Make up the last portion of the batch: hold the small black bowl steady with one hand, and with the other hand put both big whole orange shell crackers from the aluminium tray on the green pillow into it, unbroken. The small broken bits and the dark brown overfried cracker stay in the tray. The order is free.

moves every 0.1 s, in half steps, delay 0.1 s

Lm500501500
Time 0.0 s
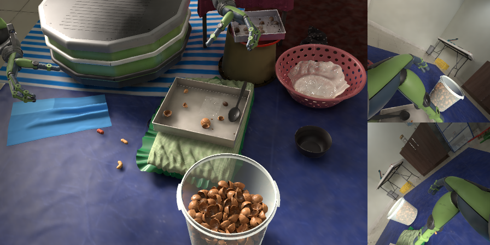C546 R381702491590528466464502407118t515472641i523610644m506610644e299606547 L525690516469536412410518539118t515527641i523390644m506390644e569603602

L512504495505500496500t500495502i500506500m500506500
L530512486510500490500t500489502i500512500m500512500
L553526476517500482500t500489501i500512500m500512500
L572540468524500476500t500492503i500512500m500512500
L581552464529500470500t500489500i500512500m500512500
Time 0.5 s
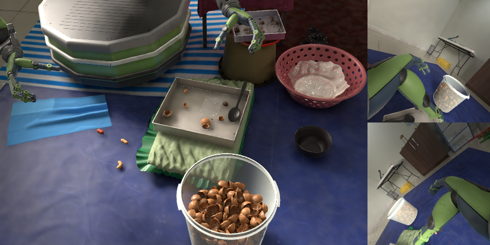C546 R381702491590528467464502407118t515472641i523610644m506610644e299605546 L532694513472545415411522541097t515516644i523404644m506404644e568599598

R499502502 L583560463533500468500t500486501i500512500m500512500
L582568462533498468500t500490499i500512500m500512500
L579572463533498468500i500512500m500512500
L575576465533498468500i500512500m500512500
L572580466533498468500t500495499i500505500m500505500
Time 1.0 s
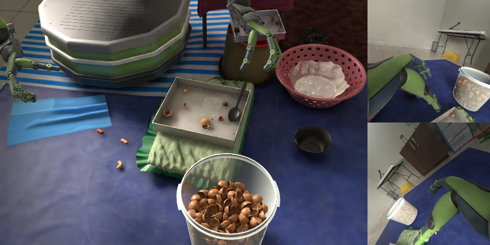C546 R381702491590528466464502407118t515472641i523610644m506610644e299605547 L550709506485568428417531547064t515504645i523425644m506425644e566597586

L568582466533498468500t500494501i500505500m500505500
L566584465533500468500t500489501
L566584465534500466500t500489501e479538437
L566586465534500466500t500498501i500503500m500502500
L568586466532498465500t500492501i499507498m500504499
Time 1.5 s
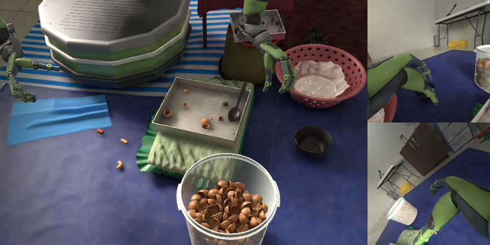C546 R381702491590528466464502407118t515472641i523610644m506610644e299606547 L565728500503584446426538555047t515492646i523430644m506430644e562605573

L566586465531498467500t500498501i500501500m500501500
L569584464531498467500t500491500i500502499m500501499
L569584464533498468500t500500499i501496501m500497500
L563580468528500472500
L551574473519500481500m500498501
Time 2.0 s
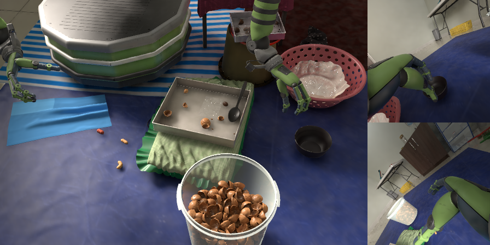C546 R381702491590528466464502407118t515472641i523610644m506610644e299605547 L580746493523591466434540564041t515487646i523431644m506430643e555617560

L537562481511500488500
L521548491
L509532496
hold
hold
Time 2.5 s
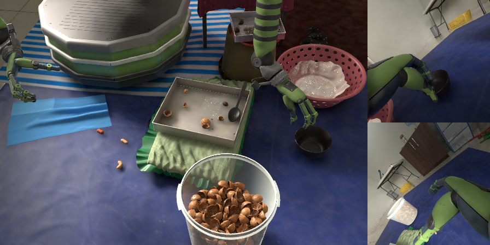C546 R381702491590528466464502407118t515472641i523610644m506610644e299605547 L586756491528591471437541566042t515487646i523430644m506429644e551627557

hold
hold
L503524499t500496500i500504500m500504500
L506548497500498500500t500495500i500505500m500505500
L505558498t499495500i500505500m500505500
L505550498t499495500i500505500m500505500
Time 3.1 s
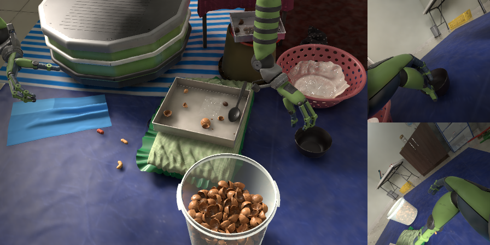C546 R381702491590528466464502407118t515472641i523610644m506610644e299605547 L586761491528591471436540566034t515482647i523434644m506433644e548634557

L502536501t500495500i500505500m500505500
L500526500t500495500i500505500m500505500
Lt500495500i500505500m500505500
Lt500495500i500505500m500505500
Lt500495500i500505500m500505500
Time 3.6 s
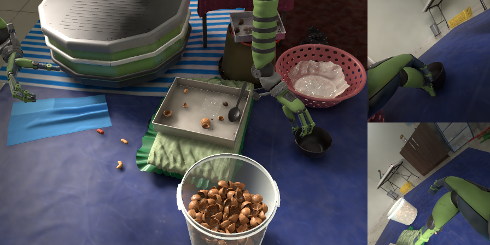C546 R381702491590528467464502407118t515472641i523610644m506610644e299605547 L587767491528591471436540565018t515475647i524442644m506441644e546639557

Lt500496500i500506500m500505500
Lt500496500i500506500m500505500
Lt500496500i500506500m500505500
Lt500501500i499500500m500506500
Lt500495500i498504498m500502499
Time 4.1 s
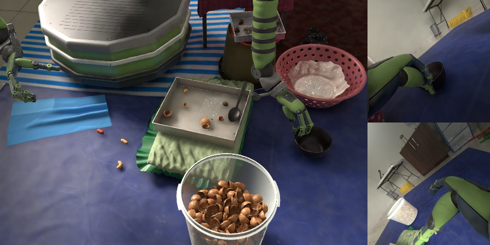C546 R381702491590528467464502407118t515472641i523610644m506610644e299605547 L587767491528591471436541565007t515471647i524449645m506448645e546639557

L499496502t501487499i498508496m500503497
L497482501t501486499e512480507
L491462500t501489499e518458500
L480442499i498509496m500505498e522436496
L464422495500504500500
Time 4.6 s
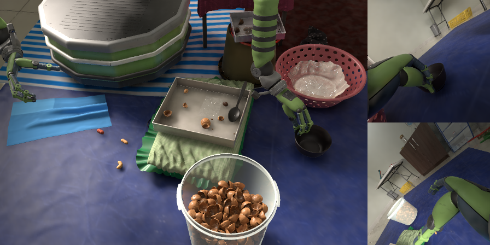C546 R381702491590528467464502407118t515472641i523610644m506610644e299605547 L586764491529591471436541565002t515467646i523451644m506449644e548634557

L446406494500512500500i498508497
L429398494500518500500t501489499
L415398493500522500500t501487499i498508496m499506497
L406404493500524500500t501484499i498509496
L400408492500526500500i498510496
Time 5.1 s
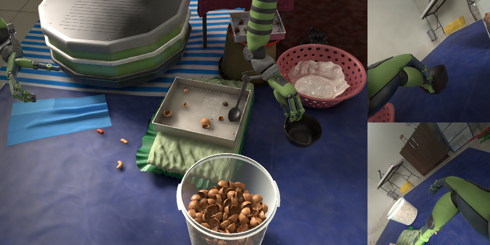C546 R381702491590528467464502407118t515472641i523610644m506610644e299605547 L573744490526591468443541571002t514467646i522452643m506449644e552613554

L394416491499526502500e499416488
Re500500500 L389422491499526502500e495426488
L383432490499526502500e487438482
L379440490500526500500e483446477
L374454490500524500500e478464473
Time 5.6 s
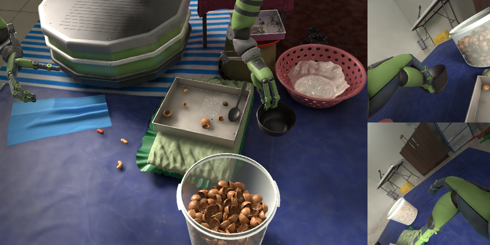C546 R381702491590528466464502407118t515472641i523610644m506610644e299606547 L550728487519591464457541580001t514467646i522452644m506449644e550598551

L371462488500524500500e474476468
L368474489500526500500e471484464
L366482488500526500500e467496460
L365490489500526500500e465508459
L365498489499526502500
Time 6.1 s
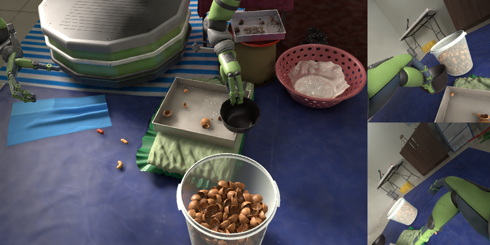C546 R381702491590528467464502407118t515472641i523610644m506610644e299605547 L522721485513591461472541587001t514467646i522452644m506449644e544595543

L365502489499526502500
L365506489500526500500
L366506488500524500500
L366508488500524500500e450528453
L365510489499526502500
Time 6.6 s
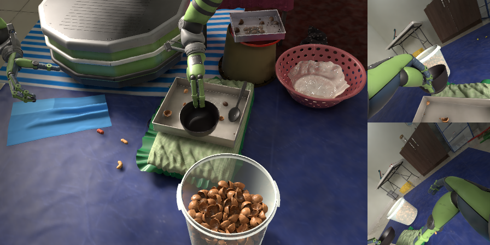C546 R381702491590528466464502407118t515472641i523610644m506610644e299605547 L494722483505591460488541591001t514467646i522452644m506449644e535600533

L365512489499526502500
L365512489500526500500
L366516488500526500500
L366520488500526500500e434534458
L368524489499526502500
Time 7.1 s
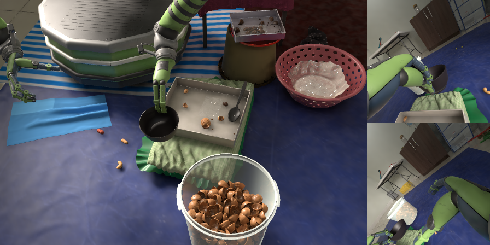C546 R380702491590528466464502407118t515472641i523610644m506610644e299605547 L465724480498591460505540591001t514467646i522452644m506449644e522607524

L368528489499526502500
L370534489500524500500
L374544490498524499500
L379554490498524499500e418560475
L386566489499526502500e424564482
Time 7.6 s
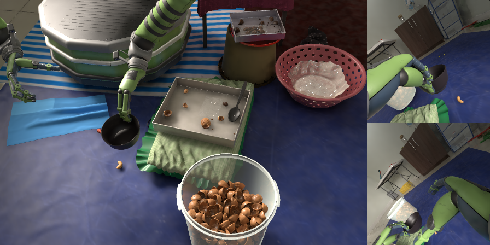C546 R380702491590528466464502407118t515472641i523610644m506610644e299605547 L438732478491591460521541589001t514467646i522452644m506449644e505617516

L390578489500526500500e424570489
L401590490500526500500
L411600493500524500500
L426604494499518502500
L443600497499512502500
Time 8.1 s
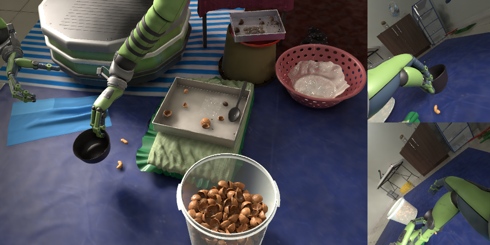C546 R380702491590528466464502407118t515472641i523610644m506610644e299605547 L416749476484591463537540584001t514467646i522452644m506449644e489633516

L461588497t503484499i499509496m500507497
L476572498
L487556500
L493540501
L497526501
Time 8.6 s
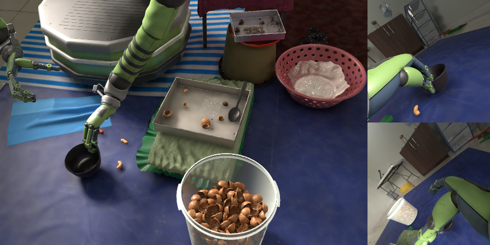C546 R380702491590528466464502407118t515472641i523610644m506610644e299605547 L409765475482591463540541582001t515466647i523452644m506449644e481646520

hold
hold
hold
R505510496496496507500t500503501i500497500m500497500 L500500500501500498500t501489499i498507497m499506497
R507520490493492517500t500508502i500492500m500492500 L500496500t500496500i499502499m500502499
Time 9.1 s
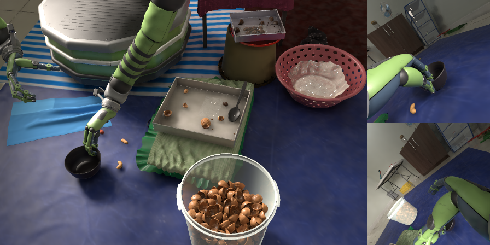C546 R380702491590528467464502407118t515472641i523610644m506610644e299606546 L409767475481591463539542582001t515466647i524451644m506449644e481647520

R512534486488486527500t500510502i500488500m500488500 L500486500t500501500i500499500m500499500
R516542483485482537500t500509503i500488500m500488500 L502474501t500501500i500499500m500499500
R517546482483482541500t500511501i500488500m500488500 L506456501t500502500i500499500m500498500e524462485
R517548482482480542500t500509500i500488500m500488500 L515440506502500501500t500502500i500498499m500498499
R517548482482480542500i500488500m500488500 L546434516508496502500t500506500i500493499m500494499
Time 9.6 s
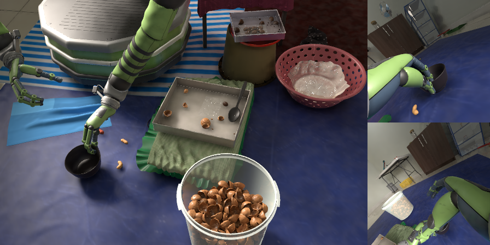C546 R383710488585545472476487404088t515489645i523592644m506592644e307606542 L409762475482591463540541582006t514469647i523449644m506446645e484642518

R518550480484480543500t500504500i500488500m500488500 L576434527515490506500t501515500i500487500m500492499
R519550481484480543500t500503497i500488500m500488500 L599438535521486507500t501521499i500483500m500485500
R521550482484480543500t500508499i500489500m500488500 L608442539525484509500t500519498i500485500m500485500
R519550481482480542500t500509501i500495500m500495500 L612444541525484509500t500509499
R519550481481480544500t500512502i500497500m500496500 L613444542525482509500m500496500e604418521
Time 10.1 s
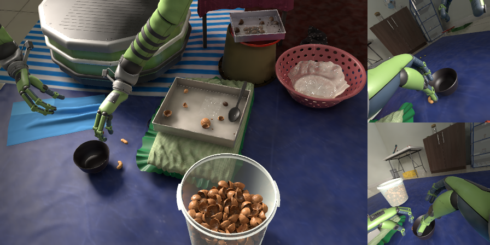C546 R386722484572566478497471404062t515495644i523572644m506573644e319607537 L426749482481594473532532589048t515492646i523429644m506428644e502626517

R520552484481480544500t500512502 L613444542527482510500e607412530
R521550482482482542500t500502501i500498500 L613444542527482510500
R521550482482482542500t500508502i499493499m500496499 L616450541527484510500
R520552484482480542500t500504500i500499500m500501500e581510484 L617458544527484510500
R522552484482480542500t500502499i500502500m500501500e584512486 L621470544527484510500
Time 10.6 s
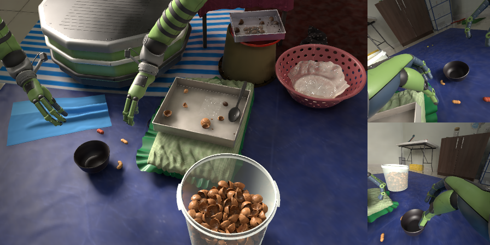C546 R389733480552582477521461410044t515509647i523567643m506569643e333610533 L450738491477596488518516597051t515492646i523427644m506426644e523608525

R520552484482480542500t500498499i500502500m500501500e583514490 L620484546525484509500
R522554484482480542500t500501500i500501500e581520493 L613500542523484508500
R522556484482482542500e572526497 L602512538521486507500
R520562484485484537500t500502500e567536502 L582520530518488505500
R516564486489488528500m500501500 L563522522514492503500
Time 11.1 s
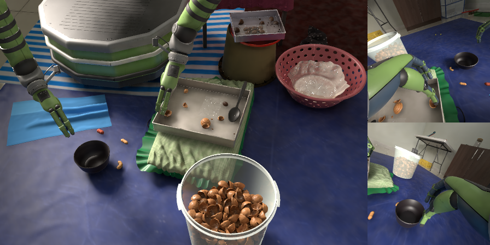C546 R392745477529591472545461420045t515510646i523570644m506570643e349615532 L473736501471596501506500600051t515492646i523427644m506426644e538601536

R510558490 L542518515510494503500
R507546495 L527512510
R503528499 L513508505504498502500
L505504503
R500504500
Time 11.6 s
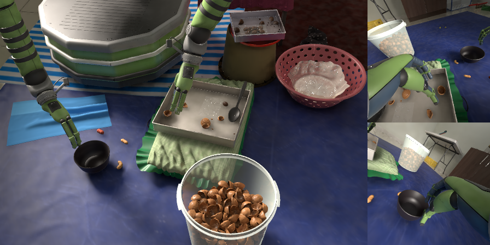C546 R394755475521593470552463423044t515512646i523570644m506571643e353623533 L480739503469595506503495600051t515492646i523427644m506426644e541602540

hold
hold
R505500507497492501500t500502500i500499500m500498500 L488508501
R511502513497484501500t500503501m500499500 L477518501498498499500
R521512525499476502500t499501500m500499500 L465534502
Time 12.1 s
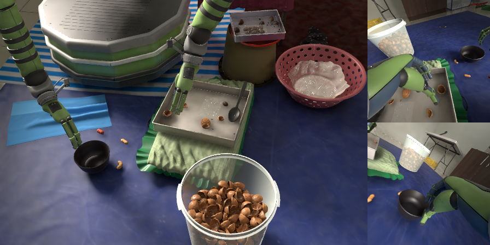C546 R394755476522593469555462425041t515513647i523569644m506570643e353623533 L479740504469595506503494600051t515492646i523427644m506426644e541603539

R524524531500474500500t500503500i500499500 L462546503
R520538526t500506500i500497499m500498499 L470550502
R510548515t500499500i501500500m500499500 L481546501
R506548506500496500500 L491536500
R502540501i500501501 L496528500
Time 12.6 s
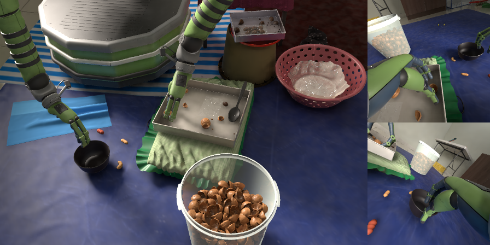C546 R398762480525593472563463432039t515515647i523568643m506569643e355631535 L474749504469595506502495600051t515492646i523427644m506426644e537613536

R500530500 L500520500
R500520500 L500514500
R500512500
hold
hold
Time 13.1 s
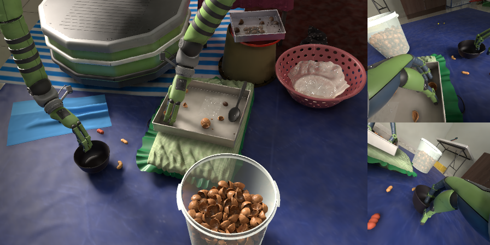C546 R398766480525593472564463432040t515513647i523568644m506569643e355635536 L473752504469595506502495600051t515492646i523427644m506426644e536615536

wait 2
Lt500496500i500505500m500505500
hold
Lt500496500i500505500m500505500
Lt500495500i500505500m500505500
Lt500495500i500505500m500505500
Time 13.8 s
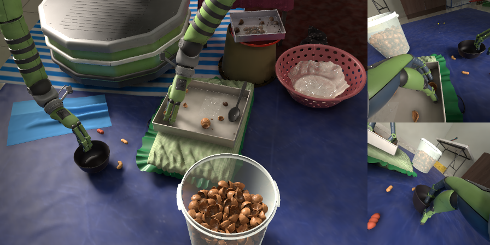C546 R398766480525593472564463432040t515513647i523568644m506569643e355635536 L473752504469595506502495600040t515488646i523432644m506432644e536615536

Lt500495500i500505500m500505500
Lt499495500i500505500m500505500
Lt499495500i500505500m500505500
Lt500501500i499500500m500505500
Lm500505500
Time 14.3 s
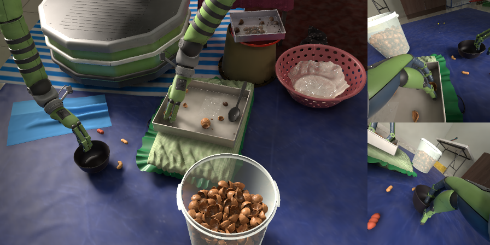C546 R398766480525593472564463432040t515513647i523568644m506569643e355635536 L473752504469595506502495600027t514481647i524438645m506440644e536615536

Lm500505500
Lt500495501i500504499m500499500
Lt500493501i500506499m500499499
Lt500495500i500504499
Rt500502500i500497500m500498500 Lt501497500
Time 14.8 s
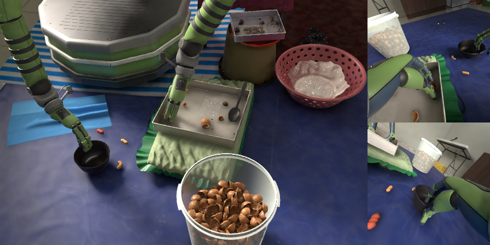C546 R398766480525593472564463432040t515513647i523568644m506569643e355635536 L473752504469595506502495600025t514481647i523439644m506443643e536615536

Rt500504500i500494500m500496500 L500492500
Rt500504500m500496500 L502484501
Rt500505500i500494500m500496500 L504470502
Rt500505500i500494500m500496500 L507460499
Rt500505500i500494500m500496501 L522450498e518446512
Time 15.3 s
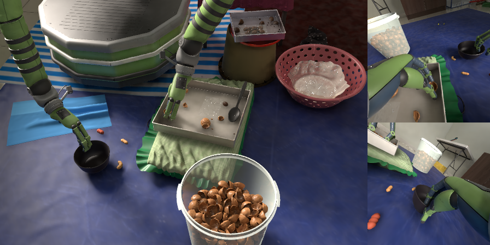C546 R398766480525593472564463432028t515519647i523561644m506563643e355635536 L474749504470595506502495600025t515481647i523439644m506443643e537611536

Rt500505500i500494500m500496501 L534444496e525440520
Rt500505500i500494500m500495500 L540452497
Rt500505500i500494500m500494500 L535466498
Rt500504500i500494500m500494500
Rt500504500i500494500m500494500
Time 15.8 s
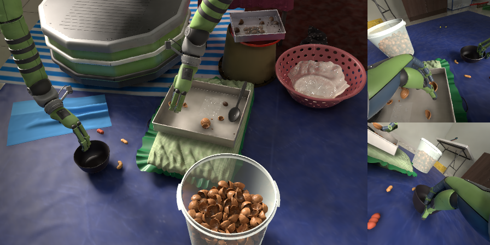C546 R398766480525593472564463432012t515527647i523551644m506555644e355635536 L480739503470595505502495600025t515481647i523439644m506443643e541602540

Rt500499500i500499500m500494500 L502498501
Ri500500499m500494500
Rm500494500
Rt500503500i499496499m500500499
Rt500508500i499493498m500500498
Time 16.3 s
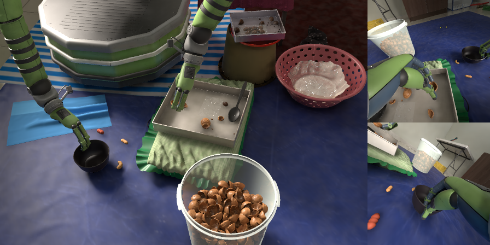C546 R398766480525593472564463432008t515525647i523549644m506548645e355635536 L481738503469595506502495600025t515481647i523439644m506443643e542601540

Rt500509500 L496500498
Rt500506500i499495498 L481490490497504501500
Rt500504500 L458480477496510503500
L428474464495516504500
L406478452494520506500
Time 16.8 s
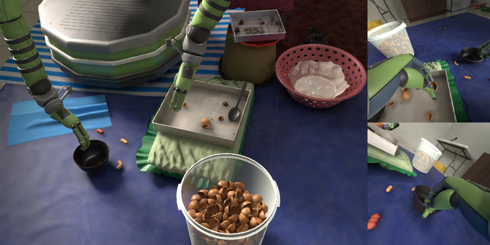C546 R398766480525593472564463432006t515528647i524548644m506549643e355635536 L477737501469595505505496600025t515481647i523439644m506443643e539600537

L392488447493522505500
L387502444493522505500
L387518444493522505500
L387530444492522507500
L390542446492524507500
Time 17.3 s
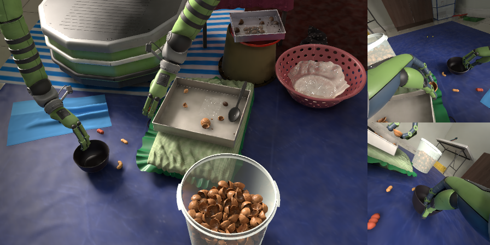C546 R398766480525593472564463432006t515528647i524548644m506549643e355635536 L455736490466594506521501598025t515481647i523439644m506443643e527606527

L392550447492524507500
L395556446492524507500
L396558449492522507500
L398560450492522507500t502495500i499504499
L399564451493522505500i499505499
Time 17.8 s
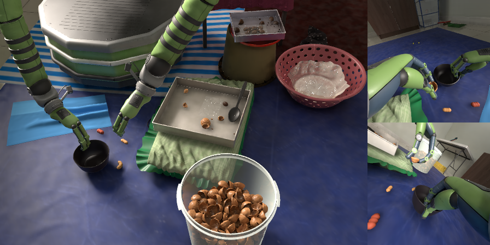C546 R398766480525593472564463432006t515528647i524548644m506549643e355635536 L432747479462592508537507593025t515481647i523439644m506443643e514625523

L403572457493520505500t501494501
L410578465494518506500t501493501i499506498m500501500
L427580479
L447578490i499507498
L462566498
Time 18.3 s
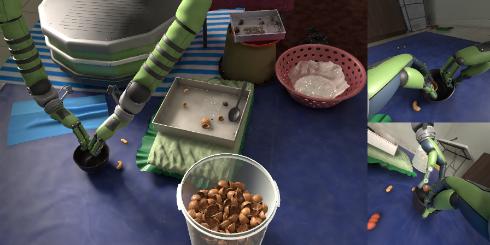C546 R398766480525593472564463432006t515528647i524548644m506549643e355635536 L413762472460591510549512587024t516480647i523439644m506444643e503651528

L474554502498500499500
Rt501504500m500500501 L483538502t500496500i499505499
L490526502t500498500i500504499m500499500
L495514502
Rt500503500m500499499 Lt501497500
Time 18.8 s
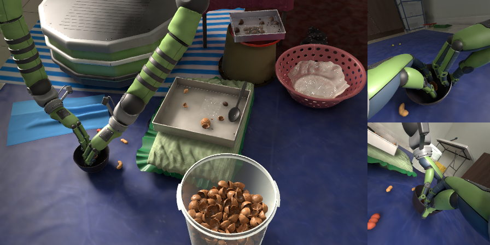C546 R398766480525593472564463432006t515528647i524548644m506549644e355635536 L408771472460591510549512586025t515481647i523439644m506443643e497660532

Ri499496499
hold
Ri499496498
Rt500504500i499495498
Lt500498500i499502499
Lt499500500i500501500
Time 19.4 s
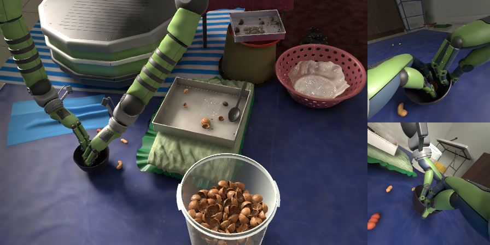C546 R398766480525593472564463432006t515528647i524548644m506549644e355635536 L408771472460591510549512586025t516481647i523439644m506443643e497660532

Lt500501500i500499500m500499500
Lt500502500i500498500m500498500
Lt501503500i500497500m500497500
Lt500504500i500497500m500497500
Lt500508499i500494499m500491500
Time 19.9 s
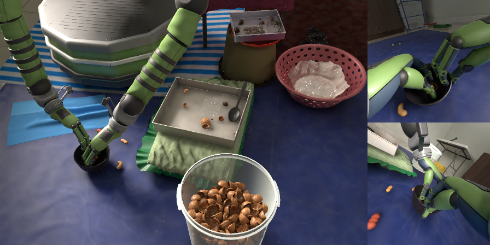C546 R398766480525593472564462432006t515528647i524547644m506549644e355635536 L408771472460591509549512586031t516484647i524436645m506440643e497660532

R500502500 Lt499508499
L500502500t499507499
Lt499507499m500496501
L503492499i500501500
L513476498t499508499m500496501
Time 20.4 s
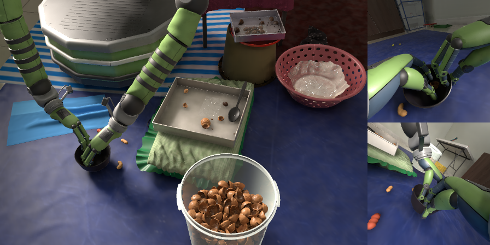C546 R398766480525593472564462433006t515528647i524547644m506550644e355635536 L408771472460591509549513587040t515487647i523431644m506433643e497660532

Rt501505500i498495498 L524452497500502500500m500496501
Ri498495497 L538430497500504500500t499500500m500499500
Rt501504500i499496498 L550416500497512496500t500496501i499501500m500501500
L560412502494524494500t501492501i499503499m500503499
L568416509491536491500t501497500i500499500m500501500
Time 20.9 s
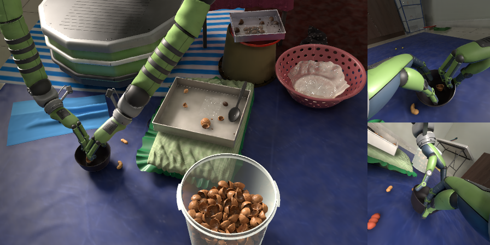C546 R398766480525593472564462433006t515528647i523547644m506550644e355635536 L416757471462592510554513583041t515489647i523433643m506431644e507645527

L574422514490542490500i500501500m500501500
L579430517488546489500t500500499i500498501m500499500
L583438519488546489500t500499500
L586446521490546490500e573486546
L588450522490546490500e564480541
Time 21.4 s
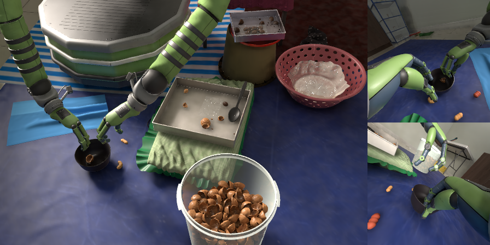C546 R398766480525593472564462433006t515528647i523547644m506550644e355635536 L433743475473596512578514561040t515486646i523432644m506431644e525640535

L589456525490546490500e558482540
L592458524490546490500e554482540
L593464525490546488500e546482536
L595468526489546487500
L597474527489546487500
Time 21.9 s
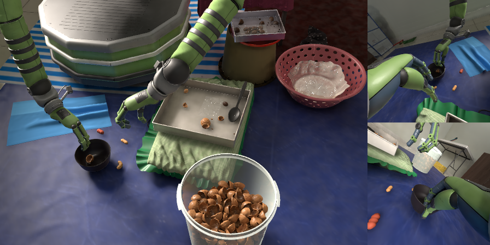C546 R398766480525593472564463433006t515528647i523547644m506550644e355635536 L453735480485598511594511531040t515486646i523432644m506431644e536636543

L599478528488544489500
L599484528490544490500
L599488528490544490500
L599496528490546488500e524484522
L600500529489546487500
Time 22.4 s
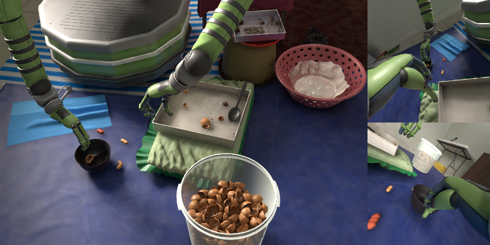C546 R398766480525593472564462433006t515528647i523547644m506550644e355635536 L474731485495600505600505499040t515486646i523432644m506431644e544631549

L600508529489546487500
L599514528489544487500
L595518526490542488500
L586522526491540491500
L570522522491534491500e510498512
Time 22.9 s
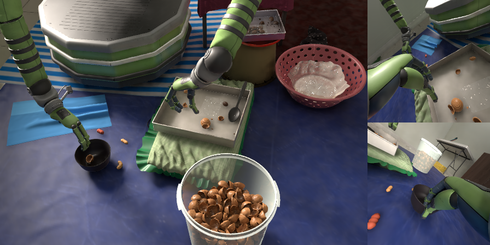C546 R398766480525593472564463433006t515528647i523547644m506550644e355635536 L495734490503600497595496468040t515486646i523432644m506431644e548628553

L554520518493526492500e508502511
L537514511497518494500
L524510506497512496500
L513506505
hold
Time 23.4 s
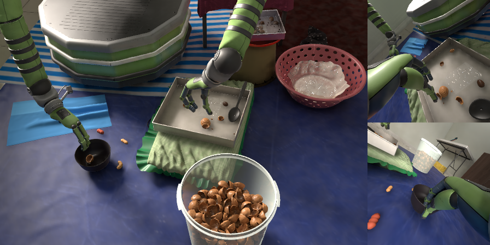C546 R398766480525593472564463433006t515528647i523547644m506550644e355635536 L503737492506600493589491455040t515486646i523432644m506431644e549629555

L502502501
hold
hold
L505522503t500506499i500495500m500495500
L512544507498500499500t500510499i500491500m500491500
L513560509
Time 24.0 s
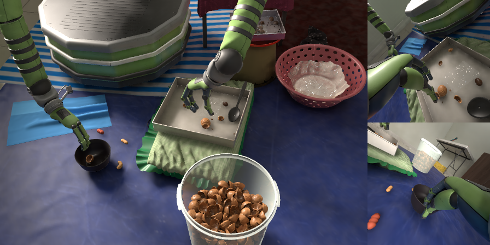C546 R398766480525593472564463433006t515528647i523547644m506550644e355635536 L504740493506600493589491455050t515491646i523427644m506426644e548630555

L512564507
L507556504
L504544502
L502530501
L499520502
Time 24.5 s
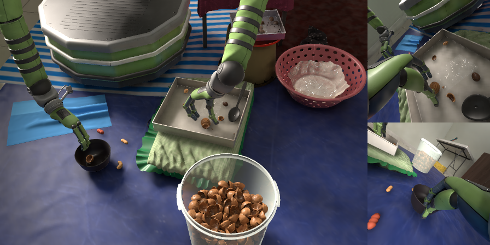C546 R398766480525593472564463432006t515528647i523547644m506550644e355635536 L506751493506600493589491455059t515496645i523423644m506422644e545637555

hold
L500506500
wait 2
Li501500500
hold
Lt500494501i500499500m500501500
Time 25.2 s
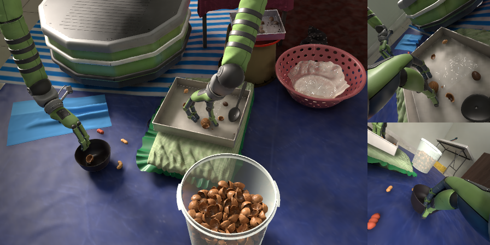C546 R398766480525593472564463433006t515528647i523547644m506550644e355635536 L506752493506600493589491455059t515496645i523423644m506422644e545638554

Lt501490502
Lt501490502
Lt501490501i500501500
Lt501490501i500502501
Lt501490501
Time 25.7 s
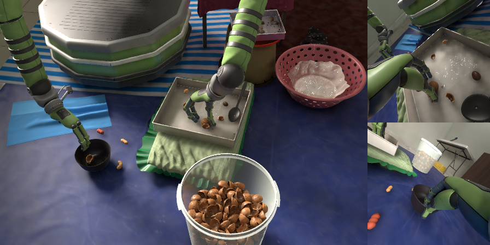C546 R398766480525593472564463433006t515528647i523547644m506550644e355635536 L506752493506600493589491455045t516483648i523423643m506423644e545638554

Lt502490501i500502501
Lt502490500
Lt502490500
Lt501490500
Lt501490499
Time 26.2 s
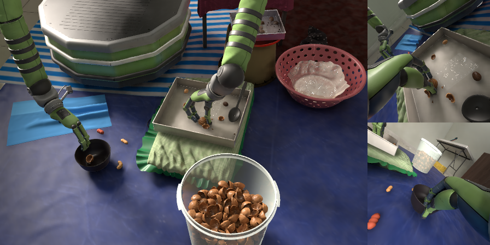C546 R398766480525593472564463433006t515528647i523547644m506550644e355635536 L506752493506600493589491455029t519467649i523424644m506423644e545638554

Lt501490499
Lt501490499
hold
hold
hold
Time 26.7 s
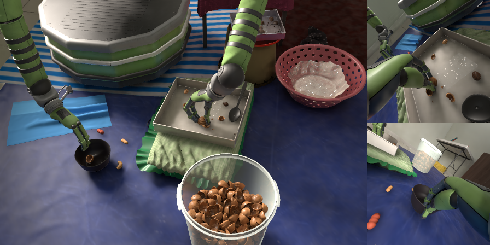C546 R398766480525593472564463433006t515528647i523547644m506550644e355635536 L506752493506600493589491455025t519463649i523423645m506423644e545638554

hold
hold
hold
Li500502500
hold
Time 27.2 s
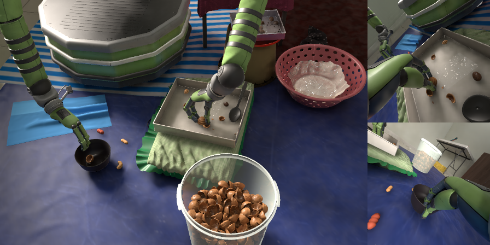C546 R398766480525593472564463433006t515528647i523547644m506550644e355635536 L506752493506600493589491455025t519462649i523422645m506423644e545638554

L499502502499500497500
L499500502
L498494504
L499488506e508492506
L500470509e518478514
L499452511e524466515
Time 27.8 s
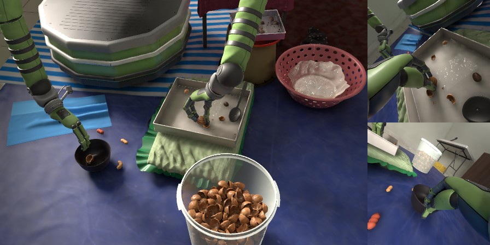C546 R398766480525593472564463433006t515528647i523547644m506550644e355635536 L506751494507599492589490455024t519461649i524420645m506423644e546636555

L491434500e520456504
L483428484i500503500e513454493
L485442481
L490468488t501495499
hold
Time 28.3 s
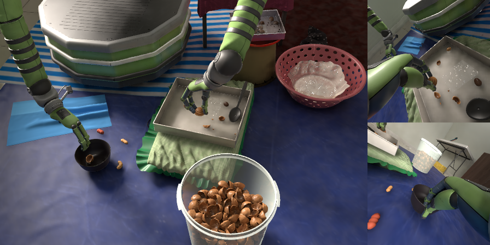C546 R398766480525593472564463433006t515528647i523547644m506550644e355635536 L504738492508599492589490455024t520461648i524420645m506423644e549628555

hold
hold
L484492496501492498500
L464482490501484498500
L441474482502472496500
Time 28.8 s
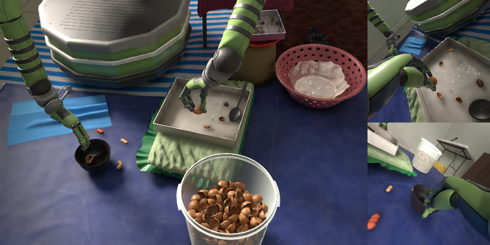C546 R398766480525593472564463433006t515528647i523547644m506550644e355635536 L502736492508599493590490458024t520460648i524420645m506423644e549627554

L425470478502464496500
L411472475503458495500e485476469
L400476474502454496500e480478465
L394482473501452498500e474480459
L392490469499450497500e466482453
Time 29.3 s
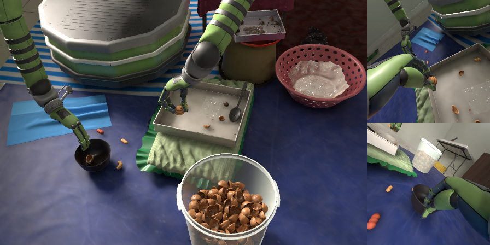C546 R398766480525593472564463433006t515528647i523547644m506550644e355635536 L484731487513599498598487486024t520460648i524420645m506423644e545623547

L391500471500450500500e461482450
L391510471499450502500e454486446
L392518472497450505500e447486442
L395524471496450507500e442488442
L400528474495452509500e438486442
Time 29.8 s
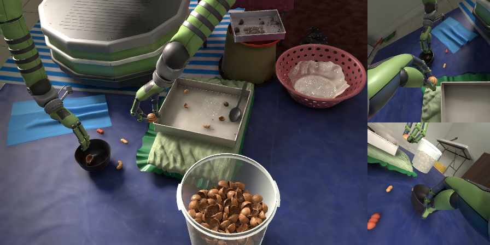C546 R398766480525593472564463433006t515528647i523547644m506550644e355635536 L462733481512599502597488522024t520460648i524420645m506423644e535620536

L407530475494456511500e438494446
L410534477493458512500e454530471
L412538478492458514500e471574498
L411542480491458518500e485618528
L410544477488458523500
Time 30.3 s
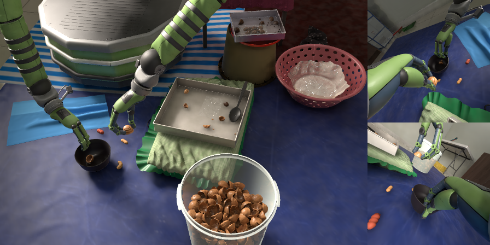C546 R398766480525593472564463433006t515528647i523547644m506550644e355635536 L442741476503600501586497551024t520460648i524420645m506423644e526628531

L411548475486460526500
L414554474486460531500
L419564477485464533500
L422576481486470535500
L434586488488478530500
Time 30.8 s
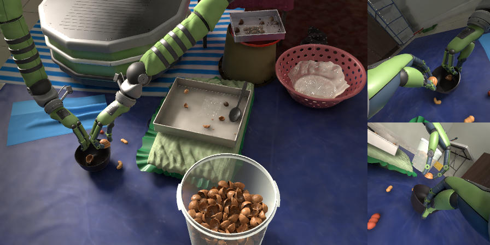C546 R398766480525593472564463432006t515528647i523547644m506550644e355635536 L422752471482598491568519571024t520460648i524420645m506423644e518663547

L451592494491486520500
L470586500e441552516
L483574502e457522495
L491554504e472504485
L495538504e482500488
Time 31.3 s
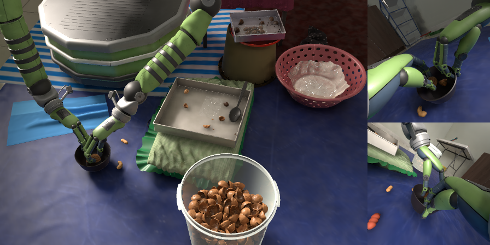C546 R398766480525593472564463433006t515528647i523547644m506550644e355635536 L414768470474596486562528574024t520460648i524420645m506423644e507674551

L499524502
hold
hold
hold
hold
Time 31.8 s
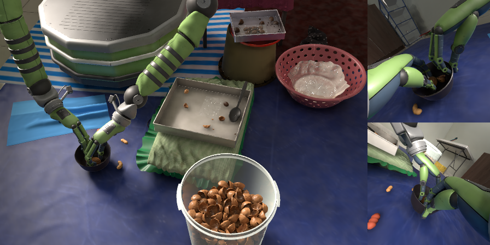C546 R398766480525593472564463433006t515528647i523547644m506550644e355635536 L414771471474596486562528574024t520460648i524420645m506423644e505674550

Lt499510501i498497499
hold
Lt499510500
Lt499508500i500500499
Lt500500499i501502499
Lt500499499
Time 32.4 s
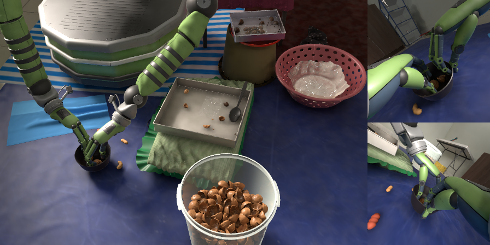C546 R398766480525593472564463433006t515528647i523547644m506550644e355635536 L414771470474596486562528574037t518473649i523418644m506423644e505674550

Lt500499499
Lt500499499
Lt500499499
Lt500498499
Lt500499499
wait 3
Rt500502500i499498499m500499500 L501482498t496519500i500511500m500506500
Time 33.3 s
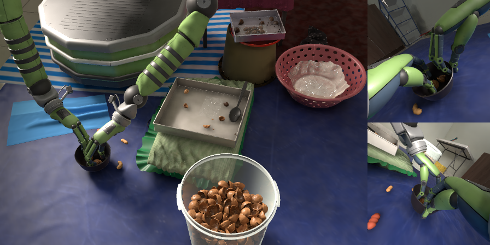C546 R398766480525593472564463433006t515528647i523547644m506550644e355635536 L414771470474596486562528574034t519469646i523419643m506423644e505674550

Rt500501500i500499500m500499500 L504462497e523488499
Rt500499500i500501500m500501500 L507440495m500505500e538478497
Rt500498500i500502500m500502499 L510428494t499507499
Rt500497500i500503499m500502499 L509422491
R500500500t500496500i500503500m500503500 L508426493
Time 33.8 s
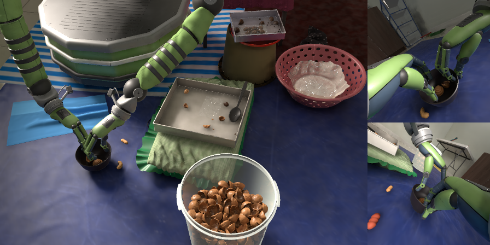C546 R398766480525593472564463432010t515526647i523550644m506552644e355635536 L416759469474596486562528574043t515488646i523430643m506430644e512670550

R500486500t500490500i500512500m500510500 L507438495t500501500
R498470504t500486499i500517500m500514500 L505452496
R491444509i500514500m500513500 L504470497
R479426518t500495500m500507500 L501486498
R457412534t500501500e476398476
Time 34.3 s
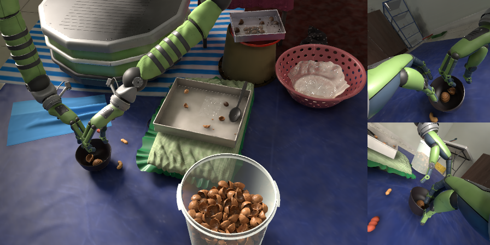C546 R397759481525593472564463432041t515512646i523568644m506568644e353627534 L417750468474596486562528574044t515489646i523430643m506430644e517666548

R439410551
R426418562t500501500
R424432566
R435450558
R449466545
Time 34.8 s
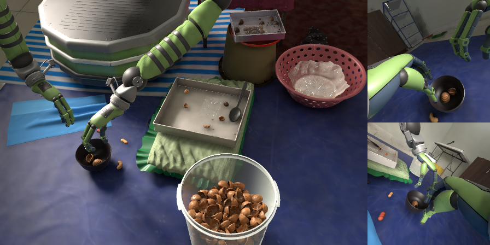C546 R383742493525593472564462433040t515513646i524568644m506568644e345608531 L417750469474596486562528574044t515489646i523430643m506430644e516666548

R467482528
R484492514
hold
hold
hold
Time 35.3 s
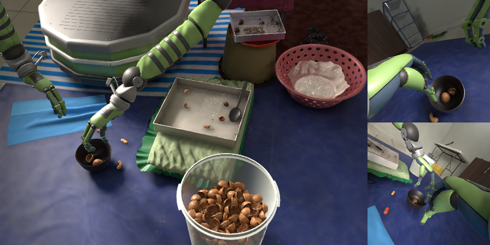C546 R379740496525593472564463432040t515513646i524568644m506568644e342605531 L417750469474596486562528574044t515489646i523430643m506430644e516666548

hold
hold
R500502500
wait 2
R500502500
L498500504500502500500
L495502509502504501500
L490502515502508501500e502492492
L486502522501512503500e503492495
L482502529502516505500e504492493
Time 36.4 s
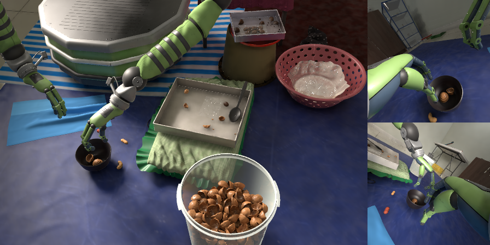C546 R379740496525593472564463432040t515513646i524568644m506568644e342605531 L416750470473596488564527572044t515489646i523430643m506430644e517665547

L479502534502518505500e505488491
L478502536501520507500e504486488
L478500538500520509500e505482487
L479498539499518511500e505480487
L480498537499518511500e506478485
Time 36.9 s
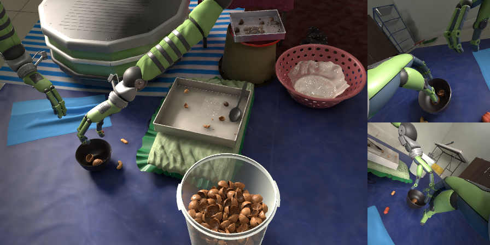C546 R379740496525593472564463432040t515513646i524568644m506568644e342605531 L411750478467594492571530563044t515489646i523430643m506430644e518662546

L484496534496516512500e507478483
L487496529494512511500e507476483
L492496523493510510500e507474483
L497496514491506509500e505474482
L504500509492502507500e505474482
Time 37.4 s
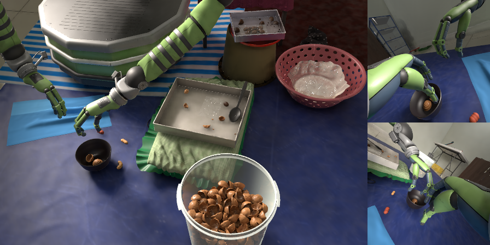C546 R379740496525593472564463432040t515513646i524568644m506568644e342605531 L408749484460591492575538555044t515489646i523430643m506430644e519658543

L511502501488498505500e507474483
L519506494488494501500e507474483
L524508493488492498500e506478485
L529512488489490494500e506480489
L532514487490488493500e506482492
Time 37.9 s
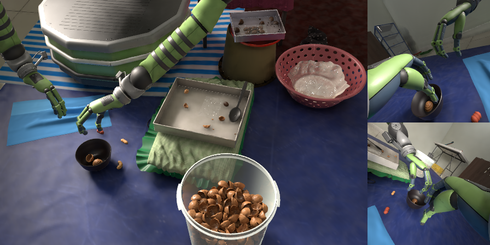C546 R379740496525593472564463432040t515513646i524568644m506568644e342605531 L411749483458589484572543553044t515489646i523430643m506430644e520654540

L534516487491488491500
L534516487494490490500
L532516487494490490500e503484490
L527514492496492491500e503490495
L522512493495494493500
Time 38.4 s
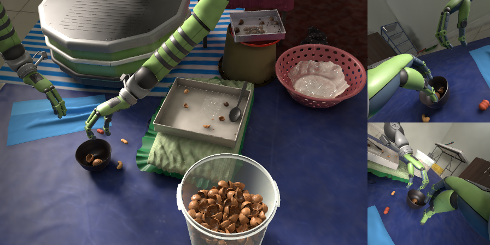C546 R379740496525593472564463432040t515513646i524568644m506568644e342605531 L418752480465591477571542557044t515489646i523430643m506430644e521651538

L516508495497496494500
hold
hold
hold
hold
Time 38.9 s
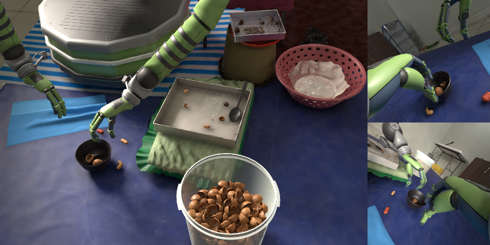C546 R379740496525593472564463432040t515513646i524568644m506568644e342605531 L420754479469591474571540558044t515489646i523430643m506430644e521650538

L503520499t500496500i500503500m500504500
L505540498t500495500i500504500m500505500
L507556499t500495500i500504500m500505500
L506560501t500495500i500504500m500505500e486556535
L504552502t500495500i500504500m500505500e482540520
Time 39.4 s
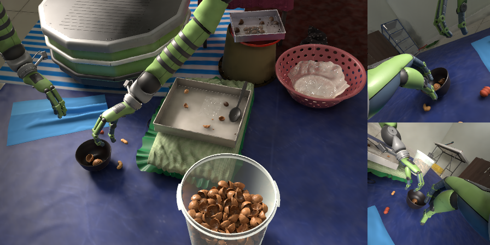C546 R379740496525593472564463432040t515513646i524568644m506568644e342605531 L421761479469591474571540558032t515482647i523435643m506436644e519658542

L502542501t500495500i500504500m500505500e481524506
L500530500t500495500i500504500m500505500e481506492
L500520500t500495500i500504500m500505500e484498487
L500512500499500502500t500495500i500504500m500505500e490496490
Lt500495500i500504500m500505500
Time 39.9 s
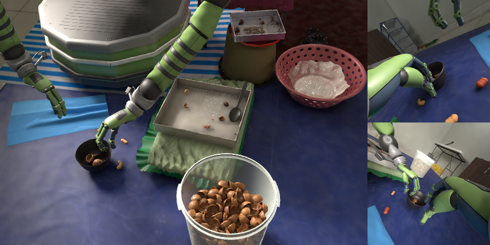C546 R379740496525593472564463432040t515513646i524568644m506568644e342605531 L421767479468591474571541558017t515474647i523441643m506444644e515660542

Lt499496499i500504500m500505500
Lt499496499i500504500m500505500
Lt500501500i500504500m500500499
Lt500502500i500505500m500500499
Li500505500
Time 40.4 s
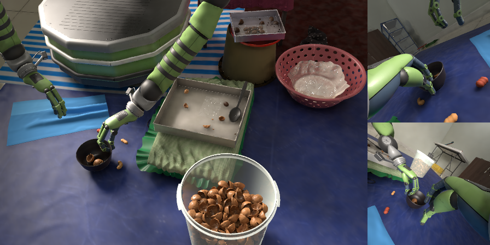C546 R379740496525593472564463432040t515513646i524568644m506568644e342605531 L421767479468591474571541558009t515472646i523448644m506447644e515660542

Lt500499500i499500500
Lt500492500i499503498m500502499
Lt501484499i498507496m500504498
L500494500t501481498i498510495m500506497
L502482501i498510495
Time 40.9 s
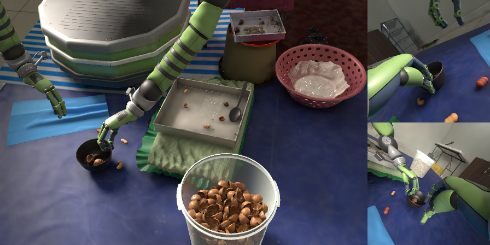C546 R379740496525593472564463432040t515513646i524568644m506568644e342605531 L421767479468591474570541558002t515465646i523449643m507447643e515660542

L505462503i498513495m499508497
L512442507
L523420512500492500500i498511496
L537402520500482500500
L554394526500472500500
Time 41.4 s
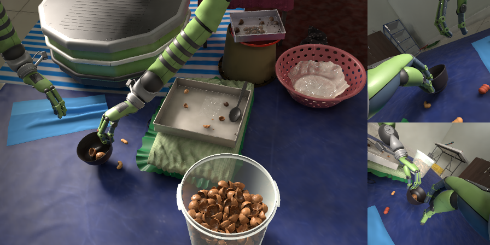C546 R379740496525593472564463432040t515513646i524568644m506568644e342605531 L425754481468591473568542560001t514466646i522451643m506449643e523649539

L570394530501464498500
L585404532501460498500
L597412531501458498500t502484499
L606426527501458498500
L612434523500458500500
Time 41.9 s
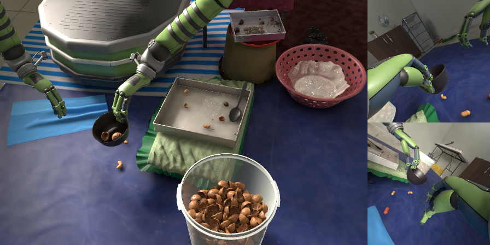C546 R379740496525593472564463432040t515513646i524568644m506568644e342605531 L443734486478591466549541577001t514466646i522451643m506449643e537629540

L619448518500456500500e567450556
L624456514500456500500e565456562
L627466509500456500500e557464562
L629472505500458500500e553464562
L630478503500458500500e547470561
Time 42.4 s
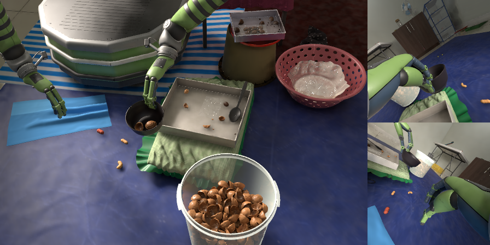C546 R379740496525593472564463432040t515513646i524568644m506568644e342605531 L469725489489591461523540588001t514466646i522451643m506449644e550620552

L632482500499458497500e541472558
L632488500500458500500
L631488497500456500500
L632490498500456500500e527474546
L632490495499456497500e526478545
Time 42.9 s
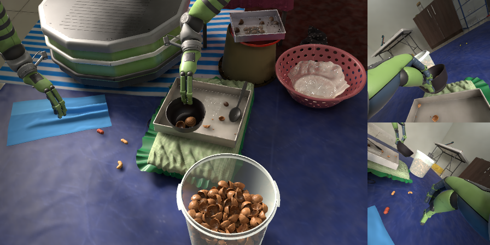C546 R379740496525593472564463432040t515513646i524568644m506568644e342605531 L497722488501592460495540591001t514466646i522451643m506449644e557614564

L632494495499458497500
L632496495498458499500
L633500496498458499500e516484534
L632506495500456500500e512496529
L632514495501456498500e509504525
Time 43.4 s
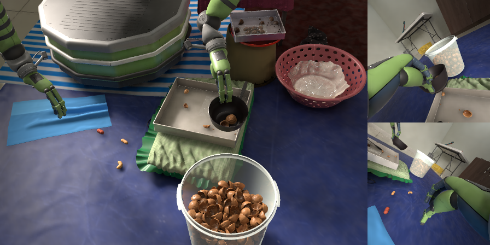C546 R379740496525593472564463432040t515513646i524568644m506568644e342605531 L525721487513592462468540586001t514466646i522451643m506449644e561611572

L629524496501456498500
L626536497499458497500
L622546497498458499500e498538508
L618558499498458499500e494550503
L613570501500456500500e488564501
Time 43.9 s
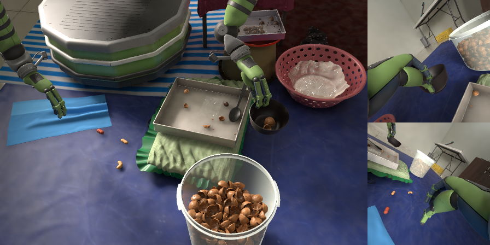C546 R379740496525593472564463432040t515513646i524568644m506568644e342605531 L552729486524592468443540572001t514466646i522451643m506449644e562617574

L606578500501456498500e481572492
L599586501501456498500e474584486
L595594501499458497500
L588600501499460497500
L574600501498468499500
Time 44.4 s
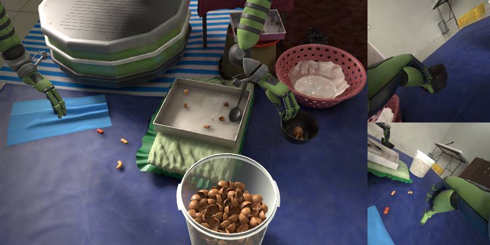C546 R379740496525593472564463432040t515513646i524568644m506568644e342605531 L574748487533592477424540551001t514466646i522451643m506449644e556634572

L560594502500480500500
L545582501e460572486
L531570501
L518554500
L509538500
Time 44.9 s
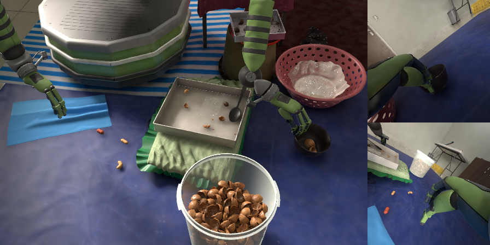C546 R379740496525593472564463432040t515513646i524568644m506568644e342605531 L584764487534592481420539545001t514465646i522451643m506449644e548648569

L502524501
hold
hold
L500504500500498500500
hold
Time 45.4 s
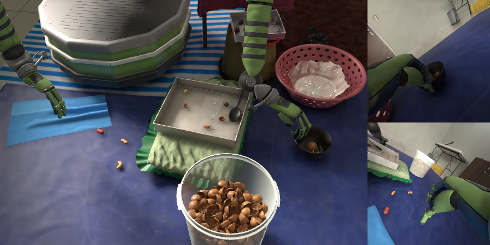C546 R379740496525593472564463432040t515513646i524568644m506568644e342605531 L584767487535591480420541544001t514465647i522450644m506448644e546651568

hold
Lt502489499i499508497m500506497
Lt501496500i500503499m500502499
Lt500501500i500499500m500499500
Lm500499500
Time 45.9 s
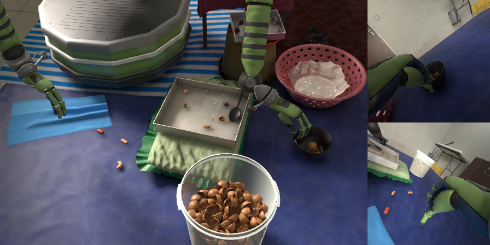C546 R379740496525593472564463432040t515513646i524568644m506568644e342605531 L584768487535591480420541544004t515467647i523448644m506447644e545651568

Lt500502500i499499500m500498500
Lt500502500i500498499
Lt500507500i500495499m500495499
Lt500515500i500488499m500490499
Lt500520500i500485500m500486500
Lt500519499i500484500m500484500
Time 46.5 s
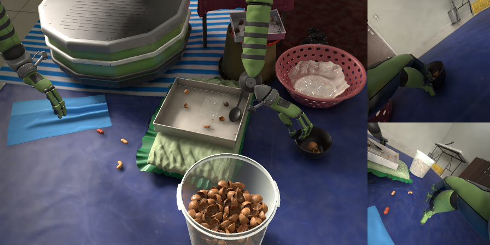C546 R379740496525593472564463432040t515513646i524568644m506568644e342605531 L584768487535592481420540544031t514482647i522435643m506435643e546651568

Lt500517498i501484500m500484500
Lt501516497i500484500m500483500
Lt501516497i500483500m500483500
Lt500514497i500487500m500488500
Lt500509498
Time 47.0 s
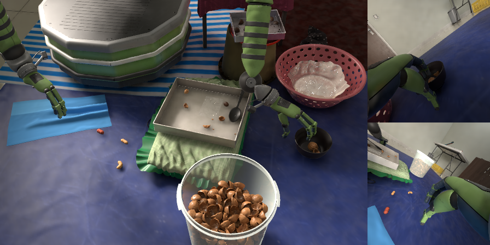C546 R379740496525593472564463432040t515513646i524568644m506568644e342605531 L584768487535592481420540544084t515508643i523409643m506409644e546651568

hold
Lt500501500
hold
L500496500
L500484500
L500466500
L496444498500502500500
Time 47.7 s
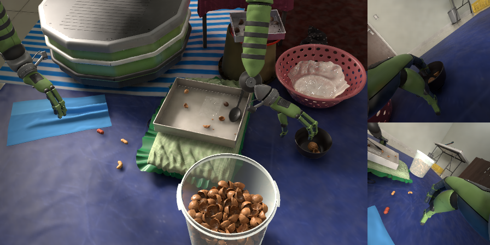C546 R379740496525593472564463432040t515513646i524568644m506568644e342605531 L584766487535592481420540544090t515511643i523407643m506407643e547649568

L489426492500504500500e539438512
L468412479500516500500e542426511
L445410464502528501500e538420502
L422414451502538501500e530422495
L407426448502544501500
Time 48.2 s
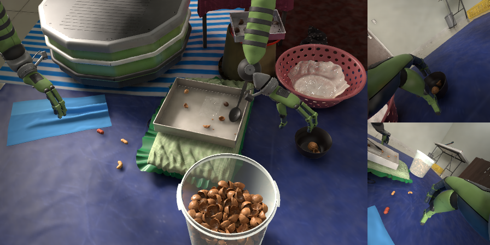C546 R379740496525593472564463432040t515513646i524568644m506568644e342605531 L578750483533592478425540552090t515512643i523407643m506407643e554635569

L395434451502546501500
L389440457502548501500
L383444465501548503500e509446487
L382448471501548503500e508448489
L378454478501548503500e506456489
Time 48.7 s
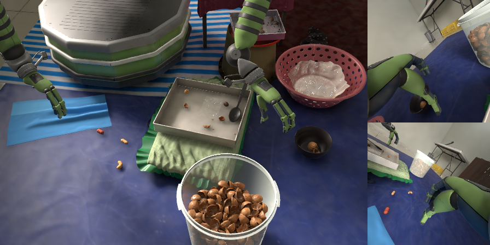C546 R379740496525593472564463432040t515513646i524568644m506568644e342605531 L555737473524592469446539574090t515512643i523407643m506407643e557623566

L375460483502548501500e501460485
L373470491502548501500e499470486
L369482498501548503500
L371502508501548503500
L375520517501546503500
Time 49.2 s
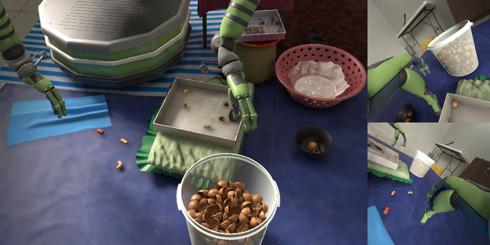C546 R379740496525593472564463432040t515513646i524568644m506568644e342605531 L528730470511593464474538589090t515512643i523407643m506407643e556617563

L391538521502540501500e488532489
L409546522500530500500
L439550517500518500500
L464548512
L483538507
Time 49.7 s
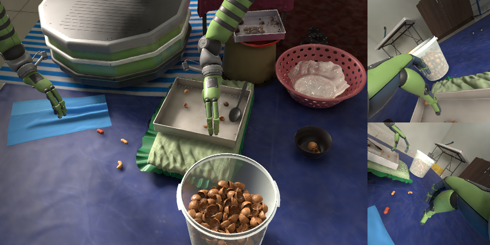C546 R379740496525593472564463432040t515513646i524568644m506568644e342605531 L508738474503593463495537593090t515512643i523407643m506407643e553626561

L494526503
hold
L500506500
hold
hold
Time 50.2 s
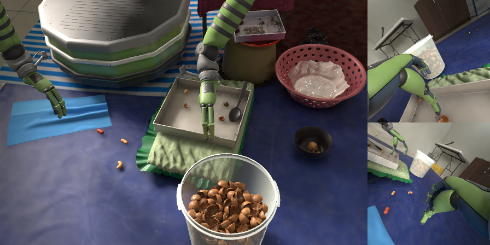C546 R379740496525593472564463432040t515513646i524568644m506568644e342605531 L507743475502593463495537593090t515512643i523407643m506407643e552628560

hold
L500508500
L500516500
L499520502
L499518502
L500512500
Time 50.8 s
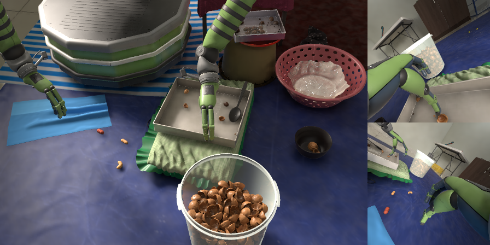C546 R379740496525593472564463432040t515513646i524568644m506568644e342605531 L507745475502593463495537593090t515512643i523407643m506407643e552631560

L501508498
L501506498
L499506497
L500506496
L500506496
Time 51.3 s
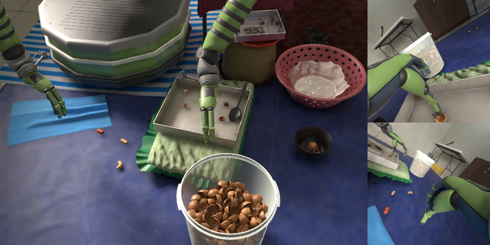C546 R379740496525593472564463432040t515513646i524568644m506568644e342605531 L507747474502593463495537593090t515511643i523407643m506407643e551632560

L500506496
L499506497
hold
hold
hold
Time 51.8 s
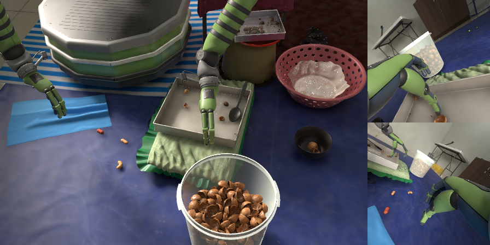C546 R379740496525593472564463432040t515513646i524568644m506568644e342605531 L507748474502593463495537593089t515511643i523407643m506407643e551633560

hold
hold
L498488504t500494501i500506500m500505500e506490506
L499476511502500501500e511480508
L498470529i500506500m500505500
L498476551504500502500t500495501i500505500m500505500
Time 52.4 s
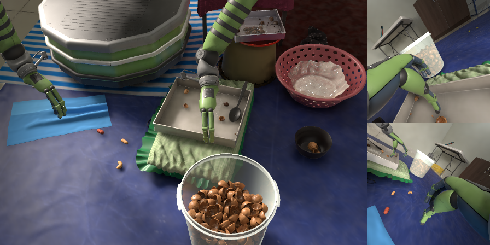C546 R379740496525593472564463432040t515513646i524568644m506568644e342605531 L507746475502593464495537593079t515506644i523412643m506412643e552630561

L494486583504498500500t500495501i500505500m500505500
L495498604506498501500t500495501i500505500m500505500
L493512598t500495501i500505500m500505500e522502548
L496522575504498500500t500495500i500505500m500505500e515512540
L495530547t500495500i500505500m500505500
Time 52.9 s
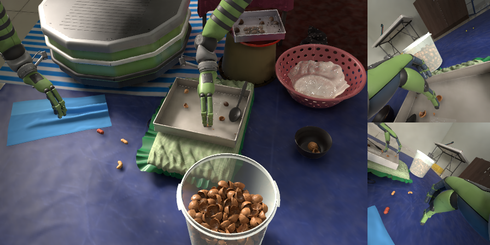C546 R379740496525593472564463432040t515513646i524568644m506568644e342605531 L506744492502594467494534594064t515499645i523420643m506419644e557629569

L497530528t500495500i500504500m500505500
L500526513502500501500t499495500i500504500m500505500
L499520506t499495500i500504500m500505500
L499512502t499495500i500504500m500505500
Lt500495500i500504500m500505500
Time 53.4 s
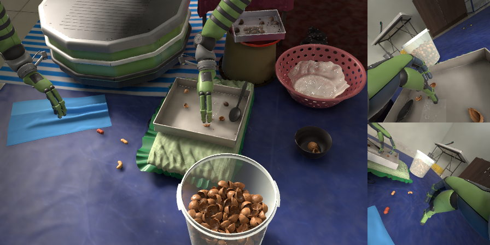C546 R379740496525593472564463432040t515513646i524568644m506568644e342605531 L506749497502595468494532595045t515488646i523427643m506428644e556632571

Lt500495500i500504500m500505500
Lt500495500i500504500m500505500
Lt500495500i500504500m500505500
Lt500495500i500504500m500505500
Lt500495500i500504500m500505500
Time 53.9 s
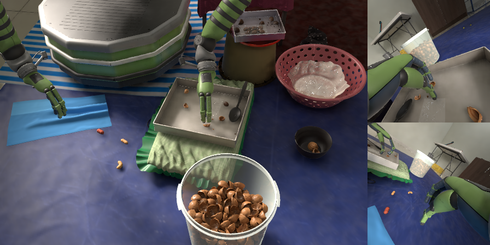C546 R379740496525593472564463432040t515513646i524568644m506568644e342605531 L505750497502595468494532595029t515479647i523434643m506436644e556633571

Lt500495500i500504500m500505500
Lt500495500i500504500m500505500
Lt500495499i500504500m500505500
Lt500496499i500504500m500505500
Lt500496499i500504500m500505500
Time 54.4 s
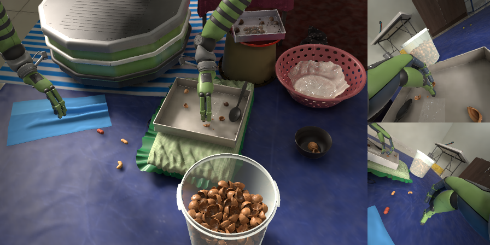C546 R379740496525593472564463432040t515513646i524568644m506568644e342605531 L505750497502595468494532595014t515471646i523440643m506444644e556633571

Lt500499500i500504500m500505500
Li500504500m500503500
L500502500500498500500i500504500
L502502496i500504500
L501504494501496498500t500499500i500499500
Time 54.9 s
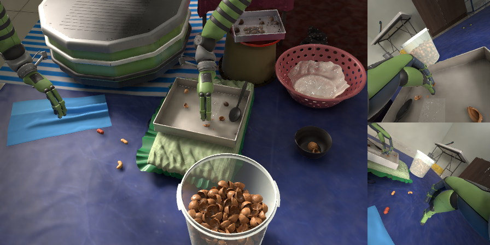C546 R379740496525593472564463432040t515513646i524568644m506568644e342605531 L506750497502595468493532595006t515469646i523447643m506449644e556633571

L501504489503494499500t500494500i500501499m500502499
L498504490503494499500t499500500i500502500m500501500
L499504493t500502500m500499500
L500502496t500503500m500499501
L499502497500498500500
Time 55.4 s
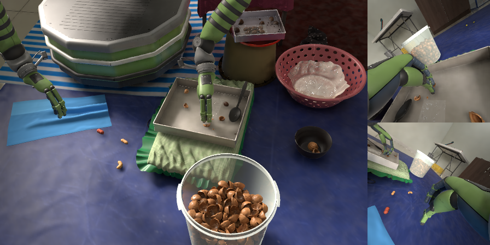C546 R379740496525593472564463432040t515513646i524568644m506568644e342605531 L506751495503595470490531595003t515468646i523449643m506450643e555633569

hold
L500500500
hold
hold
L500504496509500500500
L500506491518500500500
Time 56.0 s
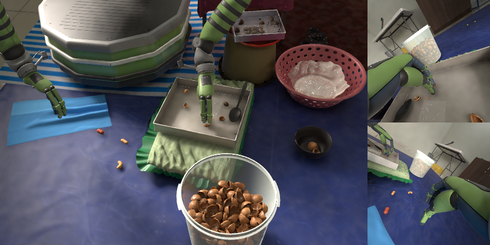C546 R379740496525593472564463432040t515513646i524568644m506568644e342605531 L506751495503596471489529595004t515468646i523449643m506450644e555633568

L499504488512500499500
L500502491498500499500
L501502494485500499500e504526527
L501500494479500498500
L501500494474500498500
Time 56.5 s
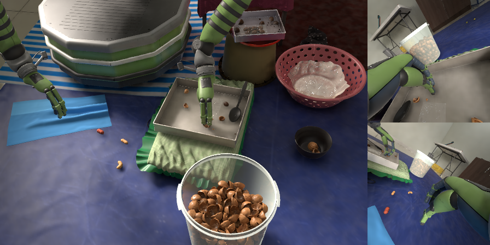C546 R379740496525593472564463432040t515513646i524568644m506568644e342605531 L506752493504595470490530595004t515468646i523449643m506450644e554634568

L500500496472500497500
L500502496468500496500
L501502498466500496500
L498500499472500497500
L500498500480500499500
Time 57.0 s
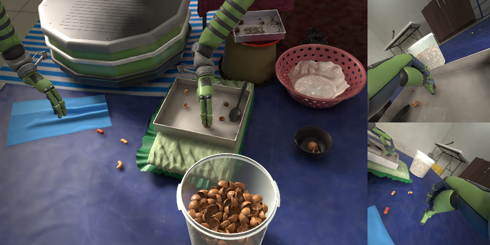C546 R379740496525593472564463432040t515513646i524568644m506568644e342605531 L506751491506587451491550586004t515468646i523449643m506450644e553644575

hold
L500498500
hold
L499500502498500499500
hold
hold
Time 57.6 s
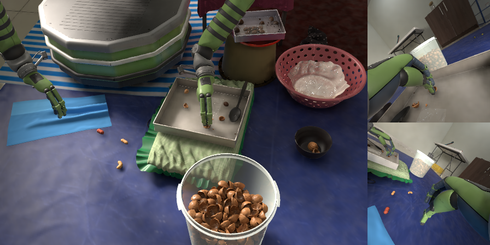C546 R379740496525593472564463432040t515513646i524568644m506568644e342605531 L506751491506584447491554584004t515468646i523449643m506450644e553646577

L500500500
L500500500506498501500
L500498500517496502500e508476489
L500496500528496503500
L499494502537496504500
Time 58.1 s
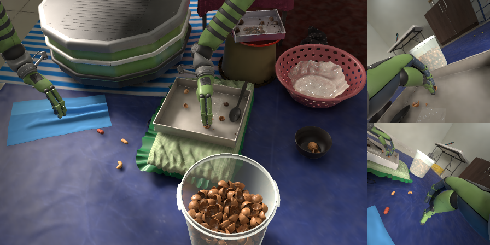C546 R379740496525593472564463432040t515513646i524568644m506568644e342605531 L506751491506588453489547587004t515468646i523449643m506450644e554643575

L499496502538496505500
L496496503540494506500
L496498503534494504500
L497496501525496504500
L500498500517498502500
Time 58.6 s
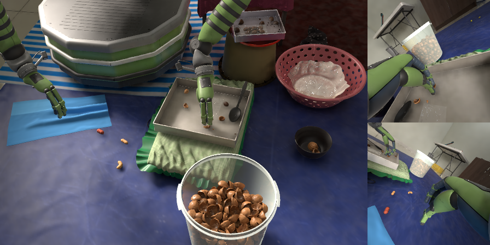C546 R379740496525593472564463432040t515513646i524568644m506568644e342605531 L506751493504597477484524596004t515468646i523449643m506450644e554631565

L500498500
hold
hold
hold
L499502497506498501500e498494492
L501504494512496502500
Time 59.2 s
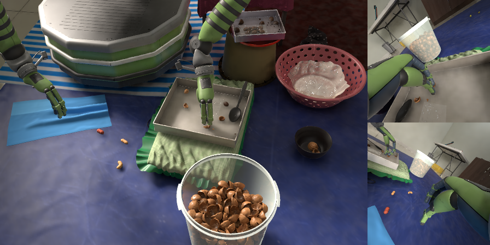C546 R379740496525593472564463432040t515513646i524568644m506568644e342605531 L506750493504598481484520597004t515468646i523449643m506450644e553629563

L499506493514494503500
L501504494512494502500
L500504496506496501500
L501502494
L502502496498500499500
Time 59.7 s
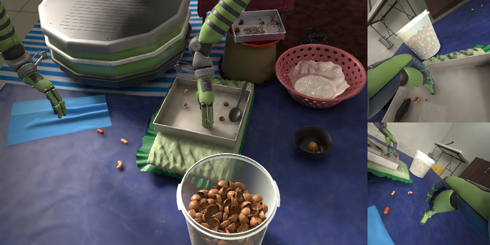C546 R379740496525593472564463432040t515513646i524568644m506568644e342605531 L506751492503599489481512597004t515468646i523449643m506450644e552627559

L501500498
L500500500
hold
hold
L500500500496500500500
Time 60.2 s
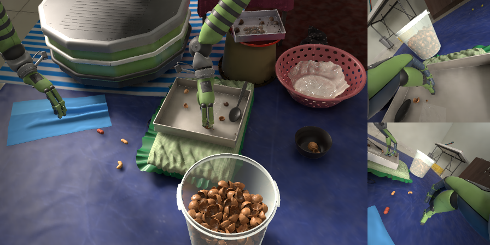C546 R379740496525593472564463432040t515513646i524568644m506568644e342605531 L506751492503599488481513597004t515468646i523449643m506450644e552627559

L501500498494500499500
L500500496490500497500
L500500496489500499500
L500500496488500498500
L500500496488500498500
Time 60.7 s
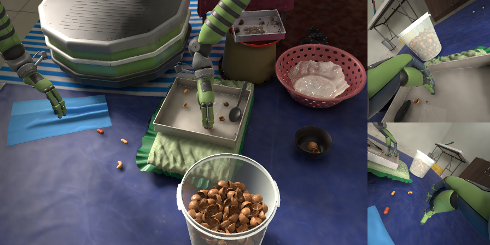C546 R379740496525593472564463432040t515513646i524568644m506568644e342605531 L506751491504598483481518597004t515468646i523449643m506450644e552630561

L500500496488500498500
L500500496490500497500
L501500498
hold
hold
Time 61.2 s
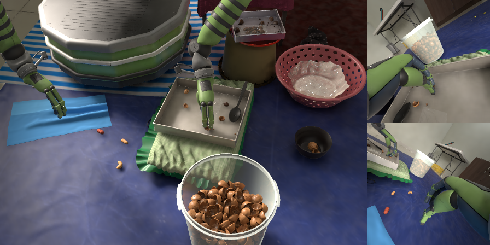C546 R379740496525593472564463432040t515513646i524568644m506568644e342605531 L506751490505597476481524595004t515468646i523449643m506450644e553633563

hold
hold
L499494502
L498488504
L497480505499504497500
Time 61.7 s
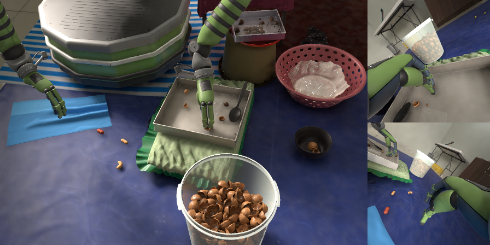C546 R379740496525593472564463432040t515513646i524568644m506568644e342605531 L506751490505597476481525595004t515468646i523449643m506450644e553632563

L496478507499510493500e505480498
L495480509500520484500e505472491
L493486510501530478500e499472481
L491490509501536473500e495470475
L492494507502538471500
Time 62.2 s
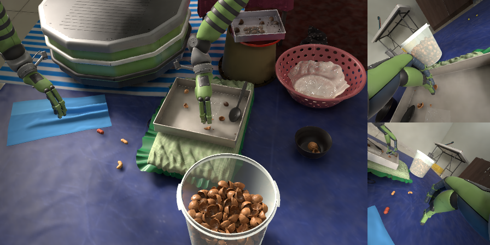C546 R379740496525593472564463432040t515513646i524568644m506568644e342605531 L505747491511596475495526597004t515468646i523449643m506450644e553627561

L492496507502536471500
L492498507502536471500
L494498508502536471500
L493498505502538471500
L492500507502538471500
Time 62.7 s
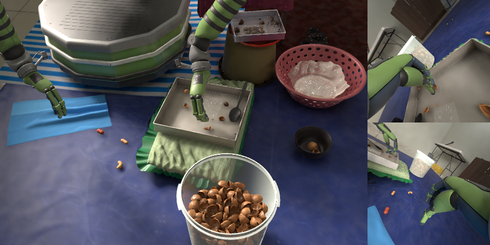C546 R379740496525593472564463432040t515513646i524568644m506568644e342605531 L505746493524593471526523594004t515468646i523449643m506450644e550622554

L493502505502538471500
L493502505501538473500e484480471
L493502505501538473500e485482474
L494502508502538471500e483482473
L494502506502536471500
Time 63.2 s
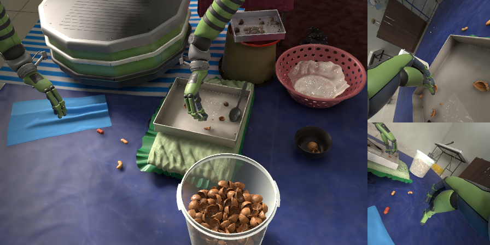C546 R379740496525593472564463432040t515513646i524568644m506568644e342605531 L504746493533587464554514583004t515468646i523449643m506450644e547618548

L494502506502536471500
L494502506502536471500
L494502506502538471500
L494504506502538471500
L496504507502538471500
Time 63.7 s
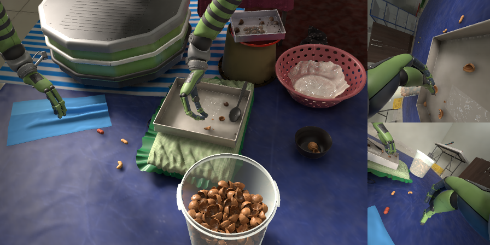C546 R379740496525593472564463432040t515513646i524568644m506568644e342605531 L503746494539580455576500565004t515468646i523449643m506450644e542614541

L497504505501536473500
L495502504500534475500
L497502505502530476500
L498502504501526480500
L499502502501520485500
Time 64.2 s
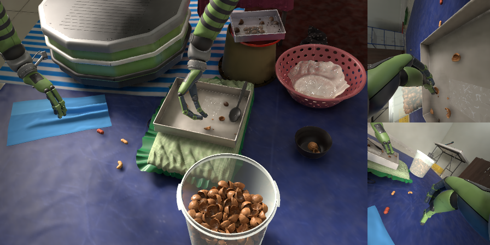C546 R379740496525593472564463432040t515513646i524568644m506568644e342605531 L502746495541573445588484544004t515468646i523449643m506450644e536611535

Le496494495
hold
hold
hold
L499500502498500499500t498511500i500493500m500493499
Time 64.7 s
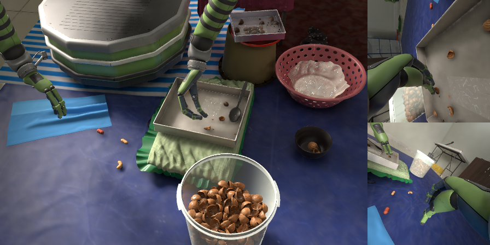C546 R379740496525593472564463432040t515513646i524568644m506568644e342605531 L502746495541571442590479538004t515468646i523449643m506450644e536611535

Lt498515500i498493499
Lt498515500i498490502m500493499
L500500500t498513500i498486504m500492500
Li499486503m500492500
Li500486502m500491500
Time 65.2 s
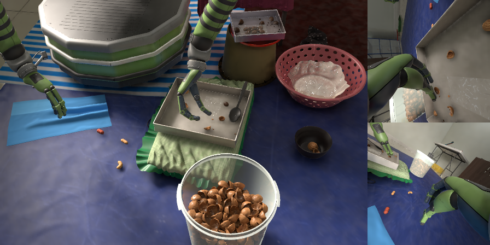C546 R379740496525593472564463432040t515513646i524568644m506568644e342605531 L502746495541570442590479538036t512487646i521433646m506438643e536611535

Li500486502m500491501
Li501486501
Li501486500
Li501485500
Li501485499
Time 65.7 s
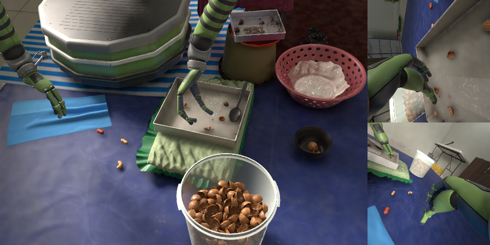C546 R379740496525593472564463432040t515513646i524568644m506568644e342605531 L502746495541570442590479538055t512490646i522410648m506428644e536611535

Li501485498
Li501486497
Li501486497
Lt511500500i501507501m500502500
Li503515503
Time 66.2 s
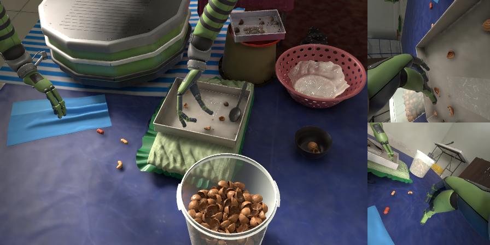C546 R379740496525593472564463432040t515513646i524568644m506568644e342605531 L502746495541570442590479538067t512490646i523387645m506428644e536611535

Li503515503
Lt503500500i501515501
Li499515501
Li498514500
Li499510499
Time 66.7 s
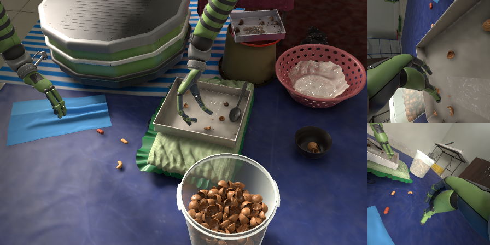C546 R379740496525593472564463432040t515513646i524568644m506568644e342605531 L502746495541570442590479538052t523490647i525415649m506430644e536611535

Li499506499
Li499504499
Li499504498
hold
Li500503498
Li500504498
hold
Lt496491500i500491499m500491500
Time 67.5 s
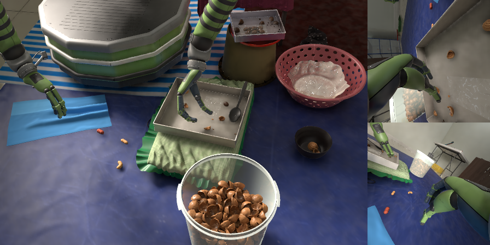C546 R379740496525593472564463432040t515513646i524568644m506568644e342605531 L502746495541570442590479538046t523490647i523429644m506430644e536611535

Lt495481501i499486502m500490501
Lt497481500i499486501m500490500
Lt500482500i500487500m500490500
Lt502486499i500489499m500490500
Li501490499m500491500
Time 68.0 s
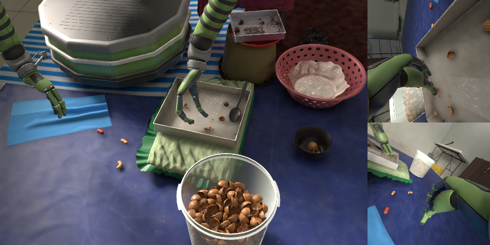C546 R379740496525593472564463432040t515513646i524568644m506568644e342605531 L502746495541570442590479538039t520466647i523410645m506415644e536611535

Lm500495499
hold
hold
hold
L506500497497502505500t500499500
L516500495493502510500
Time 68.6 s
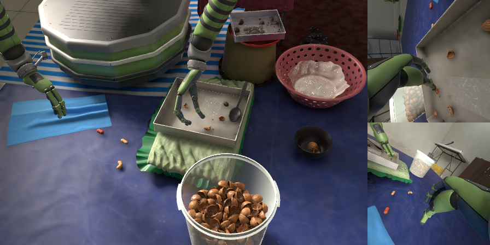C546 R379740496525593472564463432040t515513646i524568644m506568644e342605531 L502746495541570442590479538039t521460646i523402644m506408643e536611535

L532500492486504518500t500499500
L542502489481506524500t500499500
L550506486482506525500
L551512484485506519500t500499500
L539520487
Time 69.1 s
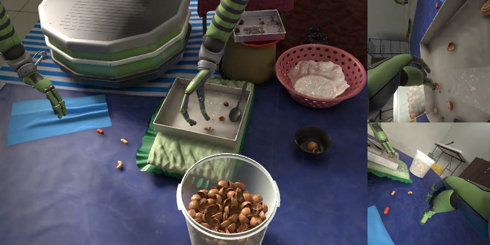C546 R379740496525593472564463432040t515513646i524568644m506568644e342605531 L509746492530569434593496537038t521458646i523402644m506408643e545616545

L525526491
L512524495t500499500
L506520497
hold
L500508500
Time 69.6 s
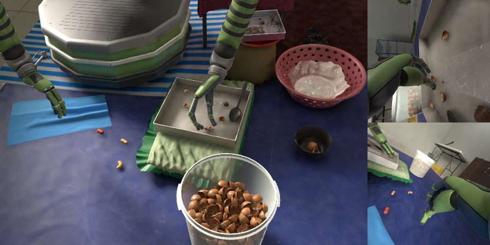C546 R379740496525593472564463432040t515513646i524568644m506568644e342605531 L513751490526568432593500536037t521457646i523402644m506408643e546620547

L500504500
hold
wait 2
L502500501
L504502502501500498500
Le504498505
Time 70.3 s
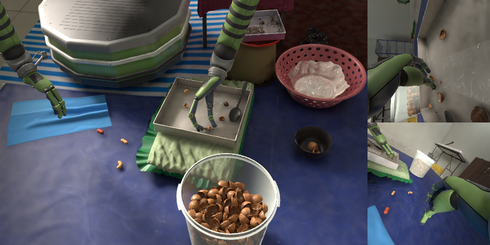C546 R379740496525593472564463432040t515513646i524568644m506568644e342605531 L513752490527568432593499536037t521457646i523402644m506408643e545621547

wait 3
Lt500499500
hold
Lt500499500
Lt500499500
Lt500499500
Lt500499500
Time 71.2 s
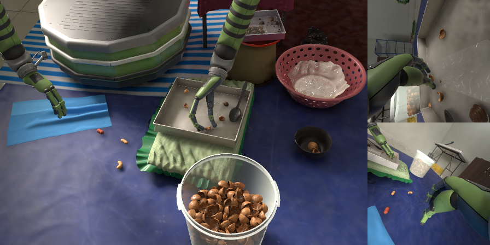C546 R379740496525593472564463432040t515513646i524568644m506568644e342605531 L513752490527568432593499536036t521456646i523401644m506408643e546621548

Lt500499500
Lt500499500
L500500500t500499500
hold
Lt500499500
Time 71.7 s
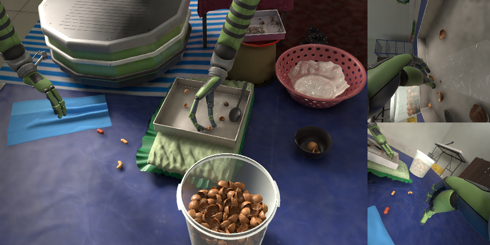C546 R379740496525593472564463432040t515513646i524568644m506568644e342605531 L514752490527568432593499536034t522453646i523401644m506408643e546621548

hold
hold
Lt500499499
L500500500
Lt500498499
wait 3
Lt501495499i500504500
Li501504500
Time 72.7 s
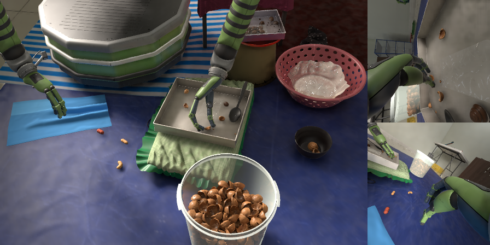C546 R379740496525593472564463432040t515513646i524568644m506568644e342605531 L514752490527568432593499536031t522451645i523401644m506408643e546620548

Lt501495499
hold
hold
Lt500499500
hold
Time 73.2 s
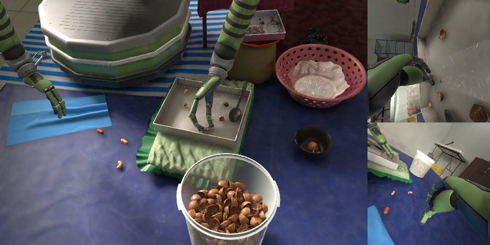C546 R379740496525593472564463432040t515513646i524568644m506568644e342605531 L513752490527568432593499536024t523446644i524405644m506408643e546620548

hold
hold
Lt499507501i499503500
hold
Lt499507501i498502500
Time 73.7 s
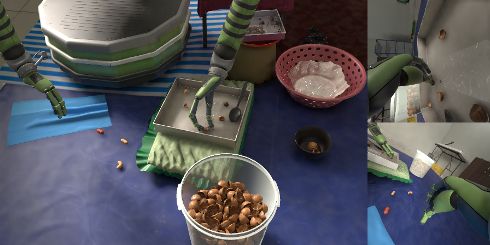C546 R379740496525593472564463432040t515513646i524568644m506568644e342605531 L514752490527568432593499536026t522449645i523406644m506408643e546621548

Lt499507501i500499500
Lt499506501
Lt499506501i501498500
hold
hold
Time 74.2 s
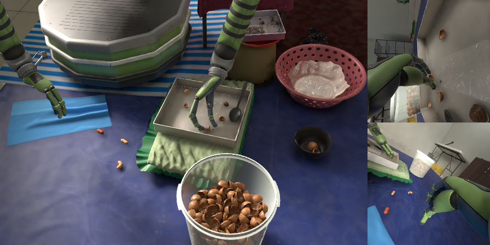C546 R379740496525593472564463432040t515513646i524568644m506568644e342605531 L514752490527568432593499536036t521458646i523406644m506408643e546620548

hold
Lt500501500
hold
hold
L500498500499500502500
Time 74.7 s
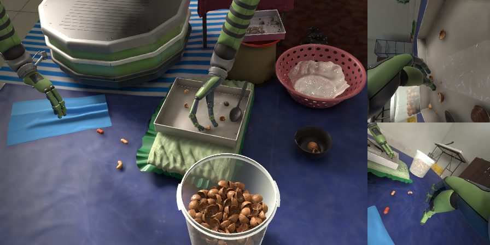C546 R379740496525593472564463432040t515513646i524568644m506568644e342605531 L514752490527568432593499536038t521460646i523405644m506408643e546620548

L502498501498500504500
hold
hold
hold
hold
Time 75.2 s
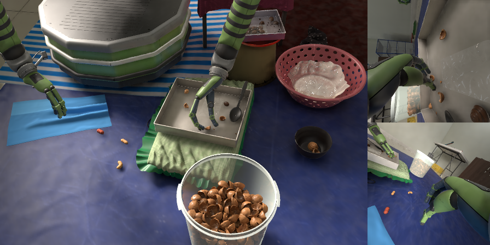C546 R379740496525593472564463432040t515513646i524568644m506568644e342605531 L514751490526568432593501536038t521460646i523405644m506408643e546621548

L497500501500492500500
L496498503500484500500
L494498503502474501500
L495498504502470501500
L496500503502470501500
L498500504500476500500
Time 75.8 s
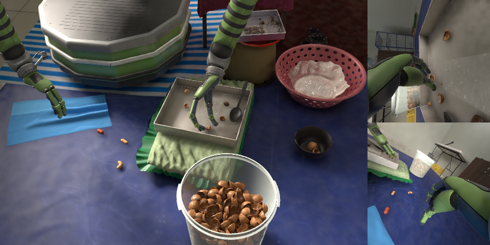C546 R379740496525593472564463432040t515513646i524568644m506568644e342605531 L513751491535569436587501549038t521460646i523405644m506408643e546622548

L500502504501482498500
hold
hold
L500502500500498500500
hold
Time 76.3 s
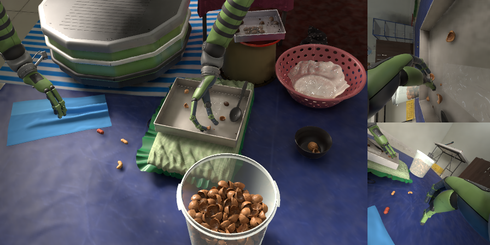C546 R379740496525593472564463432040t515513646i524568644m506568644e342605531 L514751491541569441582500557038t521460646i523405644m506408643e546623548

L500500500
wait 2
Lt501493499
hold
Lt501493499
Lt501493499
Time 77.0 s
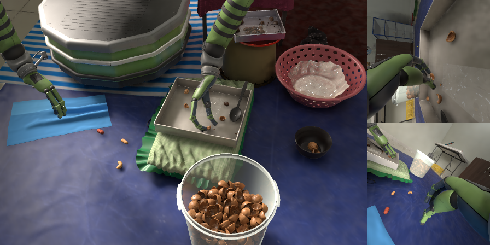C546 R379740496525593472564463432040t515513646i524568644m506568644e342605531 L514751491541569441582500557032t522454645i523405644m506408643e546623548

Lt501493499
Lt501493499
Lt501494499
Lt501495499
Lt500496499
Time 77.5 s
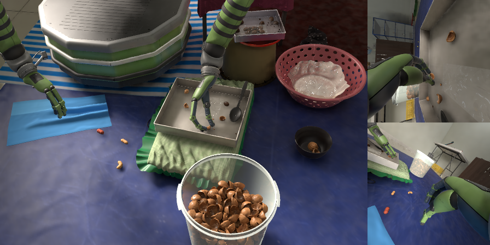C546 R379740496525593472564463432040t515513646i524568644m506568644e342605531 L514751491541569441582500557022t523444644i523405644m506408643e546623548

Lt500497499
Lt500497499
hold
Lt500499500
Lt500498499
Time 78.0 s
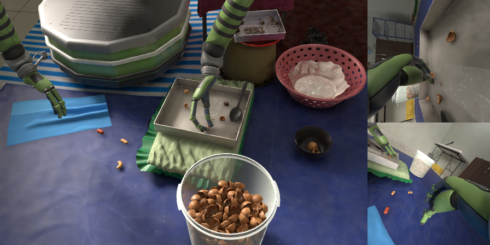C546 R379740496525593472564463432040t515513646i524568644m506568644e342605531 L514751491541569441582500557019t523440643i523405644m506408643e546623548

hold
L500496500
L500492500t501499500
L500490500t501501500
L500492500
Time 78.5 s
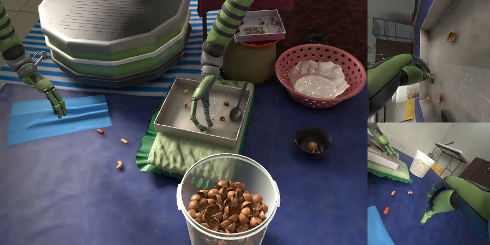C546 R379740496525593472564463432040t515513646i524568644m506568644e342605531 L514751491541569441582500557018t524439642i523404644m506408643e546622548

L500494500t500501501i499501500
Li500501500
Lt499500500
Lt499499500
hold
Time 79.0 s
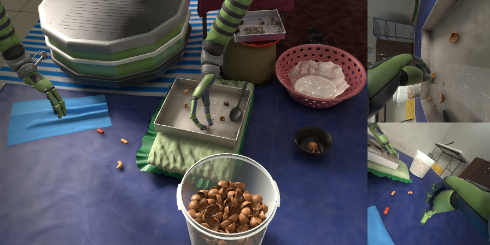C546 R379740496525593472564463432040t515513646i524568644m506568644e342605531 L514750491541569441582500557018t523440643i523405644m506408643e546621548

Lt499507502
Lt499505501
Lt500504501
Lt500503500
hold
Lt500503500
Lt500503501
Lt499503501
hold
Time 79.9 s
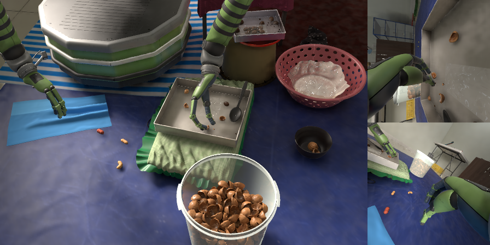C546 R379740496525593472564463432040t515513646i524568644m506568644e342605531 L514750491541569441582500557027t522449645i523405644m506408643e546621548

hold
hold
L500488504500492500500
L500476509499484502500
L502466517499476502500
L506468523500474500500
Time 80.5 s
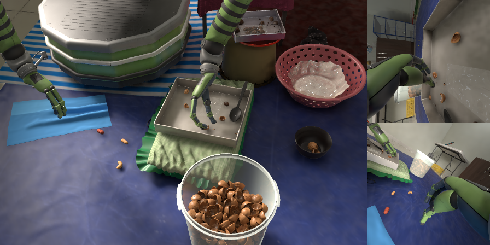C546 R379740496525593472564463432040t515513646i524568644m506568644e342605531 L514747492544569443579501562029t521451645i523405644m506408643e547619548

L505476525500476500500e511492513
L503484520498480499500
hold
hold
L501500503500498500500
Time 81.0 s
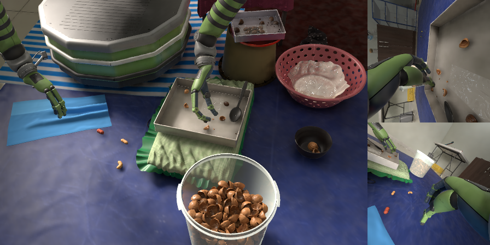C546 R379740496525593472564463432040t515513646i524568644m506568644e342605531 L515743496552569449569501572029t521451645i523405644m506408643e548619550

hold
hold
hold
L489514487501506498500
L481526476501512498500
L477536474501512498500
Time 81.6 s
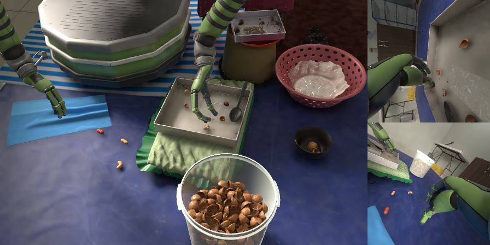C546 R379740496525593472564463432040t515513646i524568644m506568644e342605531 L514745495551569449571501571029t521451645i523405644m506408643e547620549

L484536483501508498500
L491532491
L496526495
L498516499
L500510500
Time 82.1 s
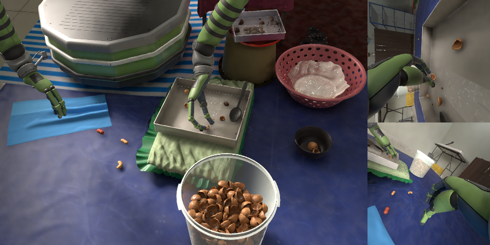C546 R379740496525593472564463432040t515513646i524568644m506568644e342605531 L512751493549569447573500568029t521451645i523405644m506408643e544625547

L501504503
hold
hold
L502500501
hold
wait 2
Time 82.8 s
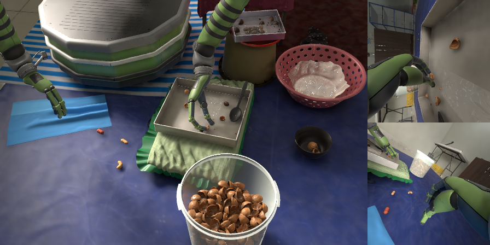C546 R379740496525593472564463432040t515513646i524568644m506568644e342605531 L512751493549569447573500568029t521451645i523405644m506408643e544625547

hold
L502502501
hold
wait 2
Lt501494499
Lt501493499
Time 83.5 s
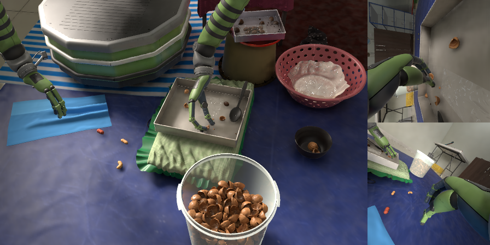C546 R379740496525593472564463432040t515513646i524568644m506568644e342605531 L512752493549569447573500568027t522449645i523405644m506408643e544625547

Lt501494499
Lt501495499
hold
Lt501497499
hold
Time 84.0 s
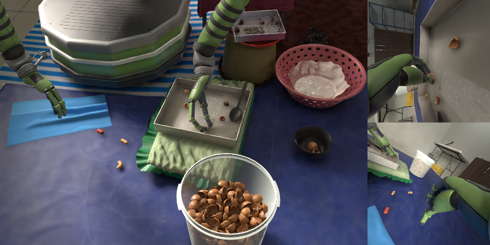C546 R379740496525593472564463432040t515513646i524568644m506568644e342605531 L512752493549569447573500568020t523442644i523405644m506408643e544625547

Lt500498499
Lt500498499
hold
Lt500498499
Lt500498499
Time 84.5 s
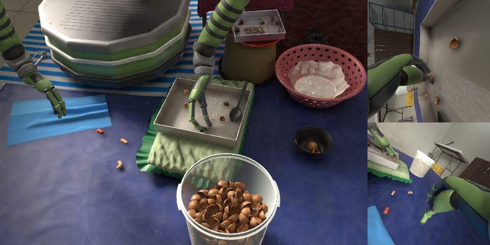C546 R379740496525593472564463432040t515513646i524568644m506568644e342605531 L512752493549569447573500568019t523440643i523405644m506408643e544625547

hold
hold
R515490506502502501500 L500492500503502504500
R530480512505506503500 L502484501506504506500
R551470518511508506500 L503480499512508511500
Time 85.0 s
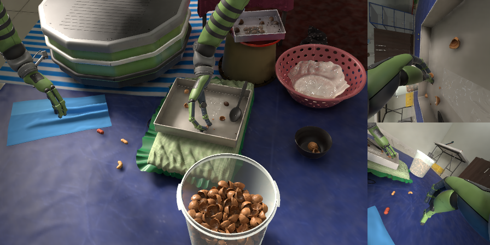C546 R381739497524593473563464431040t515513646i524568644m506568644e343603531 L512751493548571448574500568019t523440643i523404644m506408643e545624547

R564468525514512508500 L504482497517512516500
R574470531516512508500e574442501 L503486495524518522500e519442510
R580474533518514509500 L504486493530520525500
R580478536517514511500 L506490494534522525500
R578482532515514510500 L505494496534522525500
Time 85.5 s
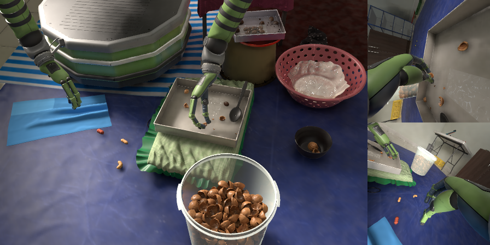C546 R395733503517597482558476422040t515513646i524568644m506569644e357593531 L512748492531584456581500558019t523440643i523404644m506408643e548613549

R565488530513510509500 L505498496528518520500
R549494524511508506500 L504498497522514514500
R536496517509506505500 L501500498518512509500e531518553
R531496514507506504500 L494502499516510508500e539548580
R529496513505504503500 L492504498516510508500
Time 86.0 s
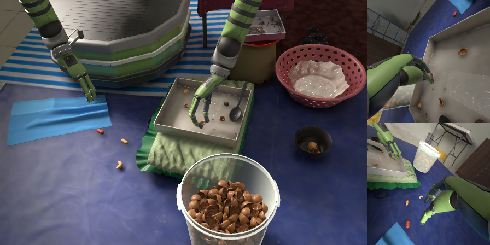C546 R406731508511599489554485417040t515513646i524568644m506569644e369588533 L511749492517594469587500549019t523440643i523404644m506408643e554614558

R536496517507506504500 L506500494516508508500
R550498522509508505500 L514498491522512510500
R563496527511510508500 L516496491527514512500
R572496531513512509500 L505496491533520515500
R577496534515514510500 L498498492536522517500
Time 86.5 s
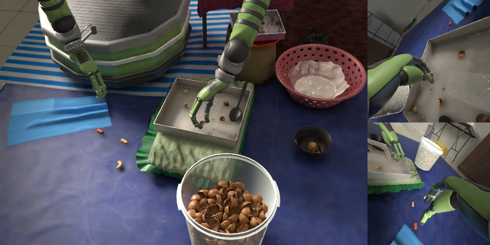C546 R416730513506600495550493413040t515513646i524568644m506569644e381585536 L512749492508598484591499540019t523440643i523404644m506408643e558636578

R580498536516514508500 L494500490539524516500
R582498537518514509500 L492502489542524515500
R582500537518514509500 L493502487543522514500e449524416
R582500537517514511500 L492502489542522511500
R581502539515514510500 L492504489543522509500
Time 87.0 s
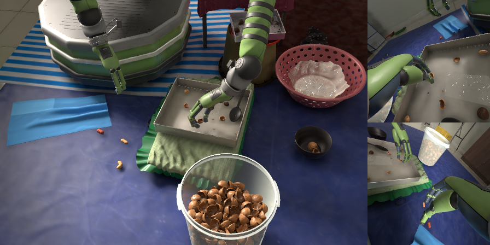C546 R433730521500600508540507409040t515513646i524568644m506569644e401581545 L510750491497599513597500524018t523439642i523405644m506408643e549642564

R580502538515512510500 L490504488542524506500
R571504533513512509500 L490504488540522506500
R562502528512510507500 L491504491537520504500
R547504523511508506500 L492504494529514502500
R533502515507506504500 L493502496522512501500
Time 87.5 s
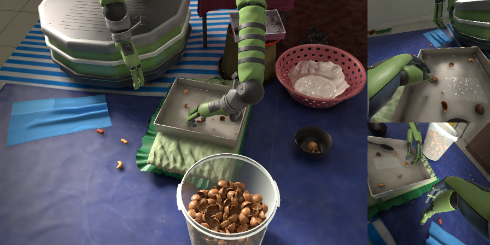C546 R446731528495598518532519407040t515513646i524568644m506569644e419581559 L508750490496592540600500509017t523439642i523405644m506408643e531647544

R520502509 L496502498
hold
hold
L500500500501500498500
hold
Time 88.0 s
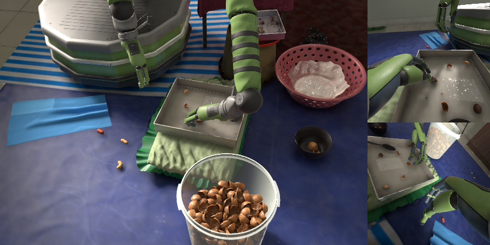C546 R449731529494598519530520407040t515513646i524568644m506569644e423581562 L508750491498589545600500506017t523439642i523405644m506408643e524649540

hold
L500500500
R499500502
R496502503
hold
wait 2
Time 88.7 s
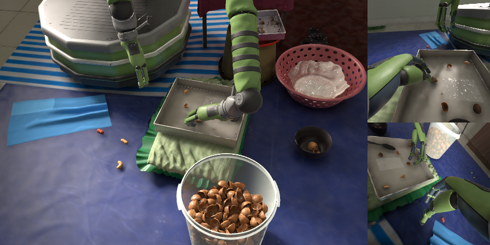C546 R449731529494598519531520407040t515513646i524568644m506569644e423581562 L508750491498589545600499507017t523439642i523405644m506408643e524649540

Lt499505502m500497500
Lt499506502m500496500
Lt499507502m499496500
Lt499505501m499496500
Lt500504501m499496500
Lm500496500
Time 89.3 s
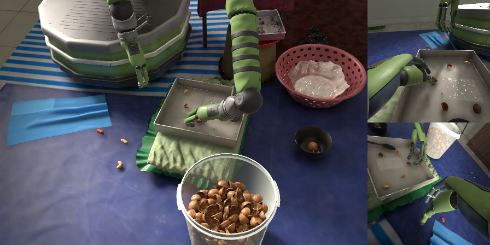C546 R449731529494598519531520407040t515513646i524568644m506569644e423581562 L508750491498589545600499507028t522447645i523405644m505403643e524649540

Lt500502500m500496500
Lm500496500
Lm500496500
Lt500501500m500496500
Lt500502501m500496500
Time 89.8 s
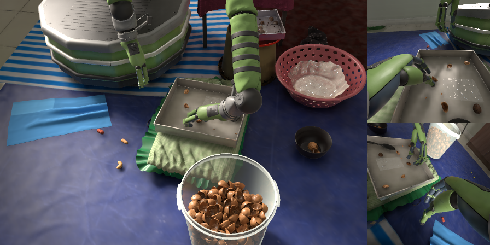C546 R449731529494598519531520407040t515513646i524568644m506569644e423581562 L508750491498589545600499507034t522449645i523405644m505396643e524649540

Lm500496500
Lt500501500m500496500
Lt500499500m500496500
Lm500496500
Rt506503500i500506501m500501500 Lm500496500
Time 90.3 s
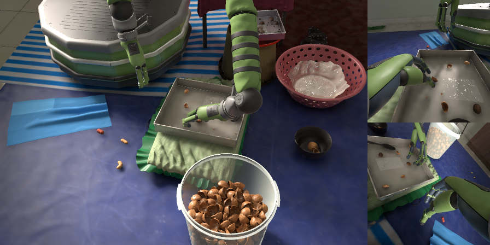C546 R449731529494598519531520407040t515513646i524568644m506569644e423581562 L508750491498589545600499507038t522450646i523405644m505389644e524649540

Rt537522497i501527502m500517505 Lm500496500
Rt560550482i503562492m500550506 Lm500496500
Rt554573460i503574476m499578492 Lt500499499m500496499
Rt516578447i502560467m498573477 Lm500496499
Rt489557458m498544477 Lm500496499
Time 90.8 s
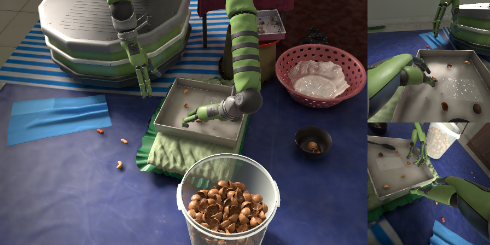C546 R449731529494598519531520407044t585591606i527651624m505650639e423581562 L508750491498589545600499507040t522449645i523405644m505382643e524649540

Rt482528480m499516488 Lt500501500m500496499
Rt487510494i500503497m499511489 Lt499502501m500496499
Rt493504498i500501499 Lt499502501m500496499
Lm500496499
Lm500496499e501490494
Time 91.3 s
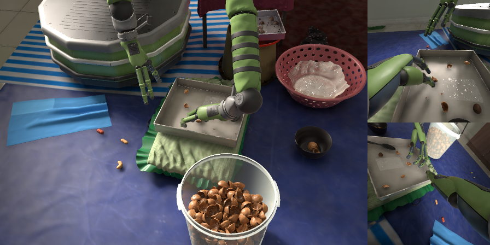C546 R449731529494598519531520407032t564621585i527662612m504673619e423581562 L508750491498589545600499507045t521451646i523405644m505376641e524649540

Lt500499500m500496499
Lm500496499e499480486
Lm500496499e498478483
R502500501 L500498500496500498500m500496499
R505502503500502500500 L503494504488498496500t500499500m500496499
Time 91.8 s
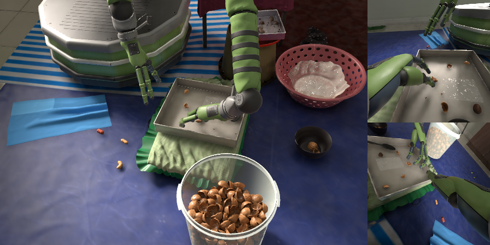C546 R449731529494598519531520407031t563622585i527662612m504674619e423581562 L508750490498589545600499506048t521450646i523405644m505370640e525645537

R512504504502502501500 L504488509478494495500e580440538
R515506506502504501500 L507482513466490491500m500497499
R518506505502504501500 L507478517458488489500
R520506506502506501500 L505476521454488489500
R520506506503506499500 L505474521452488488500t501499499m500499500
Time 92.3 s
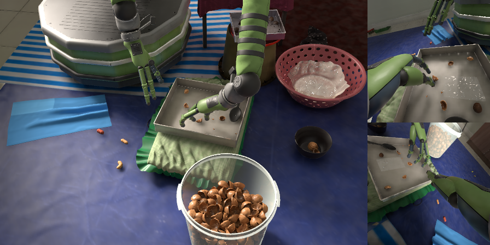C546 R452732530494598521528522406031t563622585i527662612m504674619e427582566 L510747492503597524599494513049t522449646i523405644m505366639e543631548

R521506507503506499500 L503476520454488489500
R521506507502506501500 L503480520454486489500m500499500
R521506507502504501500 L502486522451486490500t500501500m500499500
R520506506502506501500 L504492522452488488500t499502501
R520508506 L502496522452488488500t499502501m500499500
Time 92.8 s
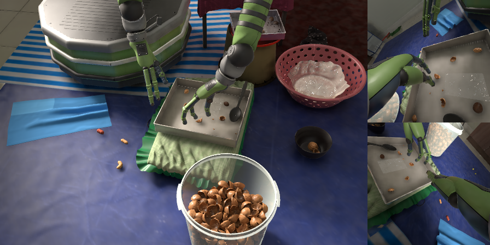C546 R456733532494597523524524406031t563622585i527662612m504674619e432585572 L511744494511599491597492525050t522449645i523405644m505364639e556619563

R520508506502506501500 L501498519452488488500
R521508507502506501500 L501500519452488488500m500499500
R521506507502506501500 L500500521452488488500t500499500
R520506509503506499500 L502502522452488488500m500499500
R520506506 L503502520452488488500
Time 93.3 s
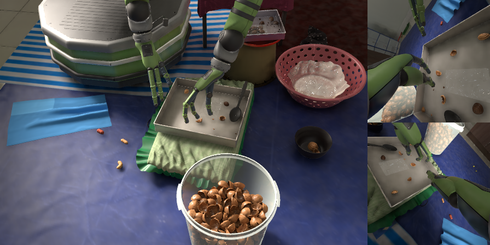C546 R460734533495597525520526405031t563622585i527662612m504674619e439589580 L512743496521589460593494536051t522449646i523405644m505362638e558612565

R518506505503504499500 L503504520452488488500t500499499m500499500
R513506505502504501500 L501506519455488487500m500499500
R512504504 L503506515461490488500
R508502502 L502504510471492491500t500501500m500499500
R504502502 L502502505t500502501m500499500
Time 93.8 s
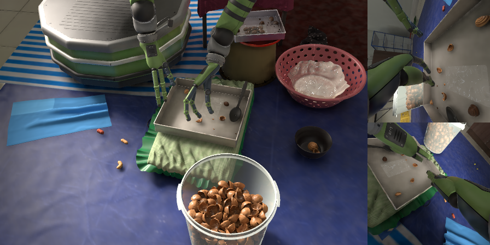C546 R463735534495596527517527405031t563622585i527662612m504674619e442592586 L513743498531572438590499544051t522449645i523405644m505361638e559620570

Lt500502501m500499500
Lm500499500
Lm500499500
Lt500499500m500498500
hold
Lm500498500
L500502500t500499499m500498499
Lm500498499
Lm500498499
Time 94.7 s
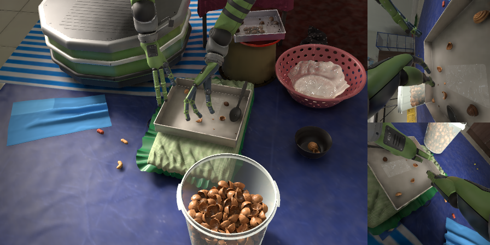C546 R464735534495596527517527405031t563622585i527662612m504674619e442592586 L513744499532570436589500545054t522449645i523405644m505355637e559621571

Lt500501501
Lt500503501
Lt500502500m500499500
Lt500500499
L497502501t500501500m500498500
L483510502498492499500m500497499
L466520504498484499500t500501500e488538493
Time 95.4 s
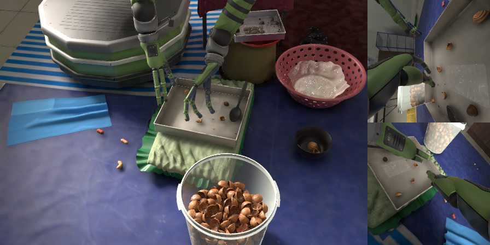C546 R464735534495596527517527405031t563622585i527662612m504674619e442592586 L513744499533569436589500545058t522451645i523405644m505352637e559622571

L460530508499482502500m500497499
L467532507
L478532507500494500500m500497499
L489528503m500497499
L497520501m500497499
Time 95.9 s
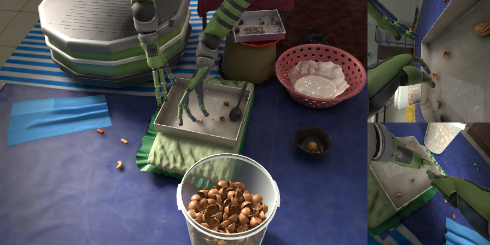C546 R464735534495596527517527405031t563622585i527662612m504674619e442592586 L507750500538569439585500553061t522452645i523405644m505348635e556631569

L502512501
L502506501
hold
hold
hold
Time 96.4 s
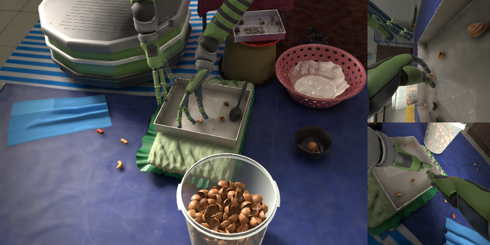C546 R464735534495596527517527405031t563622585i527662612m504674619e442592586 L507752500538569439585500553062t522452645i523405644m505345634e556632570

L502500501
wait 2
L502500501
Lt501495500
hold
Lt501496500
Lt500496499
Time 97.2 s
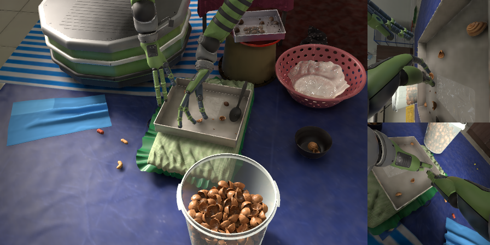C546 R464735534495596527517527405031t563622585i527662612m504674619e442592586 L508752500538569439585500553057t522447645i523405644m505345634e556632570

Lt500497499
hold
hold
hold
hold
hold
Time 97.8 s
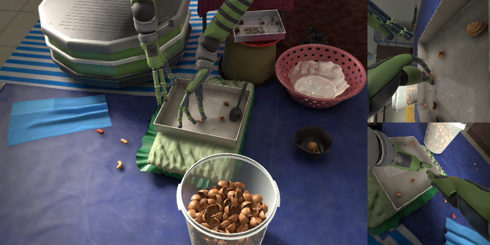C546 R464735534495596527517527405031t563622585i527662612m504674619e442592586 L508752500538569439585500553054t523444644i523405644m505345634e556632570

L499500502501498498500
L498498504502498496500
L496498503502498496500
hold
hold
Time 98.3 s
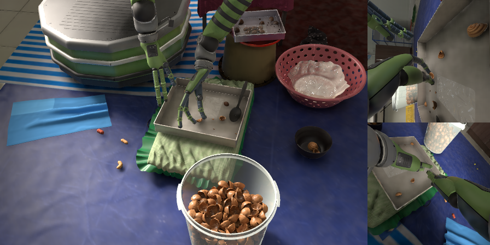C546 R464735534495596527517527405031t563622585i527662612m504674619e442592586 L507751501540569440584498554054t523444644i523405644m505345634e556632569

hold
L500502500499500502500
L500502500498502504500
hold
hold
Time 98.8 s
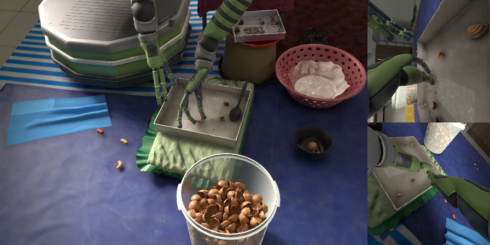C546 R464735534495596527517527405031t563622585i527662612m504674619e442592586 L507752501538570439585500553054t523444644i523405644m505345634e556632569

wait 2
L500498500
L501496498504502502500
L502492496512504504500
L503490495518506505500
L500492496516506504500
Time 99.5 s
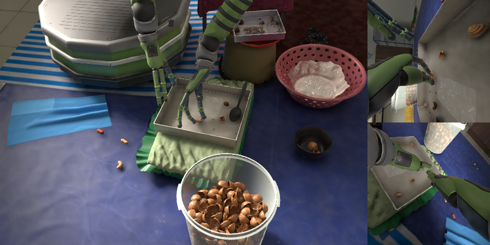C546 R464735534495596527517527405031t563622585i527662612m504674619e442592586 L507751500536572441586499552054t523444644i523405644m505345634e556628568

hold
hold
hold
hold
Lt499508502
hold
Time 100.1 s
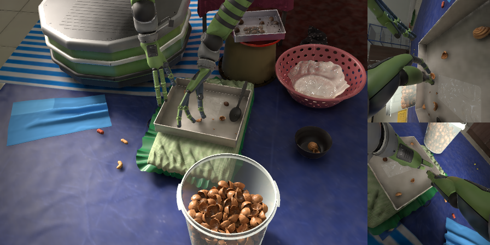C546 R464735534495596527517527405031t563622585i527662612m504674619e442592586 L507750500534576444587497550054t523444644i523405644m505345634e556626566

Lt499506501
Lt500502500
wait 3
L500500500
hold
hold
L499502502493502501500
L495506504485504499500e507530533
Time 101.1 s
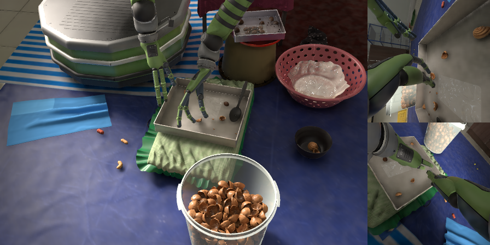C546 R464735534495596527517527405031t563622585i527662612m504674619e442592586 L507750500534576444587498550062t522452645i523405644m505345634e556626566

L496510507481504497500
L497510505482502495500
L500508504
L501506503493500496500
hold
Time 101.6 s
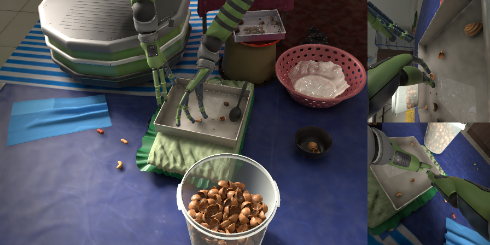C546 R464735534495596527517527405031t563622585i527662612m504674619e442592586 L507751500534569436588501548062t522452645i523405644m505345634e557632571

L502502501
hold
hold
hold
hold
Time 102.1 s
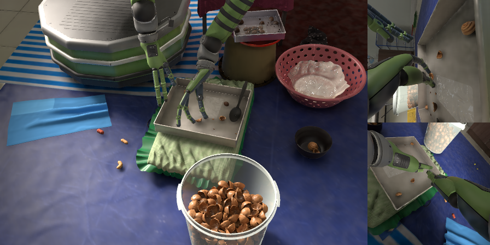C546 R464735534495596527517527405031t563622585i527662612m504674619e442592586 L507752501535568436588501548062t522452645i523405644m505345634e557633572

Lt501492499
hold
Lt501493499
Lt501496499
hold
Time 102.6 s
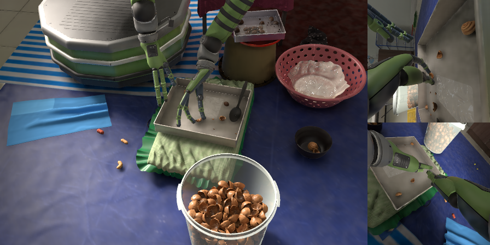C546 R464735534495596527517527405031t563622585i527662612m504674619e442592586 L507752501535568436588501548053t523443644i523405644m505345634e557633572

Lt500498499
Lt500497499
Lt499499499
Lt499498499
hold
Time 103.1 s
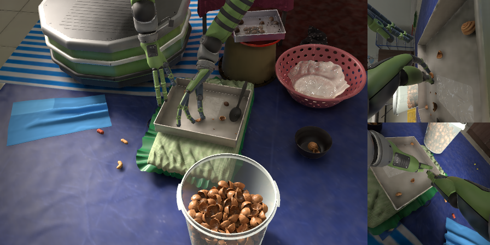C546 R464735534495596527517527405031t563622585i527662612m504674619e442592586 L507752501535568436588501548052t522442643i523405644m505345634e557633572

Lt501498499i499501499
Lt502498499
hold
Lt502500500
L501496498504502502500t499501501i501500501
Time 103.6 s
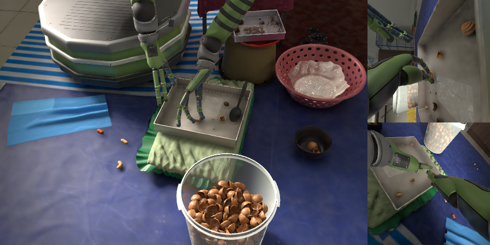C546 R464735534495596527517527405031t563622585i527662612m504674619e442592586 L507752501535568436588501548050t524440642i522406643m505345634e557633572

L502490496512504504500
L503484490522508505500
L505484487532512508500
L505486482538514509500
L506490480544516512500
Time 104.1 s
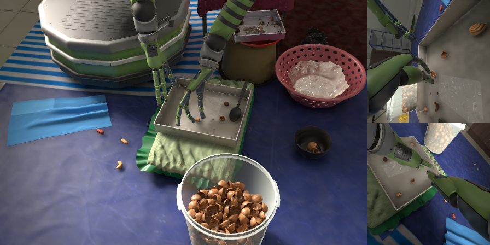C546 R464735534495596527517527405031t563622585i527662612m504674619e442592586 L507750499528579445590497543052t523442644i523405644m505345634e557623565

L504492480544516512500t500501500
L506494480545516513500
R509502500502502496500 L506496480544516512500
R523502499504502493500 L507498479544514512500t500501500
R543506500508502486500 L507498479544514512500
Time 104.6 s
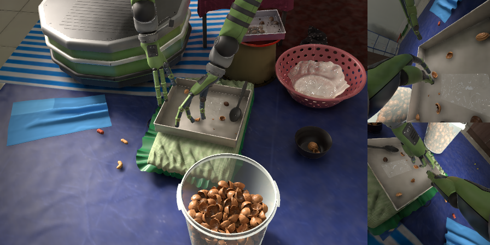C546 R465735534497596528517528405031t563622585i527662612m504674619e442592585 L508750496516594470595494530053t523443644i523405644m505345634e557620565

R563510502510504481500 L507500479545516513500
R573514503513504475500 L504500480545516513500t500498500
R580518504512504473500 L503502481545516513500
R580522502511504474500 L501502480544516512500
R581528500508504481500 L501504480544516512500
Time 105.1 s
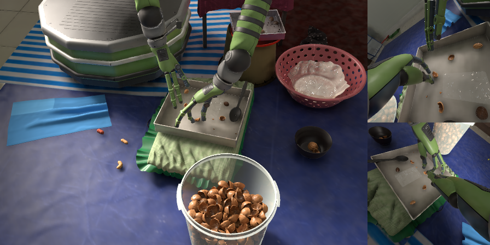C546 R480738535512593535520532407031t563622585i527662612m504674619e436596575 L508750493506600500598494517051t523441644i523405644m505345634e552629560

R576534498504502488500 L500506479544516512500
R566536490 L500510479544516512500
R552532487 L499514481542514511500
R538524484 L498516483540514510500
R525518484 L500516484536512508500
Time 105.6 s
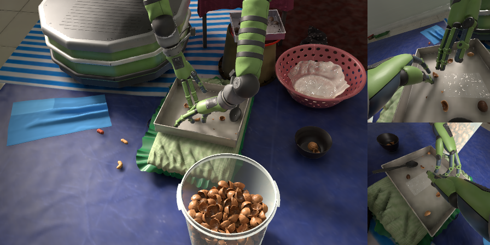C546 R494744533517591537521534408031t563622585i527662612m504674619e440611582 L508752491499595530600500505051t523442644i523405644m505345634e535640544

R513512484 L499514486531512505500
R507508488 L499510493523508503500t500499500
Lt501500500
L499502502t500502501
Lt500504502
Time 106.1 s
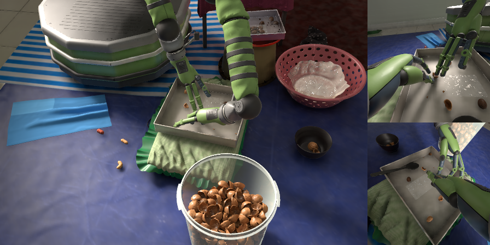C546 R495746531517591537521533408032t563622585i527662612m504674619e440616583 L508754490497590544600503500051t523441644i523405644m505345634e515651535

Lt499505502
Lt500499500
Lt500494498
R499496502 L502500501500500500500t500498500
R497488505 L500492500t499498499
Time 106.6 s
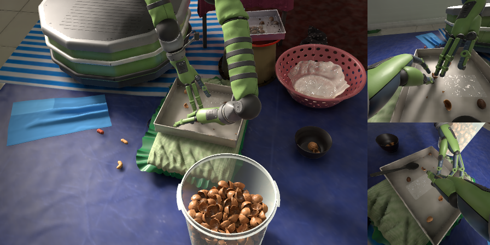C546 R495746531517591537520533408032t563622585i527662612m504674619e440615583 L508754490498589545600503500049t523439644i523405644m505345634e515651534

R491476509 L501486498498500499500t500498499
R479466514501500498500 L502484501494498499500t501496498
R457462520 L502484505486496497500
R434458522 L502484508480494496500t501497499
R416458521 L499482511472492494500
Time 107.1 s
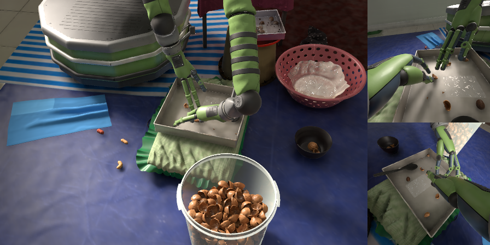C546 R489739534518591537520533408032t563622585i527662612m504674619e437602577 L508751490498592539600501501045t524435642i523405644m505345634e527644538

R406460515 L500484513464488492500t500497499
R401464511 L500486518456486493500
R400472508 L499488520455486492500
R409480506e405462420 L498490521452486492500
R425488505e423474441 L497490523453486491500t500498500
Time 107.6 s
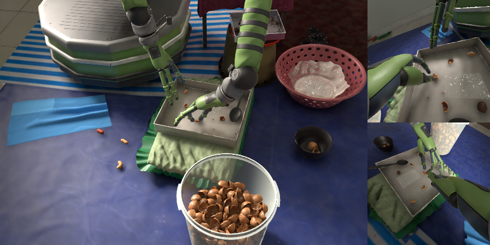C546 R470732536518591536520533408032t563622585i527662612m504674619e416588555 L508749492502599511599496510042t524432641i523405644m505345634e547630553

R448494504e446488460 L498494524453486491500
Re470492480 L497494523453486491500
L495498522453488491500t501498500
R497502501 L495498522450488492500
L494500524451488490500t500502501
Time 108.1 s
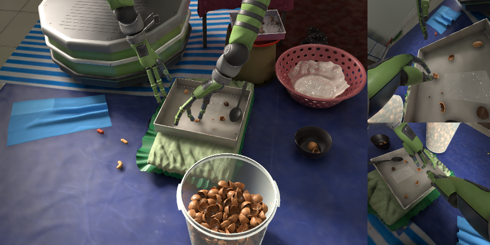C546 R463731536518591537521533408032t563622585i527662612m504674619e409586549 L508748495510597478598495521040t525430640i523405644m505345634e557624567

L494502524453486491500t499506502
L494504524453486491500
L495506522453486491500t500502501
L495506522451486490500t500498500
L495508522453486491500t500498500
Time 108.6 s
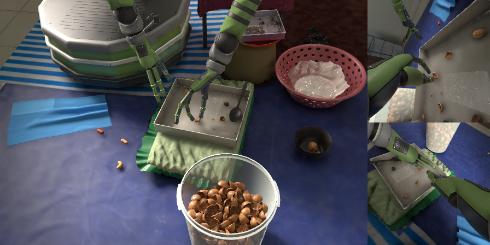C546 R463732536518591537521533408032t563622585i527662612m504674619e409586549 L507748498520584449595498533044t524435642i523405644m505345634e560623572

L496508520457488491500
L496508516464490492500t500499500
L497506510476494494500t500501501e500542538
L497504505486496497500
Lt500502501
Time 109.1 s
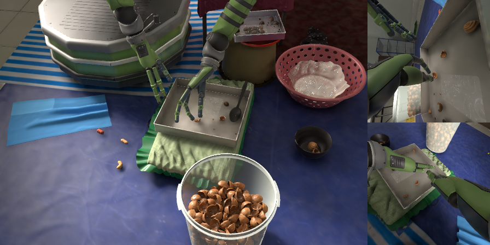C546 R463732536518591537521533408032t563622585i527662612m504674619e409586549 L507749500527569433592501539044t524434642i523405644m505345634e560632580

Lt500499500
Lt500499500
hold
Lt500501500
Lt499505502
Lt500502501
Lt500499500
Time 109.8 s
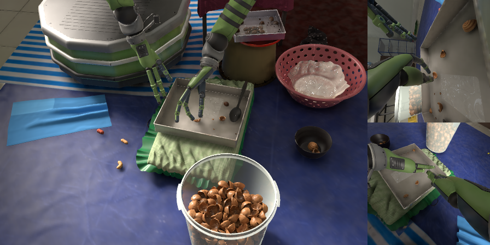C546 R463732536518591537521533408032t563622585i527662612m504674619e409586549 L507748500528568432592502539047t524437643i523405644m505345634e560633581

Lt500499500
Lt500502501
hold
Lt500501500
Lt500501500
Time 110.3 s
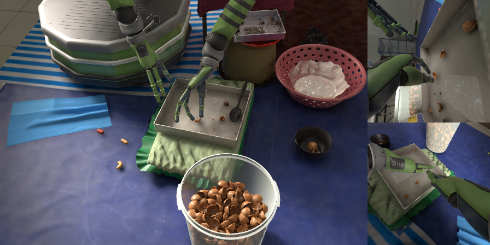C546 R463732536518591537521533408032t563622585i527662612m504674619e409586549 L507748500528568432592502539048t524438643i523405644m505345634e560633581

Lt500499500
Lt500498500
Lt500498500
hold
Lt500501500
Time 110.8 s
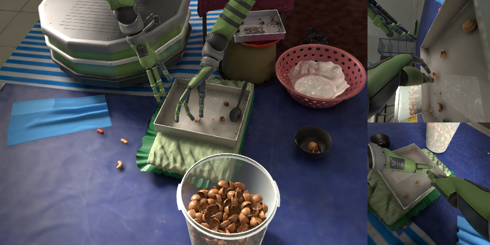C546 R463732536518591537521533408032t563622585i527662612m504674619e409586549 L507748500528568432592502539046t524436643i523405644m505345634e560633581

Lt501496499
Lt500498500
Lt500499500
Lt499504502
Lt499508503
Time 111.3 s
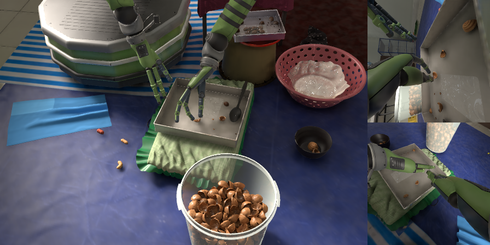C546 R463732536518591537521533408032t563622585i527662612m504674619e409586549 L507748500528568432592502539045t524435642i523405644m505345634e560633581

Lt499505502
Lt500501500
Lt500499500
Lt499505501
Lt499507502
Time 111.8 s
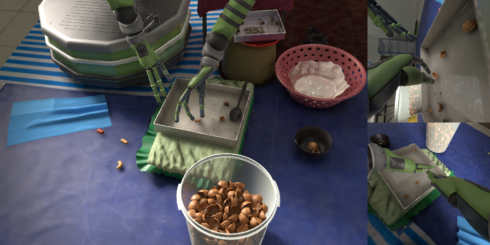C546 R463732536518591537521533408032t563622585i527662612m504674619e409586549 L507748500528568432592502539050t523440644i523405644m505345634e560633581

Lt500499500
Lt500498500
Lt500498500
Lt500499500
Lt500502500
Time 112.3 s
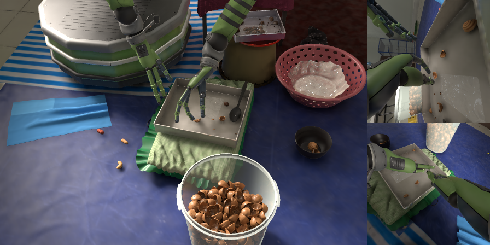C546 R463732536518591537521533408032t563622585i527662612m504674619e409586549 L507748500528568432592502539053t523443645i523405644m505345634e560633581

L499502502t494540503i500516500m501543514
L496504500t493557501i500510500m501564511
L493506501t494552497i500500499m500546505
Lt498533494i500490500m500515498
Lt499517496m500503498
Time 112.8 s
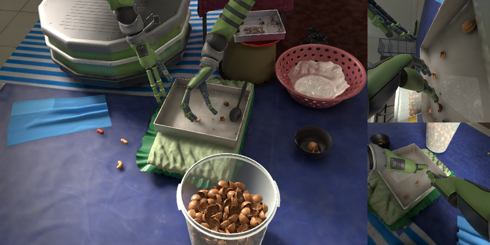C546 R463732536518591537521533408032t563622585i527662612m504674619e409586549 L506749500528568432592502539077t515500646i523412644m506404646e559633581

Lm500503498
hold
hold
Lt505495501i500499500m500493500
Lt502494501
Lt499490503m499492500
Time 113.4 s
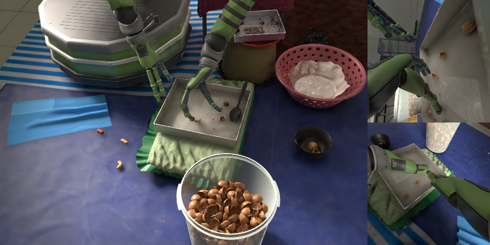C546 R463732536518591537521533408032t563622585i527662612m504674619e409586549 L506749500528568432592502539089t518508644i523406644m506401644e559634580

Lt498486504m499492500
Lt499486504m499492500
Lt501487502m500492499
Lt501489501m500492499
Lt501490501m500492499
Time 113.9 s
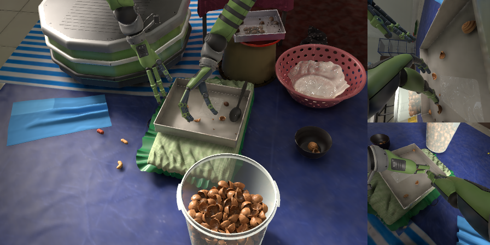C546 R463732536518591537521533408032t563622585i527662612m504674619e409586549 L506749500528568432592502539076t517488648i523406644m505388643e559634580

Lt501490501m500492499
Lt501492500m500492499
Lt501494500m500492498
Lt501495500m500492498
Lt501494500m500492498
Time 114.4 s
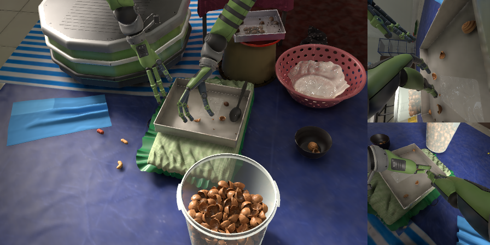C546 R463732536518591537521533408032t563622585i527662612m504674619e409586549 L506749500528568432592502539071t518476649i523406644m505375641e559634580

Lt501495500m500493498
Lt501495500m500494499
L498502499t501495499m500496499
Lm500496499
Lt501495499m500497499
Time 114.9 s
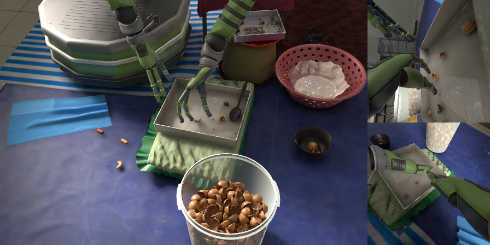C546 R463732536518591537521533408032t563622585i527662612m504674619e409586549 L506749500528568432592502539067t520468648i523406644m505366639e559634580

L497504501t501492499m500497500
Lt501491499
L500506500t501492499m500498500
Lt501492499m500497500
L500506500t501493499
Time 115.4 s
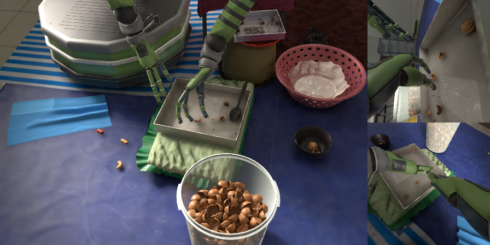C546 R463732536518591537521533408032t563622585i527662612m504674619e409586549 L506750500528568432592502539058t521456647i523406644m505361639e559634580

Lt501494499m500497500
L500504500t500496499m500497499
Lt500497499m500496499
L500502500
Lm500497499
Lm500497499
Lm500497499
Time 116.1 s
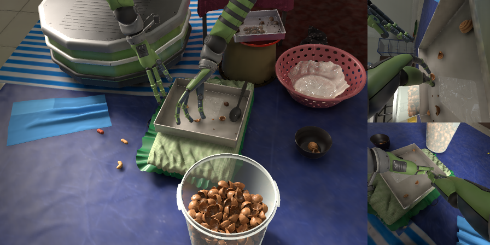C546 R463732536518591537521533408032t563622585i527662612m504674619e409586549 L506751499528568432592502539055t522449645i523406644m505353637e559635580

Lm500497499
Lm500497499
hold
L499504502m500497499
L499506502
L501506503m500497499
L502504501m500497499
L502504501
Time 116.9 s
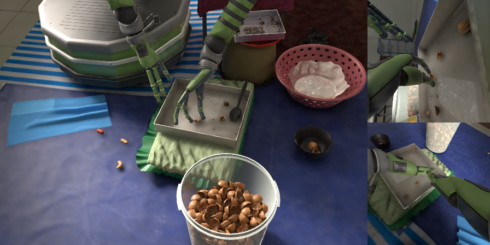C546 R463732536518591537521533408032t563622585i527662612m504674619e409586549 L506752500528568432592502539058t522449645i523406644m505346635e559636580

L502502501
L502502501
hold
hold
hold
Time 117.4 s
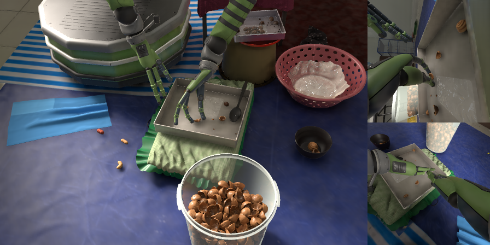C546 R463732536518591537521533408032t563622585i527662612m504674619e409586549 L506752500528568432592502539059t522449645i523406644m505345634e559636581

hold
hold
L501500498i500499500
hold
hold
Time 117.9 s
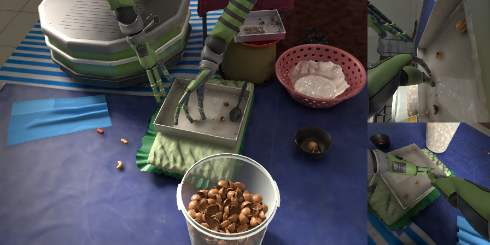C546 R463732536518591537521533408032t563622585i527662612m504674619e409586549 L506752500528568432592502539059t522449645i523405644m505345634e559636580

hold
Lt501494499
hold
Lt501494499
Lt501495499
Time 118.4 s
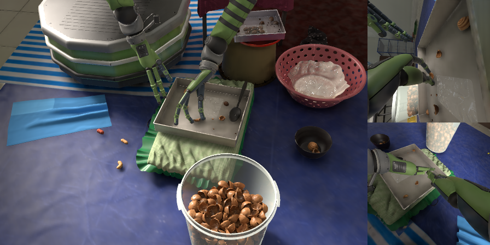C546 R463732536518591537521533408032t563622585i527662612m504674619e409586549 L506752500528568432592502539054t523444644i523405644m505345634e559636580

Lt501496499
hold
hold
hold
hold
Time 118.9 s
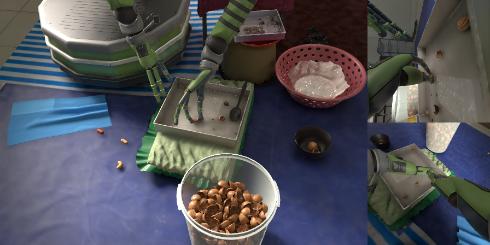C546 R463732536518591537521533408032t563622585i527662612m504674619e409586549 L506752500528568432592502539050t523440643i523405644m505345634e559636580

Lt501497499
Lt501495499
hold
Lt501496498
Lt500496499
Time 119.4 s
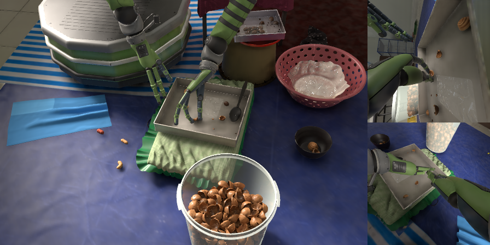C546 R463732536518591537521533408032t563622585i527662612m504674619e409586549 L506752500528568432592502539045t524435642i523405644m505345634e559636580

Lt500499500
Lt500499500
hold
hold
hold
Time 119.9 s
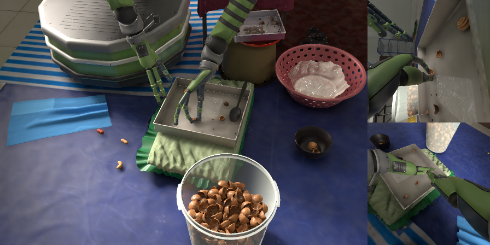C546 R463732536518591537521533408032t563622585i527662612m504674619e409586549 L506752500528568432592502539042t524432641i523405644m505345634e559636580

L497496501t492557506i500517500m501572511
L497492501500502500500t491563506i500512500m501562511
L496488503t493564499i500501500m500544500
L495484504t497538494i500489500m500504497
Lt500517494
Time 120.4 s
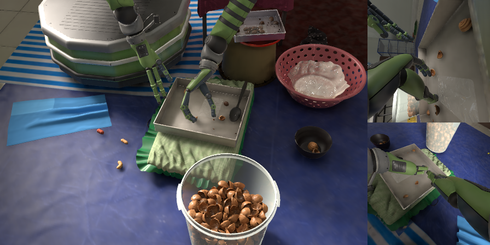C546 R463732536518591537521533408032t563622585i527662612m504674619e409586549 L506751500527568432592502539076t515502648i523413644m506409644e559634580

Lt500505497
hold
hold
Lt504488502i500499500m500487500
Lt501488502m499487500
Lt501478505m499486499
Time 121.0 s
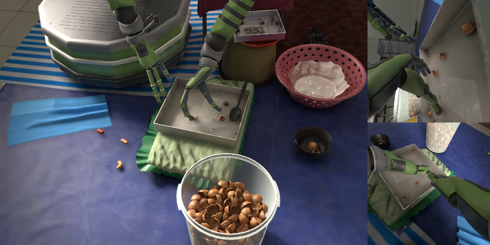C546 R463732536518591537521533408032t563622585i527662612m504674619e409586549 L505749500527568432592502538088t517506644i523406644m506399644e559633580

Lt501477504m499486498
Lt502479503m499486498
Lt502483500m500486497
Lt502483499m500486496
Lt502484499m500488497
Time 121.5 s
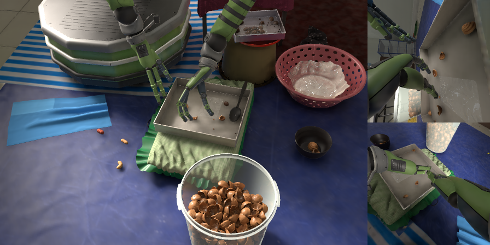C546 R463732536518591537521533408032t563622585i527662612m504674619e409586549 L505749500527568432592502538069t519475648i523406644m505376641e559633580

Lt502484498m500492498
Lt502485498m500494499
Lt501487498m500495500
Lm500495500
Lt500497499m500495500
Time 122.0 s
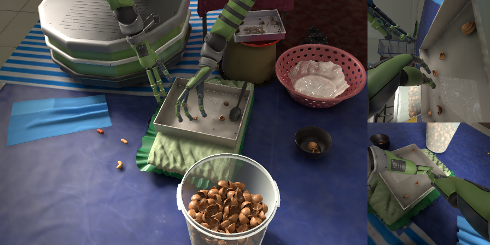C546 R463732536518591537521533408032t563622585i527662612m504674619e409586549 L505749500527568432592502538052t522451646i523406644m505362638e559633580

Lm500495499
L499498502501502498500m500495499
L496496503501508494500m500495499
L495496504501518494500m500495499
L494498503500528496500m500495498
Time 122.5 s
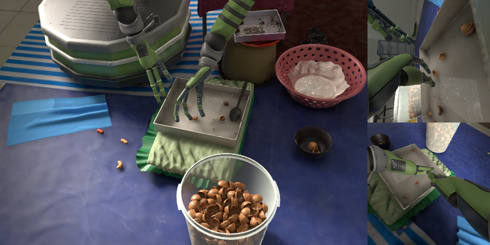C546 R463732536518591537521533408032t563622585i527662612m504674619e409586549 L505749500526568431594500535055t522450645i523406644m505353637e559632579

L496502503501532498500m500494498e505490507
L496508503500528500500m500495498
L499512502500520500500m500495498
L499512502m500495498
L499510502m500495498
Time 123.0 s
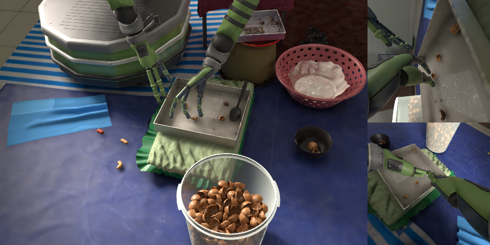C546 R463732536518591537521533408032t563622585i527662612m504674619e409586549 L504750501514568428598499518060t522450645i523406644m505344633e560631579

L499508502501502498500
L500506500m500499499
hold
hold
hold
L501502503500496500500t500501500
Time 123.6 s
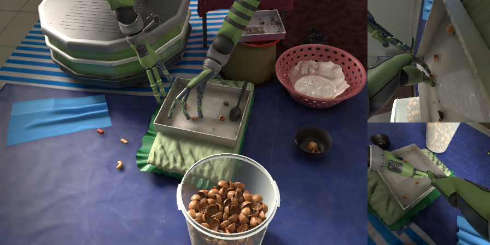C546 R463732536518591537521533408032t563622585i527662612m504674619e409586549 L504751501513568428599498517061t522450645i523406644m505341631e559631578

L501502503500492500500e504510522
L500502504500492500500
Lt500501501
Lt500501500
Lt501500500i500499499
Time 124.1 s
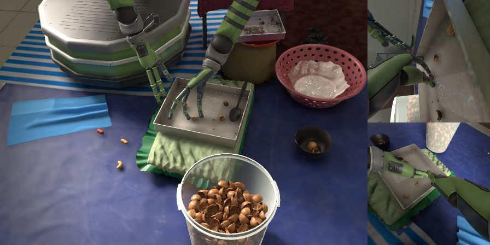C546 R463732536518591537521533408032t563622585i527662612m504674619e409586549 L504752501516568429598498521063t522451646i523406644m505341631e560633581

Lt500498500i499498499
Lt500499500i499499500
Lt501493498
Li501501500
Lt500497499
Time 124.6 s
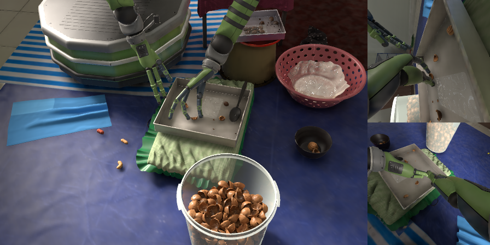C546 R463732536518591537521533408032t563622585i527662612m504674619e409586549 L504752501516568429598498521057t523445644i523404644m505341631e560633581

hold
hold
hold
Lt501497500
Lt501496499
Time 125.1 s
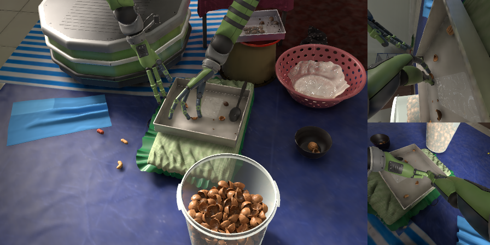C546 R463732536518591537521533408032t563622585i527662612m504674619e409586549 L504752501516568429598498521057t522445644i523405643m505341631e560633581

Lt501496499
Lt501494498i499501501
hold
hold
Lt500498500i499504500
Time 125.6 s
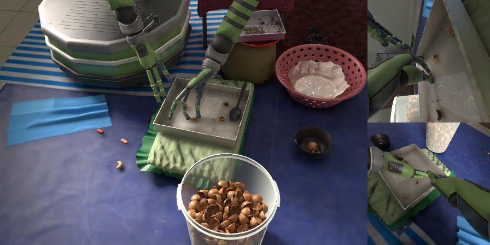C546 R463732536518591537521533408032t563622585i527662612m504674619e409586549 L504752501516568429598498521054t523440643i523403644m505341631e560633581

Lt499501501i500504500
Lt499502501i501504500
R501500503 L501496498503500499500
R503500506 L502490496512500499500
R509500509501500498500 L502486492522502501500t501497499i500500499
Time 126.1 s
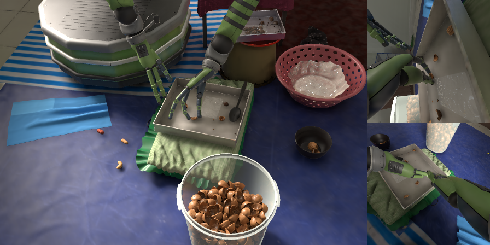C546 R463731537518591537521533408032t563622585i527662612m504674619e409586549 L504751501516570430598498521056t522444644i523406644m505341631e560632580

R513500514500500496500 L505484487530504503500
R516502517501502494500 L507486483536504505500t502497499i499499500
R516502520501502494500 L509488480537504504500t501495499e492448443
R518504517 L512492482535504503500t501494498i499502501e477432411
R522504514500500496500 L510496481533504502500t500494498e456418374
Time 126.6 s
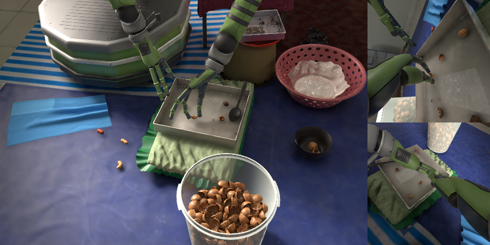C546 R467731540521590538521533408032t563622585i527662612m504674619e408588548 L505749499513584448598496517053t524440643i523403644m505341631e559622570

R527506510500500496500 L512496482530504503500
R528506508501500494500 L510496481530504503500
R528504506 L513496480529504502500
R534508504501502494500 L514496478533504502500
R548514503501502494500 L515498476537504504500
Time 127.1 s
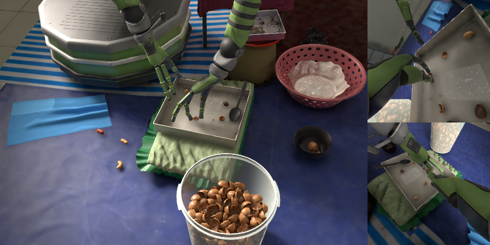C546 R473732541524589538522533408032t563622585i527662612m504674619e410590549 L508750496510594466599494512052t524438643i522402644m505341631e543605541

R561522501501502494500 L515496472543504505500t499503501i501503500
R571528495501500494500 L515498472548504503500i502505500
R586538480501502494500 L514500469557506503500
R592548467501502494500 L512504468564508503500t499502501i501505500
R586550462499502493500 L508508472566508504500t499502501i499503500
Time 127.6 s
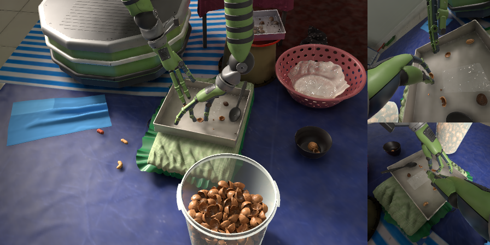C546 R488739539528587540522534409032t563622585i527662612m504674619e421600557 L510750492505600500600495506055t523443644i524406644m505341631e515606520

R567544459 L504512480562508503500t499500500i498502500
R545534463 L501514485554506501500
R529522470 L498516490542506502500
R516512479 L497514494527504501500
R508506486 L499510497516502500500
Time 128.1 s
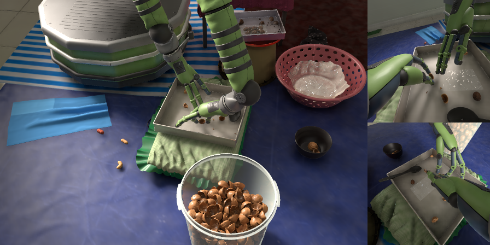C546 R498746532530587539523533409032t563622585i527662612m504674619e431613568 L511752490504593536600497499055t522444645i522407644m505341631e503630519

L500506500
hold
Lt501500500i501498500
Lt501500500
hold
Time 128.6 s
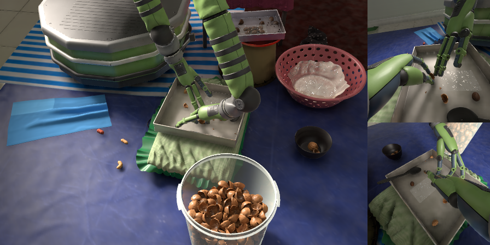C546 R498746531530587539523533408032t563622585i527662612m504674619e431613569 L511753491504592539600496498055t522443644i523406644m505341631e502633520

hold
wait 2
L499500502
hold
R502502501
hold
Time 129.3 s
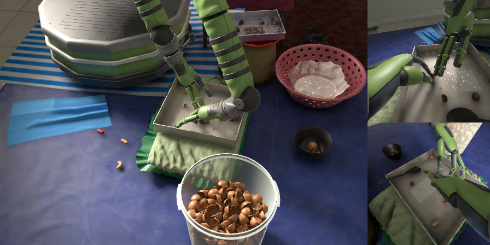C546 R498746531530587539523533408032t563622585i527662612m504674619e431614569 L511753491504592539600496498055t523443644i523405644m505341631e502633519

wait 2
Lt500503500i500497500
Lt500502500
Lt500502500
Lt500502500
Lt500503500
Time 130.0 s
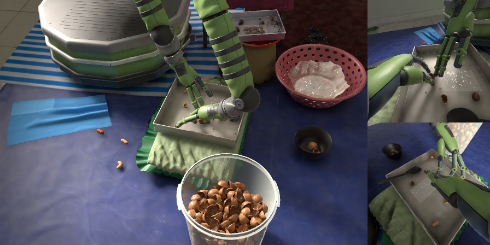C546 R499746531530587539523533408032t563622585i527662612m504674619e431614569 L511753491504592539600496498062t522449645i523402644m505341631e502633519

hold
Lt500502500
Lt499503501
hold
Lt500501500
Lt501494498
Lt501494499
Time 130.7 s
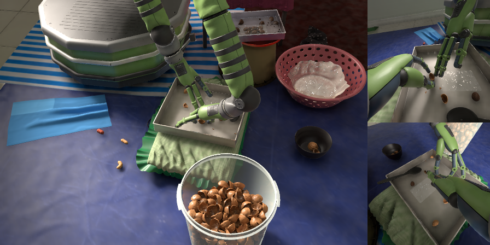C546 R499746531530587539523533408032t563622585i527662612m504674619e431614569 L511753491504592539600496498062t522448645i523402644m505341631e502633519

Lt500495500
Lt500497500
hold
hold
hold
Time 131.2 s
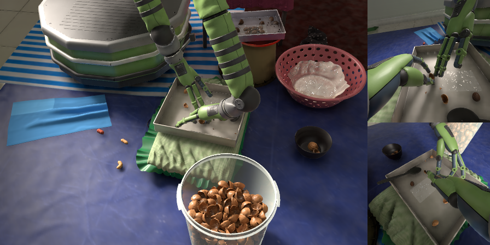C546 R499746531530587539523533408032t563622585i527662612m504674619e431614569 L511753491504592539600496498056t523443645i523402644m505341631e502633519

L500496500
L501490498
L505478496
L509466491
L523458483
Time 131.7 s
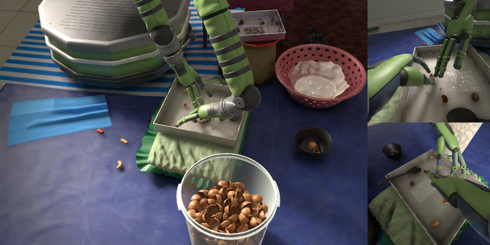C546 R499746531530587539523533408032t563622585i527662612m504674619e431614569 L511750490504592538600496498056t523443645i523402644m505341631e502630518

L537454477
L550458470
L554468472
L544480478
L531488485
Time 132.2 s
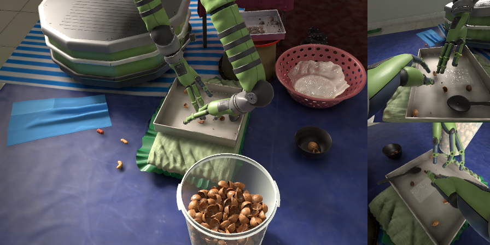C546 R499746531530587539523533408032t563622585i527662612m504674619e431614569 L520742485504592539600496499056t523443645i523402644m505341631e507632521

hold
L508498498
L503498499
L500498500500500500500
hold
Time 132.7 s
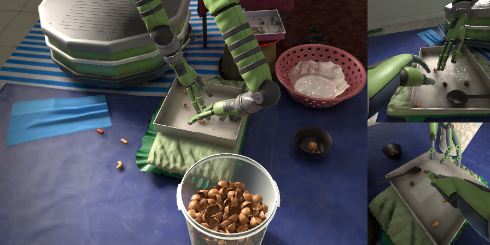C546 R499746531530587539523533408032t563622585i527662612m504674619e431614569 L522741484504592539600496498056t523443645i523402644m505341631e508635522

L500500500
hold
hold
hold
L494502506
R497500501 L489504512499500497500
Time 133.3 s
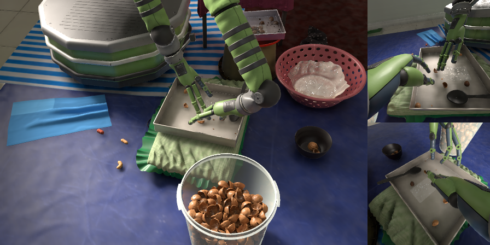C546 R499746531530587539523533408032t563622585i527662612m504674619e431614569 L523741484504592539600496498056t523443645i523402644m505341631e508635523

L481506519
L473510524500500496500e487450477
L472520528500500496500e484462483
R499502502 L472528526500500496500e486480488
L480532521
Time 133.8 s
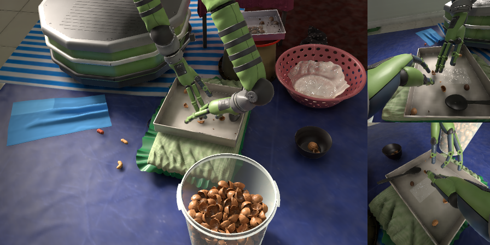C546 R498746531530587539523533408032t563622585i527662612m504674619e431614569 L518744488506592539600494499056t523443645i523402644m505341631e505627519

L486532513
L492528507
L496522503
R499502502
L500506500
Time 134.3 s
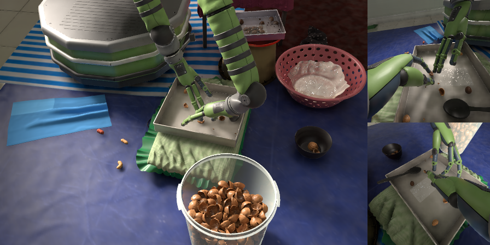C546 R498746531530587539523533408032t563622585i527662612m504674619e431614569 L516750490507592539600493498056t523443645i523402644m505341631e504631519

hold
R498502499
hold
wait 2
L500502500
L502506501
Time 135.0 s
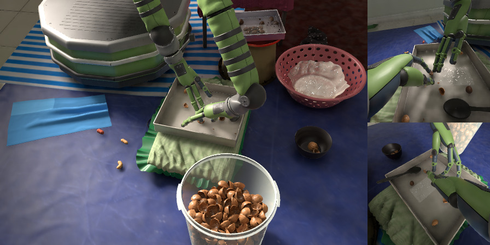C546 R498746531530587539523533408032t563622585i527662612m504674619e431614568 L516750490507592539600493498056t523443645i523402644m505341631e504631519

R502500501
L501508498
hold
R501502498 L500506496
L499506497
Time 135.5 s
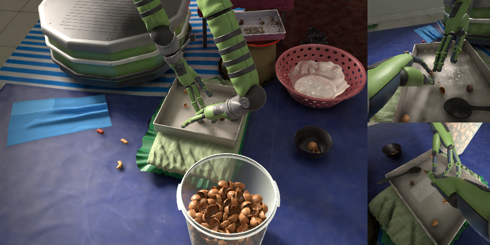C546 R498746531530587539523533408032t563622585i527662612m504674619e431614569 L516751490507592539600493498056t523443645i524402644m505341631e504633520

L501508498i499500500
R498500499 L501508498
R498500499 Li498501501
Rm500501499 L500508500
Li499501500
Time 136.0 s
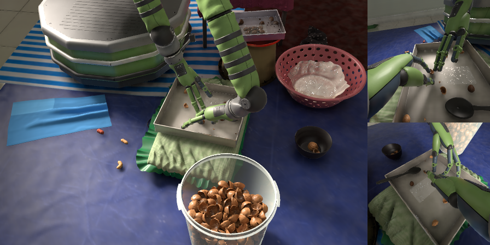C546 R498746531530587539523533408032t563622585i527662612m504674619e431614569 L516752489506592539600494499057t523443645i523402644m505341631e505636521

hold
hold
hold
hold
hold
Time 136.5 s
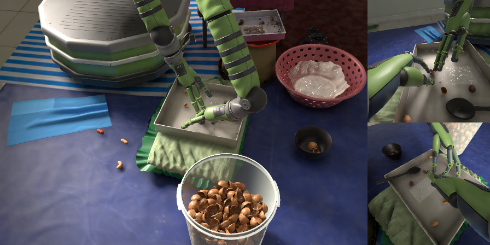C546 R498746530530587538522533408032t563622585i527662612m504674619e431614569 L516752489506592539600494499056t523443645i523402643m505341631e505636522

hold
hold
hold
L500498500
L500496500
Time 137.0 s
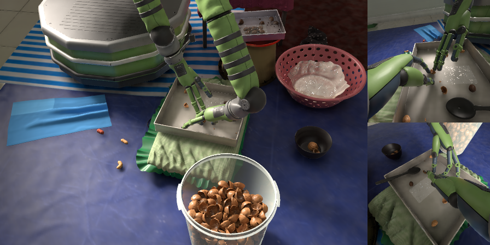C546 R498746530530587539523533408032t563622585i527662612m504674619e431614569 L516753489507592539600493498056t523443645i522403644m505341631e504636521

L500494500
L500494500
R501500503 L500494500
L502494501
R502500505 L503492504
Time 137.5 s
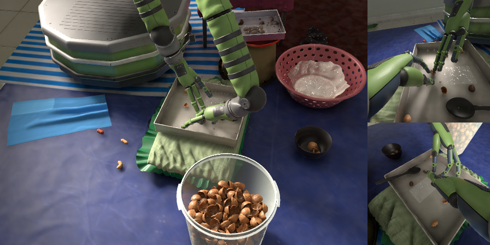C546 R498746531530587539523533408032t563622585i527662612m504674619e431614569 L516751489507592539600493498056t523443645i522403644m505341631e504634521

R503500506 L503490506
R502500508 L503492506
L503494506
hold
hold
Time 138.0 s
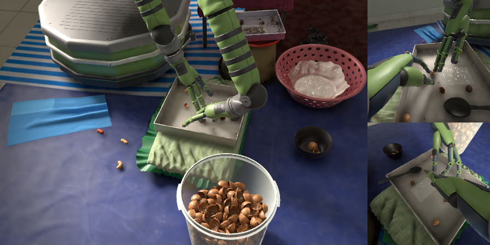C546 R499746532530587539523533408032t563622585i527662612m504674619e431614569 L517750490507592539600493499056t523443645i522403644m505341631e504631520

hold
L502502501
R497500501 L504502500
R496500503 L506504501
L506506501
hold
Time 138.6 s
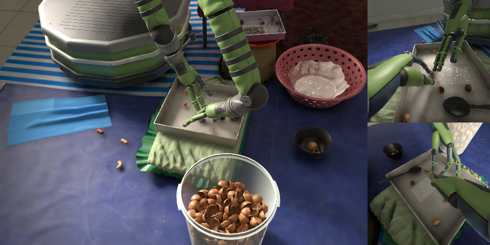C546 R499746532530587539522533408032t563622585i527662612m504674619e431613569 L518750490507592539600493498056t523443645i522403644m505341631e505632520

R497502501 L502506501
L502506501
hold
hold
R500500500
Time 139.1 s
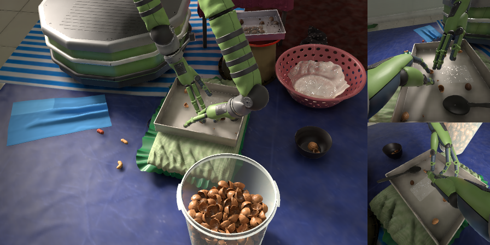C546 R498746532530587539523533408032t563622585i527662612m504674619e430613568 L518751490507592539600493498056t523443645i523402643m505341631e505634521

L500502500
hold
hold
hold
L500502500
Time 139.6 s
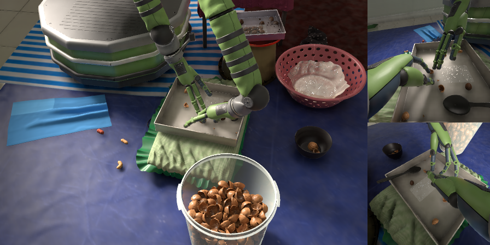C546 R498746532530587539523533408032t563622585i527662612m504674619e431613568 L518751490507592539600493498056t523443645i523402643m505341631e505634521

R500500500 L501502498
R501500498 L501504498
L501504498
R501500498 L501504498
R501500498
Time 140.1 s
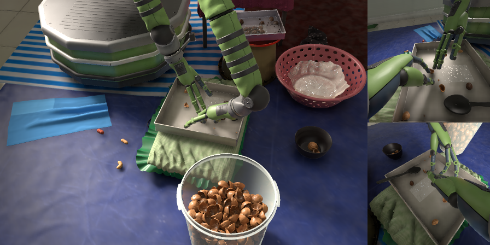C546 R499746532530587539523533408032t563622585i527662612m504674619e431613569 L518752490507592539600493498056t523443645i522402643m505341631e505635522

L499502497
hold
R500502500
hold
hold
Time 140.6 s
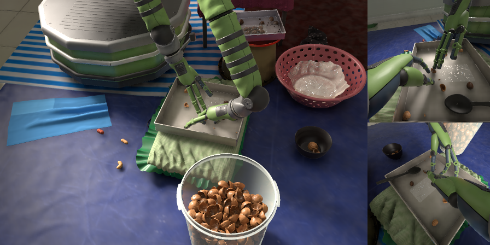C546 R499746531530587539523533408032t563622585i527662612m504674619e431614569 L518752489507592539600493498056t523443645i522403644m505341631e505636522

hold
hold
R499500502 L500496500
R500500504 L502494501
R500500509 L502490505
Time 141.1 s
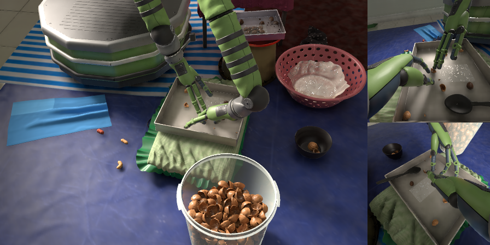C546 R499746532530587539523533408032t563622585i527662612m504674619e431614569 L518752489507592539600493498056t523443645i522403644m505341631e505635521

R500500509 L502490510
R500500509 L501490512
R501500507 L501494512
hold
hold
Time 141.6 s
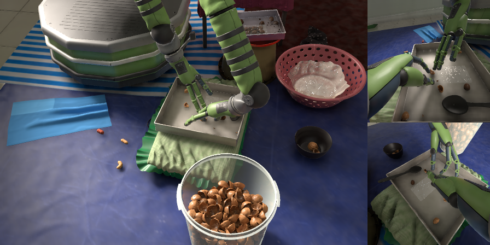C546 R499746533530587539523533408032t563622585i527662612m504674619e431613569 L519750491507592539600493498056t523443645i522403644m505341631e505631520

L501500503
R499502502
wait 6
R504502500 L502500501
R507502499 L504500502
L504504500
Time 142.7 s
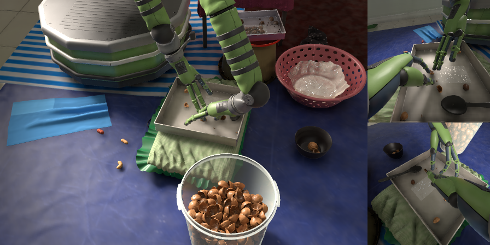C546 R499746533530587539522533408032t563622585i527662612m504674619e431614569 L519750492507592539600493498056t523443645i522403644m505341631e505631520

L504506500
L503508499
L501508498
L501508498
L501506498
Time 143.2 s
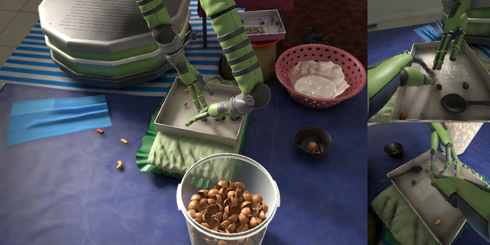C546 R500747533530587539523533408032t563622585i527662612m504674619e432614570 L520751491507592539600493498056t523443645i522403644m505341631e506634521

L501506498
R499500497 L500504496
R501500494
R502500492
R504498493 L501500498
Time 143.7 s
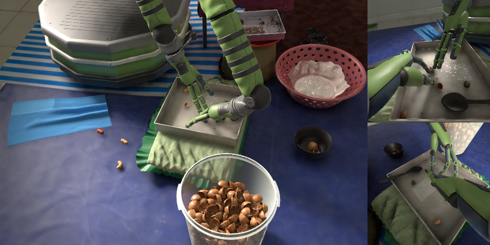C546 R500746533530587539523533408032t563622585i527662612m504674619e432614570 L520752491507592539600493498056t523443645i522403644m505341631e506635522

R504496493 L502500496
R504494493 L503500495
R502494492
R504496493 L502500496
R503496495 L503498495
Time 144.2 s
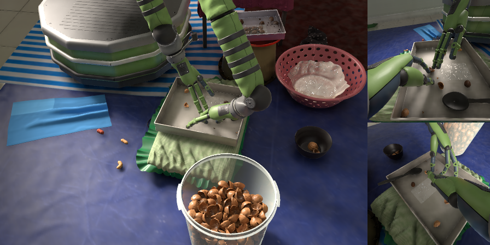C546 R500746531530587539523533408032t563622585i527662612m504674619e433614571 L520752490507592539600493498056t523443645i522403644m505341631e506637522

hold
R499498497
hold
hold
R500500500
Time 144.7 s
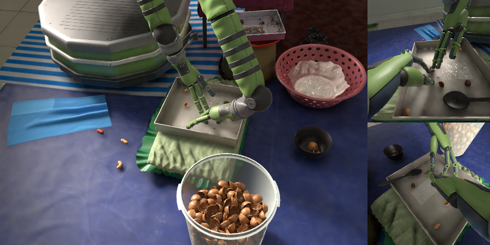C546 R501745530530587539523533408032t563622585i527662612m504674618e433615572 L520752489507592539600493498056t523443645i522403644m505341631e506638523

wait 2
R501500503 L499494497
R503500504 L499492497
L499492497
L500496500
hold
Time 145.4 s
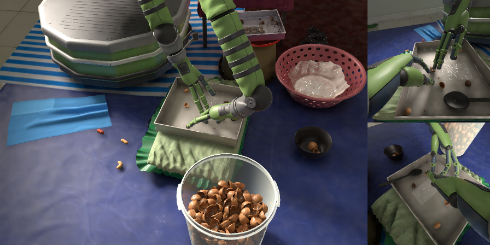C546 R501745531530587539523533408032t563622585i527662612m504674618e433615572 L520751489507592539600493498056t523443645i522403644m505341631e506636522

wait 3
R498498499
R497492496 L499502502
hold
R497494496
hold
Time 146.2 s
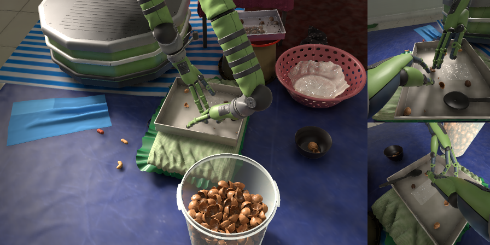C546 R501744530530587539523533408032t563622585i527662612m504674618e433613572 L520751489507592539600493498056t523443645i522403644m505341631e506636522

hold
hold
R501502503
R502504505
R503506511
R504508514
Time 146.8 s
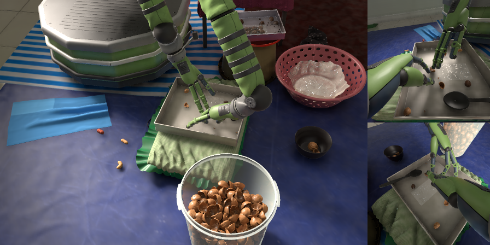C546 R501744531530587539523533408032t563622585i527662612m504674618e433614572 L520751489507592539600493498056t523443645i522403644m505341631e506636522

hold
hold
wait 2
R501502498 L500496500
R502504496 L499492502
R503506495 L497488501
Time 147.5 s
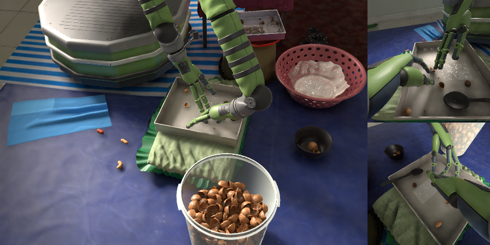C546 R502745532530587539523533408032t563622585i527662612m504674618e434615573 L520751489507592539600493498056t523443645i522403644m505341631e506636522

R504504493 L497488501
R504502493500498500500 L496492503
Rm500499500
R497502501 L496498503
R494502508m500499501
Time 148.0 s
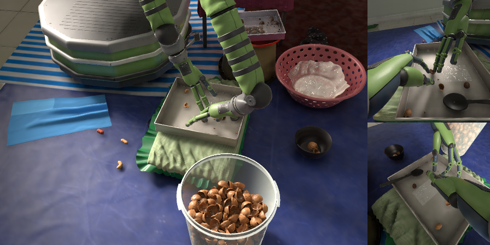C546 R502745531530587539523533408032t563622585i527662612m504674618e434616573 L520749490507592539600493498056t523443645i522403644m505341631e506633521

R488502514m500499502
R484502521m500498502
R487502516m499499501
Rm500501499
hold
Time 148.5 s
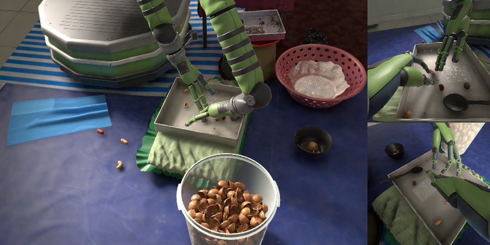C546 R500746533530587539523533408031t563622585i527662612m504673620e432613570 L520749490507592539600493498056t523443645i522403644m505341631e506632520

hold
hold
R505502496
R509504491
R512504490
R510502490
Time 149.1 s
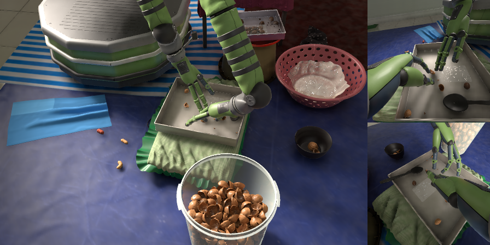C546 R501746533530587539523533409032t563622585i527662612m504674619e433615572 L520749490507592539600493498056t523443645i522403644m505341631e506632520

R507500490
R505502491
R503502495
R501500494
R501500494
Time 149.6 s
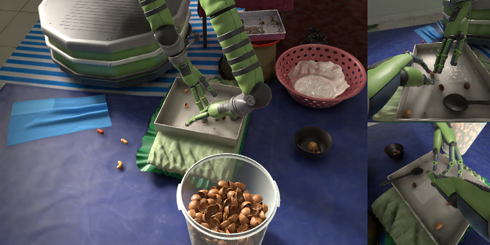C546 R502746531530587539523533409032t563622585i527662612m504674619e434617574 L520749490507592539600493498056t523443645i522403644m505341631e506632520

hold
hold
hold
R495500504
R491500509
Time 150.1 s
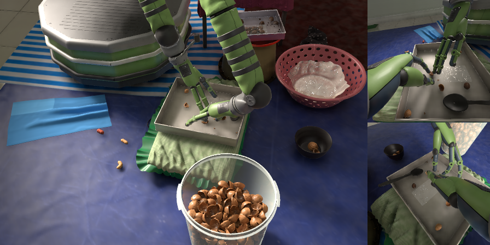C546 R502746530530587539523533409032t563622585i527662612m504674619e434617573 L520749490507592539600493498056t523443645i522403644m505341631e506632520

R485498515
R483498518
R487500516
hold
hold
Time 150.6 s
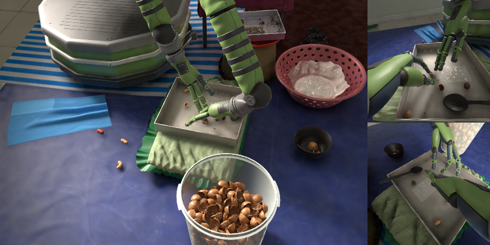C546 R500746533530587539523533409032t563622585i527662612m504674619e432614570 L520749490507592539600493498056t523443645i522403644m505341631e506632520

hold
hold
L498502508
L497502514
L498504517
L499506515
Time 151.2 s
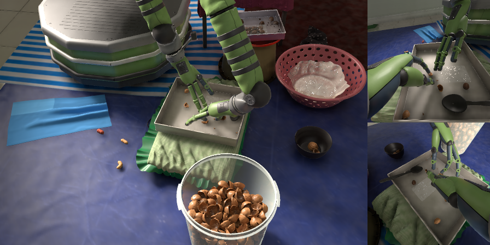C546 R500746533530587539523533409032t563622585i527662612m504674619e432614570 L519749491507592539600493498056t523443645i522403644m505341631e505631520

L499508511
L499508506
L498508504
hold
hold
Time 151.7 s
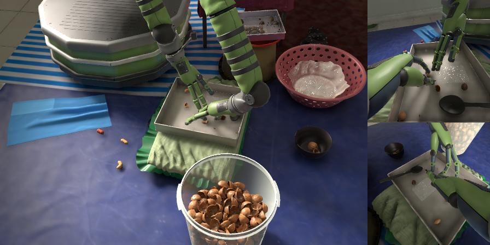C546 R500746533530587539523533409032t563622585i527662612m504674619e432614570 L519751493507592539600493498056t523443645i522403644m505341631e505631520

hold
L501502498
L502502496
R499500497 L503500495
L501500494
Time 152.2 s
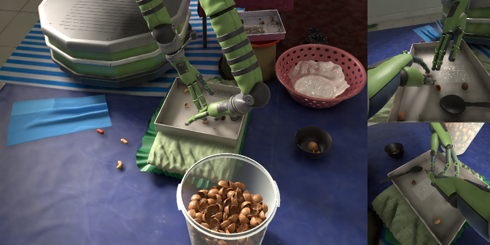C546 R500746533530587539523533409032t563622585i527662612m504674619e432614570 L519751492507592539600493498056t523443645i522403644m505341631e505632520

R500502496 L501500494
R502502496 L501500494
R503502495 L502500492
R503500495 L502500492
R503500495 L502498492
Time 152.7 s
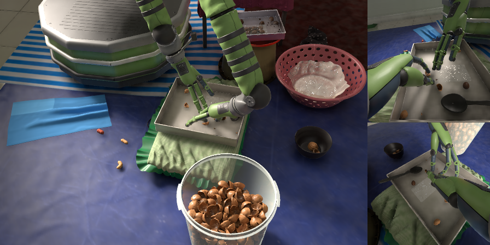C546 R500746532530587539523533409032t563622585i527662612m504674619e432615571 L520751491507592539600493498056t523443645i522403644m505341631e506634521

R503500495 L501498494
R502500496 L500498496
R502500496 L500500496
hold
hold
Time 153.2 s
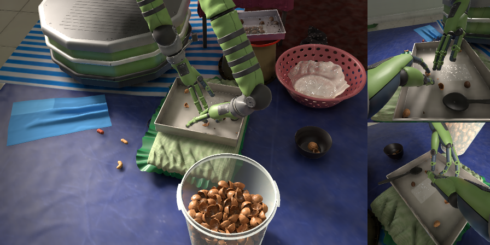C546 R500746531530587539523533409032t563622585i527662612m504674619e433615571 L520751490507592539600493498056t523443645i522403644m505341631e506635522

L500500500
hold
hold
R501500498 L500498500
R502500496 L499496497
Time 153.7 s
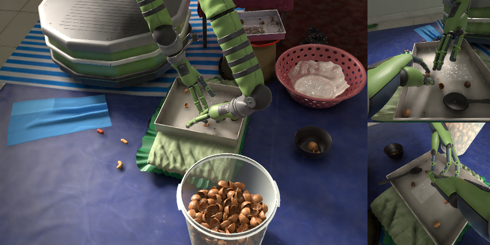C546 R501746531530587539523533409032t563622585i527662612m504674619e433615571 L520751490507592539600493498056t523443645i522403644m505341631e506635522

R503500495 L497494489
R506500494 L493496483
R506502492 L493502476
R506502492 L494506474
R506502492 L495510479
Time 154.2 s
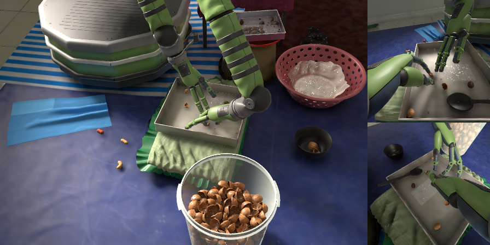C546 R502746530530587539523533409032t563622585i527662612m504674619e433617573 L519751486507592539600493498056t523443645i522403644m505341631e505640524

R507500490 L498512487
L498510492m498500500e504556534
R503502495 L499510497m498500500e503542529
Le500524516
hold
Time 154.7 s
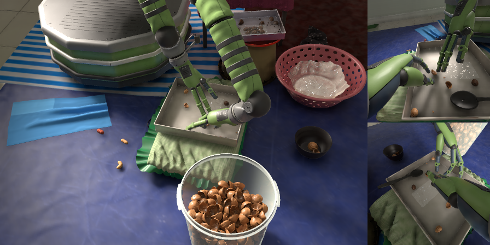C546 R503746528530587539523533409032t563622585i527662612m504674619e434619574 L519752484507592538600494498056t523443645i522403644m508341631e506651530

hold
hold
hold
hold
hold
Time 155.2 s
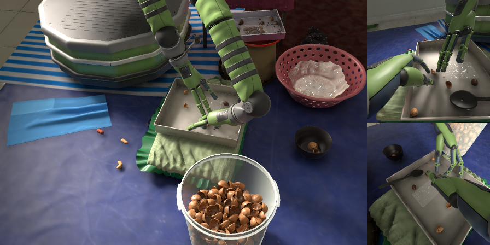C546 R503746528530587539523533409032t563622585i527662612m504674619e434619574 L519753484507592538600493498056t523443645i522403644m507341631e506652530

R502500501 L499500502
R504500502 L498500504
R505500503 L496500507
L495500509
L495500509m499500500
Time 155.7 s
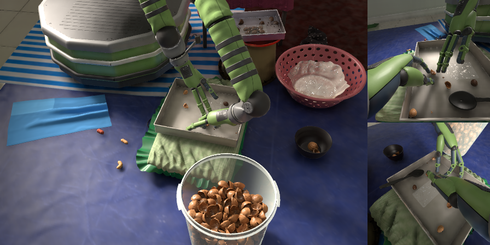C546 R503746528530587539523533409032t563622585i527662612m504674619e434620575 L518753485507592539600493498056t523443645i522403644m506341631e505646526

L497500510
L497500510e503470490
L495500509e503474490
Le503482495
R499500502 L498500504
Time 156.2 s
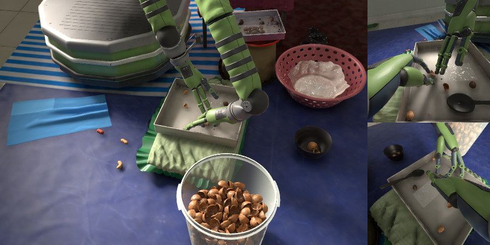C546 R503746528530587539523533409032t563622585i527662612m504674619e434620575 L517753487507592539600493499056t523443645i522403644m505341631e505640524

R495500504 L504494500
R494500508 L507490499
R489500512 L513484500
R487502516 L513484500
L511488501
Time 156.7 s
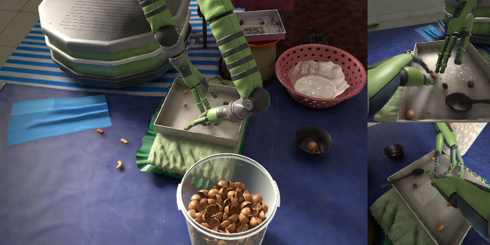C546 R502746530530587539523533409032t563622585i527662612m504674619e434617573 L519751487507592539600493498056t523443645i522403644m505341631e506638523

hold
R498500504
hold
hold
hold
R503502499 L504502500
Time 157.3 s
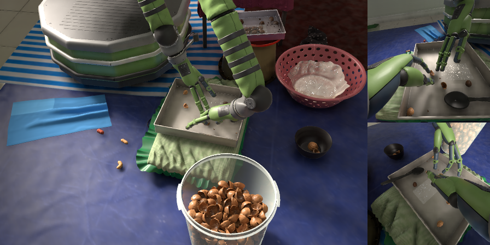C546 R501746531530587539523533409032t563622585i527662612m504674619e433616572 L520750487507592539600493498056t523443645i522403644m505341631e506638523

R504502500 L507504499
R507502499 L507508499
R507502499 L504508500
L502508501
L501506503
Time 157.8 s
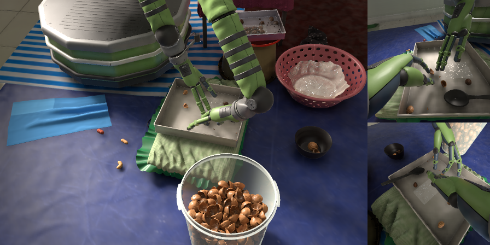C546 R503747531530587539523533409032t563622585i527662612m504674619e434618574 L521751487507592539600493498056t523443645i522403644m505341631e507641525

R501502498 L500508504
R499502497 L500508504
R500500496 L500508504
R500500496 L500508504
R500500496 L500508504
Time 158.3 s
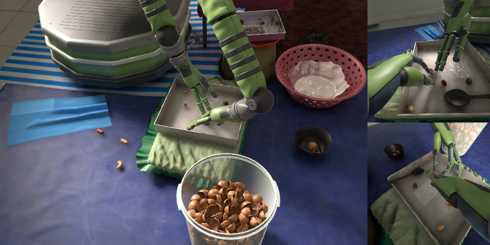C546 R503747530530587539523533409032t563622585i527662612m504674619e434618574 L521752487506592539600494499056t523443645i523402643m505341631e507643525

R500502496
hold
hold
hold
hold
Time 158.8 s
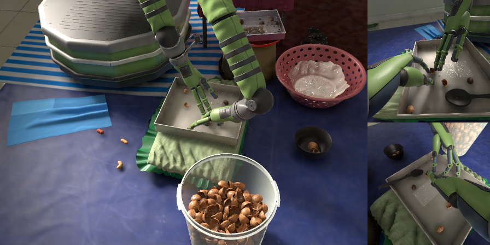C546 R503747529530587539523533409032t563622585i527662612m505674619e434619574 L521753488507592539600493499056t523443645i522403643m505341631e507643525

hold
hold
hold
hold
hold
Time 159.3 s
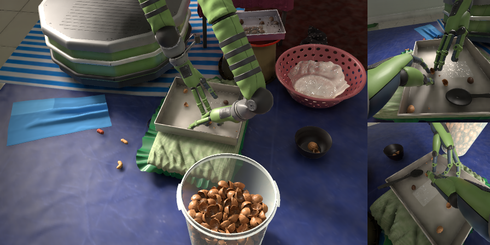C546 R503747529530587539523533409032t563622585i527662612m505674619e434619574 L521753488507592539600493498056t523443645i522403643m505341631e507643525

hold
R500498500
hold
R499496497
hold
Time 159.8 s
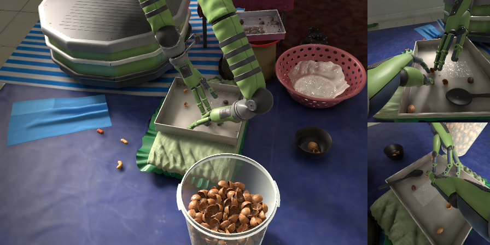C546 R503747529530587539523533409032t563622585i527662612m505674619e434619574 L521753488507592539600493498056t523443645i522403644m505341631e507643525

R499496497
hold
hold
hold
hold
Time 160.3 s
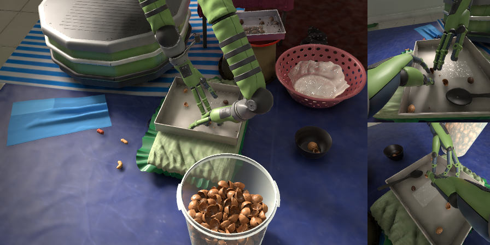C546 R503746529530587539523533409032t563622585i527662612m505674619e434618574 L521753488507592539600493498056t523443645i522403644m505341631e507643525

hold
hold
L500500496
L499498493
L499498493
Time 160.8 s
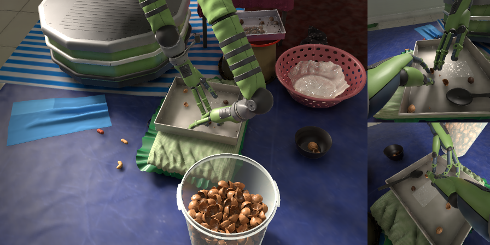C546 R503746529530587539523533409032t563622585i527662612m505674619e434618574 L521753487507592539600493498056t523443645i522403644m505341631e507644526

hold
hold
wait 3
L498498499
L499496497
hold
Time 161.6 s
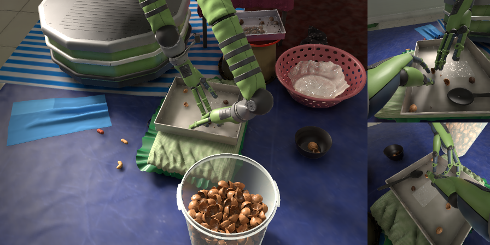C546 R503746529530587539523533409032t563622585i527662612m505674619e434618574 L521752486507592539600493498056t523443645i522403644m505341631e507644526

hold
Lm499500500
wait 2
Lm499500500
hold
R499500502 Lm498500500
hold
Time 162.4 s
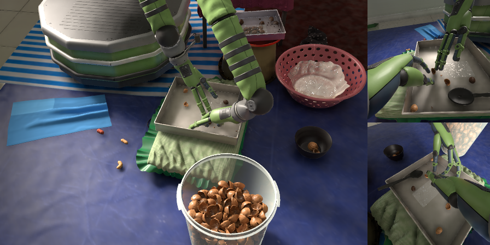C546 R503746529530587539523533409032t563622585i527662612m505674619e434618574 L521752486507592539600493498056t523443645i522403644m505341631e507645526

hold
R499500502
hold
hold
Lm498500500
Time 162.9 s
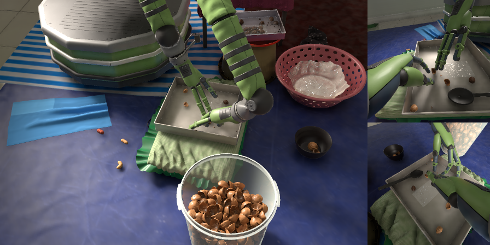C546 R503746529530587539523533409032t563622585i527662612m505674619e434618574 L521752486507592539600493498056t523443645i522403644m504341632e507645526

hold
hold
hold
hold
R499502502
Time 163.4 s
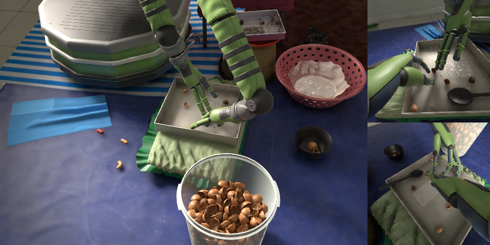C546 R503746529530587539523533409032t563622585i527662612m505674619e434618574 L521752486507592539600493498056t523443645i522403644m504341632e507645526

hold
hold
hold
R500500500 L500496500
R501498498 L502492501
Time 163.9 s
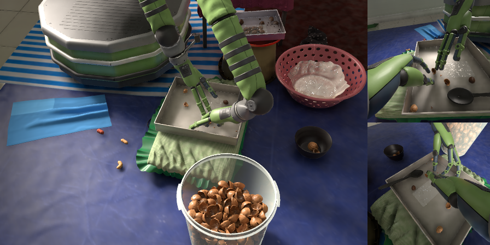C546 R503746529530587539523533409032t563622585i527662612m505674619e434618574 L521752486507592539600493498056t523443645i522403644m504341632e507644526

R502498496 L502488501
R502498496 L504486500
L504486502
R500498496 L504486502
L502486501
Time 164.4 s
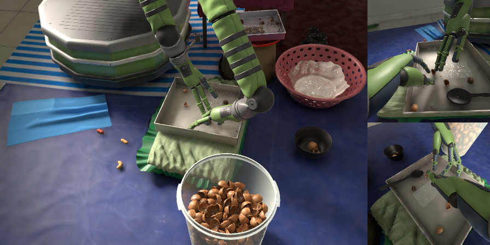C546 R503746529530587539523533409032t563622585i527662612m505674619e434618574 L521750486507592539600493498056t523443645i522403644m502341632e507639524

R500498496 L502488501
L500492500
L500494500
R499500502
hold
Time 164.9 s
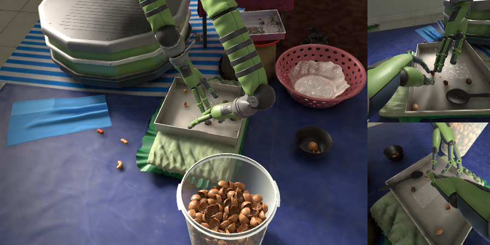C546 R503745528530587539523533409032t563622585i527662612m505674619e434618574 L522748486507592539600493498056t523443645i522403644m502341632e507636523

hold
R499500502
hold
R498500504
hold
hold
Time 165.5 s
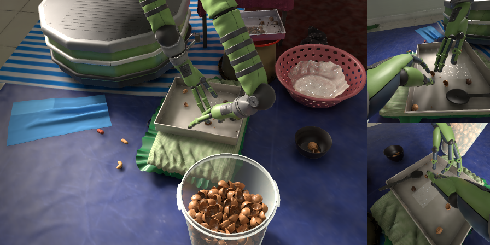C546 R503745529530587539523533409032t563622585i527662612m505674619e434618574 L522747486507592539600493498056t523443645i522403644m502341632e507636523

R500500500
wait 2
R497496505 L502492501
R496488512 L504480502
R492472519 L505464503
R490458527 L508452506e491434475
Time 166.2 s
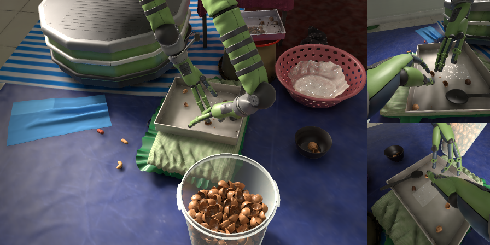C546 R502743530530587539523533409032t563622585i527662612m505674619e434614573 L522745486507592539600493498056t523443645i522403644m502341632e507632521

R488442532 L511438508e491418475
R485428537 L514426512e495410475
R484422539 L516420513
R486424538 L516424513
R489448528 L510446510
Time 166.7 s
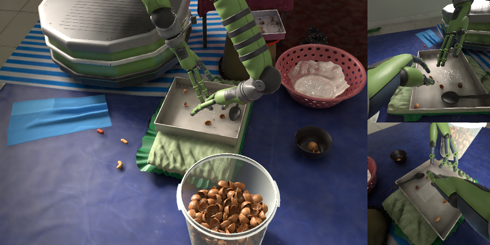C546 R500729537530587539523533408032t563622585i527662612m505674619e431595568 L525731488507592538600493498056t523443645i522403644m502341632e506614516

hold
hold
hold
L500498500
hold
R493488505 L504488505t493564500i501504500m504553512
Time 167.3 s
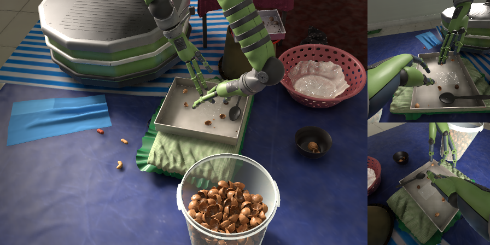C546 R499726539530587539523533409032t563622585i527662612m505674619e430591568 L526727489507592539600493498056t523443645i522403644m502341632e506610516

R481468515 L510466510t492569498m504560512
R466446525 L516440517
R451430537 L521420525t498520495
R440424540e430412456 L522412530m500505500
R435424540 L523410533m500505500
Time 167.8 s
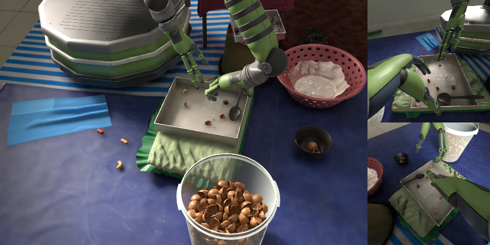C546 R493717543530587539523533408032t563622585i527662612m505674619e421578561 L529717492507592538600493498094t515513644i523406644m506401644e506597516

R437432537 L522420530m500505500
R447446531 L518436526t500496501i500503500m500501500
R458462523502500501500 L513454518t501500500i500500501m500501500
R472476514 L509470514t500501500i500499500m500501500
R482486508 L507482508
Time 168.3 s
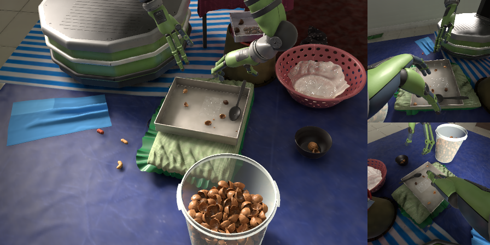C546 R482705549530587539523533408032t563622585i527662612m505674619e410566556 L533703497507592538600493498089t515511643i523407644m506406644e506585517

hold
hold
L499500502
hold
hold
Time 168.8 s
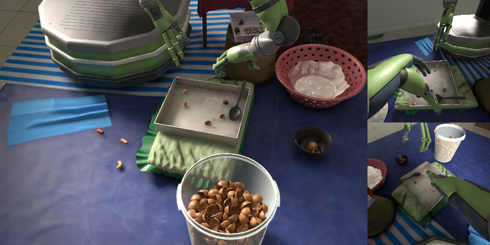C546 R481703550530587539523533409032t563622585i527662612m505674619e409565556 L533701498507592539600493498090t515512643i523406644m506406644e506584517

hold
hold
hold
hold
hold
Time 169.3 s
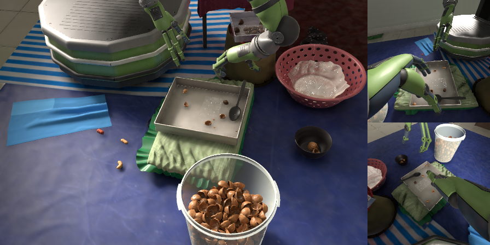C546 R481703550530587539523533409032t563622585i527662612m505674619e409565556 L533701498507592539600493498090t515512643i523406644m506406644e506584517

done
